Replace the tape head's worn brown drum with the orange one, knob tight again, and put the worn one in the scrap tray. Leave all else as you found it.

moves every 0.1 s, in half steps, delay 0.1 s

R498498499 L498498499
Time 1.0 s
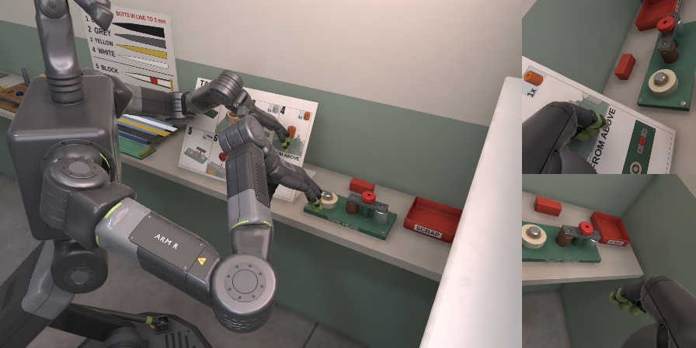C534 R516646437500600500597500526096t515488623i521606624m504606625r487607622l472604602e493623356 L505654512500600500403500474096t515512623i521394624m504394625r487393622l472396602e436642559

hold
Ri501500500r500489501l500498501
Ri502500500m501500500r500458494l502476507
Rm502500500r502436467l506446496
Rr503447447l507438468
Ri501500500r502475452l504460454
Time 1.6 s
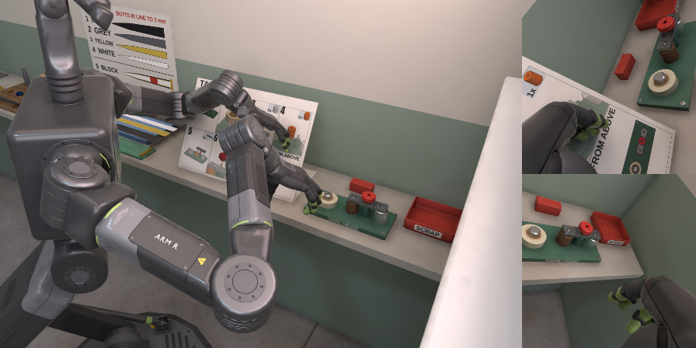C534 R516646437500600500597500526096t515488623i523605624m505606625r488565615l474579609e493623356 L505654512500600500403500474096t515512623i521394624m504394625r487393622l472396602e436642559

hold
Rl501500485
Ri500499500r500500498l501500494
R503500504500506500500t500501500m500499500l501500498 L496492498
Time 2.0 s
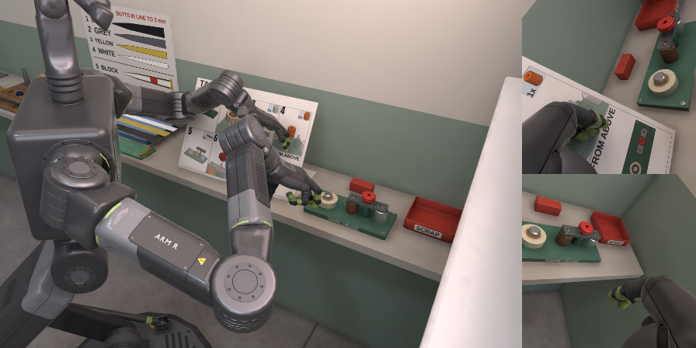C534 R516646437500600500597500526096t515488623i524605624m506606625r490540567l478539563e493623356 L505654512500600500403500474096t515512623i521394624m504394625r487393622l472396602e436642559

R510502507500516500500i500498501l500500497e510494516 L496484496
R524506514500532500500t500504501i500496501m500495500e520478532 L486466497e510476507
R541512520500552500500t500505501i500495501m500494500e531460551 L472446502500498500500e508448524
R553516528500570500500t500509501i500494500e536446571 L453426519500494500500e490418547
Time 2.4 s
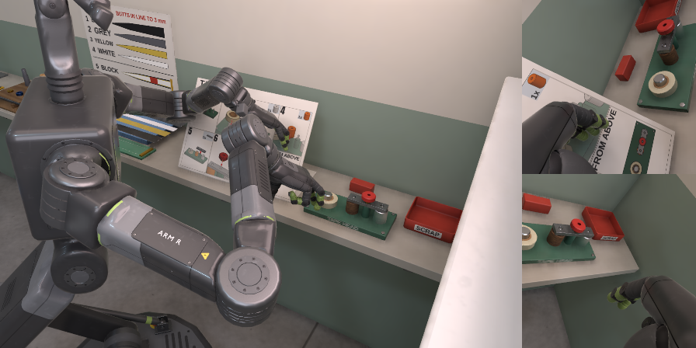C534 R519647438499600500599501514096t515489623i524603625m506605625r490540567l478539560e496621359 L504651511500600500403500474096t515512623i521394624m504394625r487393622l472396602e437640559

R558516531498578499500i500495500m500495500e535436587 L436416540500492500500e464394565
R562516533498582499500t500506500i500491500m500491500e531432596 L423410556500490500500e435380573
R563518531499582497500t500505500i500495500m500489500e524436601 L415412563500490500500e414380567
R561518530499580497500t500510500i500491500m501488500e514442603 L414408565499490502500e405400553
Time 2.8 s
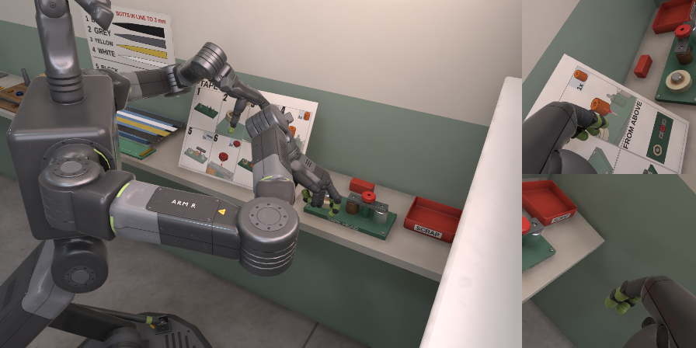C534 R531651445499600500592501462083t515498624i523595626m506597625r490540567l478539560e503609376 L492635518500600500405501469096t515512623i521394624m504394625r487393622l472396602e431620571

R558516527501576498500t500506500i500496500m501495500e505452603 L413408564499490502500e403422539
R548510521501560498500t500505500i500496500m500495500e500462587 L416408561499490502500e404440526
R531508513501540498500t500505500i500496500m500497500e496474563 L420414559499490502500e415458518
R515502505501522498500t500505500i500498500r500500499e497484534 L435430546500492500500e437474507
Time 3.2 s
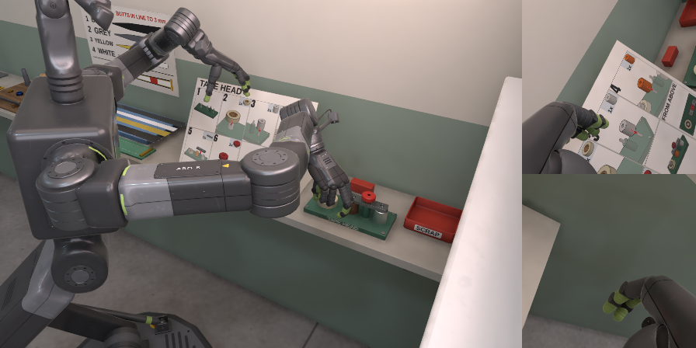C534 R543655451499600500561500421066t515506624i523588626m507587625r490540567l478539560e504599396 L475617532500600500408500462096t515512623i521394624m504394625r487393622l472396602e411603580

Rt501518499i500491500m500491499r500500497l501501498 L457452528500494500500
Rt500502500i500499500m500498500r500500499l501500500 L478474514
Rt501513499i500492500m500494499r500501499l501500499
Rt499492501i500502500m500504501r500500501l500500501
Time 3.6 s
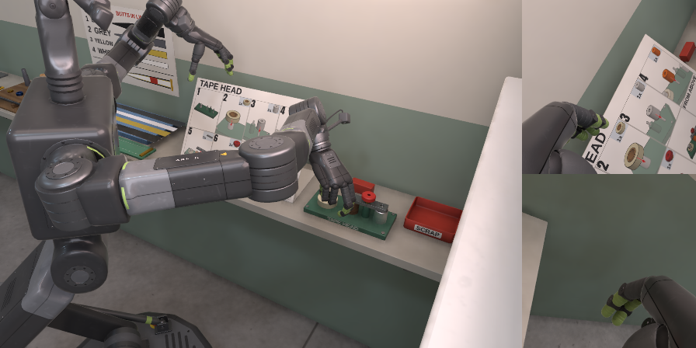C534 R545655451500600500553500415047t516518624i523581626m506579625r490540565l479539559e504597400 L465606539501600500409500458096t515512623i521394624m504394625r487393622l472396602e402599581

Rt500494500r500500501 L498496499
R499498497
Rm500502500
R499498497 B502499502
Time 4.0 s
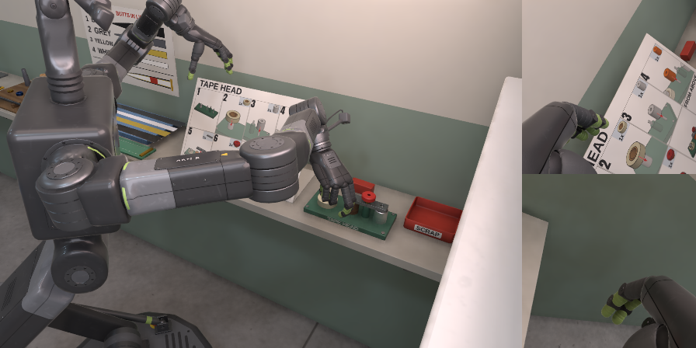C534 R545655452500600500553500415056t515512624i523582626m506583626r490540566l479539559e504597400 L465606540500600500409500458096t515512623i521394624m504394625r487393622l472396602e401599581

B509493513
B520484530
B532475548
B540470558
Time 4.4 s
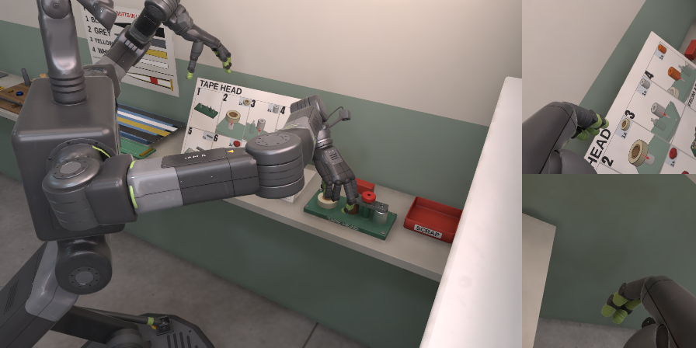C534 R550654458501600500558499419058t515511624i523583626m506584626r490540566l479539559e516597404 L464606541501600500412501452096t515512623i521394624m504394625r487393622l472396602e400599577

B543467562
B539470557
B532476547
B521484532
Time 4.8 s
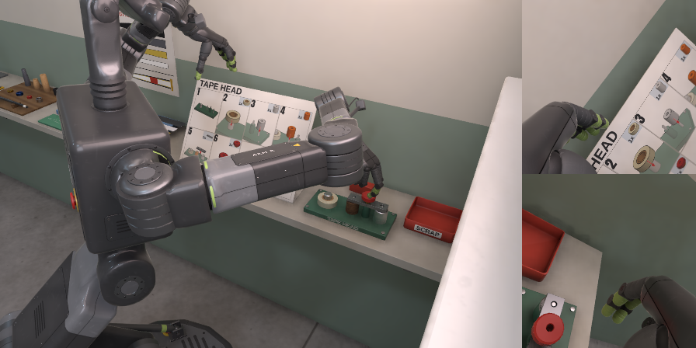C534 R566656473500600500570500428058t515511624i523583626m506584626r490540566l479539559e536597414 L470606542500600500420500440096t515512623i521394624m504394625r487393622l472396602e397599570

hold
L491498498
hold
hold
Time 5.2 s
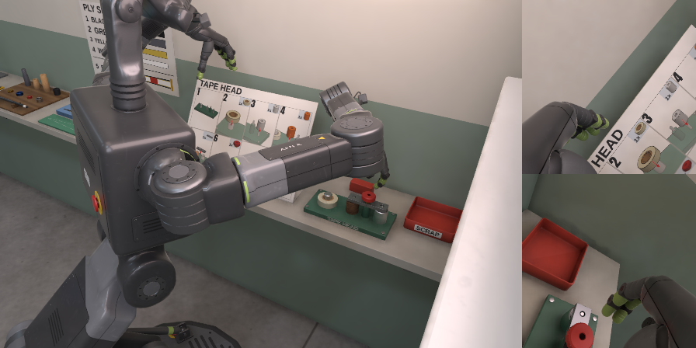C534 R570655480500600500574500433058t515511624i523583626m506584626r490540566l479539559e544597419 L469606543500600500424500435096t515512623i521394624m504394625r487393622l472396602e396599567

hold
hold
hold
hold
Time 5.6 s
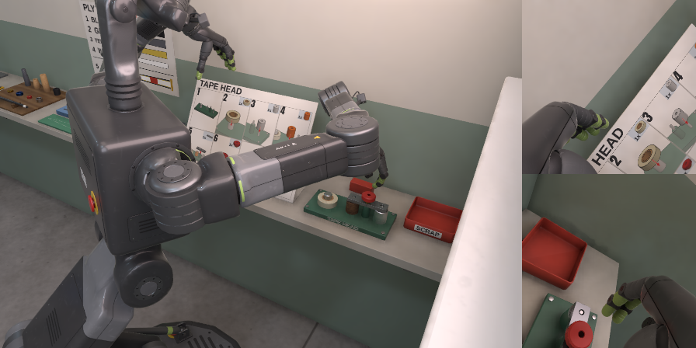C534 R570655480500600500574500432058t515511624i523583626m506584626r490540566l479539559e543597420 L469606543500600500424500435096t515512623i521394624m504394625r487393622l472396602e396599567

hold
hold
R501500499m500499500
R507510495e499496501
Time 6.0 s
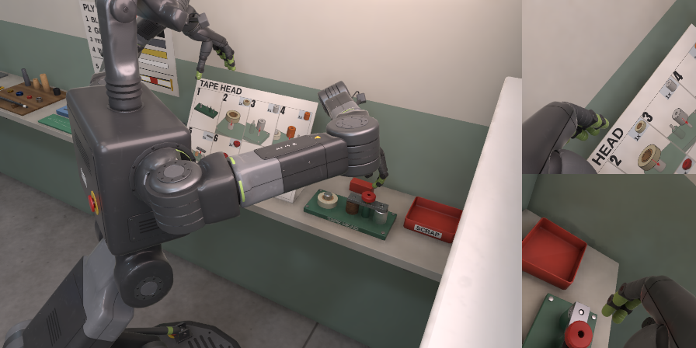C534 R569655480500600500574500433058t515511624i523583626m506584626r490540566l479539559e543597419 L469606543500600500424500435096t515512623i521394624m504394625r487393622l472396602e396599567

R514522494t500501500e499496501
R519536493i500499500m500499500e499504504
R518546495t500502500i500498500m500498500
R512546495t500505500m500497499
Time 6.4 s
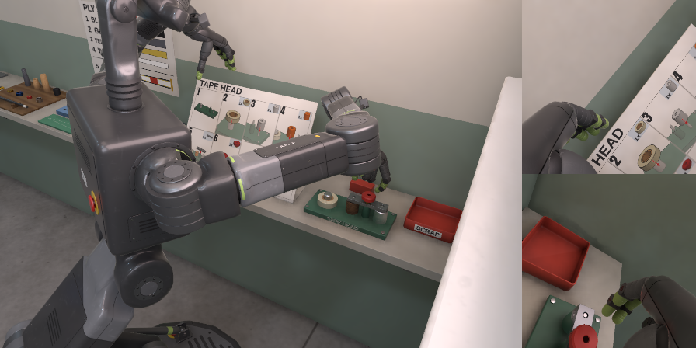C534 R572660480500600500574500433057t515511624i523583626m506583626r490540566l479539559e543597420 L469606543500600500424500435096t515512623i521394624m504394625r487393622l472396602e396599567

R505538497t500502500m500498500
R500526497t500504500i500498500m500498500
R499514499i500497500m500498500
R500506497t499507500i500492500m500492500
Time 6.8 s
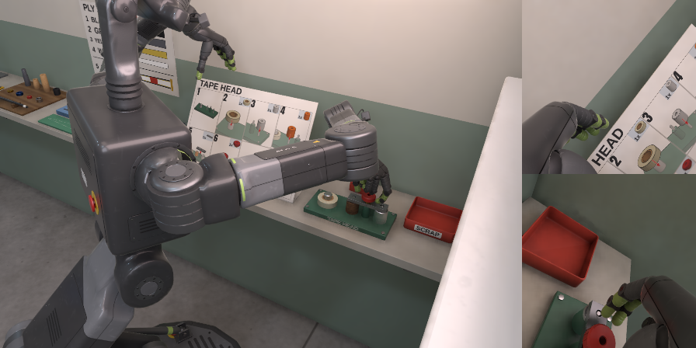C534 R574668479500600500574500433051t516514624i523581626m506580625r490540566l479539559e543601421 L469606543500600500424500435096t515512623i521394624m504394625r487393622l472396602e396599567

Rt499511500i500488500m500488500
Rt500504500i500498500m500498500
Rt501517496i499492498m500493497r500501498l500500498
Rt500502499i500496499m500497499r500501500l501500500
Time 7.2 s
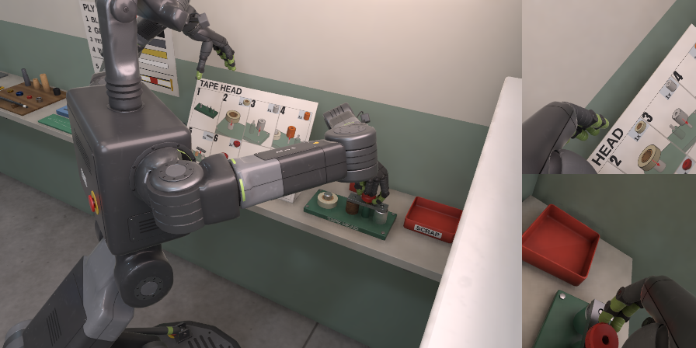C534 R574669479500600500574500433035t515523624i523572626m506572625r490540566l479539559e543602421 L469606543500600500424500435096t515512623i521394624m504394625r487393622l472396602e396599567

Rt501517496i499488498m500489498r500500498l500500499
Rt503529490i499482495m499484495r500500497l501500497
R499496499500496500500t504537485i498480494m499482493l501500497
R499498499500476500500t504535486i498482495m499484494r500500497
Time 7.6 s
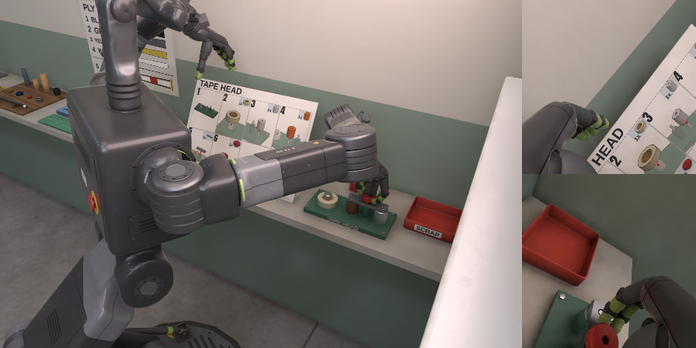C534 R574669479500600500574500433028t515525624i524569625m506568625r490540563l479539557e543602421 L469606543500600500424500435096t515512623i521394624m504394625r487393622l472396602e396599567

R499496499501452501500t503533488r500500497l501501498
R500496497501426501500t503529490i498483496m500485495l500500498
R500498497500406500500t502525492i498485496m500487496r500500497l500500498
R499498499500398500500t502520494i498488497m501490497r500501497l500500498
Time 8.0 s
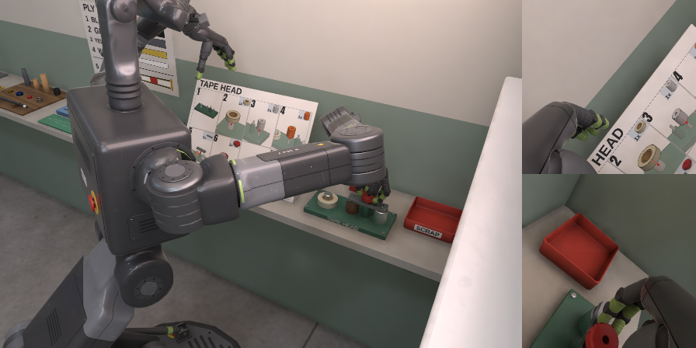C534 R574669479500600500591500459028t515526624i524569625m505568625r490540560l479540555e545599413 L469606543500600500424500435096t515512623i521394624m504394625r487393622l472396602e396599567

R499498499501396501500t501514497i498492498m501493498l500501498
R499498499501394501500t501510498i499494499m501495499r500501498l500501498
R496498499501396501500t501508499i499495499m500496499r500501498
R496498499501404501500t501507499m500497499l500501499
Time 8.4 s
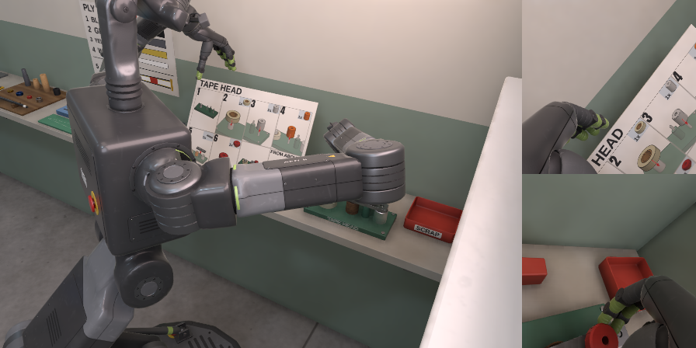C534 R574669479500600499595501531029t515524624i524569626m506568625r490541558l479540552e549597395 L469606543500600500424500435096t515512623i521394624m504394625r487393622l472396602e396599567

R496498499501414501500t501508498r499501499e499494456
R496500499501422501500t502509498m500495499r499501499
R496500499501432501500t502511497i499493498m500494498e499498483
R496498499501448501500t501506499i500496499m500497499
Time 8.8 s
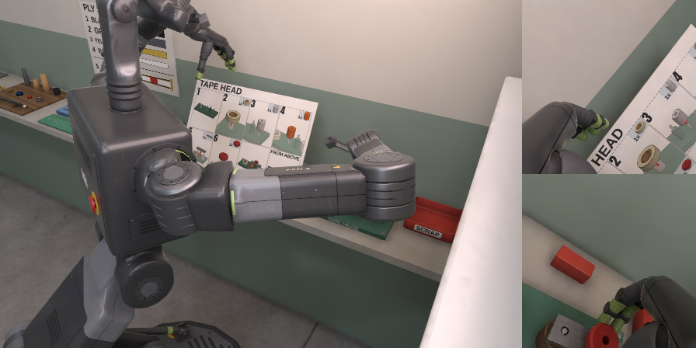C534 R574669479500600499553500585030t515524624i524569626m506569625r490542556l478541551e548596384 L469606543500600500424500435096t515512623i521394624m504394625r487393622l472396602e396599567

R496498499501472501500t500501500i500499500m500499500
R496498499501488501500t500499500i500501500m500501500r501499500
R496500499499494501500t500498500i500502500m500502500
R496500499499496501500t500498500i500503500m500503500
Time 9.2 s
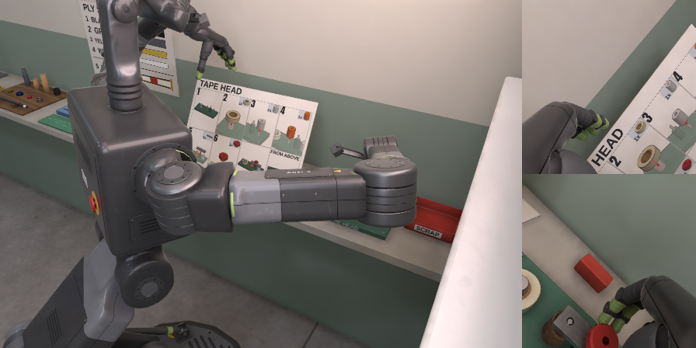C534 R574669479500600500536499593032t514523624i524570626m506570626r490542556l478541551e548597383 L469606543500600500424500435096t515512623i521394624m504394625r487393622l472396602e396599567

Rt500497500i500503500m500503500
Rt501493500i500507500m501508500r499500503l500499501
Rt501488500i500511500m501511500r500499503l501498505
Rt501490500r500499507l500499504
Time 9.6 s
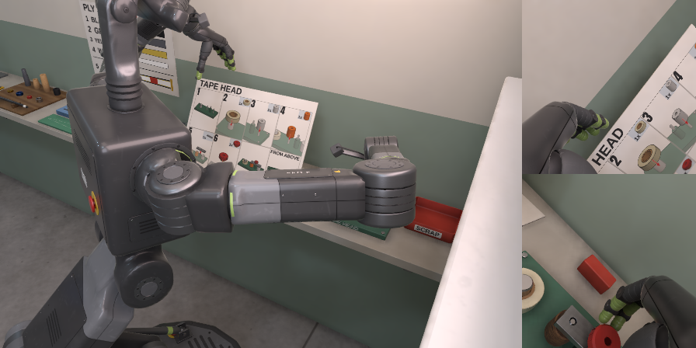C534 R574669479500600500534500594043t515518624i524576626m506577626r490541557l478541552e548598384 L469606543500600500424500435096t515512623i521394624m504394625r487393622l472396602e396599567

Rt500494500l500499503
Rr500499504l500500502
R500496497
R498496496r500500502l500500502
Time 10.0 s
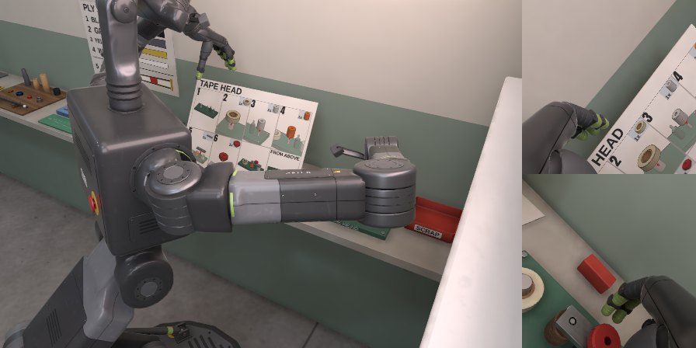C534 R574669479500600500534500594058t515510624i524583626m507584626r491540563l478540556e548598384 L469606543500600500424500435096t515512623i521394624m504394625r487393622l472396602e396599567

hold
Rl500500502
Rr500500501l501500502
hold
R500496500500502500500
R504498504500524500500
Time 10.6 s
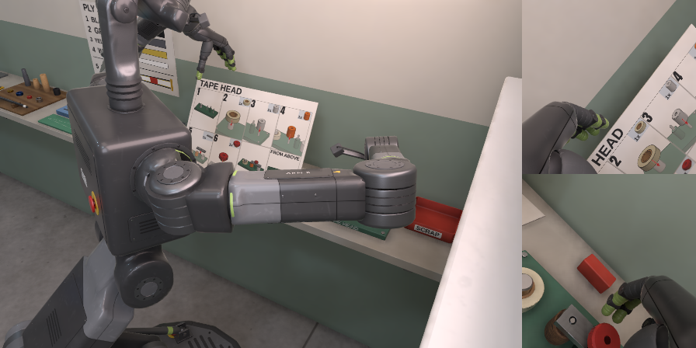C534 R574669479500600500534500594058t515510624i524583626m507584626r491540566l479539559e548597384 L469606543500600500424500435096t515512623i521394624m504394625r487393622l472396602e396599567

R508500509500550500500e501498520
R508500515500548500500
R509498514501526499500
R519498506
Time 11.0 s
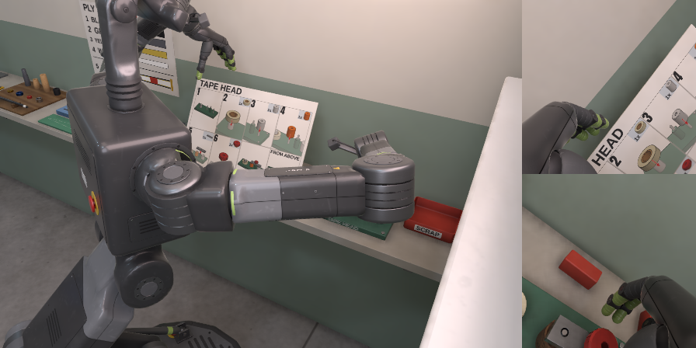C534 R575669481499600500557501582058t515510624i524584626m507584626r491540566l479540559e549597387 L469606543500600500424500435096t515512623i521394624m504394625r487393622l472396602e396599567

R532498497
R541496505
R539496522t499505500
R522496538t500507500
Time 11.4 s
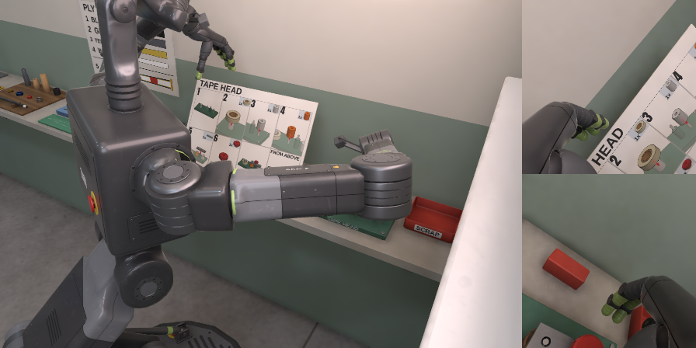C534 R582669482500600500559501581065t514504624i524584626m507584626r491540566l479540559e549599391 L469606543500600500424500435096t515512623i521394624m504394625r487393622l472396602e396599567

R497496548t502509501
R471496544t506510501
R452496527t509507501
R442496502t515503501
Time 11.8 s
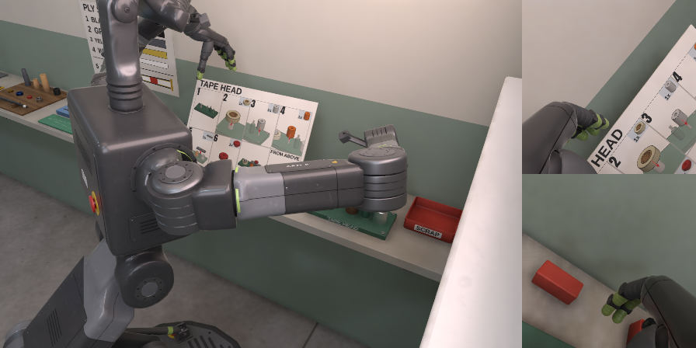C534 R583669489500600499559500581057t503512623i524584626m507584626r491540566l479540559e549599396 L470606543500600500424500435096t515512623i521394624m504394625r487393622l472396602e396599567

R449498476t515492501
R476500455t509488501
R503500449t503489501
R525500460t497494500
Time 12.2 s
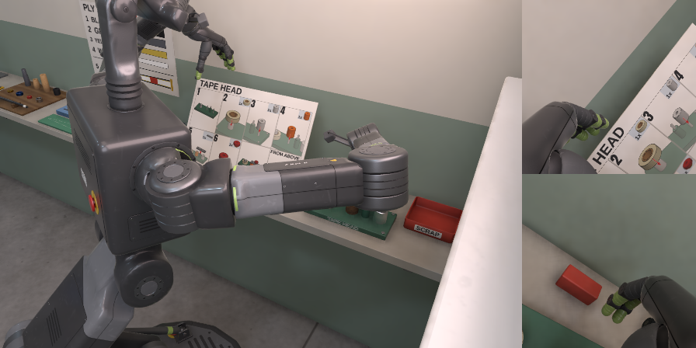C534 R574669487500600500559500581053t521515624i524584626m507584626r491540566l479540559e549597392 L468606544500600500424500435096t515512623i521394624m504394625r487393622l472396602e396599567

R538498478t494496500
R541496502t493499500
R539496522t492503500
R523496540t494507500
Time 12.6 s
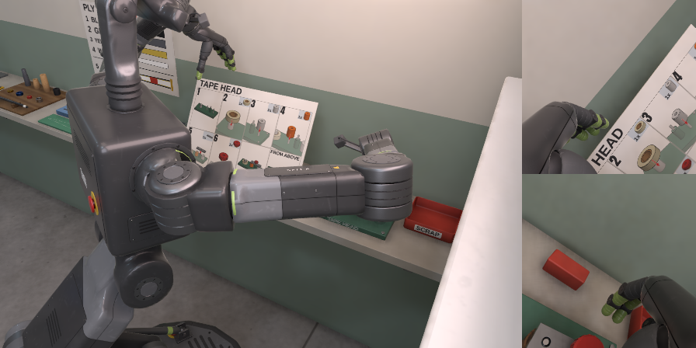C534 R580669482500600500559500581066t519503624i524584626m507584626r491540566l479540559e549598389 L469606543500600500424500435096t515512623i521394624m504394625r487393622l472396602e396599567

R499496550t498511500
R473496543t503512500e498492538
R452496527t508510501
R444496503t514506501
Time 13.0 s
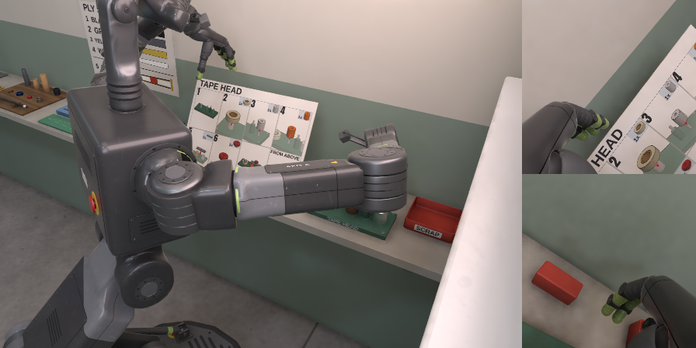C534 R582669489500600499559500581055t501514622i524584626m507584626r491540566l479540559e549598397 L470606543500600500424500435096t515512623i521394624m504394625r487393622l472396602e396599567

R445498480t518497502
R469500456t514487503
R499502448t507482502
R525500458t501485501
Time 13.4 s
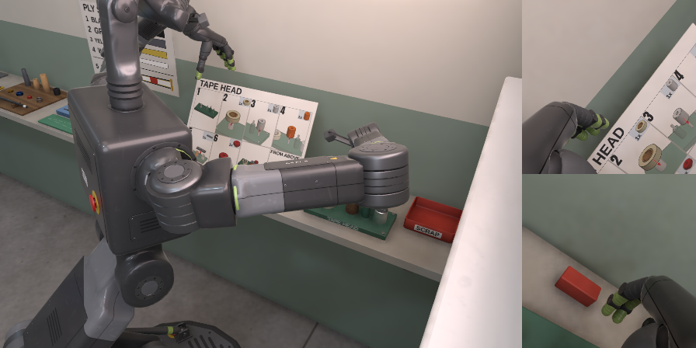C534 R574668488500600500558500581047t520522623i524584626m507584626r491540566l479540559e549596392 L468606544500600500424500435096t515512623i521394624m504394625r487393622l472396602e396599567

R541502475t497488500
R544500499t495492500
R539498522t494498500
R522498538t493505501
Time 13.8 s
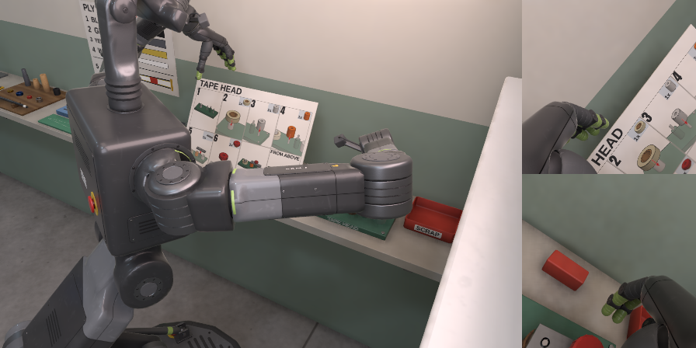C534 R581669482500600500559500581068t524501624i524584626m507584626r491540566l479540559e549597389 L469606543500600500424500435096t515512623i521394624m504394625r487393622l472396602e396599567

R500498551t494511500
R474498547t500513501
R451496531t508515501
R441496506t516512502
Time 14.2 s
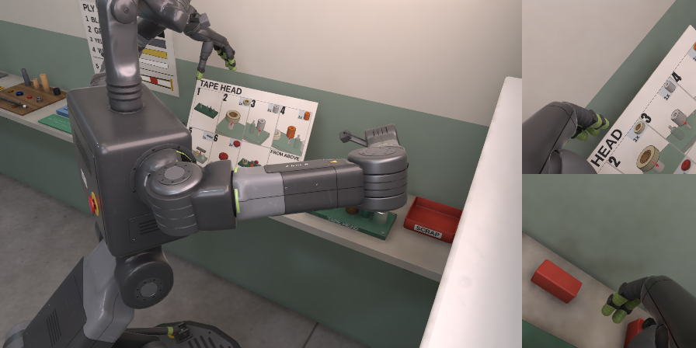C534 R583669488500600499559500581065t501503622i524584626m507584626r491540566l479540559e549598396 L470606543500600500424500435096t515512623i521394624m504394625r487393622l472396602e396599567

R442498483t521504502e500486479
R457498467t524492503e500486467
R485502451t519479504
R519508452t510475503
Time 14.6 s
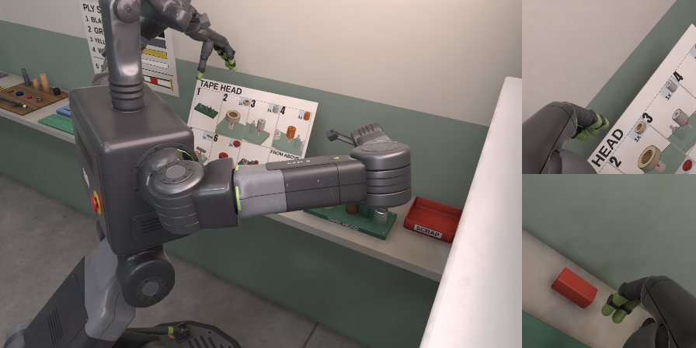C534 R574667487501600501558499581039t521529622i524584626m507584626r491540566l479540559e549595391 L468606544500600500424500435096t515512623i521394624m504394625r487393622l472396602e396599567

R544508469t501478502
R549506496t496484500
R542502522t493492500
R521500540t492501500
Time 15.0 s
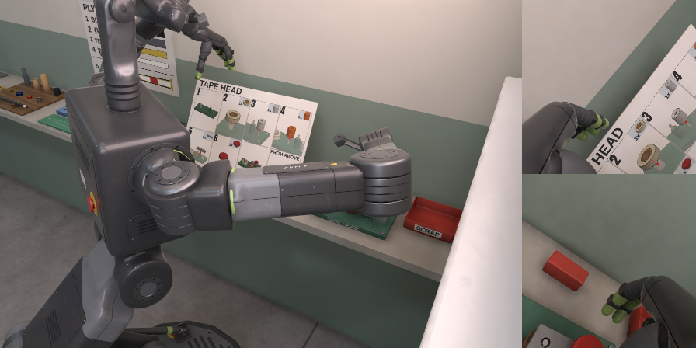C534 R581668482500600500559500581068t529500624i524584626m507584626r491540566l479540559e549596389 L469606543500600500424500435096t515512623i521394624m504394625r487393622l472396602e396599567

R500498551t493509501
R476498548t498514501
R454498537t506516501
R443498513t516517501
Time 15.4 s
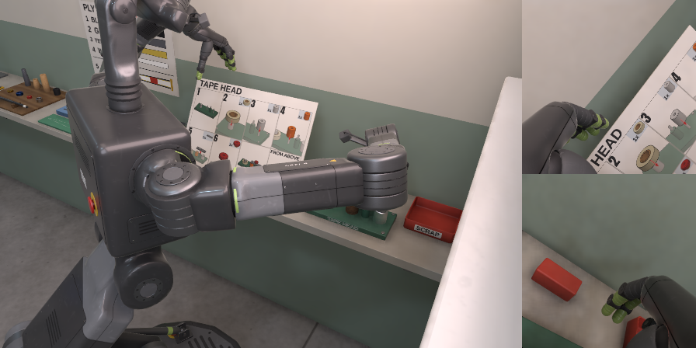C534 R583668487500600499559501581072t502497622i524584626m507584626r491540566l479540559e548598396 L469606543500600500424500435096t515512623i521394624m504394625r487393622l472396602e396599567

R443496492t522516502
R456496477t529514503
R476496473t532512503e500492470
R496496480t529514501e499492480
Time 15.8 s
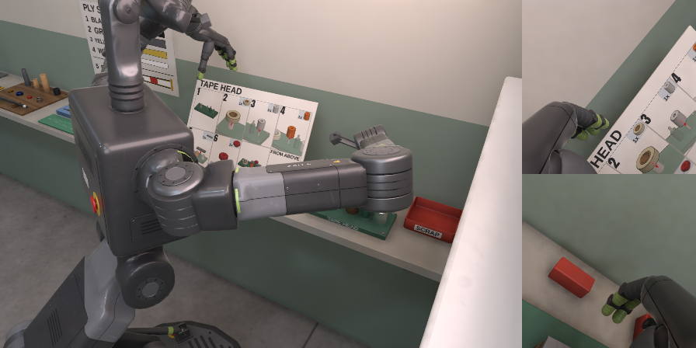C534 R576668484500600499558500581062t499506622i524584626m507584626r491540566l479540559e549596391 L470606543500600500424500435096t515512623i521394624m504394625r487393622l472396602e396599567

Rt519513499
Rt511509499
Rt507506499
Rt500503500
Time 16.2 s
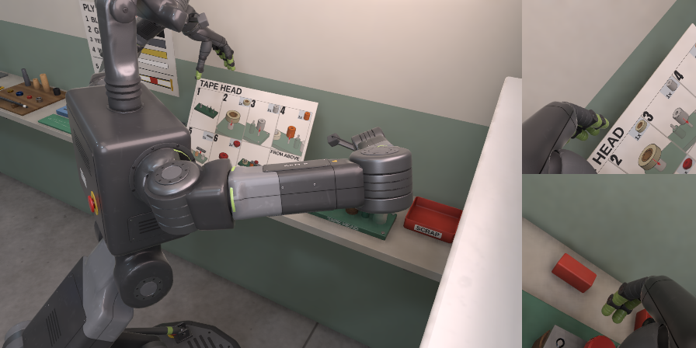C534 R576668482500600500559500581052t530516623i524584626m507584626r491540566l479540559e548595389 L469606544500600500424500435096t515512623i521394624m504394625r487393622l472396602e396599567

Rt496500501
R493498505t493498501
R488502511t491497501
R485504514t490496501
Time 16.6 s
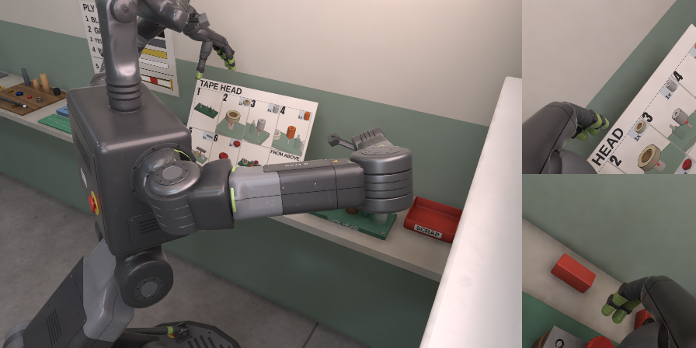C534 R575668483500600500559500581052t530517624i524584626m507584626r491540566l479540559e548595389 L469606543500600500424500435096t515512623i521394624m504394625r487393622l472396602e396599567

R484504512t490496501
R478500507t492496501
R478498494t494497500
R500496473
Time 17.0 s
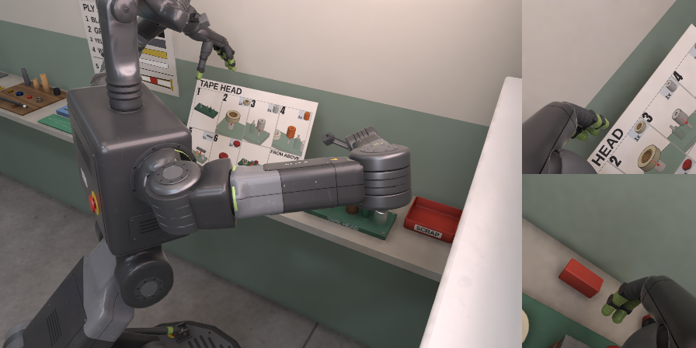C534 R572669485500600500559500581056t518512625i524584626m507584626r491540566l479540559e549595391 L469606543500600500424500435096t515512623i521394624m504394625r487393622l472396602e396599567

R525498463
R529500480
R519500503
R508498509
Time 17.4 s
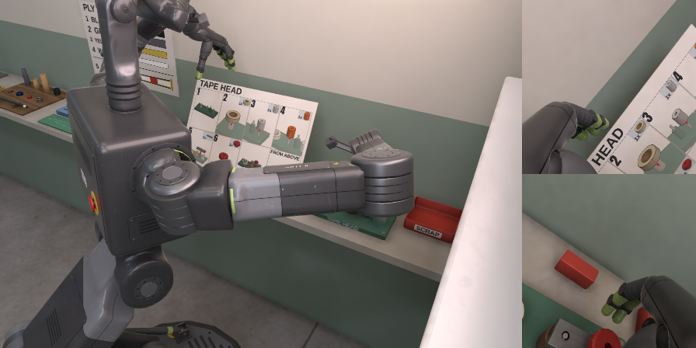C534 R575669481500600500559500581058t515511625i524584626m507584626r491540566l479540559e548595387 L469606543500600500424500435096t515512623i521394624m504394625r487393622l472396602e396599567

hold
hold
hold
R520494496
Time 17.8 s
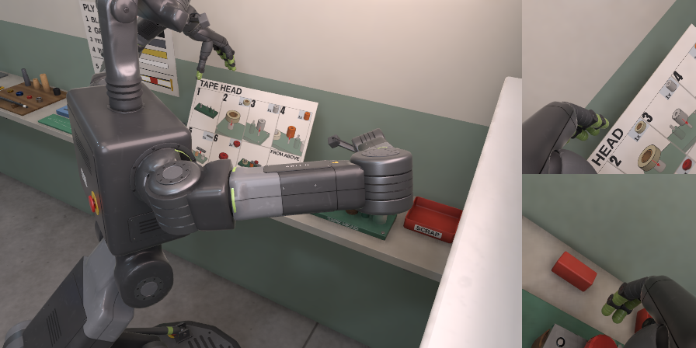C534 R576669482500600500559500581059t515509624i524584626m507584626r491540566l479540559e549596389 L469606543500600500424500435096t515512623i521394624m504394625r487393622l472396602e396599567

R538492496t501502500
R542492510
R533494529t499507500
R511496545t500509500
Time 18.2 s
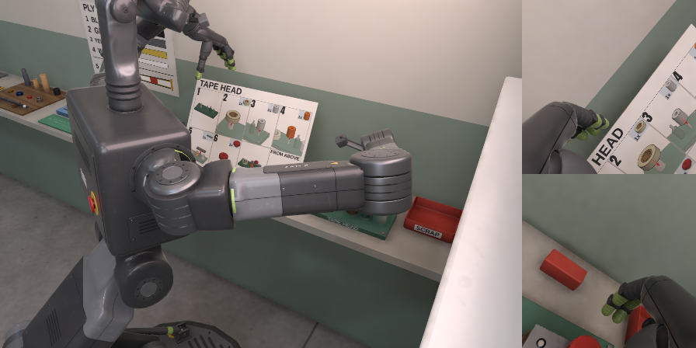C534 R581669482500600500559500581064t515504624i524584626m507584626r491540566l479540559e549596390 L469606543500600500424500435096t515512623i521394624m504394625r487393622l472396602e396599567

R489496549t504511500
R463496539t508510501
R446494519t513506501
R444496490t515499502e499482486
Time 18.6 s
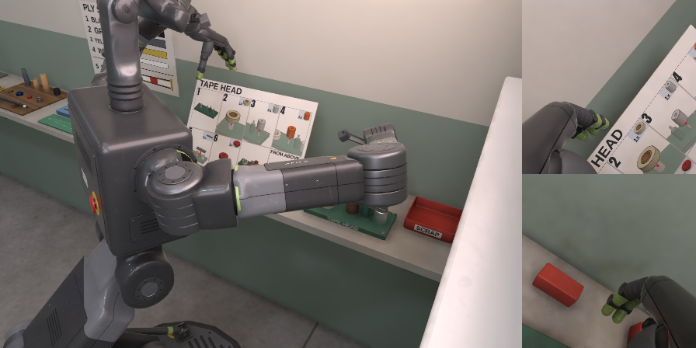C534 R582668490500600500559500581052t505517623i524584626m507584626r491540566l479540559e548597397 L470606543500600500424500435096t515512623i521394624m504394625r487393622l472396602e396599567

R461500463t511491501e500482467
R487500451t504491501
R509500454t500492500
R513498471t496494500
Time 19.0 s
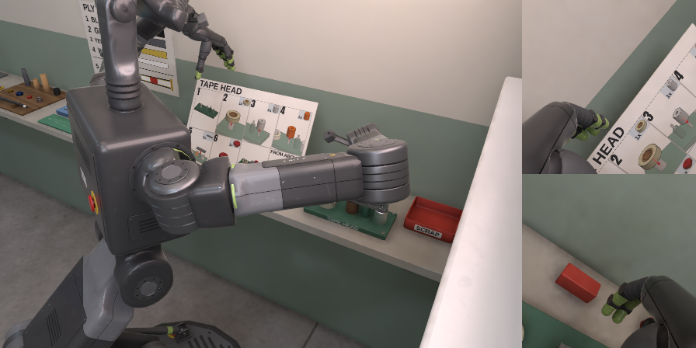C534 R574668485500600500559500581055t523514625i524584626m507584626r491540566l479540559e548594390 L469606543500600500424500435096t515512623i521394624m504394625r487393622l472396602e396599567

Rt494496500
Rt494498500
Rt496500500
R499498499t498502500
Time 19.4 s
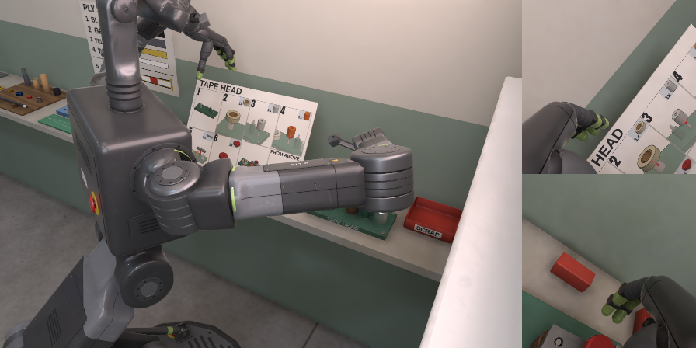C534 R576668482500600500559500581060t517508625i524584626m507584626r491540566l479540559e548594389 L469606543500600500424500435096t515512623i521394624m504394625r487393622l472396602e396599567

R508498497
R529498494
R540498503
R541498520
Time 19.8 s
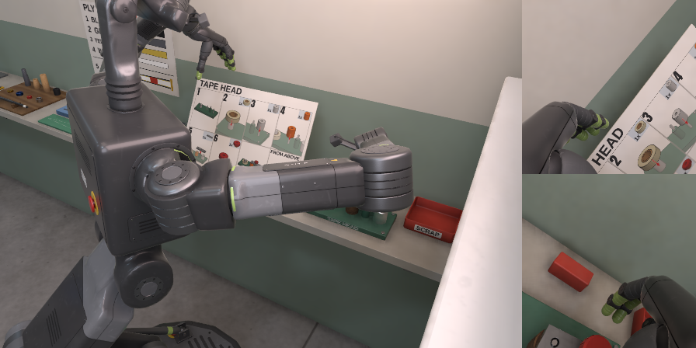C534 R578668482500600500559500581062t517507625i524584626m507584626r491540566l479540559e548594389 L469606543500600500424500435096t515512623i521394624m504394625r487393622l472396602e396599567

R523498537t498507500
R501498549t501510500
R474498544t505511500
R453496528t509509500
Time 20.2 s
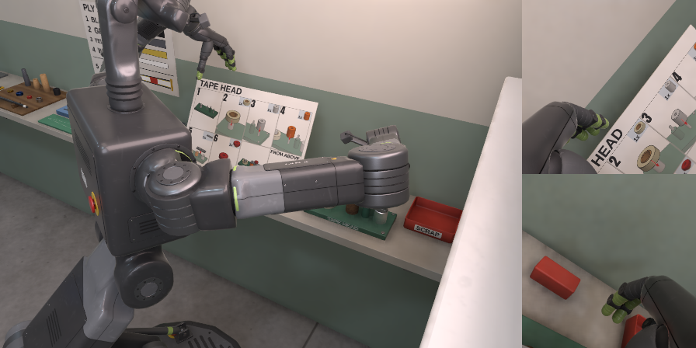C534 R584668487500600499559500581062t508507624i524584626m507584626r491540566l479540559e548596395 L469606543500600500424500435096t515512623i521394624m504394625r487393622l472396602e396599567

R442496505t514505501
R448498477t514494502
R475500456t508491502
R502500450t503492501
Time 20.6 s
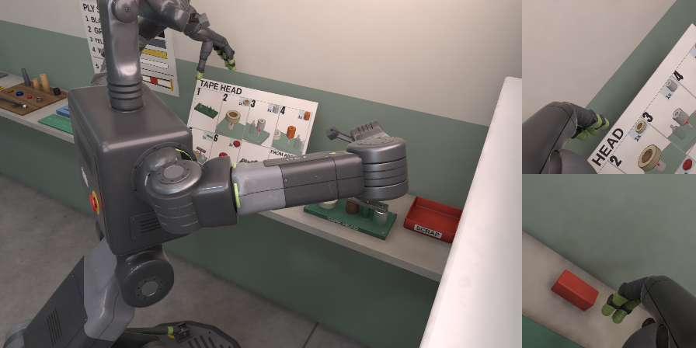C534 R575668490500600500559500581050t518519624i524584626m507584626r491540566l479540559e548594395 L469606544500600500424500435096t515512623i521394624m504394625r487393622l472396602e396599567

R525502460t501493500
R538500478t498495500
R543498500t496498500
R537498522t495502500e500504533
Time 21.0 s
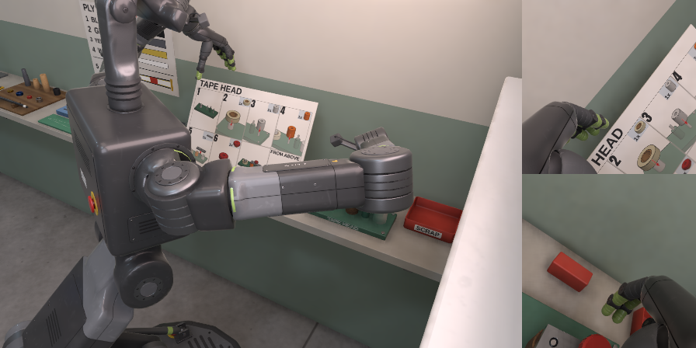C534 R580668481500600500559500581063t521505624i524584626m507584626r491540566l479540559e548595389 L469606543500600500424500435096t515512623i521394624m504394625r487393622l472396602e396599567

R521498540t496506500
R499498550t500508500
R473498548t504509501
R448498537t508505501
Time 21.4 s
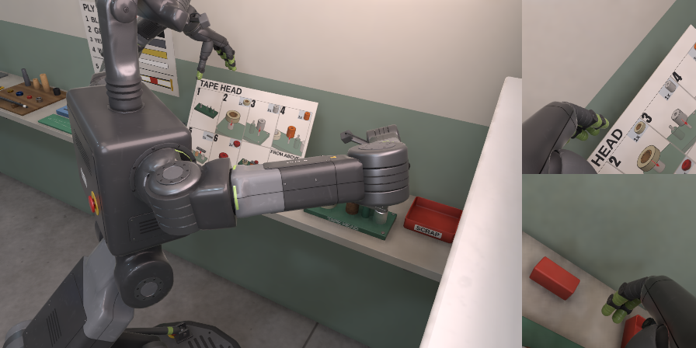C534 R584668487500600500559500581061t508508624i524584626m507584626r491540566l479540559e548596396 L469606543500600500424500435096t515512623i521394624m504394625r487393622l472396602e396599567

R430500510t512499501
R430500473t508494501
R460496448t502496500
R504498436t498497500
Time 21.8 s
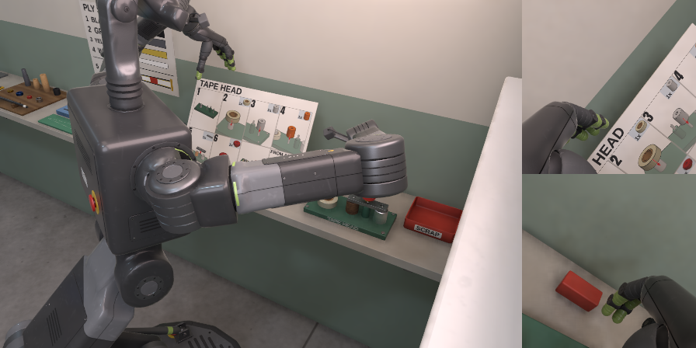C534 R573668490500600500559500581055t517513625i524584626m507584626r491540566l479540559e548593396 L469606544500600500424500435096t515512623i521394624m504394625r487393622l472396602e396599567

R527500446
R517500472
R504498493
hold
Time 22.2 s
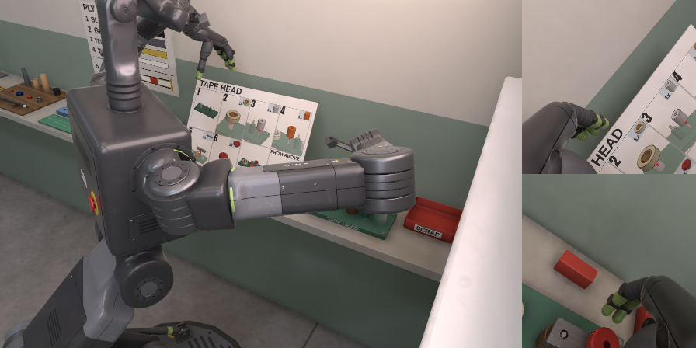C534 R574668480500600500559500581058t516511625i524584626m507584626r491540566l479540559e548593387 L469606543500600500424500435096t515512623i521394624m504394625r487393622l472396602e396599567

hold
R495496493t499503500i500498500m500497500e499490499
R494496489500504500500t500505500
R494496492500524500500t501517498i499492499m499491498r499501498l500500498
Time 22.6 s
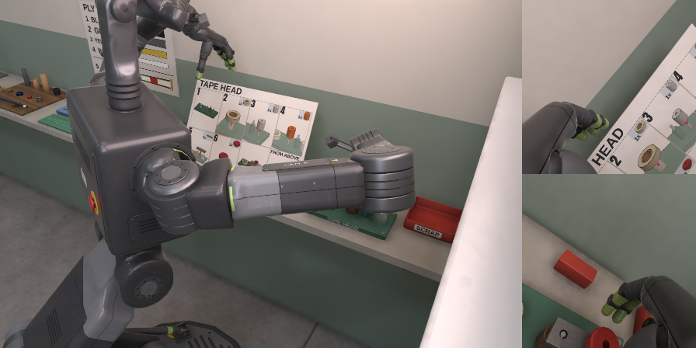C534 R574668480500600500559500581057t515511625i524583626m507583626r491540566l479540559e548593387 L469606543500600500424500435096t515512623i521394624m504394625r487393622l472396602e396599567

R497498495500550500500t500502500i500497500m500498500r499500500l500499500
R497496500500578500500t500511498i499493499m500493498r500500499l500500499
R499496499500598500500t499493501i500501500m500502501r500500502l500500501
R499496501500608500500r500500501l500500501
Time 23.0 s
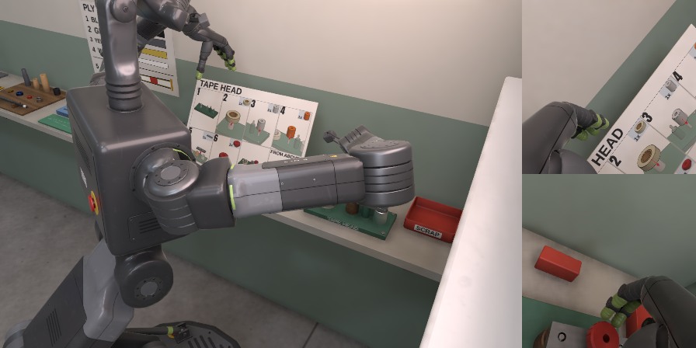C534 R574668479499600500582501557043t516520624i523578625m506577625r490540565l479539559e548592390 L469606543500600500424500435096t515512623i521394624m504394625r487393622l472396602e396599567

R499498499499612499500m500504501
R499500499499614499500e483508603
R499500499499614499500
R499498499500612500500
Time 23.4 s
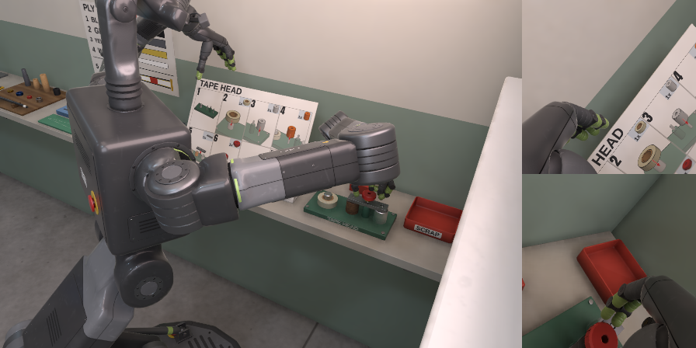C534 R574668479500600501596500473049t515515625i523579625m506579625r490540566l478539560e545594413 L469606544500600500424500435096t515512623i521394624m504394625r487393622l472396602e396599567

R497498497499612501500
R498498496499612501500
R497500497499608501500
R497500497500590500500
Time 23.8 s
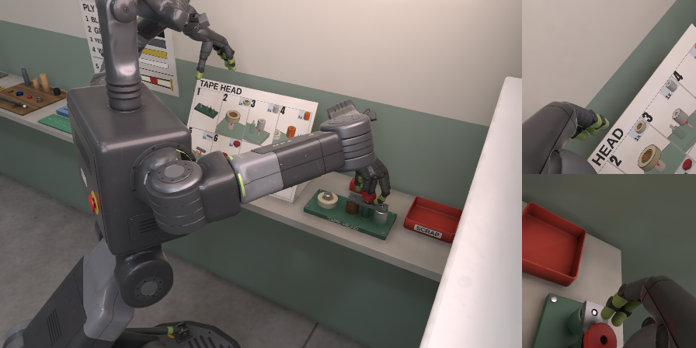C534 R574667479500600500556500417049t515515625i523579625m506579625r490540566l478539560e541599426 L469606543500600500424500435096t515512623i521394624m504394625r487393622l472396602e396599567

R497500497500568500500t500505500i500498500m500497500
R500498497500538500500t500507500i500492500m500491500
R500498497500510500500i500489500m500488500
R501498496500496500500t500505500i500495500m500495500
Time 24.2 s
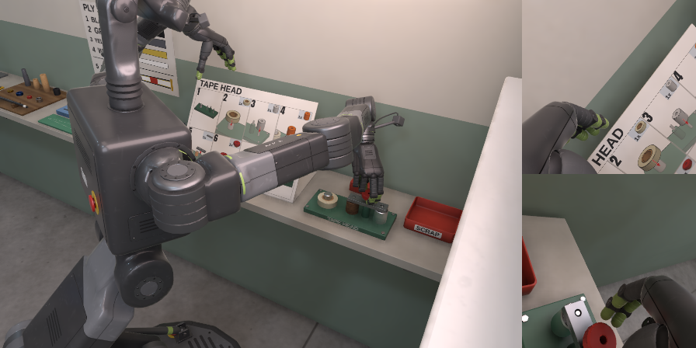C534 R573668479500600500509500400043t515518625i523576625m506576625r490540566l478539560e534606437 L469606544500600500424500435096t515512623i521394624m504394625r487393622l472396602e396599567

R501498496501492499500t500505500i500495500m500495500
R500498497501492499500t500501500i501500500m500499500
R500496497500490500500t501514496i500493498m500492497r500500499l501500499
R500498497500470500500t503527491i499487496m499487495r500500497l501500497
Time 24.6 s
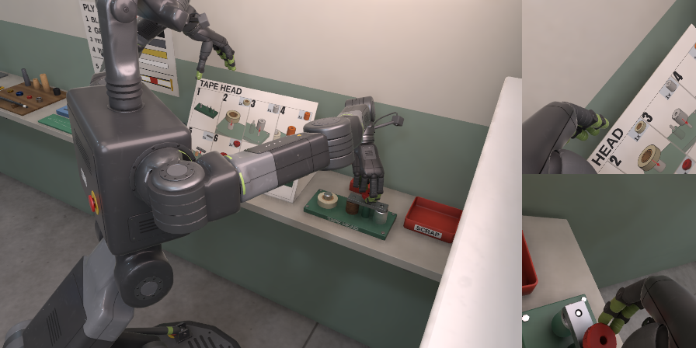C534 R574668479500600500512500401032t515522625i524570625m506569626r490540566l478539560e535605436 L469606543500600500424500435096t515512623i521394624m504394625r487393622l472396602e396599567

R500498497500446500500t503530490i498485496m499486495
R500498497500416500500t503528491i498485496r500500497
R500496497500396500500t503526491r500500497l501500497
R500496497500386500500t504524493i498486497m500489496
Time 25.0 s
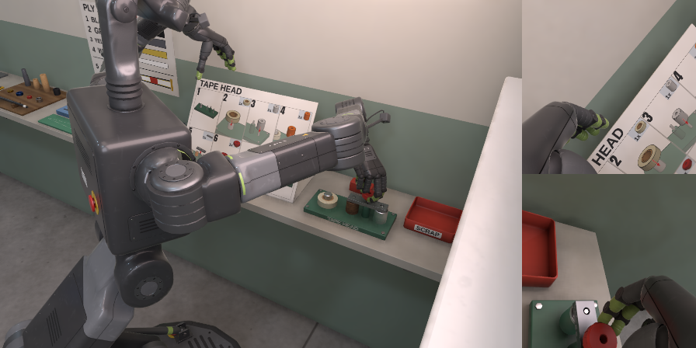C534 R574668479500600500547500412028t514525624i524569625m506567625r490540563l479539557e540601429 L469606544500600500424500435096t515512623i521394624m504394625r487393622l472396602e396599567

R500498497501382501500t503520494i498489497m500491496r500500497
R499498499501382501500t503518495m500492497r500501497l500500498
R497498500501382501500t503514497i498491498m501494498l500500498
R497498500500382500500t502512497i499492498r500501497
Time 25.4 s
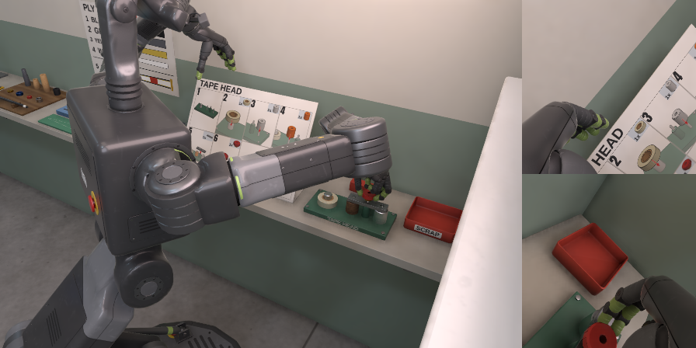C534 R574668479500600500597500476028t514525624i524569625m505567625r490540560l479539554e546593410 L469606543500600500424500435096t515512623i521394624m504394625r487393622l472396602e396599567

R496498499501384501500m501494498l500501498
R494498500501396501500t502512497r500501498e504498423
R494498500501406501500t502513497i498490498e498486445
R493498499501416501500t503515496i498489497m500491497r499502499l500501499
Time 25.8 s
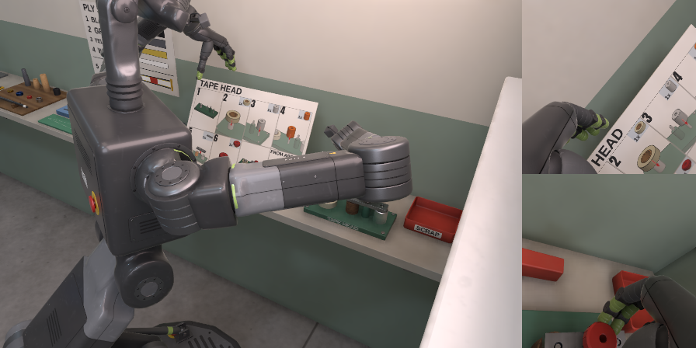C534 R574668479500600499580500560029t514525624i524570625m506568625r490541557l479540551e548591389 L469606543500600500424500435096t515512623i521394624m504394625r487393622l472396602e396599567

R493498499501426501500t504517496i498488497m499490497
R494498500501440501500l500501500
R493494499501466501500l500501500
R493486499500488503500
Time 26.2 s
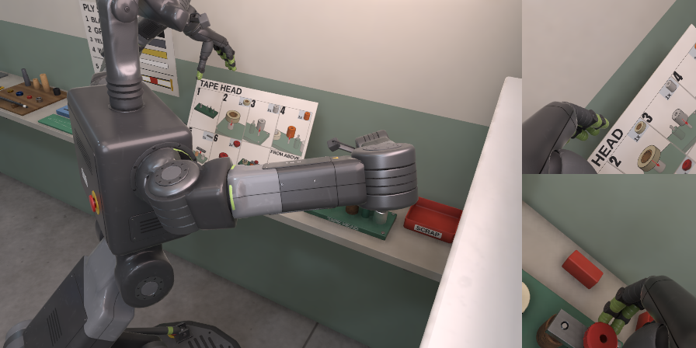C534 R574667479501600499545500589028t514525624i524570625m505568625r490542556l478541551e548591385 L469606543500600500424500435096t515512623i521394624m504394625r487393622l472396602e396599567

R493478499
R499472499t502515496i499489497m501493498
R501470499t500510498i499492498m501497499r500501499
R501470499t500509498
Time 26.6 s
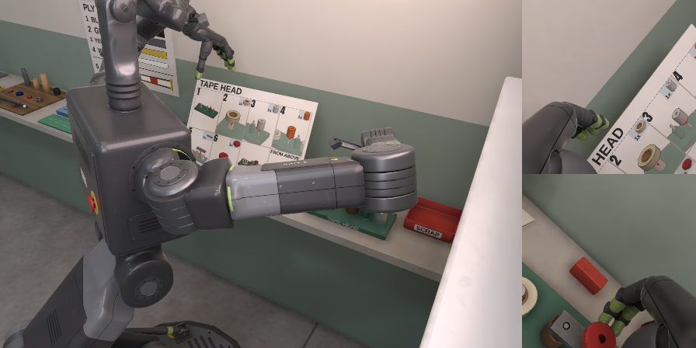C534 R573664479500600500540500592028t516525624i524569625m505566625r490542556l478542551e548591384 L469606543500600500424500435096t515512623i521394624m504394625r487393622l472396602e396599567

hold
R499492499t500510498
hold
Rt500512498m500496499
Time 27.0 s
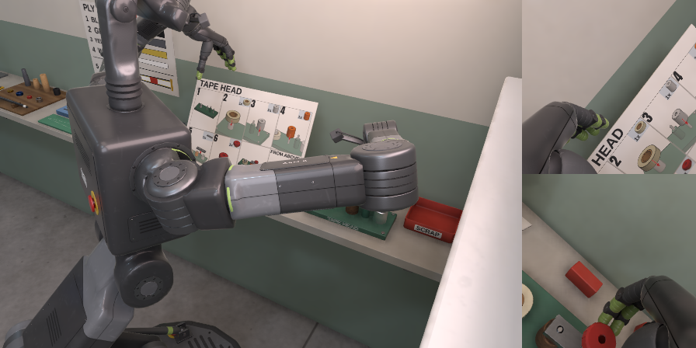C534 R574660479500600500540500591029t516524624i524569625m506567625r490543556l478542551e547589384 L469606543500600500424500435096t515512623i521394624m504394625r487393622l472396602e396599567

hold
R504502501500504500500
R512506508500510500500
R530518521500522500500t501510498i499493499e501496538
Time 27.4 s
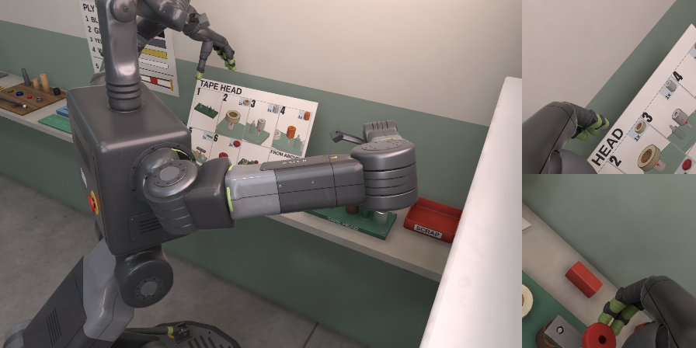C534 R574660479500600499541501591029t515524625i524569625m506567625r490543556l478542551e547589384 L469606543500600500424500435096t515512623i521394624m504394625r487393622l472396602e396599567

R546530533501536499500t501509498m500497499e502504561
R556540545501544499500e502518579
R564544549500550500500t501510498e496526588
R562550547500552500500m500496499
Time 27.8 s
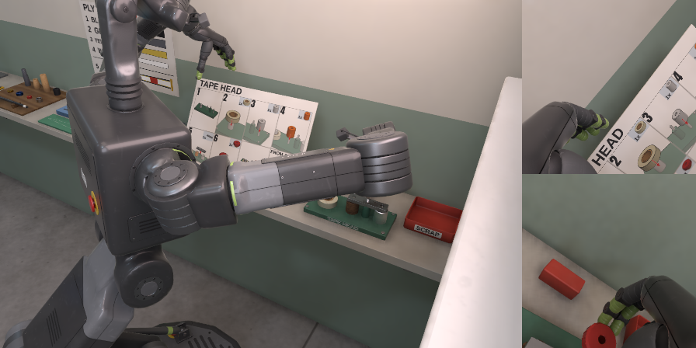C534 R582666486500600500560500580029t515523625i524569626m506567625r490543556l478542551e548591395 L469606543500600500424500435096t515512623i521394624m504394625r487393622l472396602e396599567

R558554544501550499500
R543556533501540499500
R528552520500530497500
R513540506500518497500t501509498i499494498m500497499
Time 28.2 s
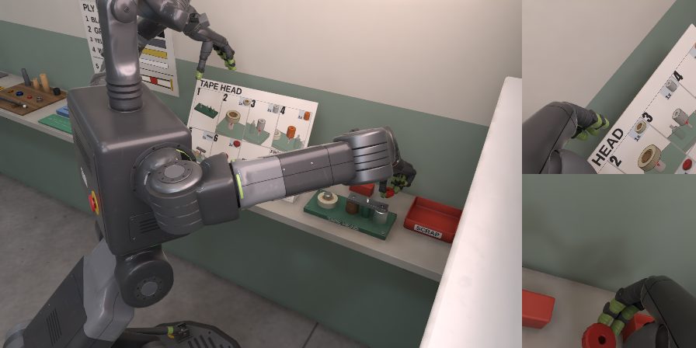C534 R594678495499600500583501556029t515523625i524569626m506567625r490543556l478542551e546600413 L469606544500600500424500435096t515512623i521394624m504394625r487393622l472396602e396599567

R504530501t501508498m500498499
R501518499
R500512497t501509498
R500504497t500504500i500498500m500499500
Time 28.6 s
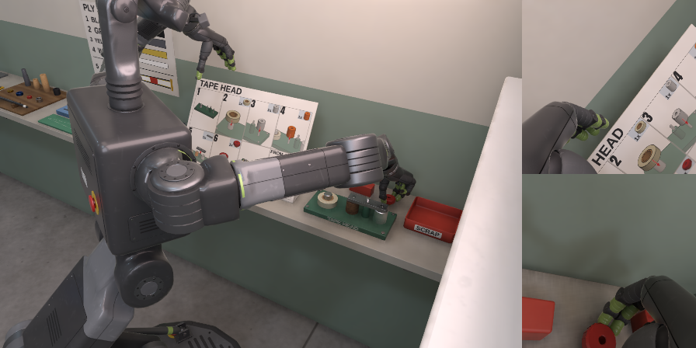C534 R596685496500600500587500549030t515523624i524569625m506567625r490543556l478542551e544605418 L469606543500600500424500435096t515512623i521394624m504394625r487393622l472396602e396599567

Rt500500501i500501500m500500501
Rt500499500m500501500
Rt500498500i500502500m500502500
Rt500498499i500502500m500503499
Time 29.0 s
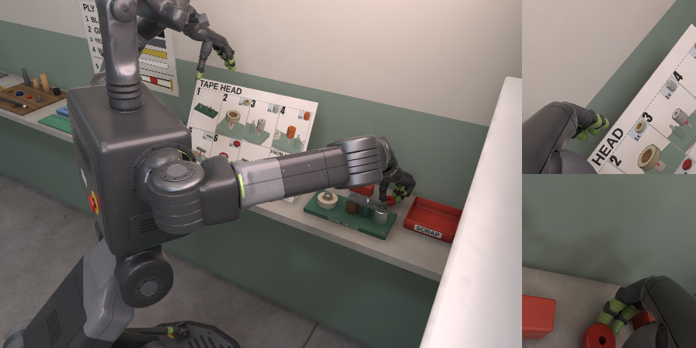C534 R596686496500600500587500549032t515522625i524570625m506568626r490543556l478542551e544605418 L469606543500600500424500435096t515512623i521394624m504394625r487393622l472396602e396599567

Rt500496500i500504500m500504500
Ri500504500m500506500r500498504l501498504
Rt501498500l500499503
Rr500498507l501498506
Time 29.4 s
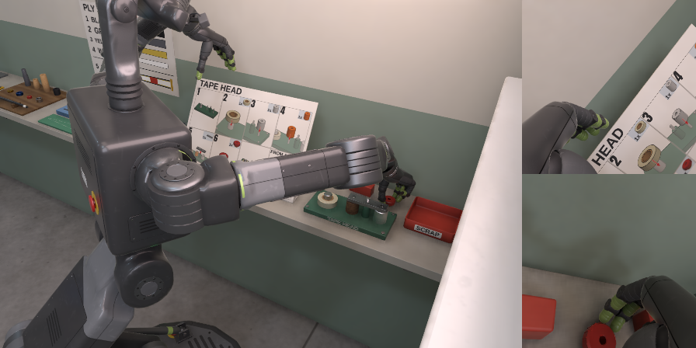C534 R596686496500600500587500549040t514518625i524574625m506573625r490542557l478541553e544605418 L469606543500600500424500435096t515512623i521394624m504394625r487393622l472396602e396599567

Rt500501500
Rt500495500i500505500m500506500r500500502l500500503
Rr500500502l500500502
Rr500499503l500500502
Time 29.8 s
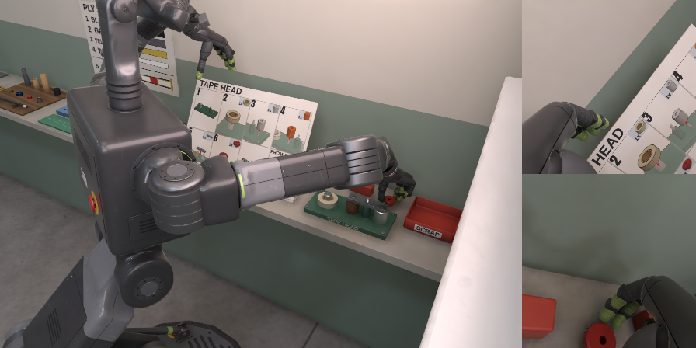C534 R596686496500600500587500549046t515516625i524577625m506578625r490541563l478540557e544605418 L469606543500600500424500435096t515512623i521394624m504394625r487393622l472396602e396599567

Ri500502500
Rr500500502
Rr500500501
R500490497
R500480497
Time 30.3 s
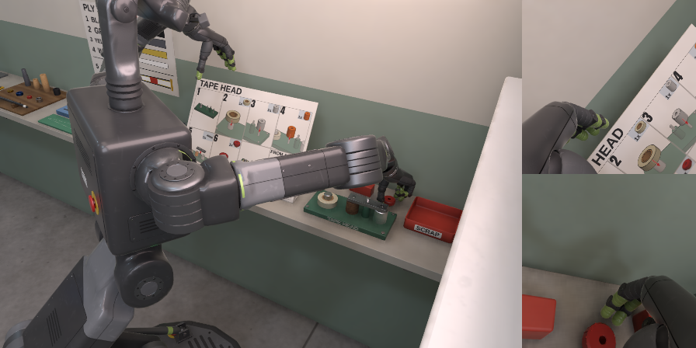C534 R596686496500600500587500549052t515513625i524580625m506581625r490540566l478540559e544605418 L469606543500600500424500435096t515512623i521394624m504394625r487393622l472396602e396599567

R491458492500496500500
R479438484500488500500t500501500m500499500
R458424466500472500500
R436422446500456500500i500499500
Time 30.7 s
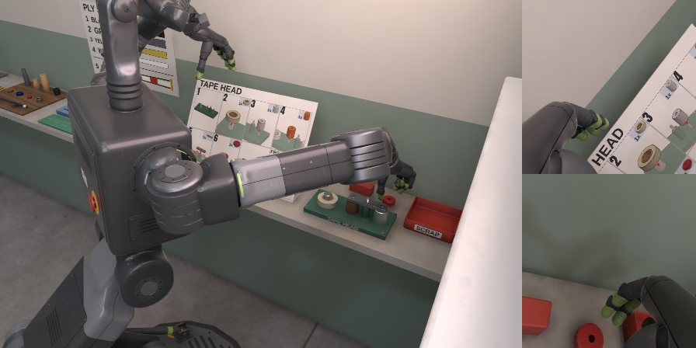C534 R592674493500600500582500557052t515514625i524580625m506580625r490540566l478540559e546596410 L469606544500600500424500435096t515512623i521394624m504394625r487393622l472396602e396599567

R423432434501446501500
R418450432501444501500e502458392
R432474447500456503500
R456490466499470501500
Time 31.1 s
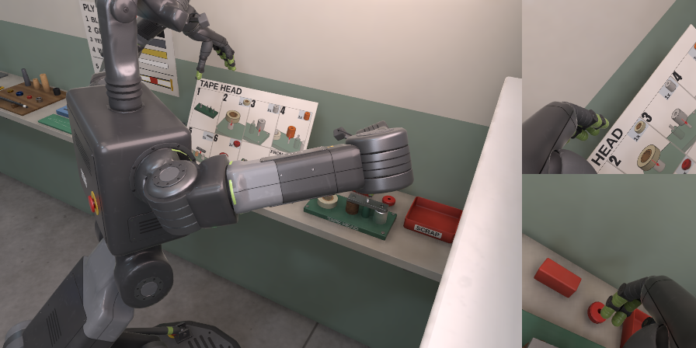C534 R577664481501600501557499582051t515514625i524579625m506580625r490540566l478540559e547587389 L469606543500600500424500435096t515512623i521394624m504394625r487393622l472396602e396599567

R478500483499484501500
hold
R497500497
hold
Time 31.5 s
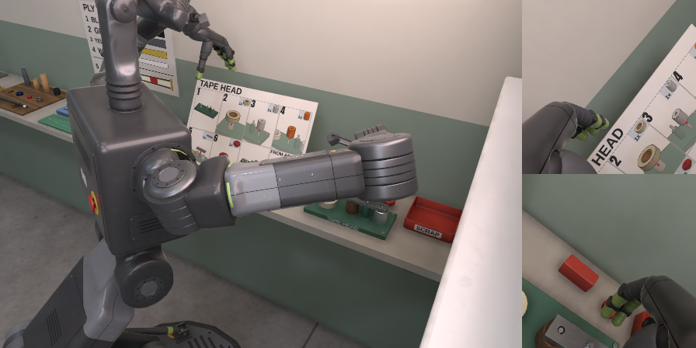C534 R574664479500600500551500586051t515514625i524579625m506580625r490540566l478540559e547587386 L469606543500600500424500435096t515512623i521394624m504394625r487393622l472396602e396599567

hold
R500512497t500501500m500499500
R500526497t500506499i499497500m500497499r500500499l501500500
R500540497t500502500i500498500m500498500r500501500
R500542497t500507499i500496500m500497499r500500499
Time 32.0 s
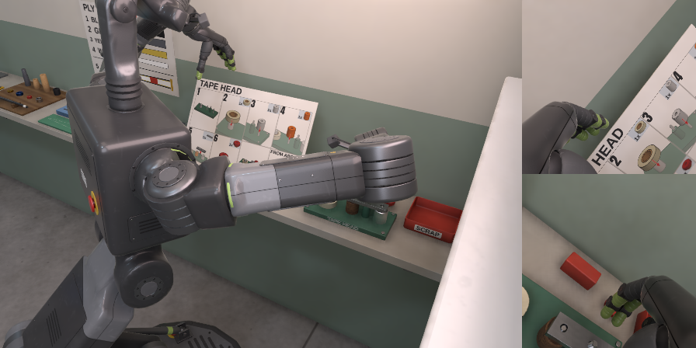C534 R574667479500600500551500586049t515515624i524579625m506579625r490540566l478540559e547589387 L469606543500600500424500435096t515512623i521394624m504394625r487393622l472396602e396599567

R499534499t500499500i501500500m500500501r500500501
R499518499t500501500i500498500m500498500
R500506497t500505500i500493500m500493500
R500500497t500507500i500491500m500491500
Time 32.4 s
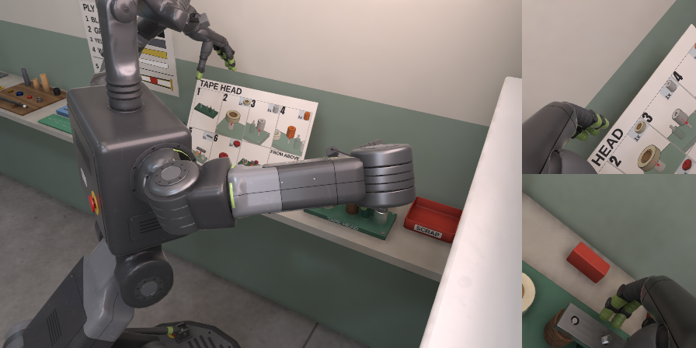C534 R574674479500600500552500586044t515518624i524576625m506577625r490540566l479540559e548592388 L469606543500600500424500435096t515512623i521394624m504394625r487393622l472396602e396599567

Rt501509499i499496499m500496499r500500499
Rt500499500i500499500m500499500
Rt500502500i500496500m500496500
Ri500497501m500496501
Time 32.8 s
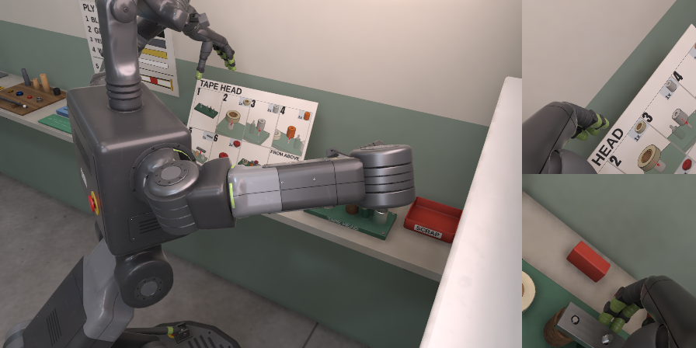C534 R574674479500600500552500586029t516526624i523570625m506570625r490540566l479540559e548593388 L469606543500600500424500435096t515512623i521394624m504394625r487393622l472396602e396599567

Ri500496500m500496500
Rt500503501i500501500m500501500
Rt500507499i499494499m500495498
Rt501519495i498489497m500489496r500500497l500500498
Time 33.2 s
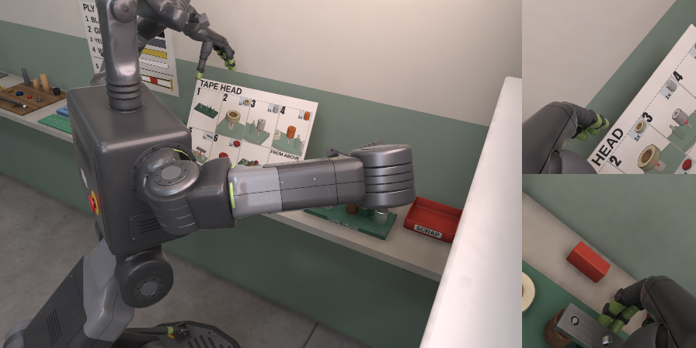C534 R574674479500600500552500586026t515527624i524568626m506568625r490540566l479540559e548593388 L469606543500600500424500435096t515512623i521394624m504394625r487393622l472396602e396599567

Rt503527490i498483495m499484494
Rt502522492i498486496m499487495r500500497l501500497
R500490497t502521493i499486496r500500497
R500482497t501518494i499488497m500489496l501501498
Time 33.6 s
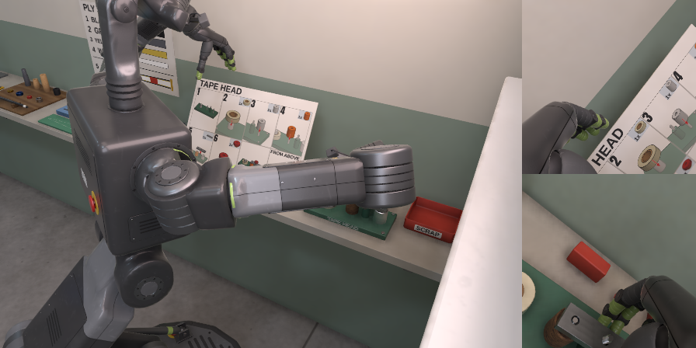C534 R574674479500600500551500586022t515529624i523566625m506566625r490540562l479540556e548593388 L469606543500600500424500435096t515512623i521394624m504394625r487393622l472396602e396599567

R499478499t501515495i499489497m500490497r500500497l500500498
R497480497500504500500t501513496i499491497m500491497r500500497l500500498
R500488497500522500500t501511497i499492498m500493498l500500498
R500494497500548500500t501509498i499493499r500501497l500501498
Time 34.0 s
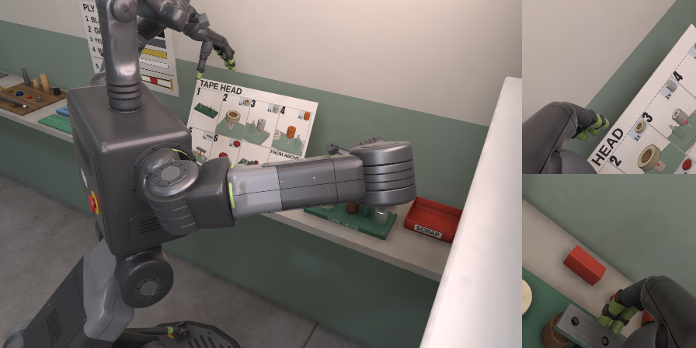C534 R574671479500600500554500584023t515528624i524566625m506566625r490540559l479540554e548591387 L469606543500600500424500435096t515512623i521394624m504394625r487393622l472396602e396599567

R497498497500576500500l500501498e503514524
R497498497500596500500i499493498
R499498499500606500500t500508498i499494498m500494498r500501499l500501499
R499498499500606500500t500507498i499495498m500495498l500501499
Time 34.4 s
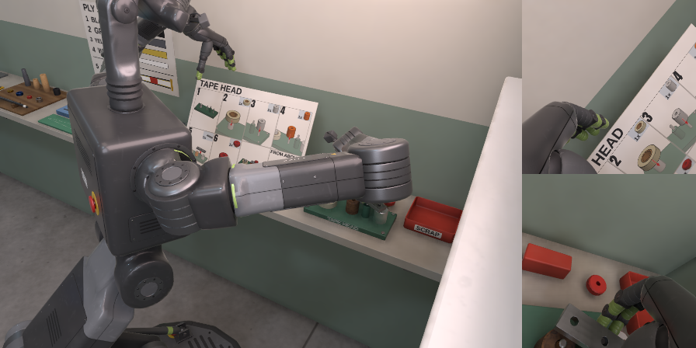C534 R574671479499600500590501543024t515527624i524566626m507566625r490541557l479541552e548593392 L469606543500600500424500435096t515512623i521394624m504394625r487393622l472396602e396599567

R499498499499608499500t500506499m500496499r499502500
R497498497499606499500t501509498r499502500
R497498497499590499500t501513497i499494499m499494498
R499500499500568500500t501514497r500501499
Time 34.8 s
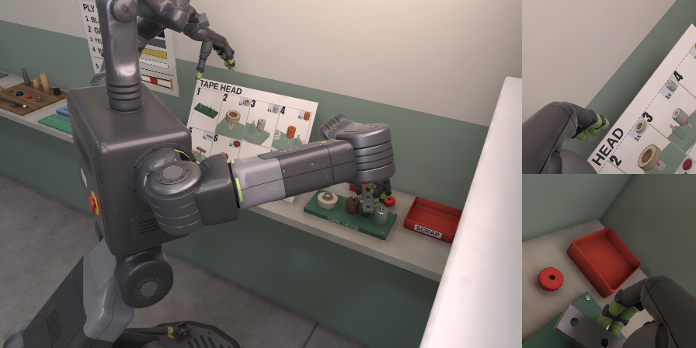C534 R574671479500600501595500470024t515526624i524565625m507566626r490543557l478542551e546595409 L469606544500600500424500435096t515512623i521394624m504394625r487393622l472396602e396599567

R499506499499538501500
R498512496t501512497
R498514496t501509497m500495498
R500512497t500506499i500496499m500496499
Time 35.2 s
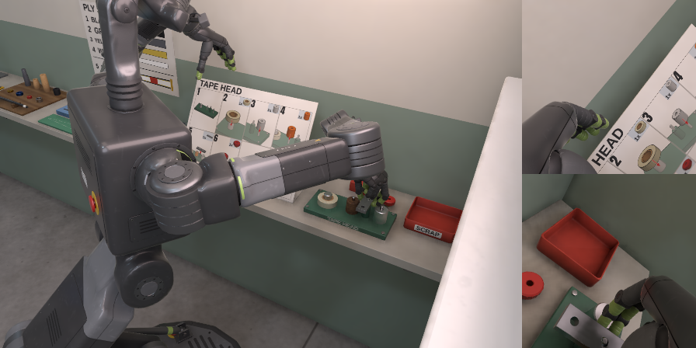C534 R574673479500600500586500448024t516527624i523566626m506565625r490543556l478542551e544598417 L469606543500600500424500435096t515512623i521394624m504394625r487393622l472396602e396599567

R499506499t500502500i500499500m500499500
Rt499500500i500501500m500501500
Rt500499500i500502500m500502500
Rt500498500i500502500m500502500
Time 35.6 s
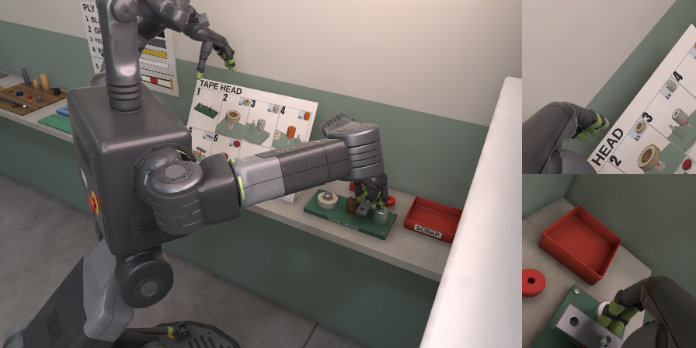C534 R574674479500600500586500449026t515526624i524567626m506567626r490543556l478542551e544599418 L469606543500600500424500435096t515512623i521394624m504394625r487393622l472396602e396599567

Rt500497500i500502500m500502500
Rt500493500i500506500m500505500r500499501l500499501
Ri500505499r500500503
Rt499492500r500498506l501498505
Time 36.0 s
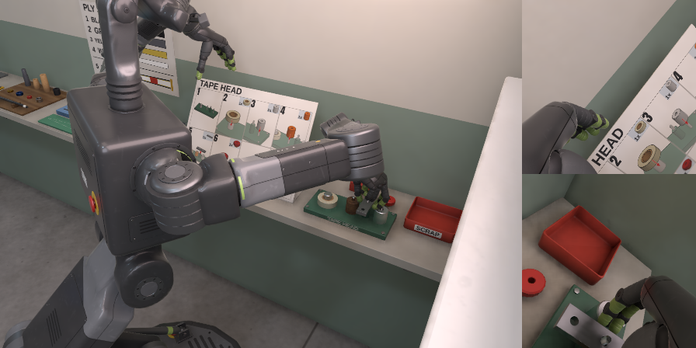C534 R574674479500600500586500449032t516524624i524570626m506571626r490543557l478541551e544599418 L469606543500600500424500435096t515512623i521394624m504394625r487393622l472396602e396599567

Rt499497500m500501499r500499503l500499504
Rt500497500i500502500m500502499r500497504l501499506
Rt500494500i500504500m500505499r500498504
Rl501499503
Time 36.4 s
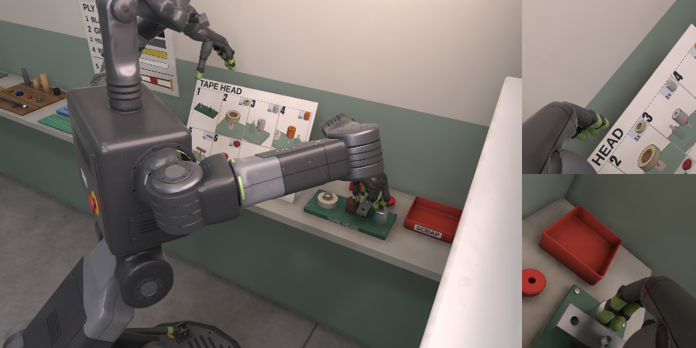C534 R574674479500600500586500449039t515519624i524574625m506574625r490540562l478540557e544599418 L469606543500600500424500435096t515512623i521394624m504394625r487393622l472396602e396599567

Rt500493500m500503500
R499496499r500501501l500500501
R499484499r500501501l500500501
R496470499500496500500t499493500i500501500r500501501
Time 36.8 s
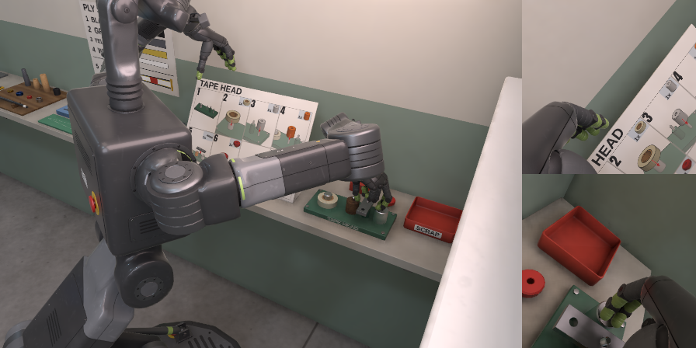C534 R574674479500600500586500449045t515517624i524577625m506577625r490540565l479539559e544599418 L469606543500600500424500435096t515512623i521394624m504394625r487393622l472396602e396599567

R493460502500476500500t499494500
R490462502500450500500t500499500i500502500m500501500
R488476505503422500500t500502500
R481490507501402501500i500502500m500502500
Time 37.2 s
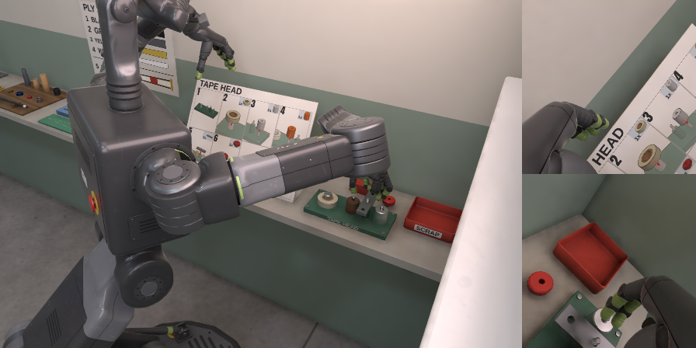C534 R573667480500600500596500471052t515512624i524578625m506578625r490540566l479539560e545594413 L469606544500600500424500435096t515512623i521394624m504394625r487393622l472396602e396599567

R478496510500394500500e511482421
R478494510500392500500t500500501i500502500m500502500e509490424
R478496510501392501500e506496427
R478498510501396501500t500499500m500502500e504502439
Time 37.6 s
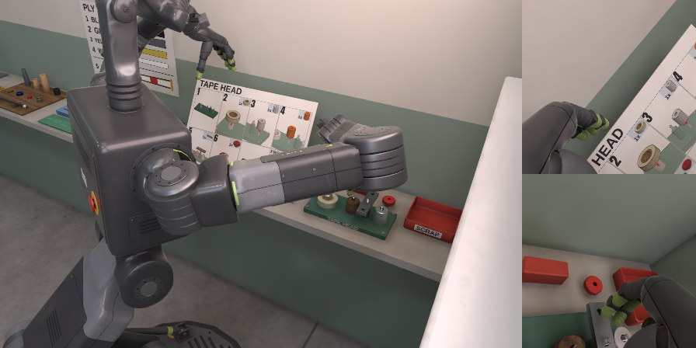C534 R568666482500600499590501544052t515513624i524580625m506580625r490540566l479539560e547591398 L469606543500600500424500435096t515512623i521394624m504394625r487393622l472396602e396599567

R484494509503412500500e500498457
R490496505503438500500
R496496502503468500500
hold
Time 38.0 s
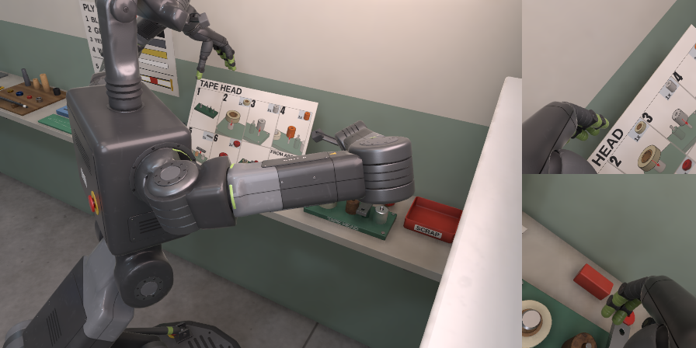C534 R565666484500600500553500585054t515512624i524581625m506581625r490540566l479539560e548591389 L469606543500600500424500435096t515512623i521394624m504394625r487393622l472396602e396599567

hold
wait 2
Li501500500r500508501l500501501
Li502500500m501500500r500538496l502520507
Lm502500500r502563471l505552499
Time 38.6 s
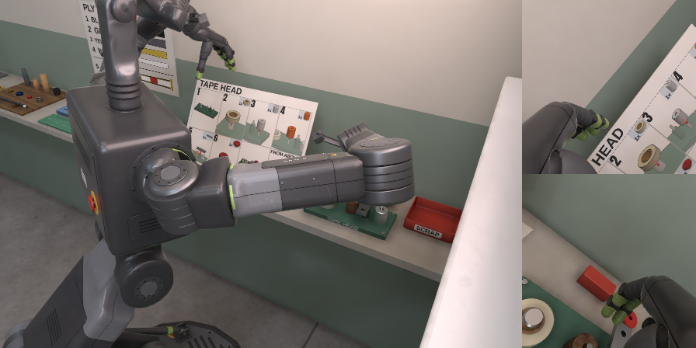C534 R565666484500600500552500586054t515512624i524581625m506581625r490540566l479539560e548591389 L469606543500600500424500435096t515512623i522394624m504394625r487398622l472397603e396599567

Li502500500m502500500r502555450l507563472
Lr502529451l505544452
Lr501506471l502515459
Ll500500480
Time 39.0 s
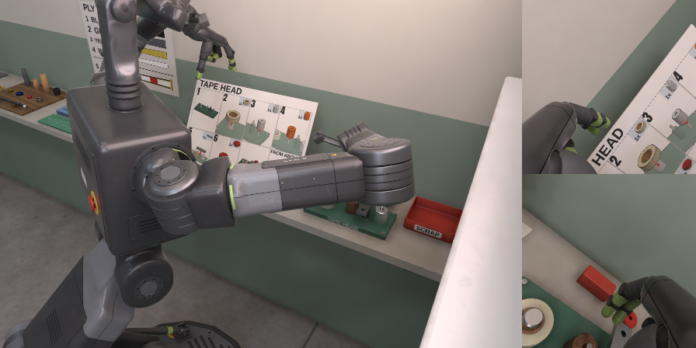C534 R565666484500600500552500586054t515512624i524581625m506581625r490540566l479539560e548591389 L469606543500600500424500435096t515512623i524395624m506394625r489460572l479463571e396599567

Lr501499497
R499506499t500501500m500499500 Lr500500498l501500498
R500522497 Lr500500499
R500542497i500499500
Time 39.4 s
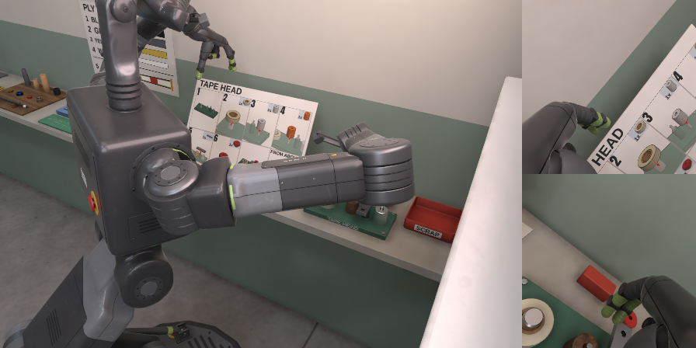C534 R565666484500600500552500586054t515512624i524581625m506581625r490540566l479539560e548591389 L469606543500600500424500435096t515512623i524395624m506394625r490460567l478461560e396599567

R501554499
R499556499
R500544497
R500526497t500506500i500495500m500495500
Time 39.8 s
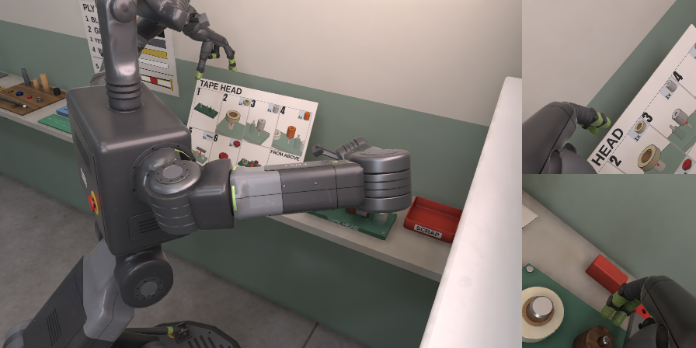C534 R566677484500600500552500586052t515513624i524580625m506581625r490540566l479539560e549597391 L469606543500600500424500435096t515512623i524395624m506394625r490460566l479461560e396599567

Rt500511500i500489500m500489500
Rt500504500i500495500m500495500
Rt501510499i499496500m500496499r500500499l500500499
Rt500499500i500499500m500499500r500500501l501500500
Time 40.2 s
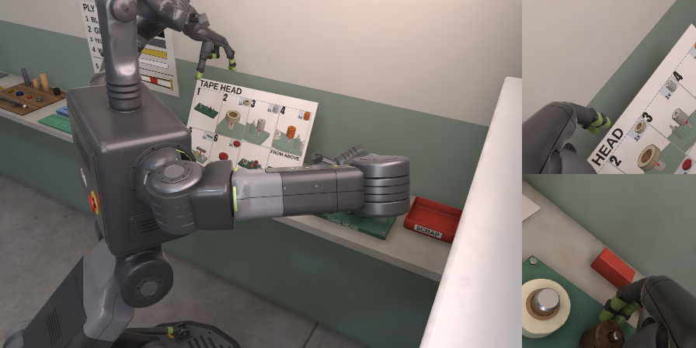C534 R566680484500600500552500586037t515520624i524572625m506573625r490540566l479539560e549599391 L469606543500600500424500435096t515512623i524395624m506394625r490460566l479461560e396599567

R499498499t500503500i500496500m500496500
Rt500497501m500497501r500500501
Rt500508499i500497500m500497500r500500499
Rt502523494i499490498m500491497r500500497l500500498
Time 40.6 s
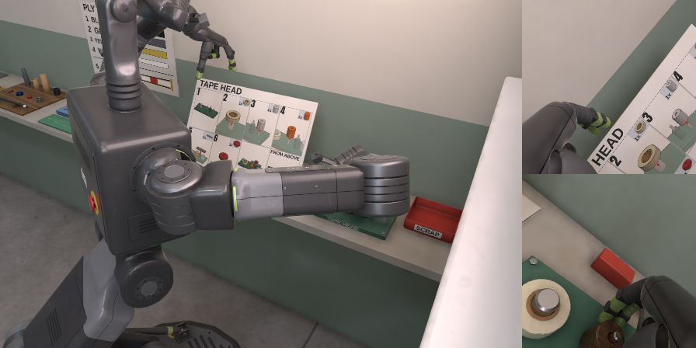C534 R566680484500600500552500586033t515522624i524570625m506570625r490540566l479539560e549600391 L469606543500600500424500435096t515512623i524395624m506394625r490460566l479461560e396599567

Rt503535487i498484495m499486494l500500497
R500492497t503528490i498486496m499488495r500500497 L493500505t500499500m500501500
R499480499t502525492i498486496m499488496r500500497l501500497 L486502519500502500500
R499462499t502521494i499488497m500489497r500500497 L473506545i500503501
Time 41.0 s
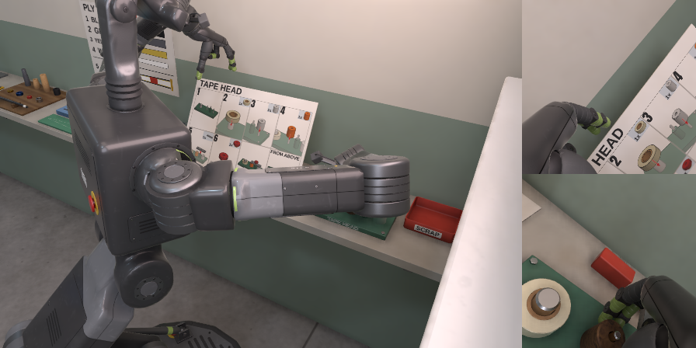C534 R566680484500600500552500586028t515526624i524569625m506569624r490540563l479539557e549599391 L469606544500600500424500435096t515512623i524395624m506394625r490460566l479461560e395599567

R499446499t502516496i499491498m500493498r500500497l501501498 L456514576500504500500t500497501m500503500
R499436499t501508498i500495499m501496499r500500497l500500498 L442520601500506500500t500494501i500506501m500505500
R499434499t501506499i499496499m500498499l500500498 L437524613501508499500t500495501m500505500
R501446499t500504499i500497499r500501498l500500498e494464497 L437526615501508499500t500493501i500505500m500505500
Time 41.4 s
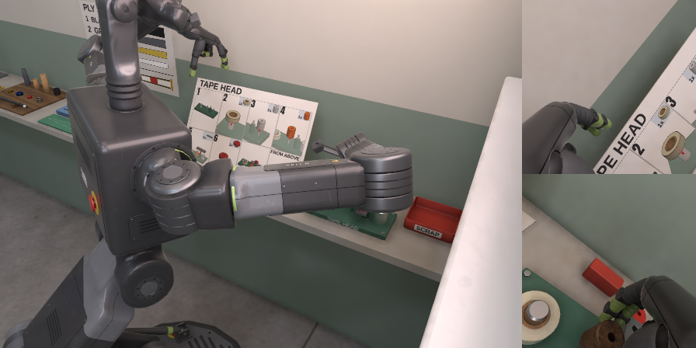C534 R566671484500600500552500586029t515525624i524569625m506569625r490540560l479540554e548594389 L461609558500600499422499438096t515509624i524398625m506397625r490460566l479461560e377602561

R508464497i499496499l500501499e496476499 L440530615501508499500t500496500i500504500m500505500e424496450
R525478493499506501500t500507499 L448546601501506499500t500495500i500504500m500505500
R550482489499514501500t501510498i499494499m500496499r499501499l500501499 L458568577501506499500t500496500i500504500m500505500
R574482486500520500500t501512498m500495499l500501499 L469594550501508501500t500495500i500504500m500505500
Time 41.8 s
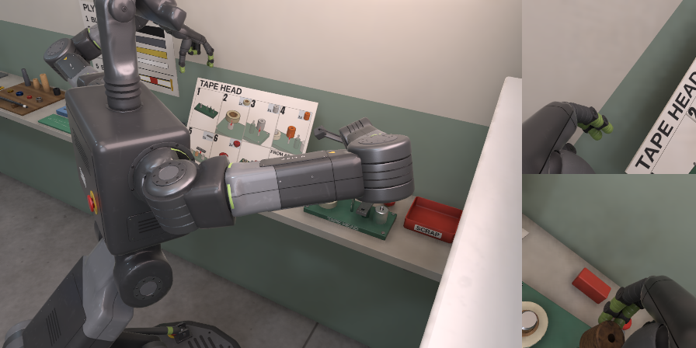C534 R567662484500600500553500585030t515524624i523569625m506569625r491541558l479540553e548589388 L449617582501600499419500442083t515502624i524404626m506403625r490460566l479461560e360601551

R594492482500526500500r499501499 L478616528501508501500t500495500i500504500m500505500
R604504480500528500500r500501499l500501499 L487628515501506499500t500495500i500504500m500505500
R607512480501530499500t501509498m500496499r500501499 L493634510501506499500t500495500i500504500m500505500
R605516481501530499500 L499632510500508500500t500495500i500504500m500505500e504502504
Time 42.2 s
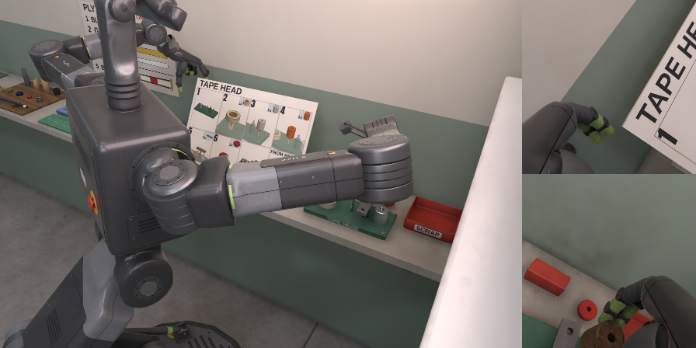C534 R585661481499600500567501575029t515525624i523569625m506569625r490542557l478541552e548591390 L443640590500600500416500446072t515496624i524409626m506409625r490460566l479461560e353599544

R607522480500530500500 L502628510500508500500t500496500i500504500m500505500e511508512
R601526483500528500500r500501499 L503604508t500496500i500504500m500505500
R597530482500526497500m500497499 L502570504503504500500t500497500i500504500
R576528484500522497500t500508498i500495499 L500536500t500496500i500502500
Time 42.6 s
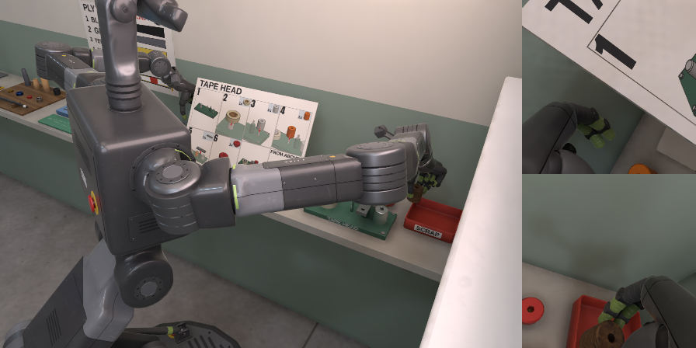C534 R607665477498600500581501559030t515525624i523569625m506569625r490542556l478542551e548597397 L443666593500600499413500451061t515491624i524414626m506415625r490460566l479461560e355600546

R553520489500516497500 Lt501485499i500507500m500507499r500500498l500499498
R528510493501510499500 Lt500498500i500501500m500502500r500500499l500499500
R511504497t501509498 Lt500502500m500499500r500500501l500500501
Rt501510498i499494499m500496499 Li500498500r500500501l500500501
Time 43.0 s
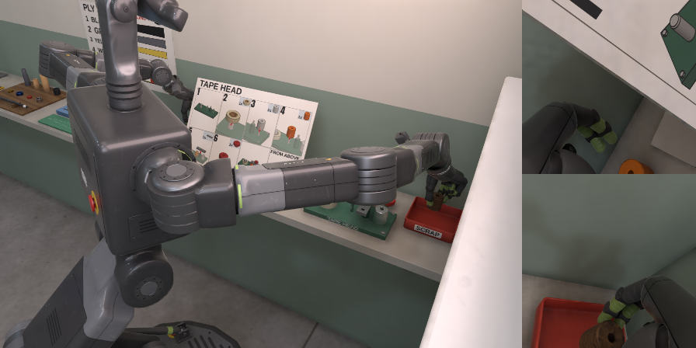C534 R619670475499600500587501549030t515524624i524569625m506569625r490543556l478542551e548604405 L443671593500600500413500452046t516481624i524420626m506421625r490460565l479460559e356600547

Rt501507499i499495499m500497499
hold
Lt500501500
R500496497
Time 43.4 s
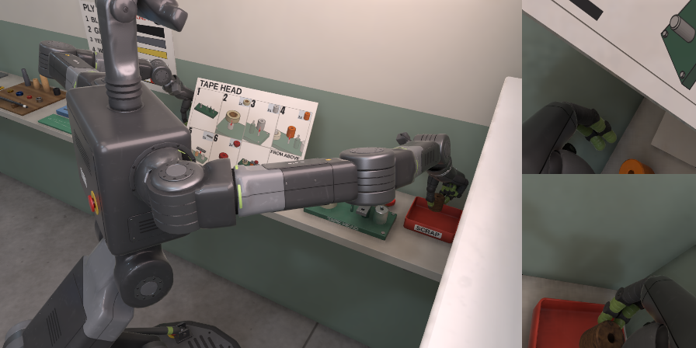C534 R619670475499600500587500548030t515524624i524569625m506569625r490543556l478542551e548604405 L443670593500600501413500451055t515488624i524418626m506417625r490460566l478461560e356600547

L500496497
Ri499496499m501498499r500500501l500500501 L498494496
hold
Rt500507499 L500496497
hold
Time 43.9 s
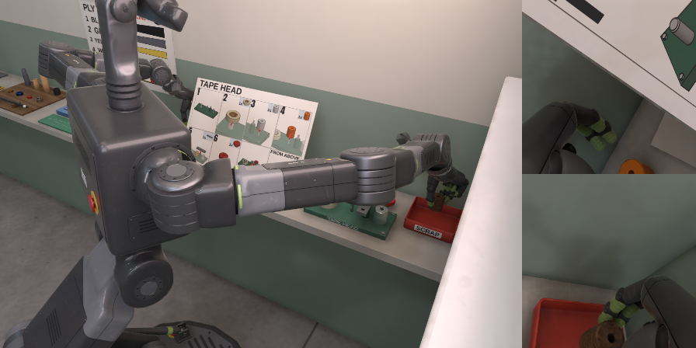C534 R619670475499600500587500548030t515524624i523569625m507569625r490543557l478542552e548604405 L443670593500600501413500451056t515489624i524418626m506417625r490460566l478461560e355600547

hold
R500516497 L500508497m500501500
R500536497 L500520497t500499500m501500500
R499552499499500499500 L500538497t500495500i500502500m500502500r500500499
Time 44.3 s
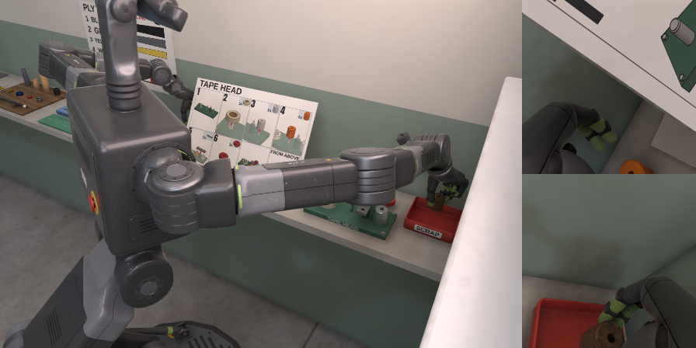C534 R619671475500600500587500548030t515524624i523569625m507569625r490543557l478542552e548605405 L443671593500600501413500451056t515489624i524418626m506417625r490460566l478461560e356600547

R499552499 L500548497497500500500t500498500r500499500
R499540499 L500548497t500495500i500503500m500503500r500500499
R500522497 L500538497500500500500t500501500i500501500m500501500r500500501
R500508497 L498524496
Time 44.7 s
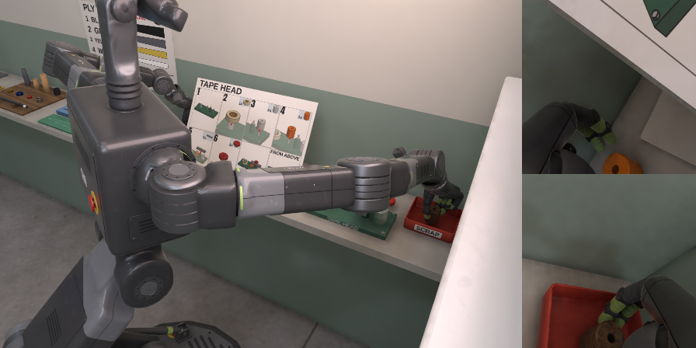C534 R619682475500600499588500548030t515524624i523569625m507569625r490543557l478542552e547611408 L444680593500600499413499452051t515486624i524420626m506419625r490460566l478461560e358600550

Rt501505499i500497500m500499500 L499512499t500498500i500503500m500502500
Rt500502500i500499500 L499504499t500492500i500509500m500508500
Rt500499500i500501500m500501500 Lt500499500i500502500m500502500
Rt500498500i500501500m500501500 Lt500489498i500505499m500505499r500500498l501500499
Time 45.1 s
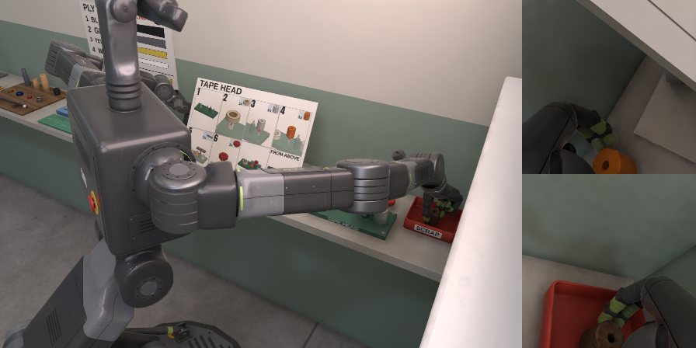C534 R619683475500600500587500548031t515524625i524570626m507570625r490543557l478542552e547612408 L443684593500600500413500452045t515483625i524423626m506422625r490460566l478461560e360601551

Rt500498500i500502500m500502500 Lt500499500i500503500m500502500r500500499l501500500
Rt500497500i500503500m500503500 Lt500496500i500505500m500504500
Rt500495500i500505500m500505500r500499501l500499501 Lt500499501i500504501m500504501r500500501
Ri500503500r500498503l501498503 Lt500497500i500503500m500504500
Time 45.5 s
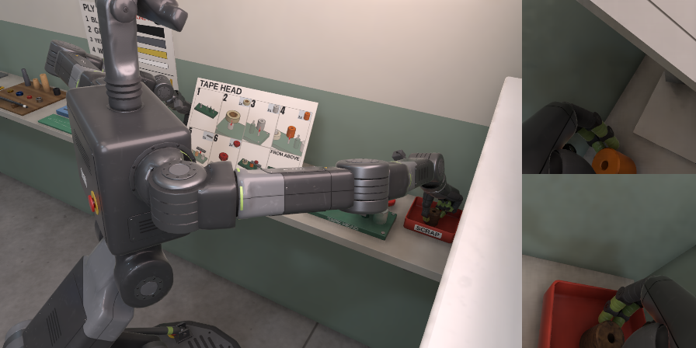C534 R619683475500600500588500548035t514522625i524572626m507572625r490543557l478542552e547612408 L443684593500600500412500452035t515478624i524429625m506427625r490460565l479461559e360601551

Ri500502500r500499503l500500503 Lt501487497i499507498m500506498r500500499l500500499
Rt501499500r500497504l501499505 Lt502477493i499512496m500510496r500500497l500500497
Rt501499500i500502500m500502500r500499506 Li499511497
Rt501496500i500505500m500505500l501498503 Lt501480494m500509497r500500497
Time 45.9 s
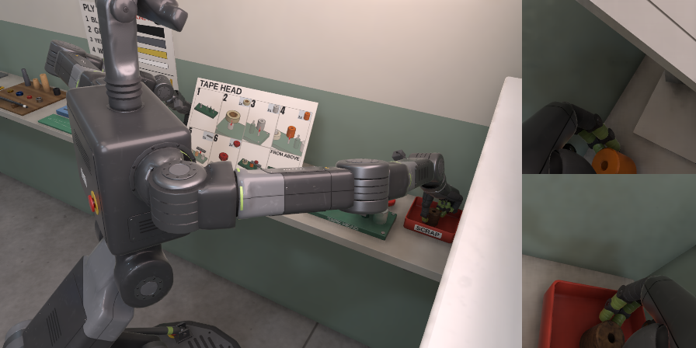C534 R619683475500600500587500548043t515518625i524575626m507576625r490540561l478540556e547612408 L443684593500600500412500452028t516474624i524432625m506430625r490460564l479460558e360601551

Rt500496500l500499502 Lt501482495r500500497l501500498
Lt501483496i498510498l501499498
Rr500500501l500500501 Lt501485496i499509498m500508498r500500497l501499498
Lt501486497i499507499m500507499r500500497l500500498
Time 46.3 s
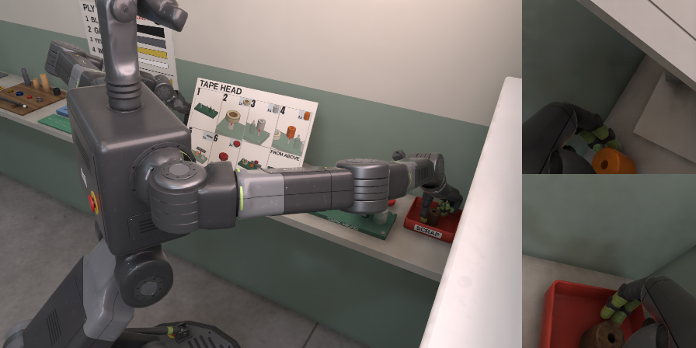C534 R619683475500600500587500548051t515514625i524580626m507580625r490540565l478539559e547612408 L443684593500600500413500452028t515474624i524432625m506430625r490460561l479460555e360601551

R500496497 L500494497t501488498i499506499m500505499l500500498
R500488497 L500488497t500491498i499505499m500504499r500499497l500500498
R500476497 L500476497t500493499i499504499m500503499l500499498
R498454496 L497454497500496500500t500495499i499503499m500502499
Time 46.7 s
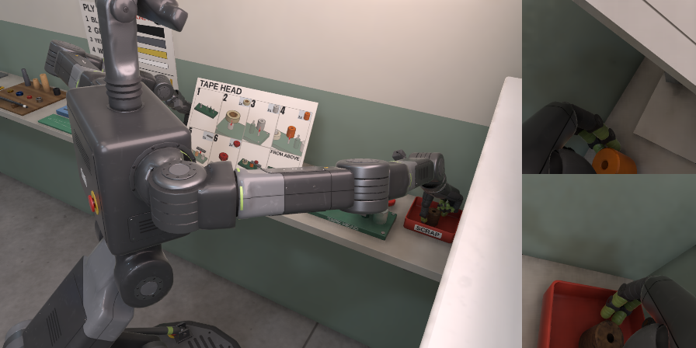C534 R619682475500600500588500548052t515514625i524580625m507581625r490540566l478539559e547610407 L443683593500600500413500452029t515475624i524432626m506430625r490460558l479460553e359600550

R497430495t500499500i500501500 L496430496500492500500t500497499i499502499m500501499r499498500l500499500
R494404489 L493408493500484500500t500498499r499499502l500500502e472496475
R492388485m499501500 L491396492500478500500i500502500
R489380482t500499500i500501500e498428466 L488392492500474500500t501493499i500503500m500503500r500500502
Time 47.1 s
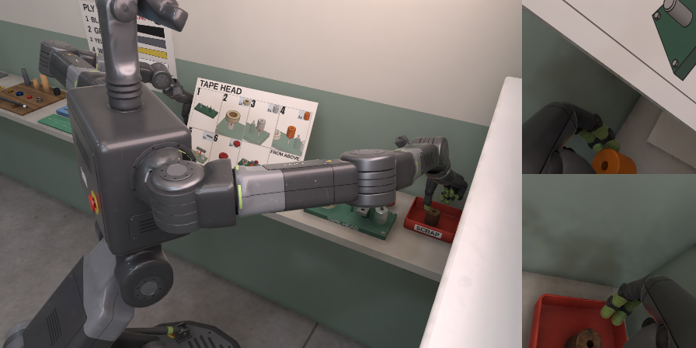C534 R619669474500600500588500548052t515513625i524580625m507581625r490540566l478539559e548603404 L443671592500600499416500446030t515476624i524432625m506430625r490458558l478459552e355599547

R488378481t500499500i500501500e495428469 L487392491500474500500t501487497i499506499m500505499
R489382479m500501500 L488404492500478500500t502482496i499509498m500508498r500499499l500500499
R490390481t500499500i500501500 L491418495500482500500t501485497i499508498r500499498l500500498
R492418485 L494438495500486500500t501487497r500499497l500499498
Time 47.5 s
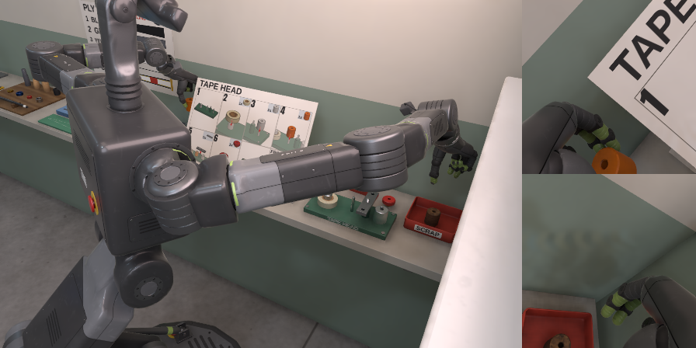C534 R617645471501600500588500548054t515512625i524581625m506582625r490540566l478539559e547589397 L440650591500600500426500432029t515475624i524432626m506430625r490458559l478459554e350599542

R495452490 L496454496500490500500t501490498i499506498m500506498
R498478496 L498474496t500493499i499505499m500504499l500499499
L500490497499498501500t500495499i499504499m500503499l501500500
Lt500495499i499503499m500502499r500500501
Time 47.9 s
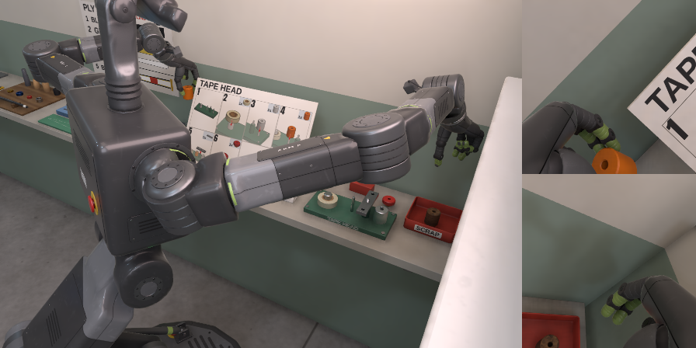C534 R615633469500600500588500548055t515512625i524582625m506582625r490540566l478539559e546584394 L439640591501600500432500427029t515475624i524432625m506430625r490457557l478458552e350598542

R501500496 Lt500496499r500501502l501501502
Li500502500r500501503
Lt500494499i500503500l500501502
Lt501490498i500504499m500504499r499500500
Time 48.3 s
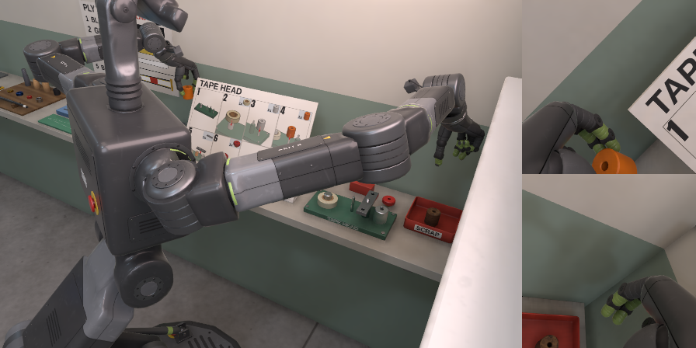C534 R616633469500600500587500548055t515512625i524582625m506582625r490540566l478539559e546584394 L439640591500600499432499427030t515476624i524432625m506430625r490458558l479459553e350598542

Li499505499r500499498l500500499
Ll500499498
Lt501492498i499504499r500499498
hold
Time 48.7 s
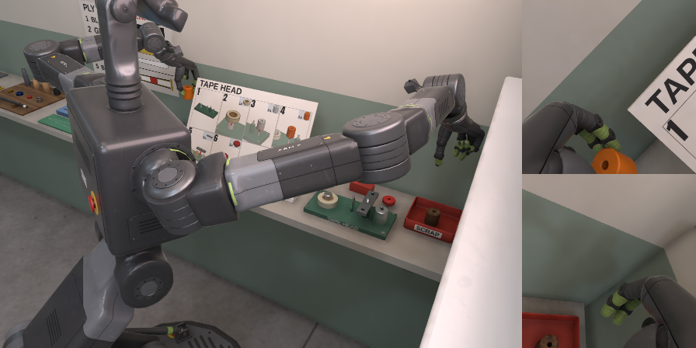C534 R616633469500600500587500548055t515512625i524582625m506582625r490540566l478539559e546584394 L439640591500600499432499427029t515475624i524432625m506430625r490458558l478459553e350598542

Lt500493499m500503499
hold
L501488496t500491498i499505499m500504499
L502476491503498500500t501490498r500500499
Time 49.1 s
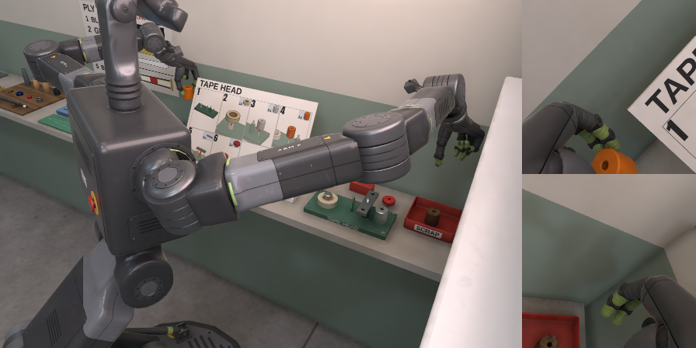C534 R616633469500600500587500548055t515512625i524582625m506582625r490540566l478539559e546584394 L439640591500600499432499427029t515476624i524432625m506430625r490457557l478458552e350598542

L502452483503496500500t501491498i499504499
L503424476500492500500t501493498
L505402470500490500500
L507392466500490500500t501494499m500503499r500500501
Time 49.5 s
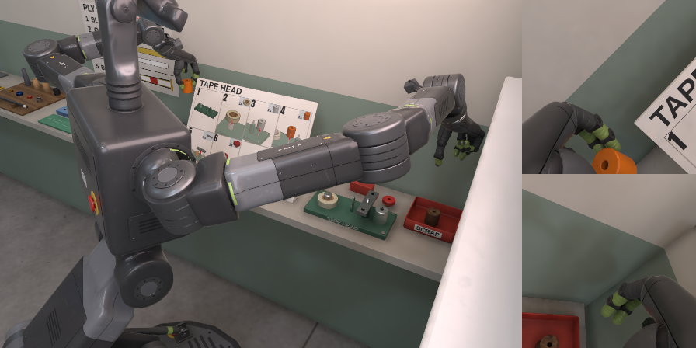C534 R616633469500600500587500548055t515512625i524582625m506582625r490540566l478539559e546584394 L440629587500600500435500424029t515475624i524432625m506430625r490457556l478458552e352598544

L515402462499490501500t501490498m500504499
L532420456499492501500t501487498i499506499m500506499
L555446447500494500500t501487497r500500499
L577470440500496500500
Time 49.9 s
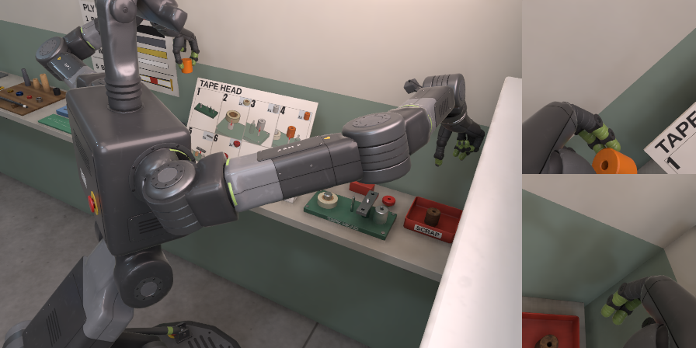C534 R616633469500600500588500548055t515512625i524582625m506582625r490540566l478539559e546584395 L443612581500600500440500420029t516475624i524432625m506430625r490457557l478458552e359599550

L590488435t500491498i499506499m500505498l500500499
L595496432t500494499i500504499m500503499e622514561
L591500431t500495499r500500501l501500500e623508545
L589504427500498500500t500496499i500503499m500502499r500500502l501501502e619498534
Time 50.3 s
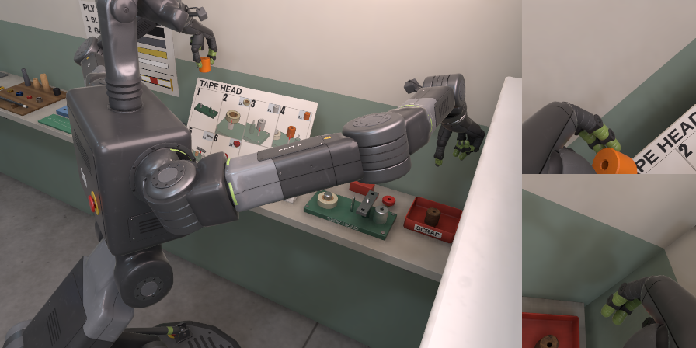C534 R616633469500600500587500548055t515512625i524582625m506582625r490540566l478539559e546584395 L463608567500600500441500419029t516475624i524432626m506430625r490457556l478458551e387603565

R498498496 L588508426t500497499i499502499r500501503l501501503e612482522
L588508426i499501500m500501500r500501503l501501503e603466511
L587512427t500494499i499502500m500502500r500501503e594456503
L587516427500500500500t500489498i499505499m500504499r500500501e592452496
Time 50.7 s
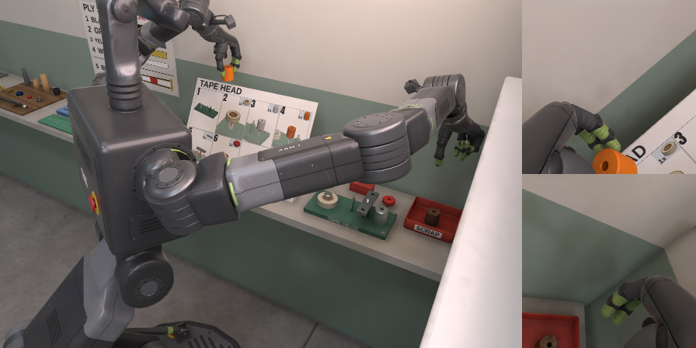C534 R616633469500600500587500548055t515512625i524582625m506582625r490540566l478539559e546584394 L479610554500600500442500418030t515476624i524432625m506430625r490458559l479459554e404600568

Re500502503 L584520427t500487498i499507499m500506498r500499498l500499499e589448488
L584520427t500489498i499506499l500500498e587440478
L582522426t501492498m500505498e583438473
L581524427500498500500t501494499i500504499m500503499r500500498l500499498e593452465
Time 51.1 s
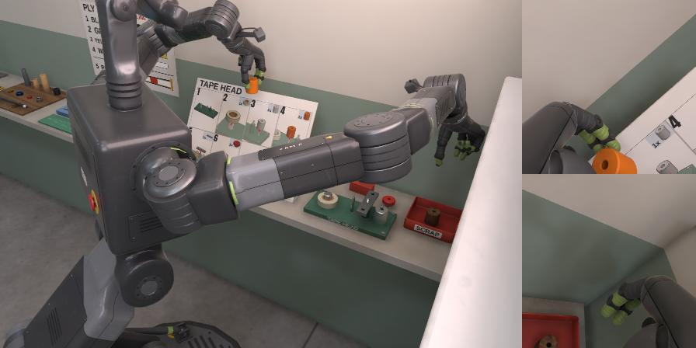C534 R616633469500600500587500548055t515512625i524582625m506582625r490540566l478539559e546583394 L497614539500600500442500418029t515475624i524432626m506430625r490458559l479459553e423588566

L582528429t501495499i500503499r500500499l500499500e591458461
L580534432t500496499i500502499m500502499r500500501l500500501e591470455
L578540433500498497500t500497500m500501500r500501502l501501502e594490452
L577544435r500501503l501501503e591506452
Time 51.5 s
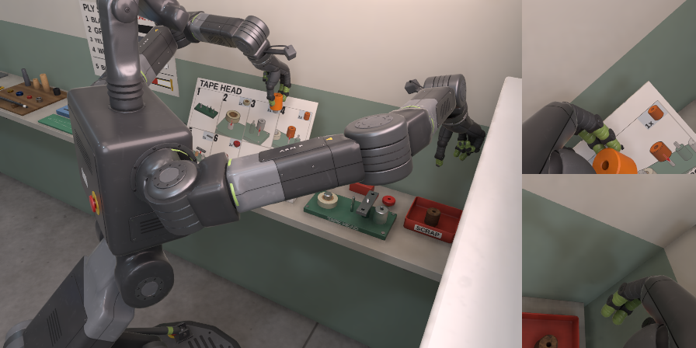C534 R616633469500600500587500548055t515512625i524582625m506582625r490540566l478539559e546584394 L514621525499600500443500418029t515476624i524432626m506430625r490458558l478459553e442579558

L577546435t500494499i499503500m500503500
L577548435t500493499m500503499l500500501
L574550438500498500500t500494499i499502500m500502499r500500499
L573556439t500496499r500500499
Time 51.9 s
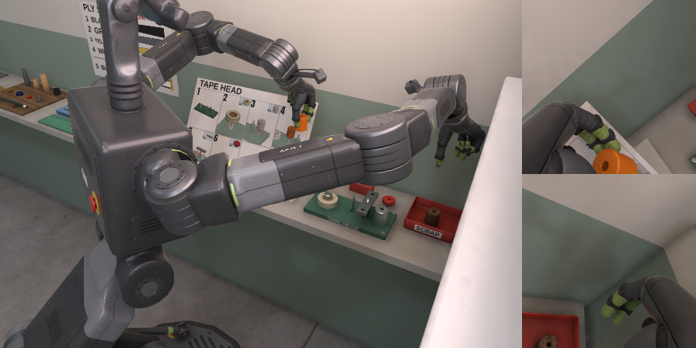C534 R616633469500600500587500548055t515512625i524582625m506582625r490540566l478539559e546584394 L531631511500600500444500417030t515476625i524432626m506430626r490459561l479460555e461582547

L569562444500496497500t500497499r500500501e569532435
L566568447500496497500m500501499l500501501
L565568448t500498500m500501500r500500502
L566568447500498500500t500496500l501501502
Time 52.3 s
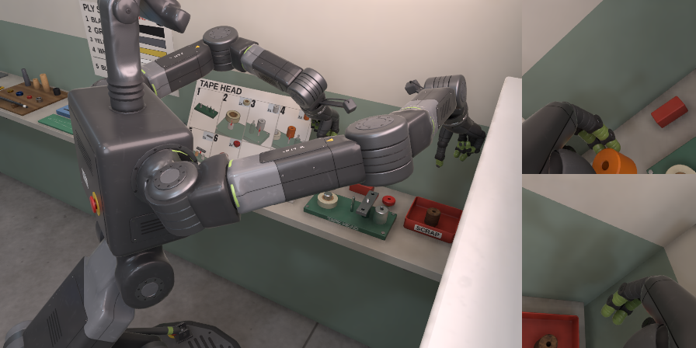C534 R616634468500600500587500548055t515512625i524582625m506582625r490540566l478539559e546584394 L546644499499600500446500416030t515476624i524432626m506430625r490459561l478460555e476588533

L564566450501496499500t501493499i500503499m500503499l501500500e550570424
L562566451500496497500t501494499r500500499e542590423
L550556459t501496499i500502499m500502499e530582433
L534538474t500497499
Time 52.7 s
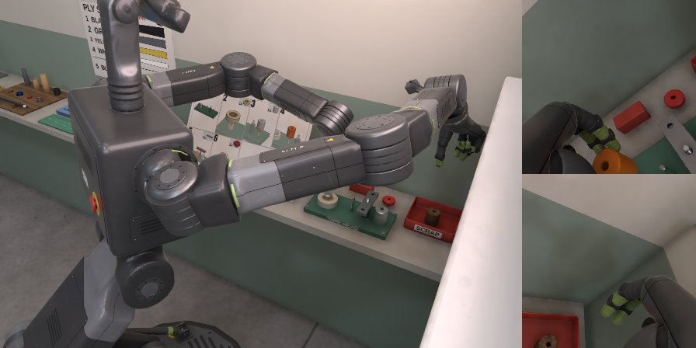C534 R616633468500600500587500548055t515512625i524582625m506582625r490540566l478539559e546584394 L562660487499600500448500414030t515476625i524432626m506430625r490459562l479460556e488606514

L516520488m500501500r500500501
L505506497t500494499m500502500
L497500500500498500500t500491498i499504499m500504499r500500499l500499499
Lt501489498i499505499m500505499r499500497l500499498
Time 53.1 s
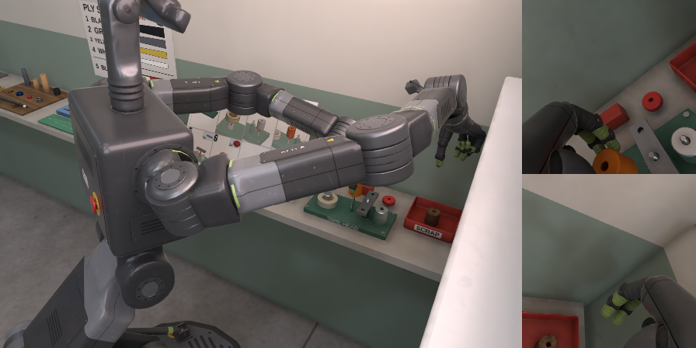C534 R616633469500600500587500548055t515512625i524582625m506582625r490540566l478539559e546584394 L566664484500600500448500414030t515476624i524432625m506430625r490459562l479460556e489609510

hold
Lt501491498r500500497l500499498
Lr500499497l500499498
L495498503t500493499i499504500m500503499
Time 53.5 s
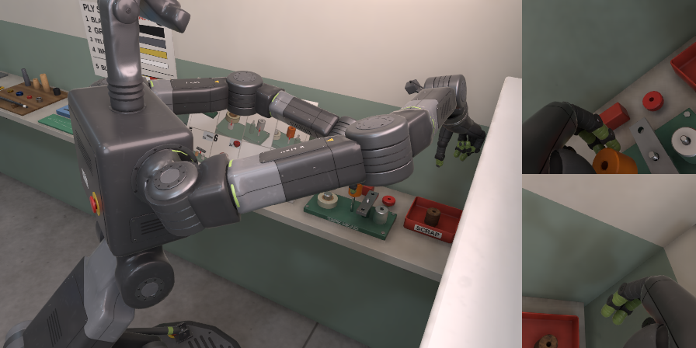C534 R616633469500600500587500548055t515512625i524582625m506582625r490540566l478539559e546584394 L566664484499600500449500414029t515475624i524432625m506430625r490459559l479459554e489609510

Lt500494499r500499499
Lt500495499r500500501
Lt500496499i500503499m501502499l501501501
Li500502499r500501502l501501502
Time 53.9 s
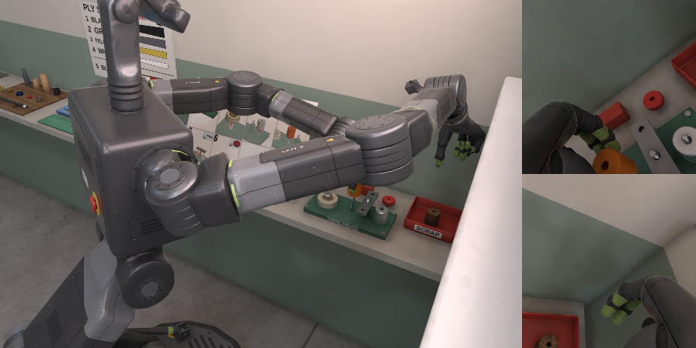C534 R616633469500600500587500548055t515512625i524582625m506582625r490540566l478539559e546584394 L565664484500600500449500414029t515476624i523432626m506430625r490458558l478458552e489609510

Lt500497499m500501499r500501503l501501503
Lm500501500r500501503l500501503
L497502503t500493499i499503499m500503499
L500508503t501489498i499505499m500505499r500499499l500500499
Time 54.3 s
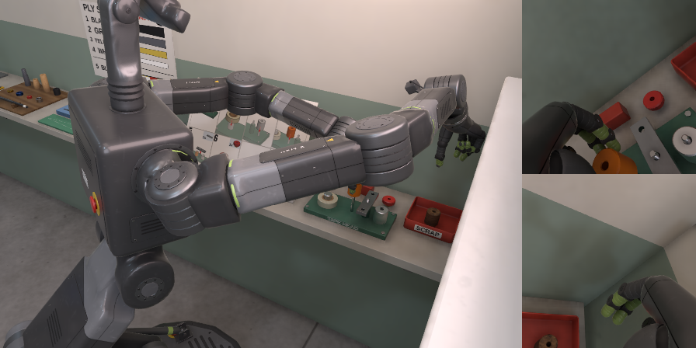C534 R616633468500600500587500548055t515512625i524582625m506582625r490540566l478539559e546584394 L565664484500600500449500414030t515476624i524432625m506430625r490459561l479460555e489609510

L500514503t501487498i499506499r500499497
L499518501m500506498l501499498e500522494
L497528500t501490498m500505498r500499497l500499498e497536495
L497538500t501493499i499505499m500504499l500499498
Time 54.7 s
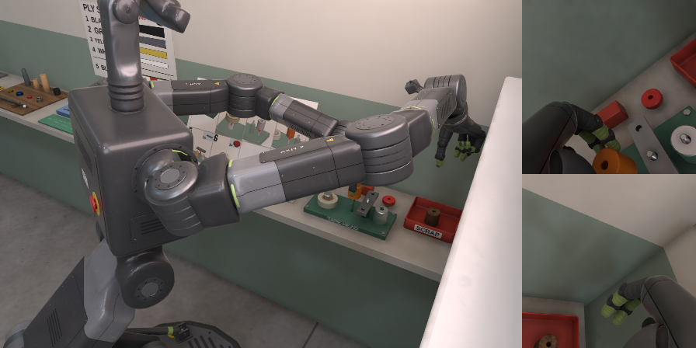C534 R616633468500600500587500548055t515512625i524582625m506582625r490540566l478539559e546584394 L566667485499600500449500414029t515475624i524432626m506430625r490458559l479460554e489611510

L497548500t500494499i500503499m500503499
L499546501t500496499m500502499r500500501
L497536500t500496499i500502500m500501500r500501502l501501502
L496520502t500497499i500501500l500500502
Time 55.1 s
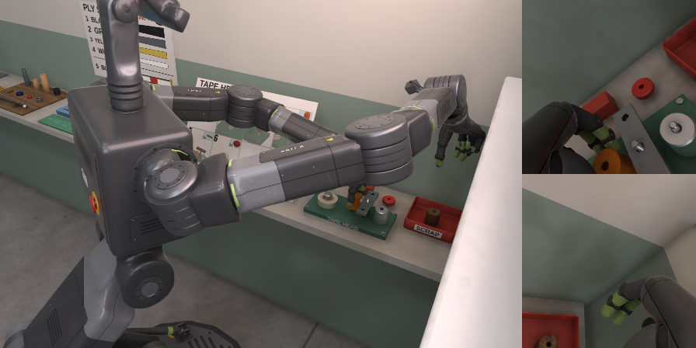C534 R616633468500600500587500548055t515512625i524582625m506582625r490540566l478539559e546584394 L566677484499600500449500414029t515476625i524432625m506430625r490458557l478459552e488618508

Lt500499500r500500499l500500501
Lt500500501i500500499m500500499l500500499
Lt500501500i500499500m500499500l500500499
Lt500501500i500497500m500498500l500500499
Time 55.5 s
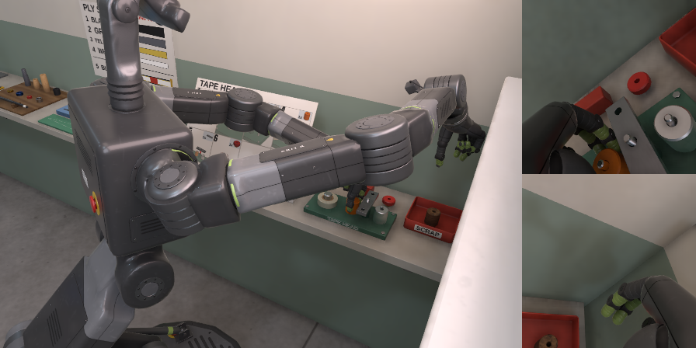C534 R616633469500600500587500548055t515512625i524582625m506582625r490540566l478539559e546584394 L566680485499600500449500414031t515477625i524432626m506430625r490458558l478459553e488620508

Lt500502499i500497500m500497500
Lt500505500i500493500m500494500r500500501l500500501
Lm500496500r500501502l501501504
Lt500503500i499496500r500501506
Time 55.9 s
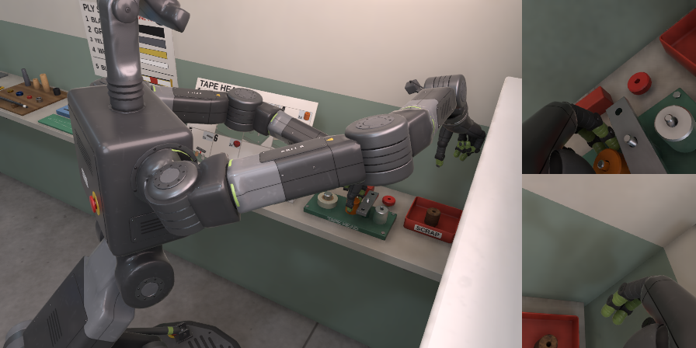C534 R616633469500600500587500548055t515512625i524582625m506582625r490540566l478539559e546584394 L566680485500600500449500414037t515479624i524428625m506427625r490458557l478459553e488620508

Ll500500503
Lt500502500i500499500m500499500l500500502
Lt500505500i500496500m500495500r500500502l500500502
Lt500504500r500500502
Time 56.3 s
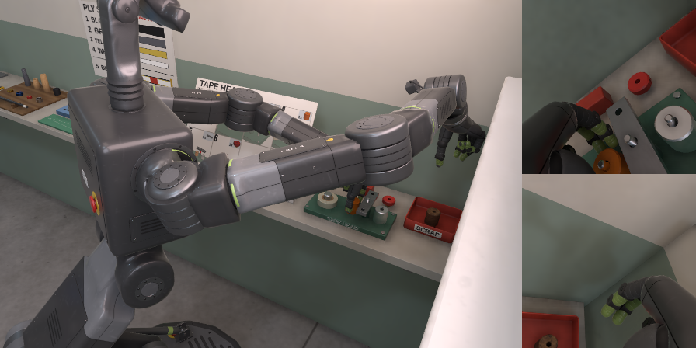C534 R616633468500600500587500548055t515512625i524582625m506582625r490540566l478539559e546584394 L566680485500600500449500414044t515483625i524424625m506424625r490459563l478460557e488620508

hold
Lm500499500r500500502l500500501
hold
L497496500l500501501
L497488500
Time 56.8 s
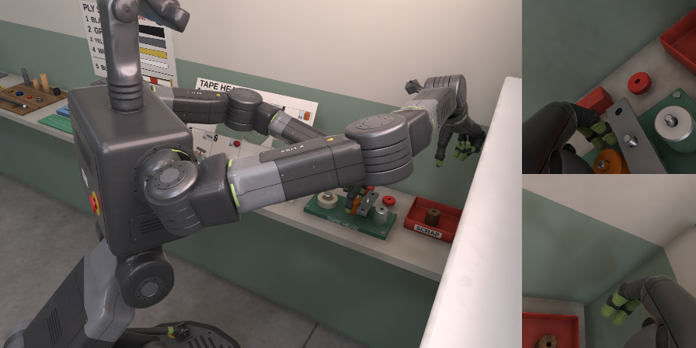C534 R616633468500600500587500548055t515512625i524582625m506582625r490540566l478539559e546584394 L566680485499600500449500414051t515486625i524420625m506419625r490459566l478460559e488620508

L497474500
L495454503
L486436504500502500500t500501500i500499500l501500500
L459434509500506500500e489464549
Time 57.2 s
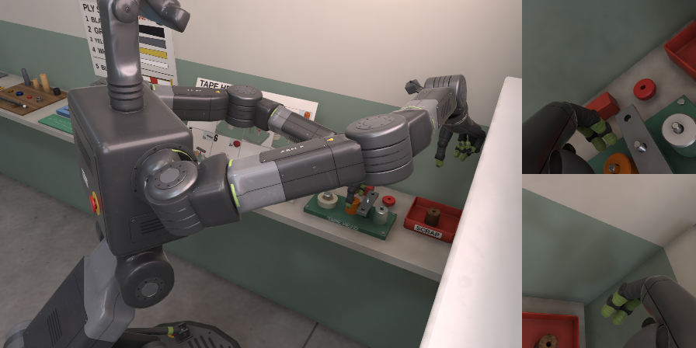C534 R616633468500600500587500548055t515512625i524582625m506582625r490540566l478539559e546584394 L565673485500600500449500414051t515486625i524420625m506419625r491459566l478461559e488618509

R494498500 L429440517500508500500e476466575
R486504504500508500500 L399450525500510500500e460476596
R472514507500518500500 L378458528500514500500t500501500i500499500m500499500e449484599
R448532513500534500500 L370460531500516500500e440474597
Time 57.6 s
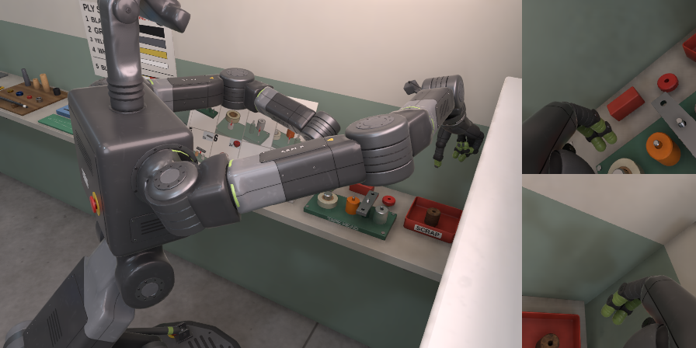C534 R615634469500600500589500545055t515512625i524582625m506582625r490540566l478539559e546583394 L550662488501600501443501418052t515487625i524419625m506419625r491459566l479461559e483611523

R427548518500548500500t500501500 L369460530499514501500i500499500e438450587
R411562522500560500500t500505500i500498500m500498500r500500499 L369462530500514503500e435430579
R405570522500568500500t500502500r500501500 L369464530500514503500t500501500i500499500m500499500e429430571
R404568524500570500500t500505500i500497500m500497500 L376464528500514503500e427442561
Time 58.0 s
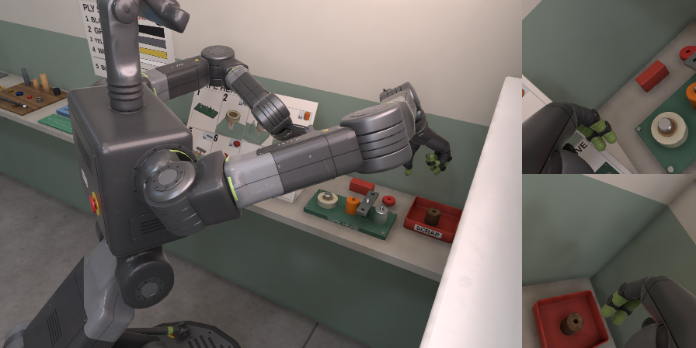C534 R600646472500600500599500511052t515514625i524581625m506581625r490540566l478539559e545580396 L524654494502600501435502424054t515488625i524419625m506419625r491459566l479461559e470602542

R402568525500568500500t500499500i500499500m500499500r500500501 L387466525499512504500e428440551
R409566524500564500500t500499500 L415476518499510504500e444454533
R418558520500558500500 L445484510
R441542515499542501500 L473492506
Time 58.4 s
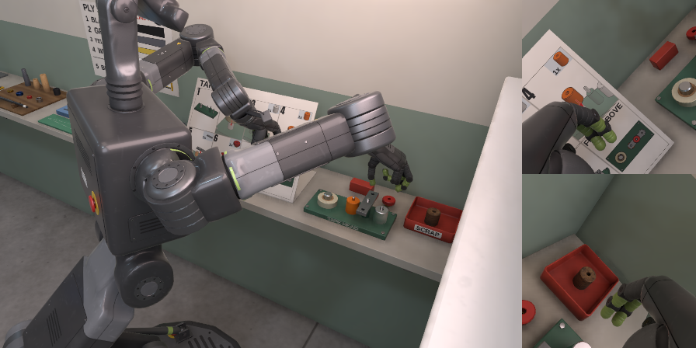C534 R581659477501600501594499465050t515514625i524580625m506580625r490540566l478539559e543582411 L503648499501600500429501430055t515489625i524418625m506418625r491459566l479461559e456590553

R464526508499526501500e497532530
R483510501e503526508 L499498499500502500500
R494502497500504500500
hold
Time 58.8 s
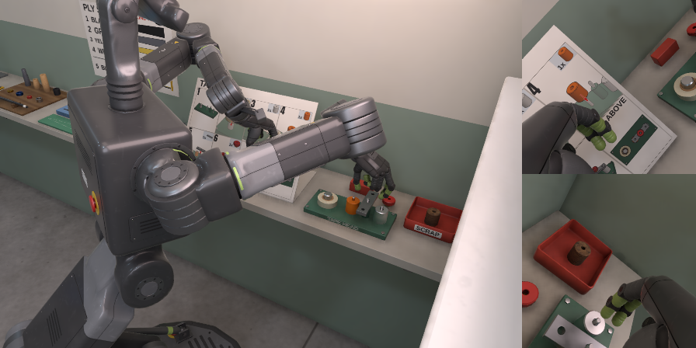C534 R574665479500600500586500450051t515514625i524580625m506580625r490540567l478539559e542587419 L501648500500600500428500430055t515489625i524418625m506418625r491459566l479461559e454590554

hold
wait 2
L500498497
R499498501 L501498496
hold
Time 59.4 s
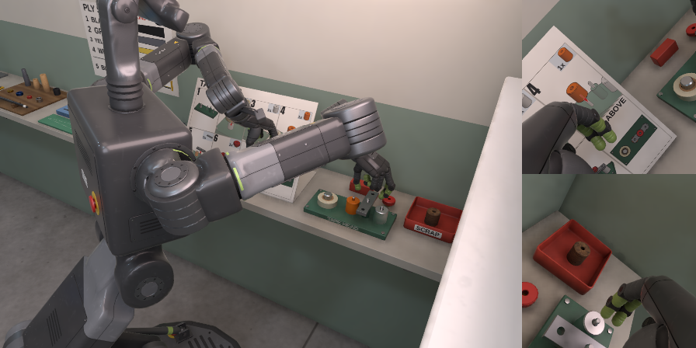C534 R574665479501600500586500449051t515514625i524580625m506580625r490540567l478539559e542588419 L501648500500600500428500431055t515489625i524418625m506418625r491459566l479461559e454590554

R497498500
hold
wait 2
R500510497t500503500i500499500m500499500r500500499
R500524497t501508499i500496499m500497499r500500498l501500499e505526497
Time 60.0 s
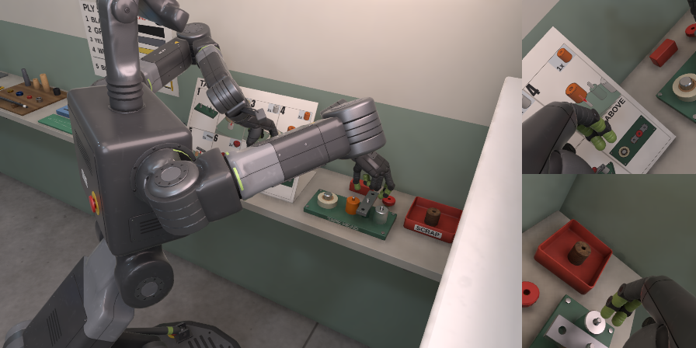C534 R574665479501600500586500449051t515514625i524580625m506580625r490540567l478539559e542588419 L502648499500600500428500431055t515489625i524418625m506418625r491459566l479461559e454590554

R499538499501500501500t500502500i500499500m500499500r500500499l501500500 L499500499
R499540499t500509498i499495499m500495499r500500499l500500499
R499532499t500497500i500500501m500500501r500500501l500500501
R499518499t500501500i500498500m500498500
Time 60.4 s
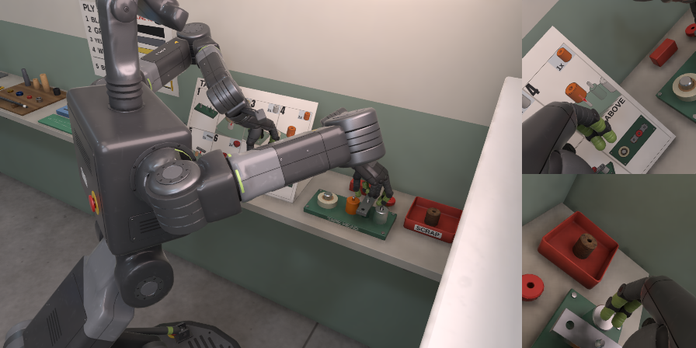C534 R574673479500600500586500450040t515521624i523576625m506576625r490540565l479539559e543594420 L502648499500600500428500430055t515489625i524418625m506418625r491459566l479461559e454590554

R499506499t500504501i500494501m500495501
Rt500509500i500489500m500489500
Rt501513498i499493499m500494499r500500499l500500499
Rt502528491i499484496m500486495r500500497l500500497
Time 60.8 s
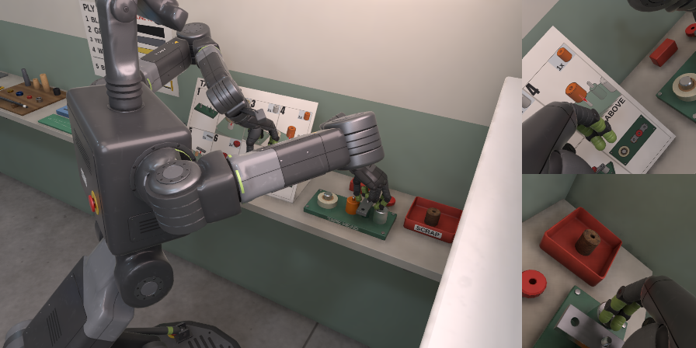C534 R574674479500600501586500449033t515523624i524572626m506572625r490540566l479539560e543594420 L501648499501600500428500431055t515489625i524418625m506418625r491459566l479461559e454590554

Rt504537484i498481493m499483492l501500497
Rt503527490i499485496m500487495r500500497
R500490497t502522492i498488496m500489496r500500497l501501497
R500480497i498488497m500490497
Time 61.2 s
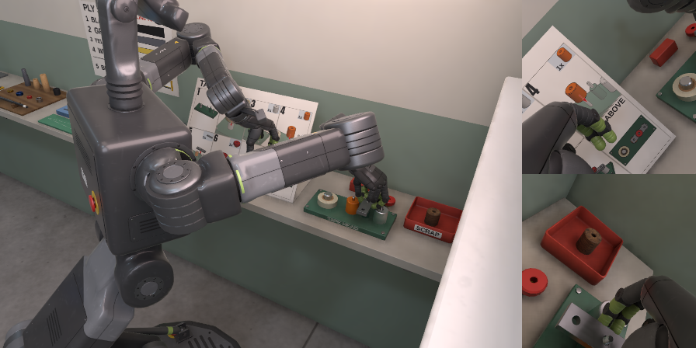C534 R574674479500600500586500449022t515530623i524567625m506567624r490540563l479539557e543595420 L502648499500600500428500430055t515489625i524418625m506418625r491459566l479461559e454590554

R499476499t502520493i498489497m499491497r500500497
R499478499500498500500t502518494i499491497m499492497r500500497l500500498
R499488499500478500500t502516495i499491498m500493498l500500498
R500494497500452500500t501515496i499492498r500501497l500500498
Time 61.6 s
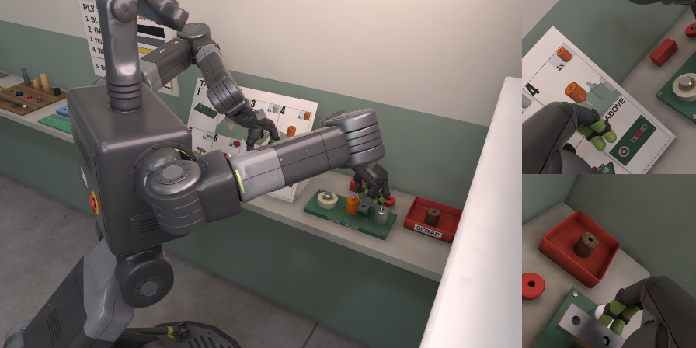C534 R574671479500600501587500450023t515529623i523567625m506567624r491540560l479540554e543593419 L502648499500600500428500430055t515489625i524418625m506418625r491459566l479461559e454590554

R500496497500424500500l500501498
R500496497500406500500t501517494i499490497m499492497
R500498497500396500500t502519494m499491497r499501499
R499498499500394500500t502522493i499488497m499489497l500501499
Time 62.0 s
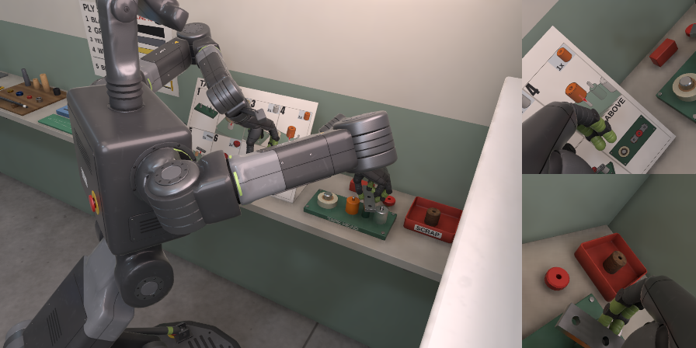C534 R574670479499600500600501496023t515529624i523567625m506567625r491541557l479541552e546589408 L502648499500600500428500431055t515489625i524418625m506418625r491459566l479461559e454590554

R499498499500396500500t502524492i499487497m500488496r499501499e507496426
R499498499501402501500r500501499
R499496499503414500500t502522493i499488497m500489496r500502499e504514447
R499496499503430500500t502519494i499489497m499490496
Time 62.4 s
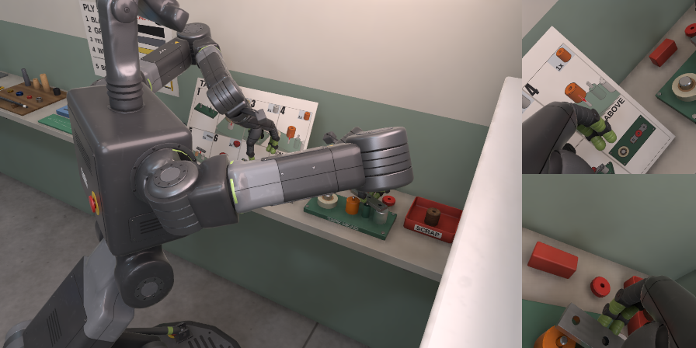C534 R574671479499600499577501564022t515529624i524566625m506567625r490542556l478542551e547588393 L502648499500600500428500431055t515489625i524418625m506418625r491459566l479461559e454590554

R499498499503458500500t501516495i499491497m499492497
R500498500t501514496i499492498m499493498
R500502500500496500500t501513497i499493498m500494498
R500506500t501513497
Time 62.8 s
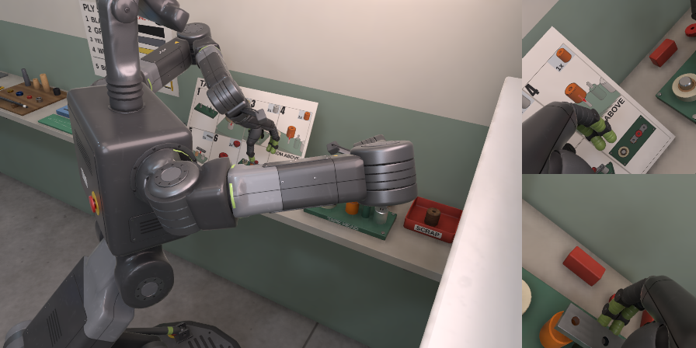C534 R574671479500600500552500586023t515529624i524566625m506567625r490543556l478542551e548591387 L502648499500600500428500430055t515489625i524418625m506418625r491459566l479461559e454590554

R499508499t501513497
R499510499t501512497i499494499
R499510499m500495498
R499510499t501510498i499495499
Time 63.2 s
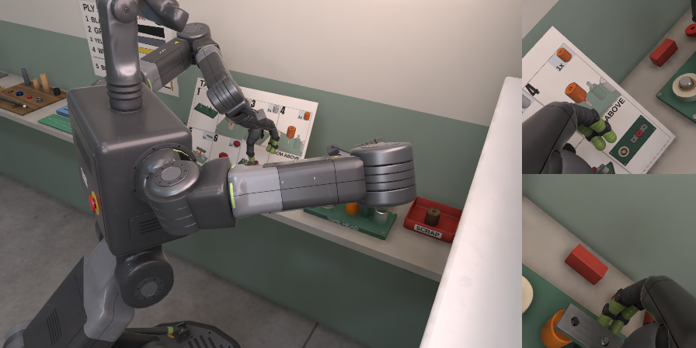C534 R574673479500600500551500586024t515528624i524567625m506567625r490543556l478542551e548592388 L502648499500600500428500431055t515489625i524418625m506418625r491459566l479461559e454590554

Rt500504499i500498499m500498499
Rt499500500i500500499m500501500
Rt500499500i500501500
Rt500498500i500502500m500502500
Rt500498500i500502500m500502500
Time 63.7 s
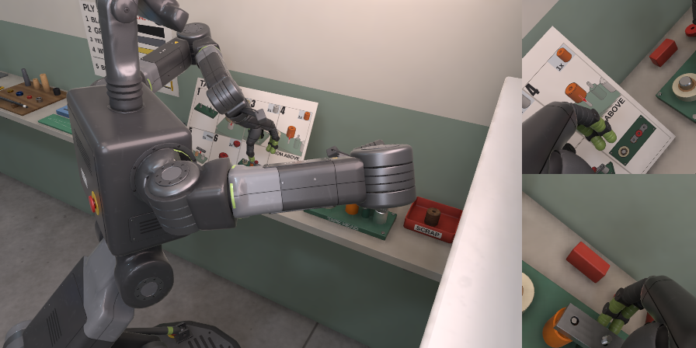C534 R574674479500600500551500586028t516526624i524569625m507569625r490543556l478542551e548592388 L502648499500600500428500431055t515489625i524418625m506418625r491459566l479461559e454590554

Rt500495500i500504500m500505500
R497498500m500503500r500499502l500499501
Rr500498506l501498505
Rr500498504l500498504
Ri500501500m500501500r500498507l501499506
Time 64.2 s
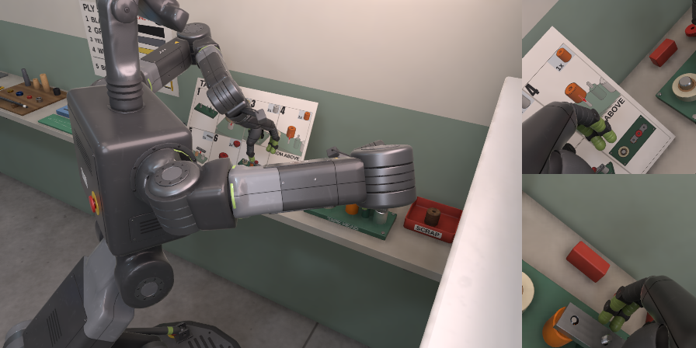C534 R574674479500600500551500586035t515522624i524572625m507572625r490542559l479540553e548593388 L502648499500600500428500431055t515489625i524418625m506418625r491459566l479461559e454590554

Rt500495500i500505500m500505500l500499504
Rr500499505l501499504
Rr500500502l500500502
hold
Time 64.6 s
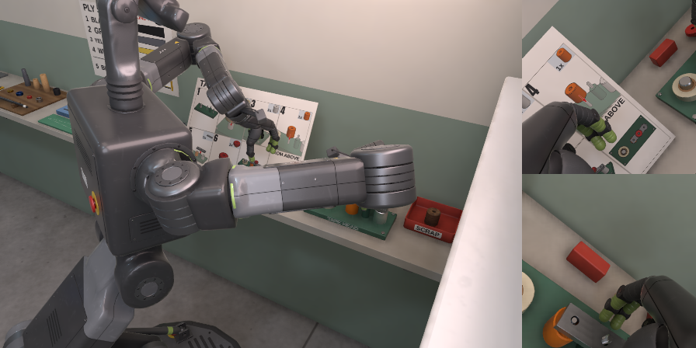C534 R574674479500600500551500586042t515518624i524576625m507576625r490540565l479539558e548593388 L502648499500600500428500431055t515489625i524418625m506418625r491459566l479461559e454590554

Rr500500501
hold
R497490500
R500480500t500499500i500501500m500501500
R510462504500508500500
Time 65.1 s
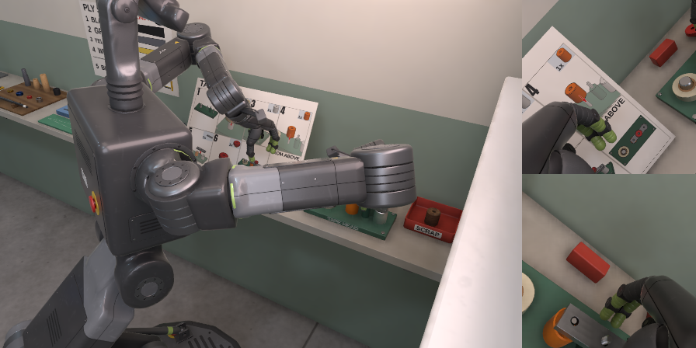C534 R574673479500600500551500586046t515517624i524577625m507577625r490540566l478539559e548592388 L502648499500600500428500430055t515489625i524418625m506418625r491459566l479461559e454590554

R525448509500516500500t500498500
R548456527500530500500t500497500i500502500m500502500
R572480546500544500500t500499500
R579512562500552500500t500497500i500504500m500504500
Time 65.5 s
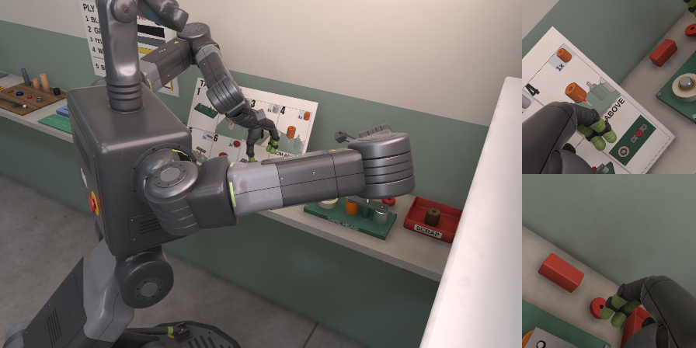C534 R582665483499600500564501577049t515514624i524579625m507579625r490540566l479539559e548589391 L502648499500600500428500430055t515489625i524418625m506418625r491459566l479461559e454590554

R572538570499554499500t500499500i500501500m499501500
R549542557500542497500t500497500i500503500m499503500
R528532538500528497500
R512516516500514497500
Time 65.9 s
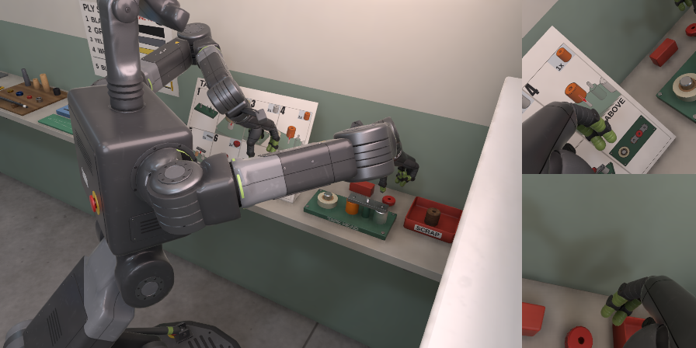C534 R595672495499600500585501552054t515513624i524581625m506581625r490540566l479539559e546596412 L502648500500600500428500430055t515489625i524418625m506418625r491459566l479461559e454590554

R504506504501506499500
hold
hold
hold
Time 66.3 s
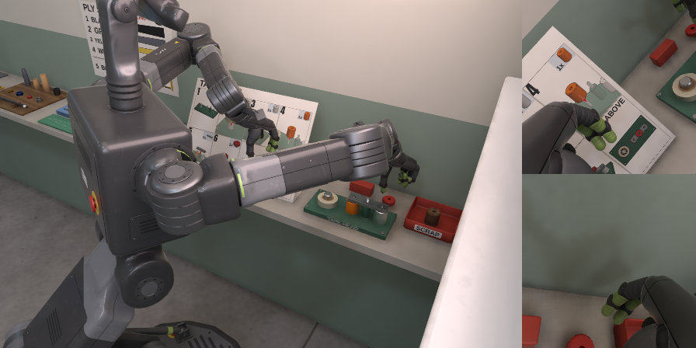C534 R596673497499600500588500548056t515511624i524583625m506583625r490540566l479539559e545598416 L502648499500600500428500431055t515489625i524418625m506418625r491459566l479461559e454590554

R497514500i500499500m500499500
R494532500t500501500i500498500m500498500
R493548502t500505500i499498500r500500499
R494550500t500502500r500501500
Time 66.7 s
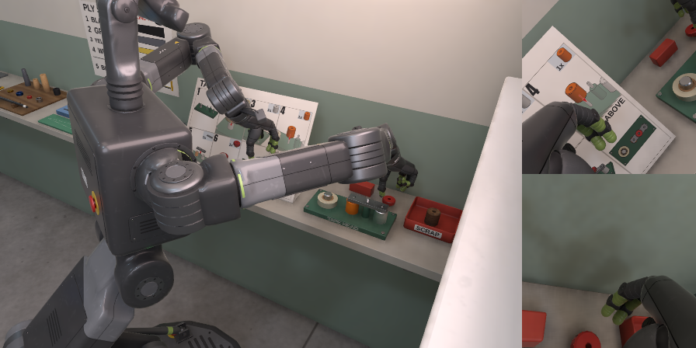C534 R596680497499600500588501548054t515512624i524581625m506581625r490540566l479539559e544602417 L502648499500600500428500431055t515489625i524418625m506418625r491459566l479461559e454590554

R496540499t500505500i500498500m500498500r500500499
R499524499t500502500i500497500m500497500r500500501
R499508499t500507500i500492500m500492500
Rt500504500i500490500m500490500
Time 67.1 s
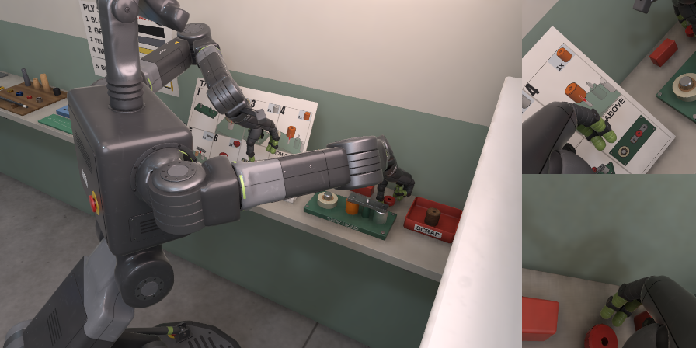C534 R595686497499600500588500548048t515516624i524579625m506579625r490540566l478539559e544606418 L502648499500600500428500430055t515489625i524418625m506418625r491459566l479461559e454590554

R499498499t500504500i500495500m501495500
Rt500504500i500496500m501496500
Ri500498500m500498500r500500499
Rt500501500i500499500m500499500
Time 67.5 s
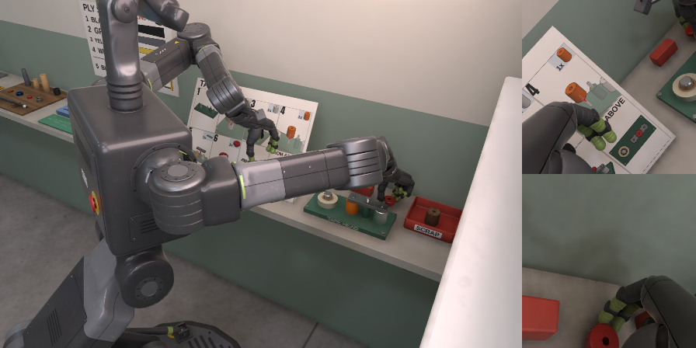C534 R595686497500600500588500548034t515522625i524570626m506570625r490540566l478539559e544606419 L502648499500600500428500431055t515489625i524418625m506418625r491459566l479461559e454590554

Rt500508498i500495499m500496499r500500498
Rt501517496i499491498m500492497r500500497l500500497
Rt501519495i499490498m499490497r500500497l501500497
Rt501516496i499491498m499492497r500500497
R499490499t501515497m500492498r500500497l501501498
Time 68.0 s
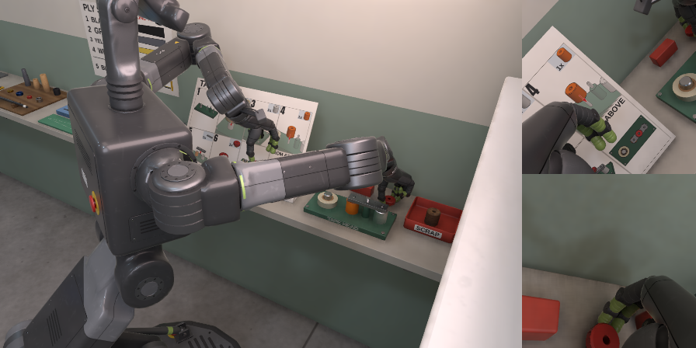C534 R595686497500600500588500548030t515524624i524569625m506569625r490540563l479539557e544606419 L502648499500600500428500430055t515489625i524418625m506418625r491459566l479461559e454590554

R497480497t501508499i499494499m500496499r500500497l501501498
R494462495500496500500t501507499i499495499r500500497l500500498
R488448489500488500500t501506499i499496499m500497499r500500497l500500498
R475436477500474500500t500505499i500497500m500498500r500501498
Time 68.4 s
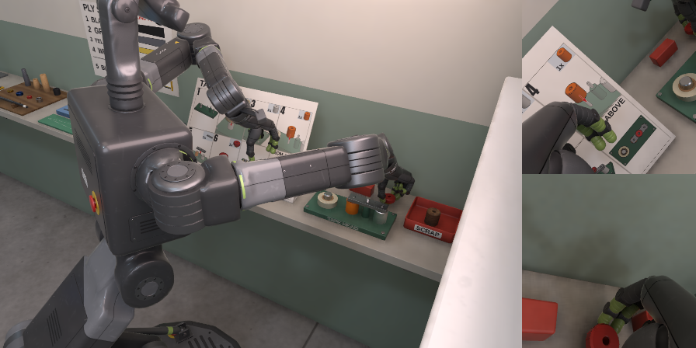C534 R595681497500600500587500550031t515523624i523569625m506568625r490540560l479540554e545602415 L502648499500600500428500430055t515489625i524418625m506418625r491459566l479461559e454590554

R458434466500460500500t500504499i500498500m500499500l500501499
R443438452500450500500r499502500
R436448446500444500500t500503499r499501501l500500501e507458405
R435462444500446500500r500500502l500499502
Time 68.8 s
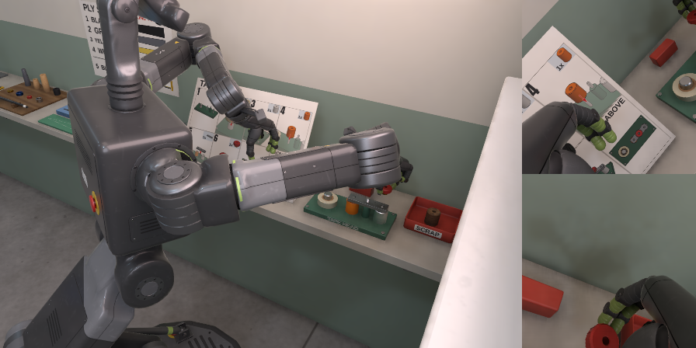C534 R586669489500600500569500573032t515522624i524569626m506569625r490541559l479541553e548592398 L502648499500600500428500431055t515489625i524418625m506418625r491459566l479461559e454590554

R438474450500450500500r500500502
R453486463500464503500t500506499i500497499m500498499
R470494476500478503500t501508499i499496499m500497499r500501499l501501499
R485498489499490501500t501509499i499495499m500496499r500501498l501501498
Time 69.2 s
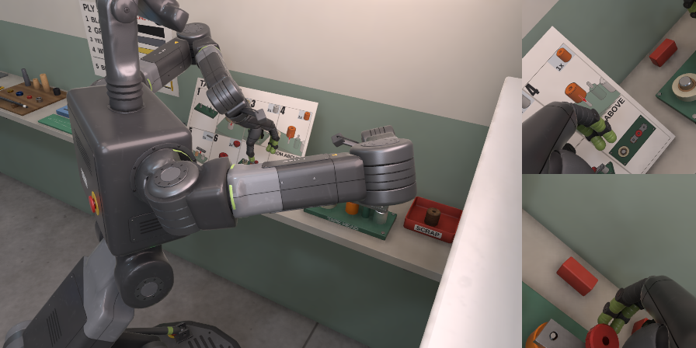C534 R576665481501600500545499589032t515522624i524569626m506569625r490541561l478540555e548590387 L502648499500600500428500431055t515489625i524418625m506418625r491459566l479461559e454590554

R493500496500496500500t501510499r500501497
Rl500501498
Rt500507499m500497499r500501498
Rt500503499i500497499m500498499r500500499
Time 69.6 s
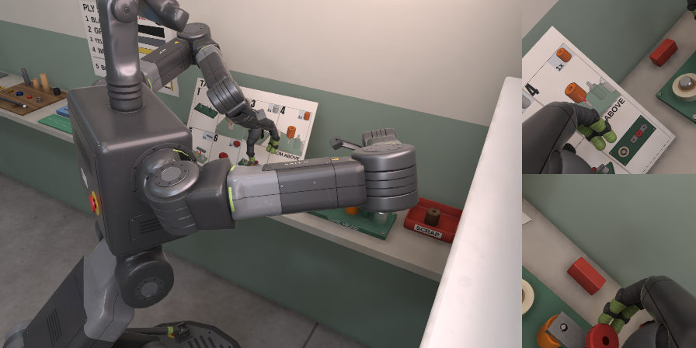C534 R574665479500600500541499591031t515523625i523569626m506569625r490542558l479541552e548591385 L502648499500600500428500430055t515489625i524418625m506418625r491459566l479461559e454590554

R499500499r500499501l500499501
R501504499t500502499i500498499m500499499r500499503l500499502
R501510499t500504500l500499503
R499514499t500506499i500498500m500499500
R497512500t501510498i499496499m500497499l501500500
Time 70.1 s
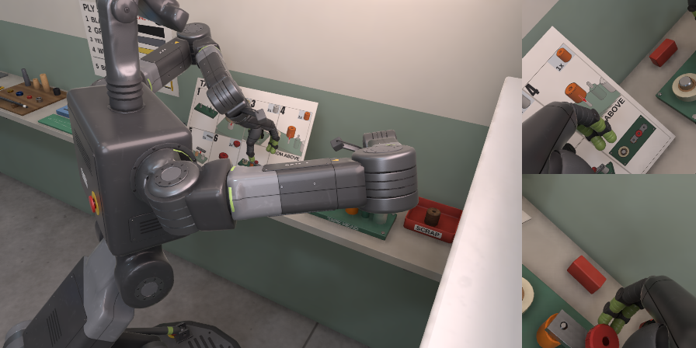C534 R575666479500600500541500591032t515522624i524569625m506569625r490542560l478540554e548591385 L502648499500600500428500431055t515489625i524418625m506418625r491459566l479461559e454590554

R497508500t501510498i499495499m500496499r500501498l500501498
R499504499500514500500t501512497i499493498m500494498e502508504
R499500499499538501500t501512497i499492498m500493498r500501497l500501498e502508507
R497500497499564501500t501513497i499492498l500501498e502510513
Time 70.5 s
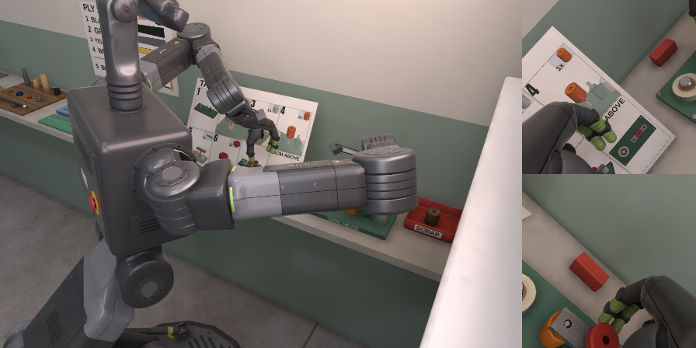C534 R574668479500600500547500588030t515524624i524569625m506569625r490542558l478541553e548593385 L502648499500600500428500431055t515489625i524418625m506418625r491459566l479461559e454590554

R499500499499580499500i499491498r499501498
R499500499499590499500t501516497i499490498m500492498
R497500500500602500500t502518495i499489497m500491497
R497500500500614500500t502519495
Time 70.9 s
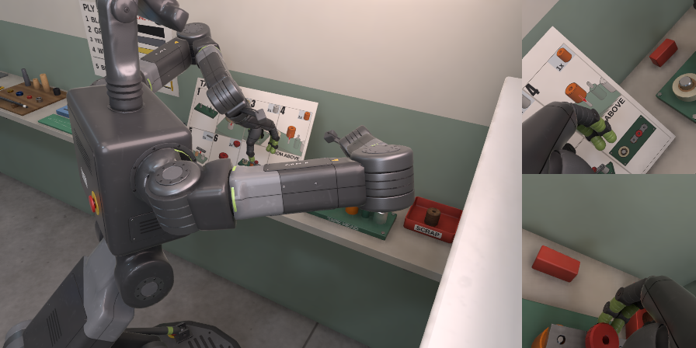C534 R574668479499600500587501549030t515524624i524569625m507568625r490543556l478542551e548594394 L502648499500600500428500430055t515489625i524418625m506418625r491459566l479461559e454590554

R497500500499620499500t502517496i498490498m499492498
R497500500499618499500t502516496i498492498m499493498
R497500500499600499500m499494498
R496500499499578501500t502515497i499493499
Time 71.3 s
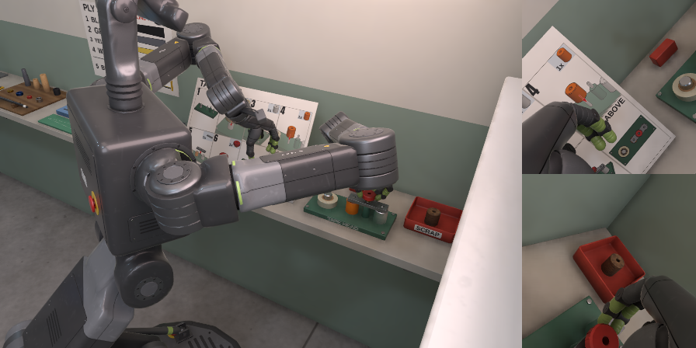C534 R574668479500600501595500469029t515523624i523568625m506567625r489543556l478542551e546597413 L502648499500600500428500431055t515489625i524418625m506418625r491459566l479461559e454590554

R497500497499546501500t502514497m500495498
Rt502513497
Rt502512498m500496499
R499500499t502511498i499494498
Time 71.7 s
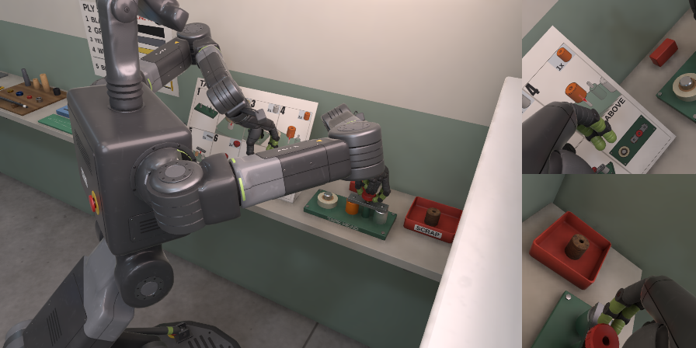C534 R574668479500600500583500444030t515523624i524568626m506568625r489543556l478542551e544599418 L502648499500600500428500431055t515489625i524418625m506418625r491459566l479461559e454590554

Rt502510498
Rt501506499i500497499m500498499
R499500499500504500500t500501500i500500501m500499500
Rt500499500i500501501m500501500
R499498499500500500500t500499500i500502500m500502500
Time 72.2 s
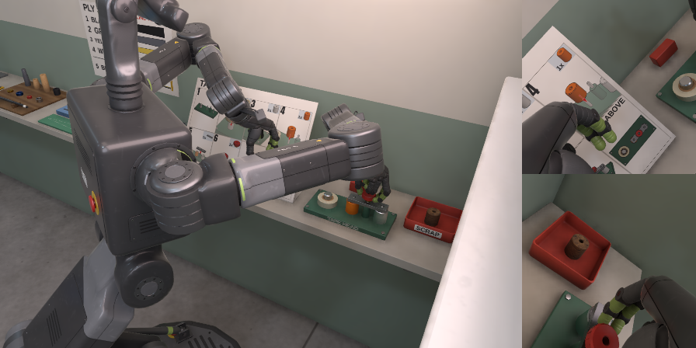C534 R574668479500600500582500443031t515523624i524569625m506568625r489543556l478542551e544599418 L502648499500600500428500431055t515489625i524418625m506418625r491459566l479461559e454590554

Rt500498500i500502500m500502500
R499496499501500501500t500497500i500503500m500503500
Rt500492500i500508500m500508500r500499502l500499501
R500494500500498500500t501489500i500512499m500512500r501497504l501497503
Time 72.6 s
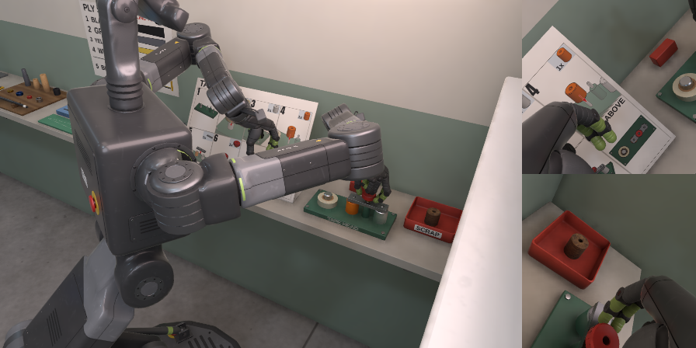C534 R574668479500600500582500443036t514520624i524571626m506571625r489543556l478542551e544599418 L502648499500600500428500430055t515489625i524418625m506418625r491459566l479461559e454590554

R505496497t501492500r500499503l500499503
R516498488m500506500r500499506l501499505
R528500487i500502500r500499505l501499504
R537500501r500499505l500500503
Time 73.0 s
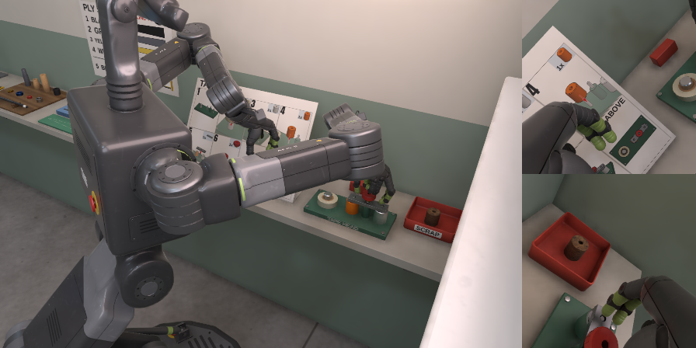C534 R576668478500600500583500444057t515511624i524583625m506582625r490541560l478540555e544598417 L502648499500600500428500430055t515489625i524418625m506418625r491459566l479461559e454590554

R541500505r500499503l500500502
R545498492t501505500r500500502l500500502
R538498472t501508500
R521500452t499510500
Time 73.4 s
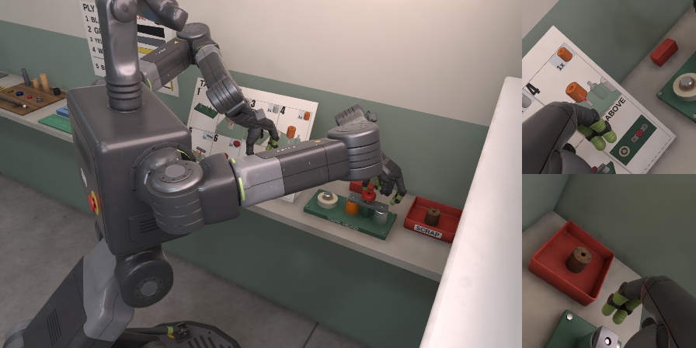C534 R583668479499600500583501444065t517503624i524584625m506583625r490540566l478540558e544600418 L501648500501600500428500430055t515489625i524418625m506418625r491459566l479461559e454590554

R497500446t495511500
R472500453t491509500
R452500476
R447500506t489496500
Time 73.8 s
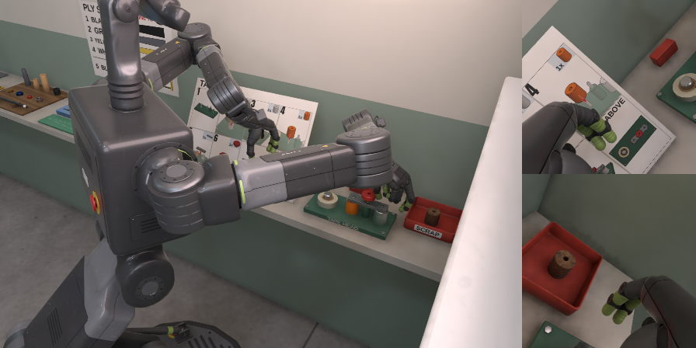C534 R585668470500600500582500443050t521518624i524584625m506583625r490540566l478539559e546598410 L502648499500600500428500431055t515489625i524418625m506418625r491459566l479461559e454590554

R459500531t493493500
R477500547t496490500
R501500547t501489500
R524498540t506491501
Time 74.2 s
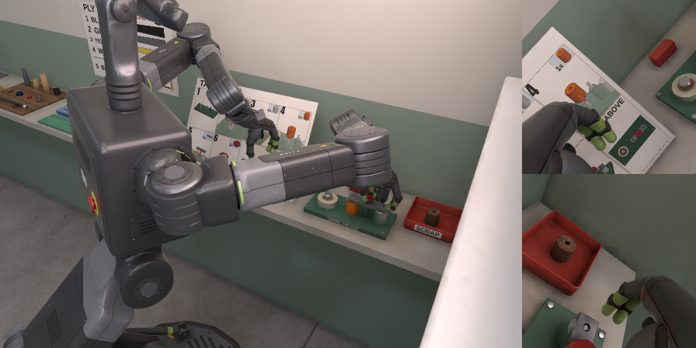C534 R577669475499600500583500444054t504514623i524584625m506583625r490540566l478539559e545599415 L502648499500600500428500431055t515489625i524418625m506418625r491459566l479461559e454590554

R538498521t510496501
R545498495t512502502
R539500471t510507501
R523498451t506510501
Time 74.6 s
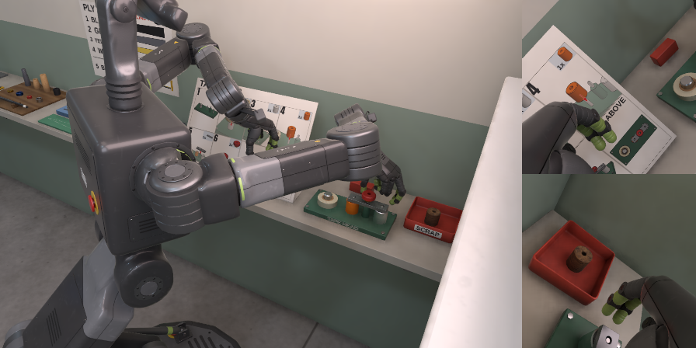C534 R583669479499600500583501444068t513500624i524584625m506583625r490540566l478539559e544600418 L501648500500600500428500430055t515489625i524418625m506418625r491459566l479461559e454590554

R497498446t500513500
R472500456t495512500
R453500474t489509500
R446502500t487499501
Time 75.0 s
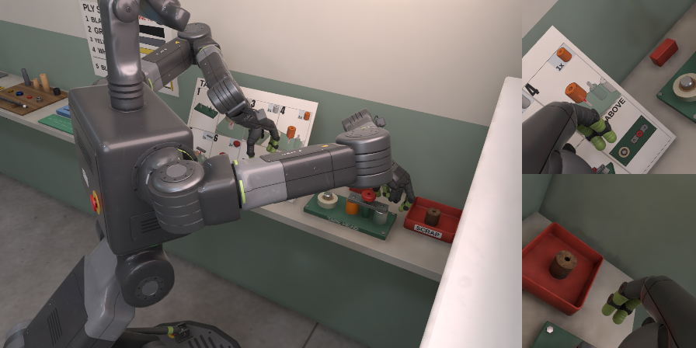C534 R584668470500600500582500443049t527519623i524584625m506583625r490540566l478539559e547598409 L502648499500600500428500431055t515489625i524418625m506418625r491459566l479461559e454590554

R456502528t487492501
R473502548t489486501
R496502553t495482501
R518500546t503481501
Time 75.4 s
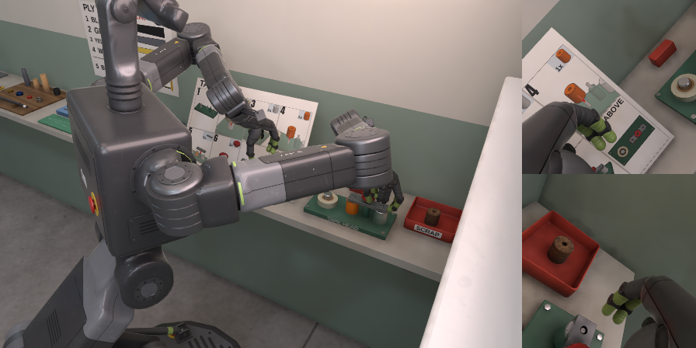C534 R578669472500600500582500443044t507524623i524584625m506583625r490540566l478539559e546598412 L502648499500600500428501431055t515489625i524418625m506418625r491459566l479461559e454590554

R538500526t509488501
R547500499t513497502
R541500472t513503501
R524500449t510508501
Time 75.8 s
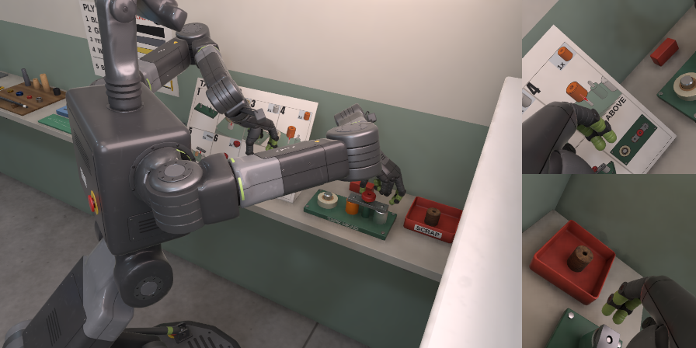C534 R583669479499600500583501444069t509499623i524584625m506583625r490540566l478539559e544600419 L501648500500600500428500430055t515489625i524418625m506418625r491459566l479461559e454590554

R498500445t503511501
R472500453t496512501
R455500473t488511501
R447502496t479507501
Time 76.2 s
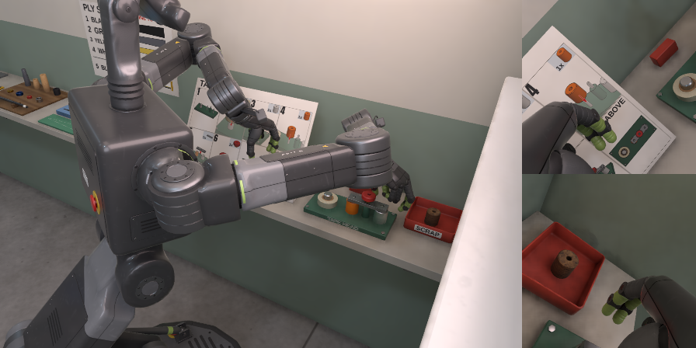C534 R585669472500600501582500443061t537508623i524584625m506583625r490540566l478539559e546599411 L502648500500600500428500430055t515489625i524418625m506418625r491459566l479461559e454590554

R450502520t476496501
R467504543t482485501
R480504549t486476502
R491504537t496472502
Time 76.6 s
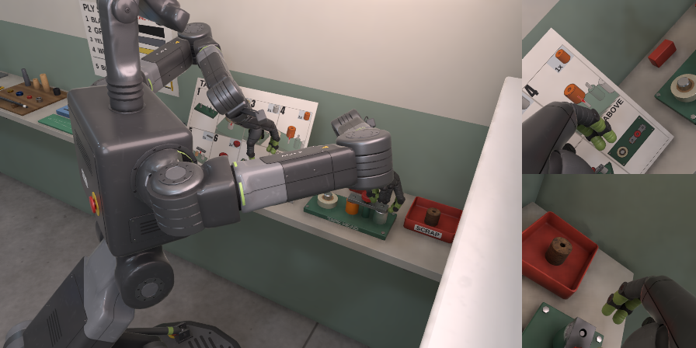C534 R579669472500600500582500442037t510531621i524584625m506583625r490540566l478539559e546598412 L502648498500600500428501431055t515489625i524418625m506418625r491459566l479461559e454590554

R494502522t502474501
Rt507485500
Rt509499501
Rt509507501
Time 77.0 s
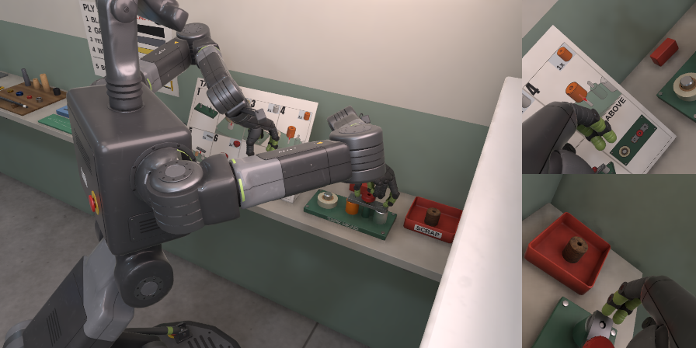C534 R577669478500600500583500444066t505502623i524584625m506583625r490540566l478539559e545599416 L502648500500600500428500430055t515489625i524418625m506418625r491459566l479461559e454590554

Rt507509501
Rt503507500
R500496497
Rt501504501
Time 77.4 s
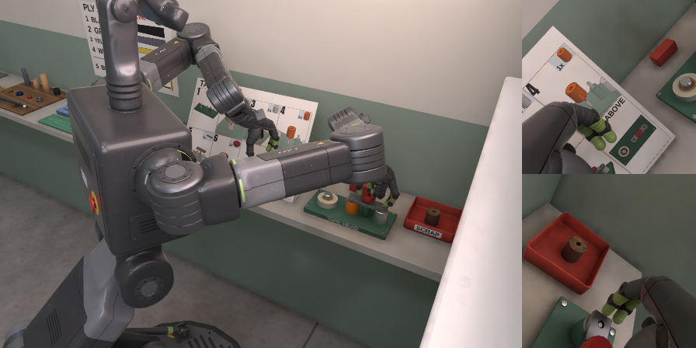C534 R577669477500600500583500444061t514508624i524584625m506583625r490540566l478539559e545599416 L502648499500600500428500430055t515489625i524418625m506418625r491459566l479461559e454590554

Rt501504501
Rt501505501
hold
Rt501506500
R514498505
R532498510t501507500
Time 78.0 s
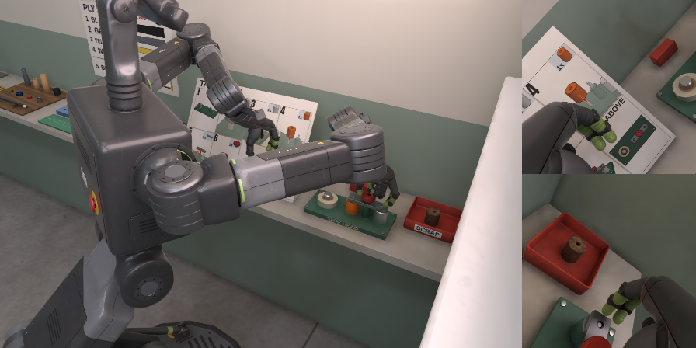C534 R577669477500600500583500444061t514508625i524584625m506583625r490540566l478539559e545599416 L502648499500600500428500431055t515489625i524418625m506418625r491459566l479461559e454590554

R544500502t503508500
R547500483t503511500
R535500461t500513500
R514498445t497513499
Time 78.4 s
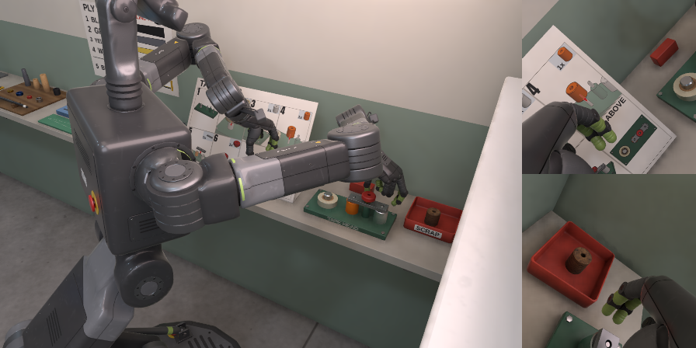C534 R585669477500600500583500444061t520508625i524584625m506583625r490540566l478539559e545600416 L502648500500600500428500430055t515489625i524418625m506418625r491459566l479461559e454590554

R483498450t493508499
R460498467t494503499e507482466
R453498493t498495500e501488493
R456498517t500493501
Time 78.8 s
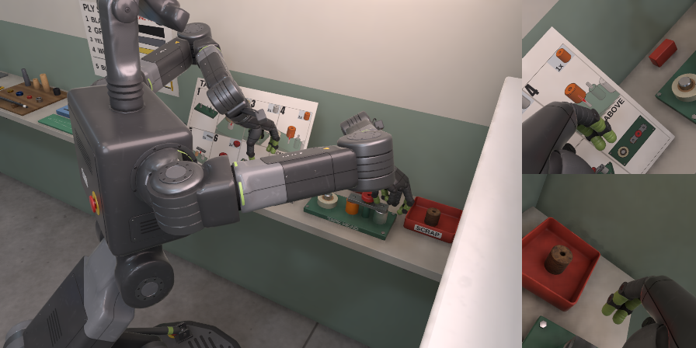C534 R582669469500600500583500444050t515518624i524584625m506583625r490540566l478539559e547597409 L502648499500600500428500431055t515489625i524418625m506418625r491459566l479461559e454590554

R470500537t501493501
R482500551t502494501i500497500m500498500
R484498545t505496500
R483496531500498500500i500498500
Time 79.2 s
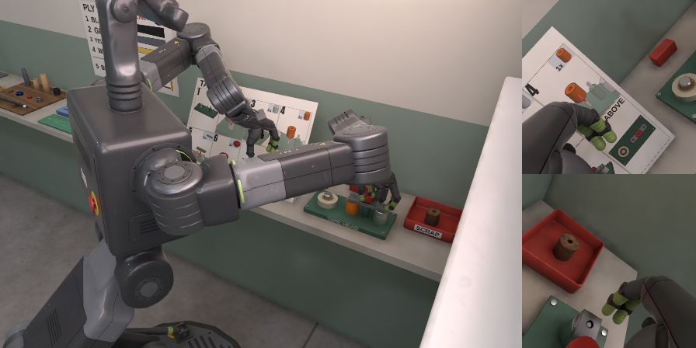C534 R577669474500600500583500444056t510512624i524583625m506583625r490540566l478539559e545598414 L502648499500600500428500431055t515489625i524418625m506418625r491459566l479461559e454590554

R485496514500482500500t503503500i500499500
R492496503500460500500t500512499i499495500m500495499r500500498l501500499
R497496497501434499500t499501500i500499500m501500500r500499500l501500500
R498498496501412501500t500509500i500495500m500495500r500500499l500500499
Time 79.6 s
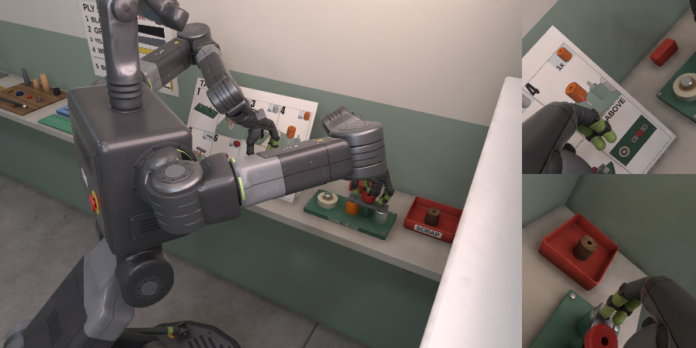C534 R574669479500600500590500456051t516514624i524580625m506580625r490540566l478539559e545597415 L502648500500600500428500430055t515489625i524418625m506418625r491459566l479461559e454590554

R500498497501402501500t500496501i500501500m500501501r500500501l500500501
R499498499500398500500i500501500
R499498499500398500500
R499496499501400501500
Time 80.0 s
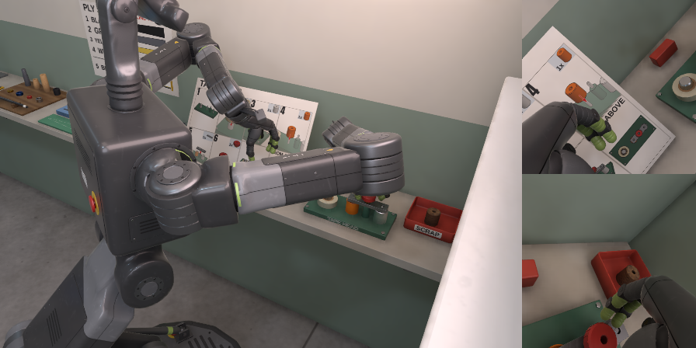C534 R574669479499600499598501521047t515516625i523578625m506578625r490540566l479539559e548595399 L502648499500600500428500431055t515489625i524418625m506418625r491459566l479461559e454590554

R499496499503408500500e499494441
R499498499503418500500
R500498500501428501500
R503498500501438501500
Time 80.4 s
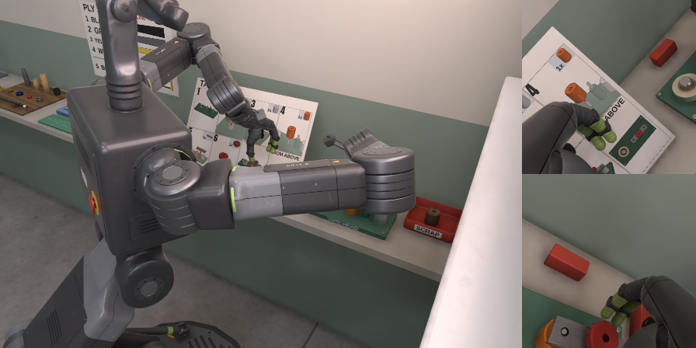C534 R574669479500600499565501576050t515514625i524579625m506579626r490540566l479539560e548594387 L502648499500600500428500431055t515489625i524418625m506418625r491459566l479461559e454590554

R501496501501446499500t500501500m500499500e502528483
R500496500501464499500t500507500i500494500m500494500e503544484
Rt500512500i500488500m500488500
R499498499500500500500
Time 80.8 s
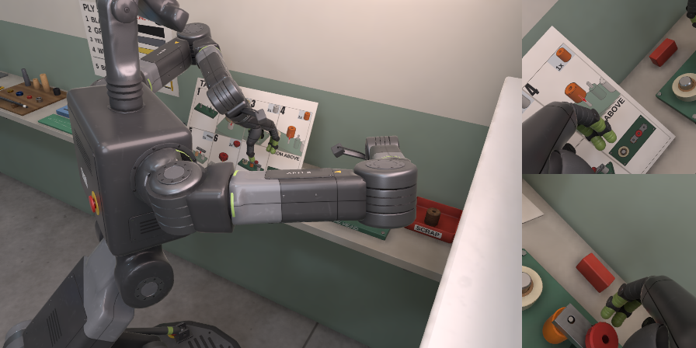C534 R574669479500600499532501595047t515516625i524578625m506578626r490540566l479539560e549599383 L502648499500600500428500430055t515489625i524418625m506418625r491459566l479461559e454590554

R497498500500506500500t500511497i500495499m500495498r500500499l500500499
R497498497500506500500t502521493i499491497m500490495r500500497l500500497
R497498497500506500500t503527490i498488496m500488494l501500497
R499496499500520500500t504530489i498485496m500485494r500500497
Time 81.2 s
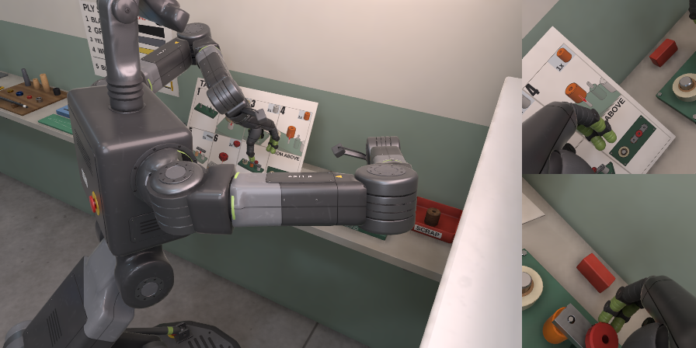C534 R574669479500600500534500594030t515526624i524571625m506571625r490540565l479539559e549600383 L502648499500600500428500430055t515489625i524418625m506418625r491459566l479461559e454590554

R497496500500544500500t504531487i498483495m499483493r500500497l501501498
R497496500500566500500t504534486i497480494m499481493l500500498e501496514
R497496500500580500500r500500497l500500498
R500496500500590500500t504532487i497480495r500500497l500500498
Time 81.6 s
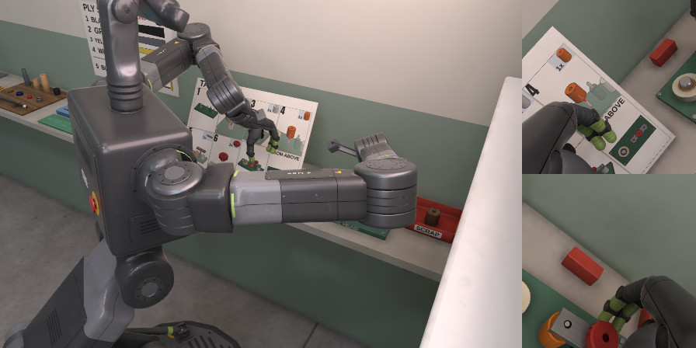C534 R574669479499600499558501581028t515528623i524571625m506570624r490540562l479540555e549598384 L502648499500600500428500431055t515489625i524418625m506418625r491459566l479461559e454590554

R500496500499602499500t503530488i498482495m500483494l500501498
R500496500499612499500t503528490i498484496m500486495r500501497l500501498
R501496499499618499500t502525492i498487497m500488496l500501498
R503496497500620500500t503521494i498489498m500489497l500501498
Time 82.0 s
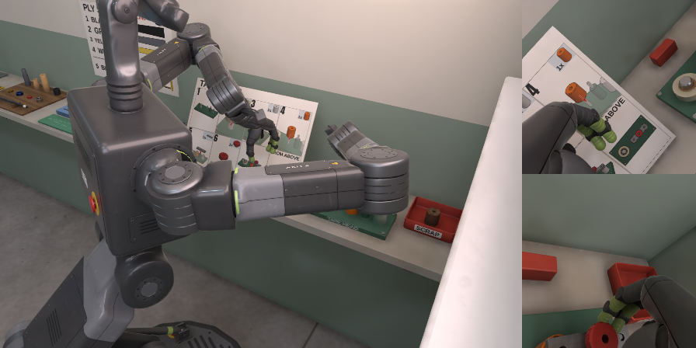C534 R574669479499600500597501525028t514527624i525570625m506569625r490540559l479540553e549599396 L502648499500600500428500430055t515489625i524418625m506418625r491459566l479461559e454590554

R501496496499622499500t505519495i498491498m500491498r500501499
R500498494499616499500t508517496i498494499m500493498l500501499
R498498493497600500500t511513497i498497499m499494498r499501499
R500498497500580500500t513511498i498498499m499497499r499501499
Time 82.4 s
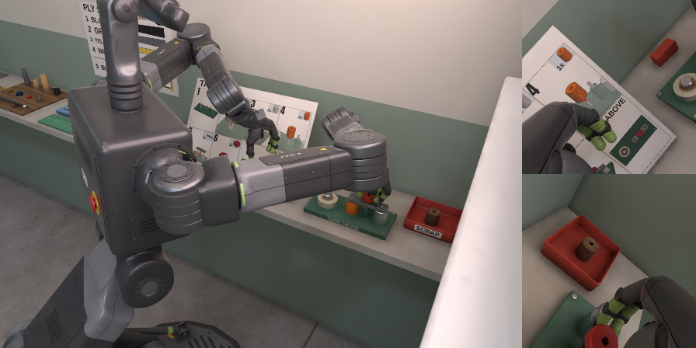C534 R574669479500600500583500445028t508525624i524568625m507568625r490541557l478542551e545603416 L502648500500600500428500430055t515489625i524418625m506418625r491459566l479461559e454590554

R503498500500566500500t513509499m499500500
R504498501500556500500t514510498i499496499r500501499
R506498503503536500500t516513497i499495499m500498499
R507496504503516500500i499494499r500501500
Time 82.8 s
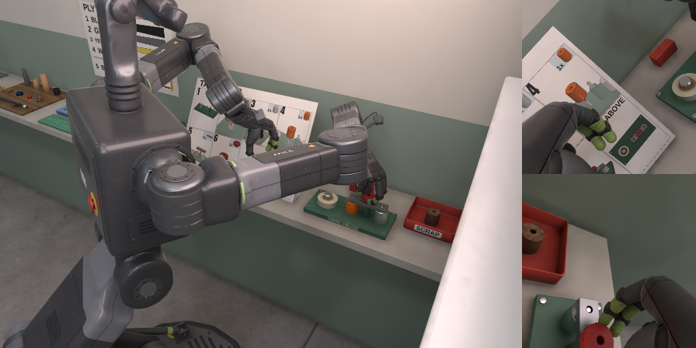C534 R573669478500600499544499410024t506528623i523569625m505566624r490542556l478542551e540607428 L501648499501600500428500431055t515489625i524418625m506418625r491459566l479461559e454590554

R509496502
Rt516510498
Rt516509498
Rt508504500i499497499
Rt501500500i501500500
Rt500499500i500501500m500501500
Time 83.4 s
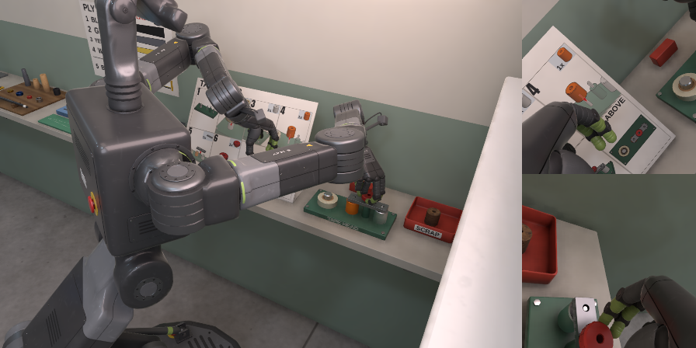C534 R573669478499600499541499409022t506529622i523569625m506564623r490543556l478542551e539608429 L501648499501600500428500431055t515489625i524418625m506418625r491459566l479461559e454590554

Rt502498500i500502500m500502500
Rt504498500i500503500m500503500
Rt505498501i500503500m500503500
Rt508493501i500506500m500508501r500498503l500498503
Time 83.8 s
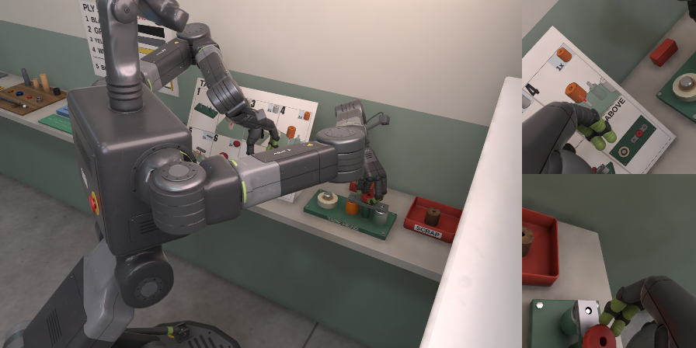C534 R574669479500600500541500409028t503525622i523571625m506566624r490543556l478542551e539607429 L502648500500600500428500430055t515489625i524418625m506418625r491459566l479461559e454590554

Rt511491501i500504500m501510501r500497504l500499503
Rt512491501r500498506l501498506
Rt506496501m501503501l501500504
Rt501496501i501505501m500504501l500500503
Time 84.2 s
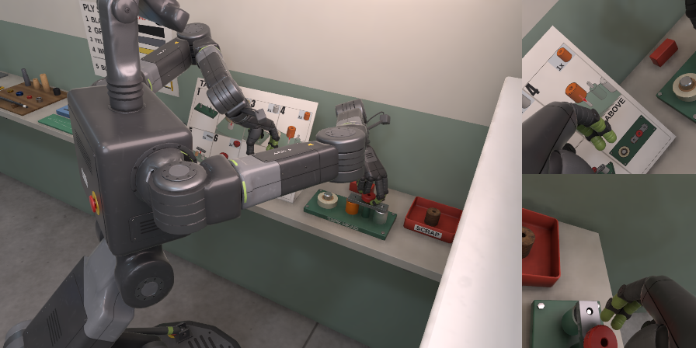C534 R574669479500600500541500409044t514517624i523576625m506576624r490540560l478540554e539607429 L502648499500600500428500430055t515489625i524418625m506418625r491459566l479461559e454590554

Rt499496500i501506500m500505500r500500502l500500502
Rt499496500m500505500r500500502
Rr500500502
Rr500500502l501500501
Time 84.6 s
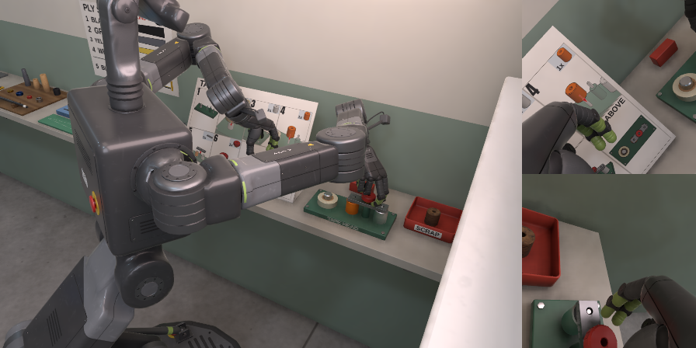C534 R574669479500600500541500409054t515512624i524581625m506581625r490540564l478540558e540607429 L502648499500600500428500431055t515489625i524418625m506418625r491459566l479461559e454590554

Rr500500502
R500494497
R500486497l500499501e499486504
R494468495500494500500t500499500i500502500m500502500e503466494
R484450491500486500500e507444480
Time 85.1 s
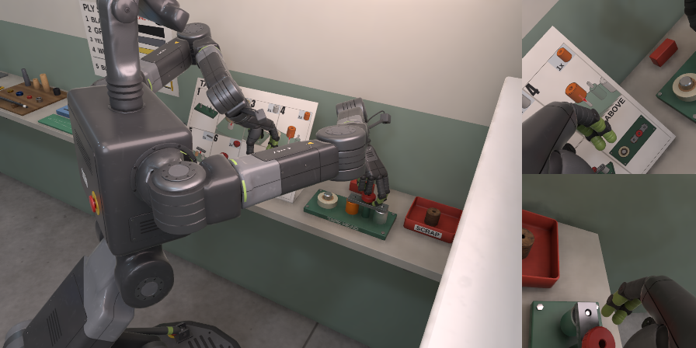C534 R574666479500600500542500409056t515511624i524582625m506582625r490540566l479539559e540604428 L502648499500600500428500431055t515489625i524418625m506418625r491459566l479461559e454590554

R471436482501470499500t500495500i500505500m500505500e516428458
R453430471500452500500t500495500i500505500m500505500e515406435
R438428461500438500500t500497500i500503500m500503500e511398424
R430430456499432501500t500493500i500507500m500507500e504406415
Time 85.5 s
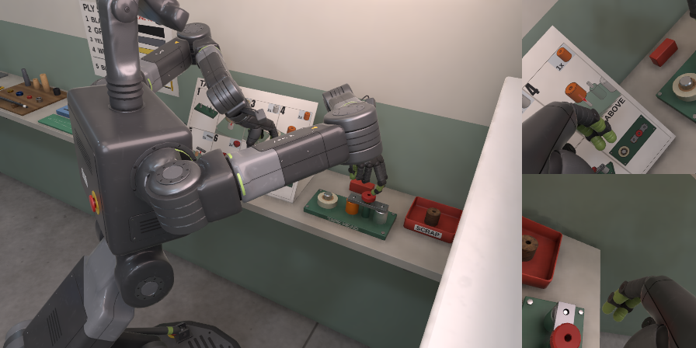C534 R565653474501600501568500427066t515507624i524587625m507587625r490540566l478539560e542586416 L502648499500600500428500431055t515489625i524418625m506418625r491459566l479461559e454590554

R434438460499436501500t500497500i500503500m500503500e503436419
R453452471499452501500t500493500i500506500m500506500e499458441
R472474483499470501500t500496500e499480465
R488486495e501494484
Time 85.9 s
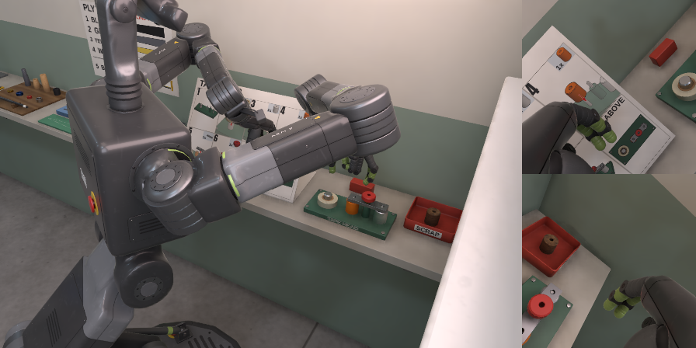C534 R555644467500600500588500453076t515501624i524592625m507592625r490540566l478539560e543577405 L501648499500600500428500431055t515489625i524418625m506418625r491459566l479461559e454590554

Re503504494
hold
hold
hold
hold
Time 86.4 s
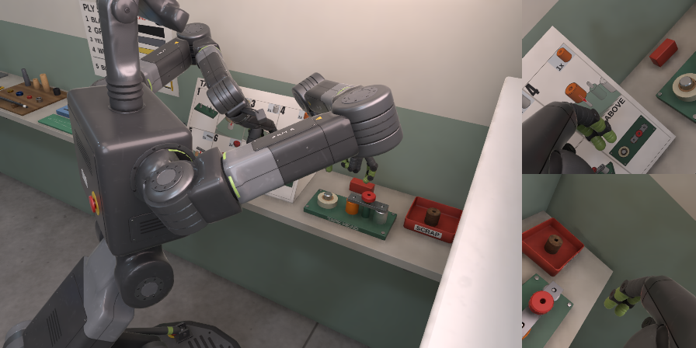C534 R555643467500600500590500456080t515499624i524594625m507594625r490540566l478539560e543576403 L502648499500600500428500430055t515489625i524418625m506418625r491459566l479461559e454590554

hold
R497500503 L499498499
hold
R499498501
hold
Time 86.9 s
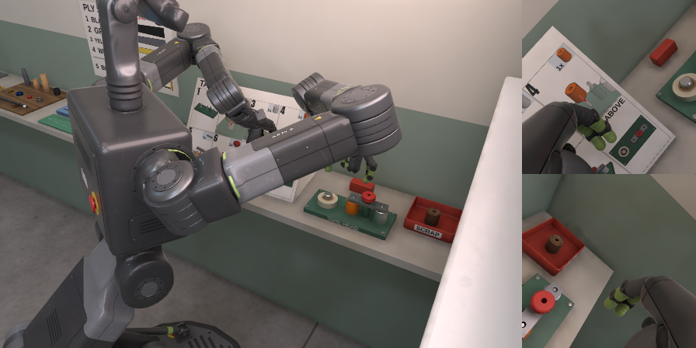C534 R555643468500600500590500456080t515499624i524594625m507594625r490540566l478539560e543576403 L502648499500600500428500431055t515489625i524418625m506418625r491459566l479461559e454590554

hold
hold
hold
hold
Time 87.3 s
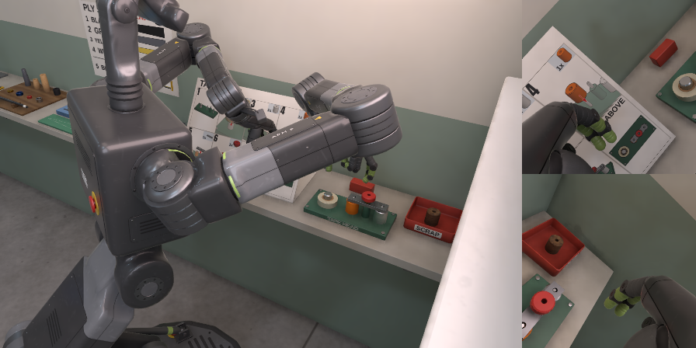C534 R555643468500600500590500456080t515499624i524594625m507594625r490540566l478539560e543576404 L502648499500600500428500431055t515489625i524418625m506418625r491459566l479461559e454590554

hold
hold
hold
hold
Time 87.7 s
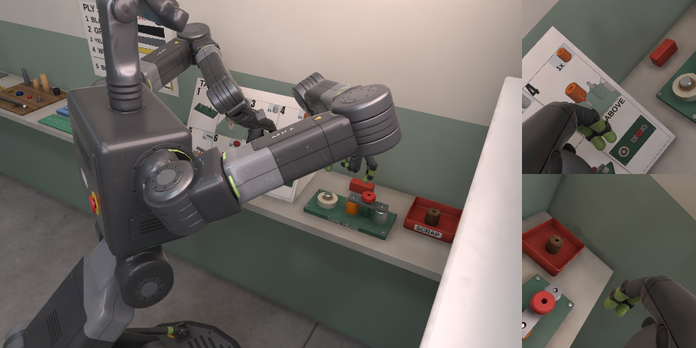C534 R555643468500600500590500456080t515499624i524594625m507594625r490540566l478539560e543576404 L502648499500600500428500431055t515489625i524418625m506418625r491459566l479461559e454590554

done
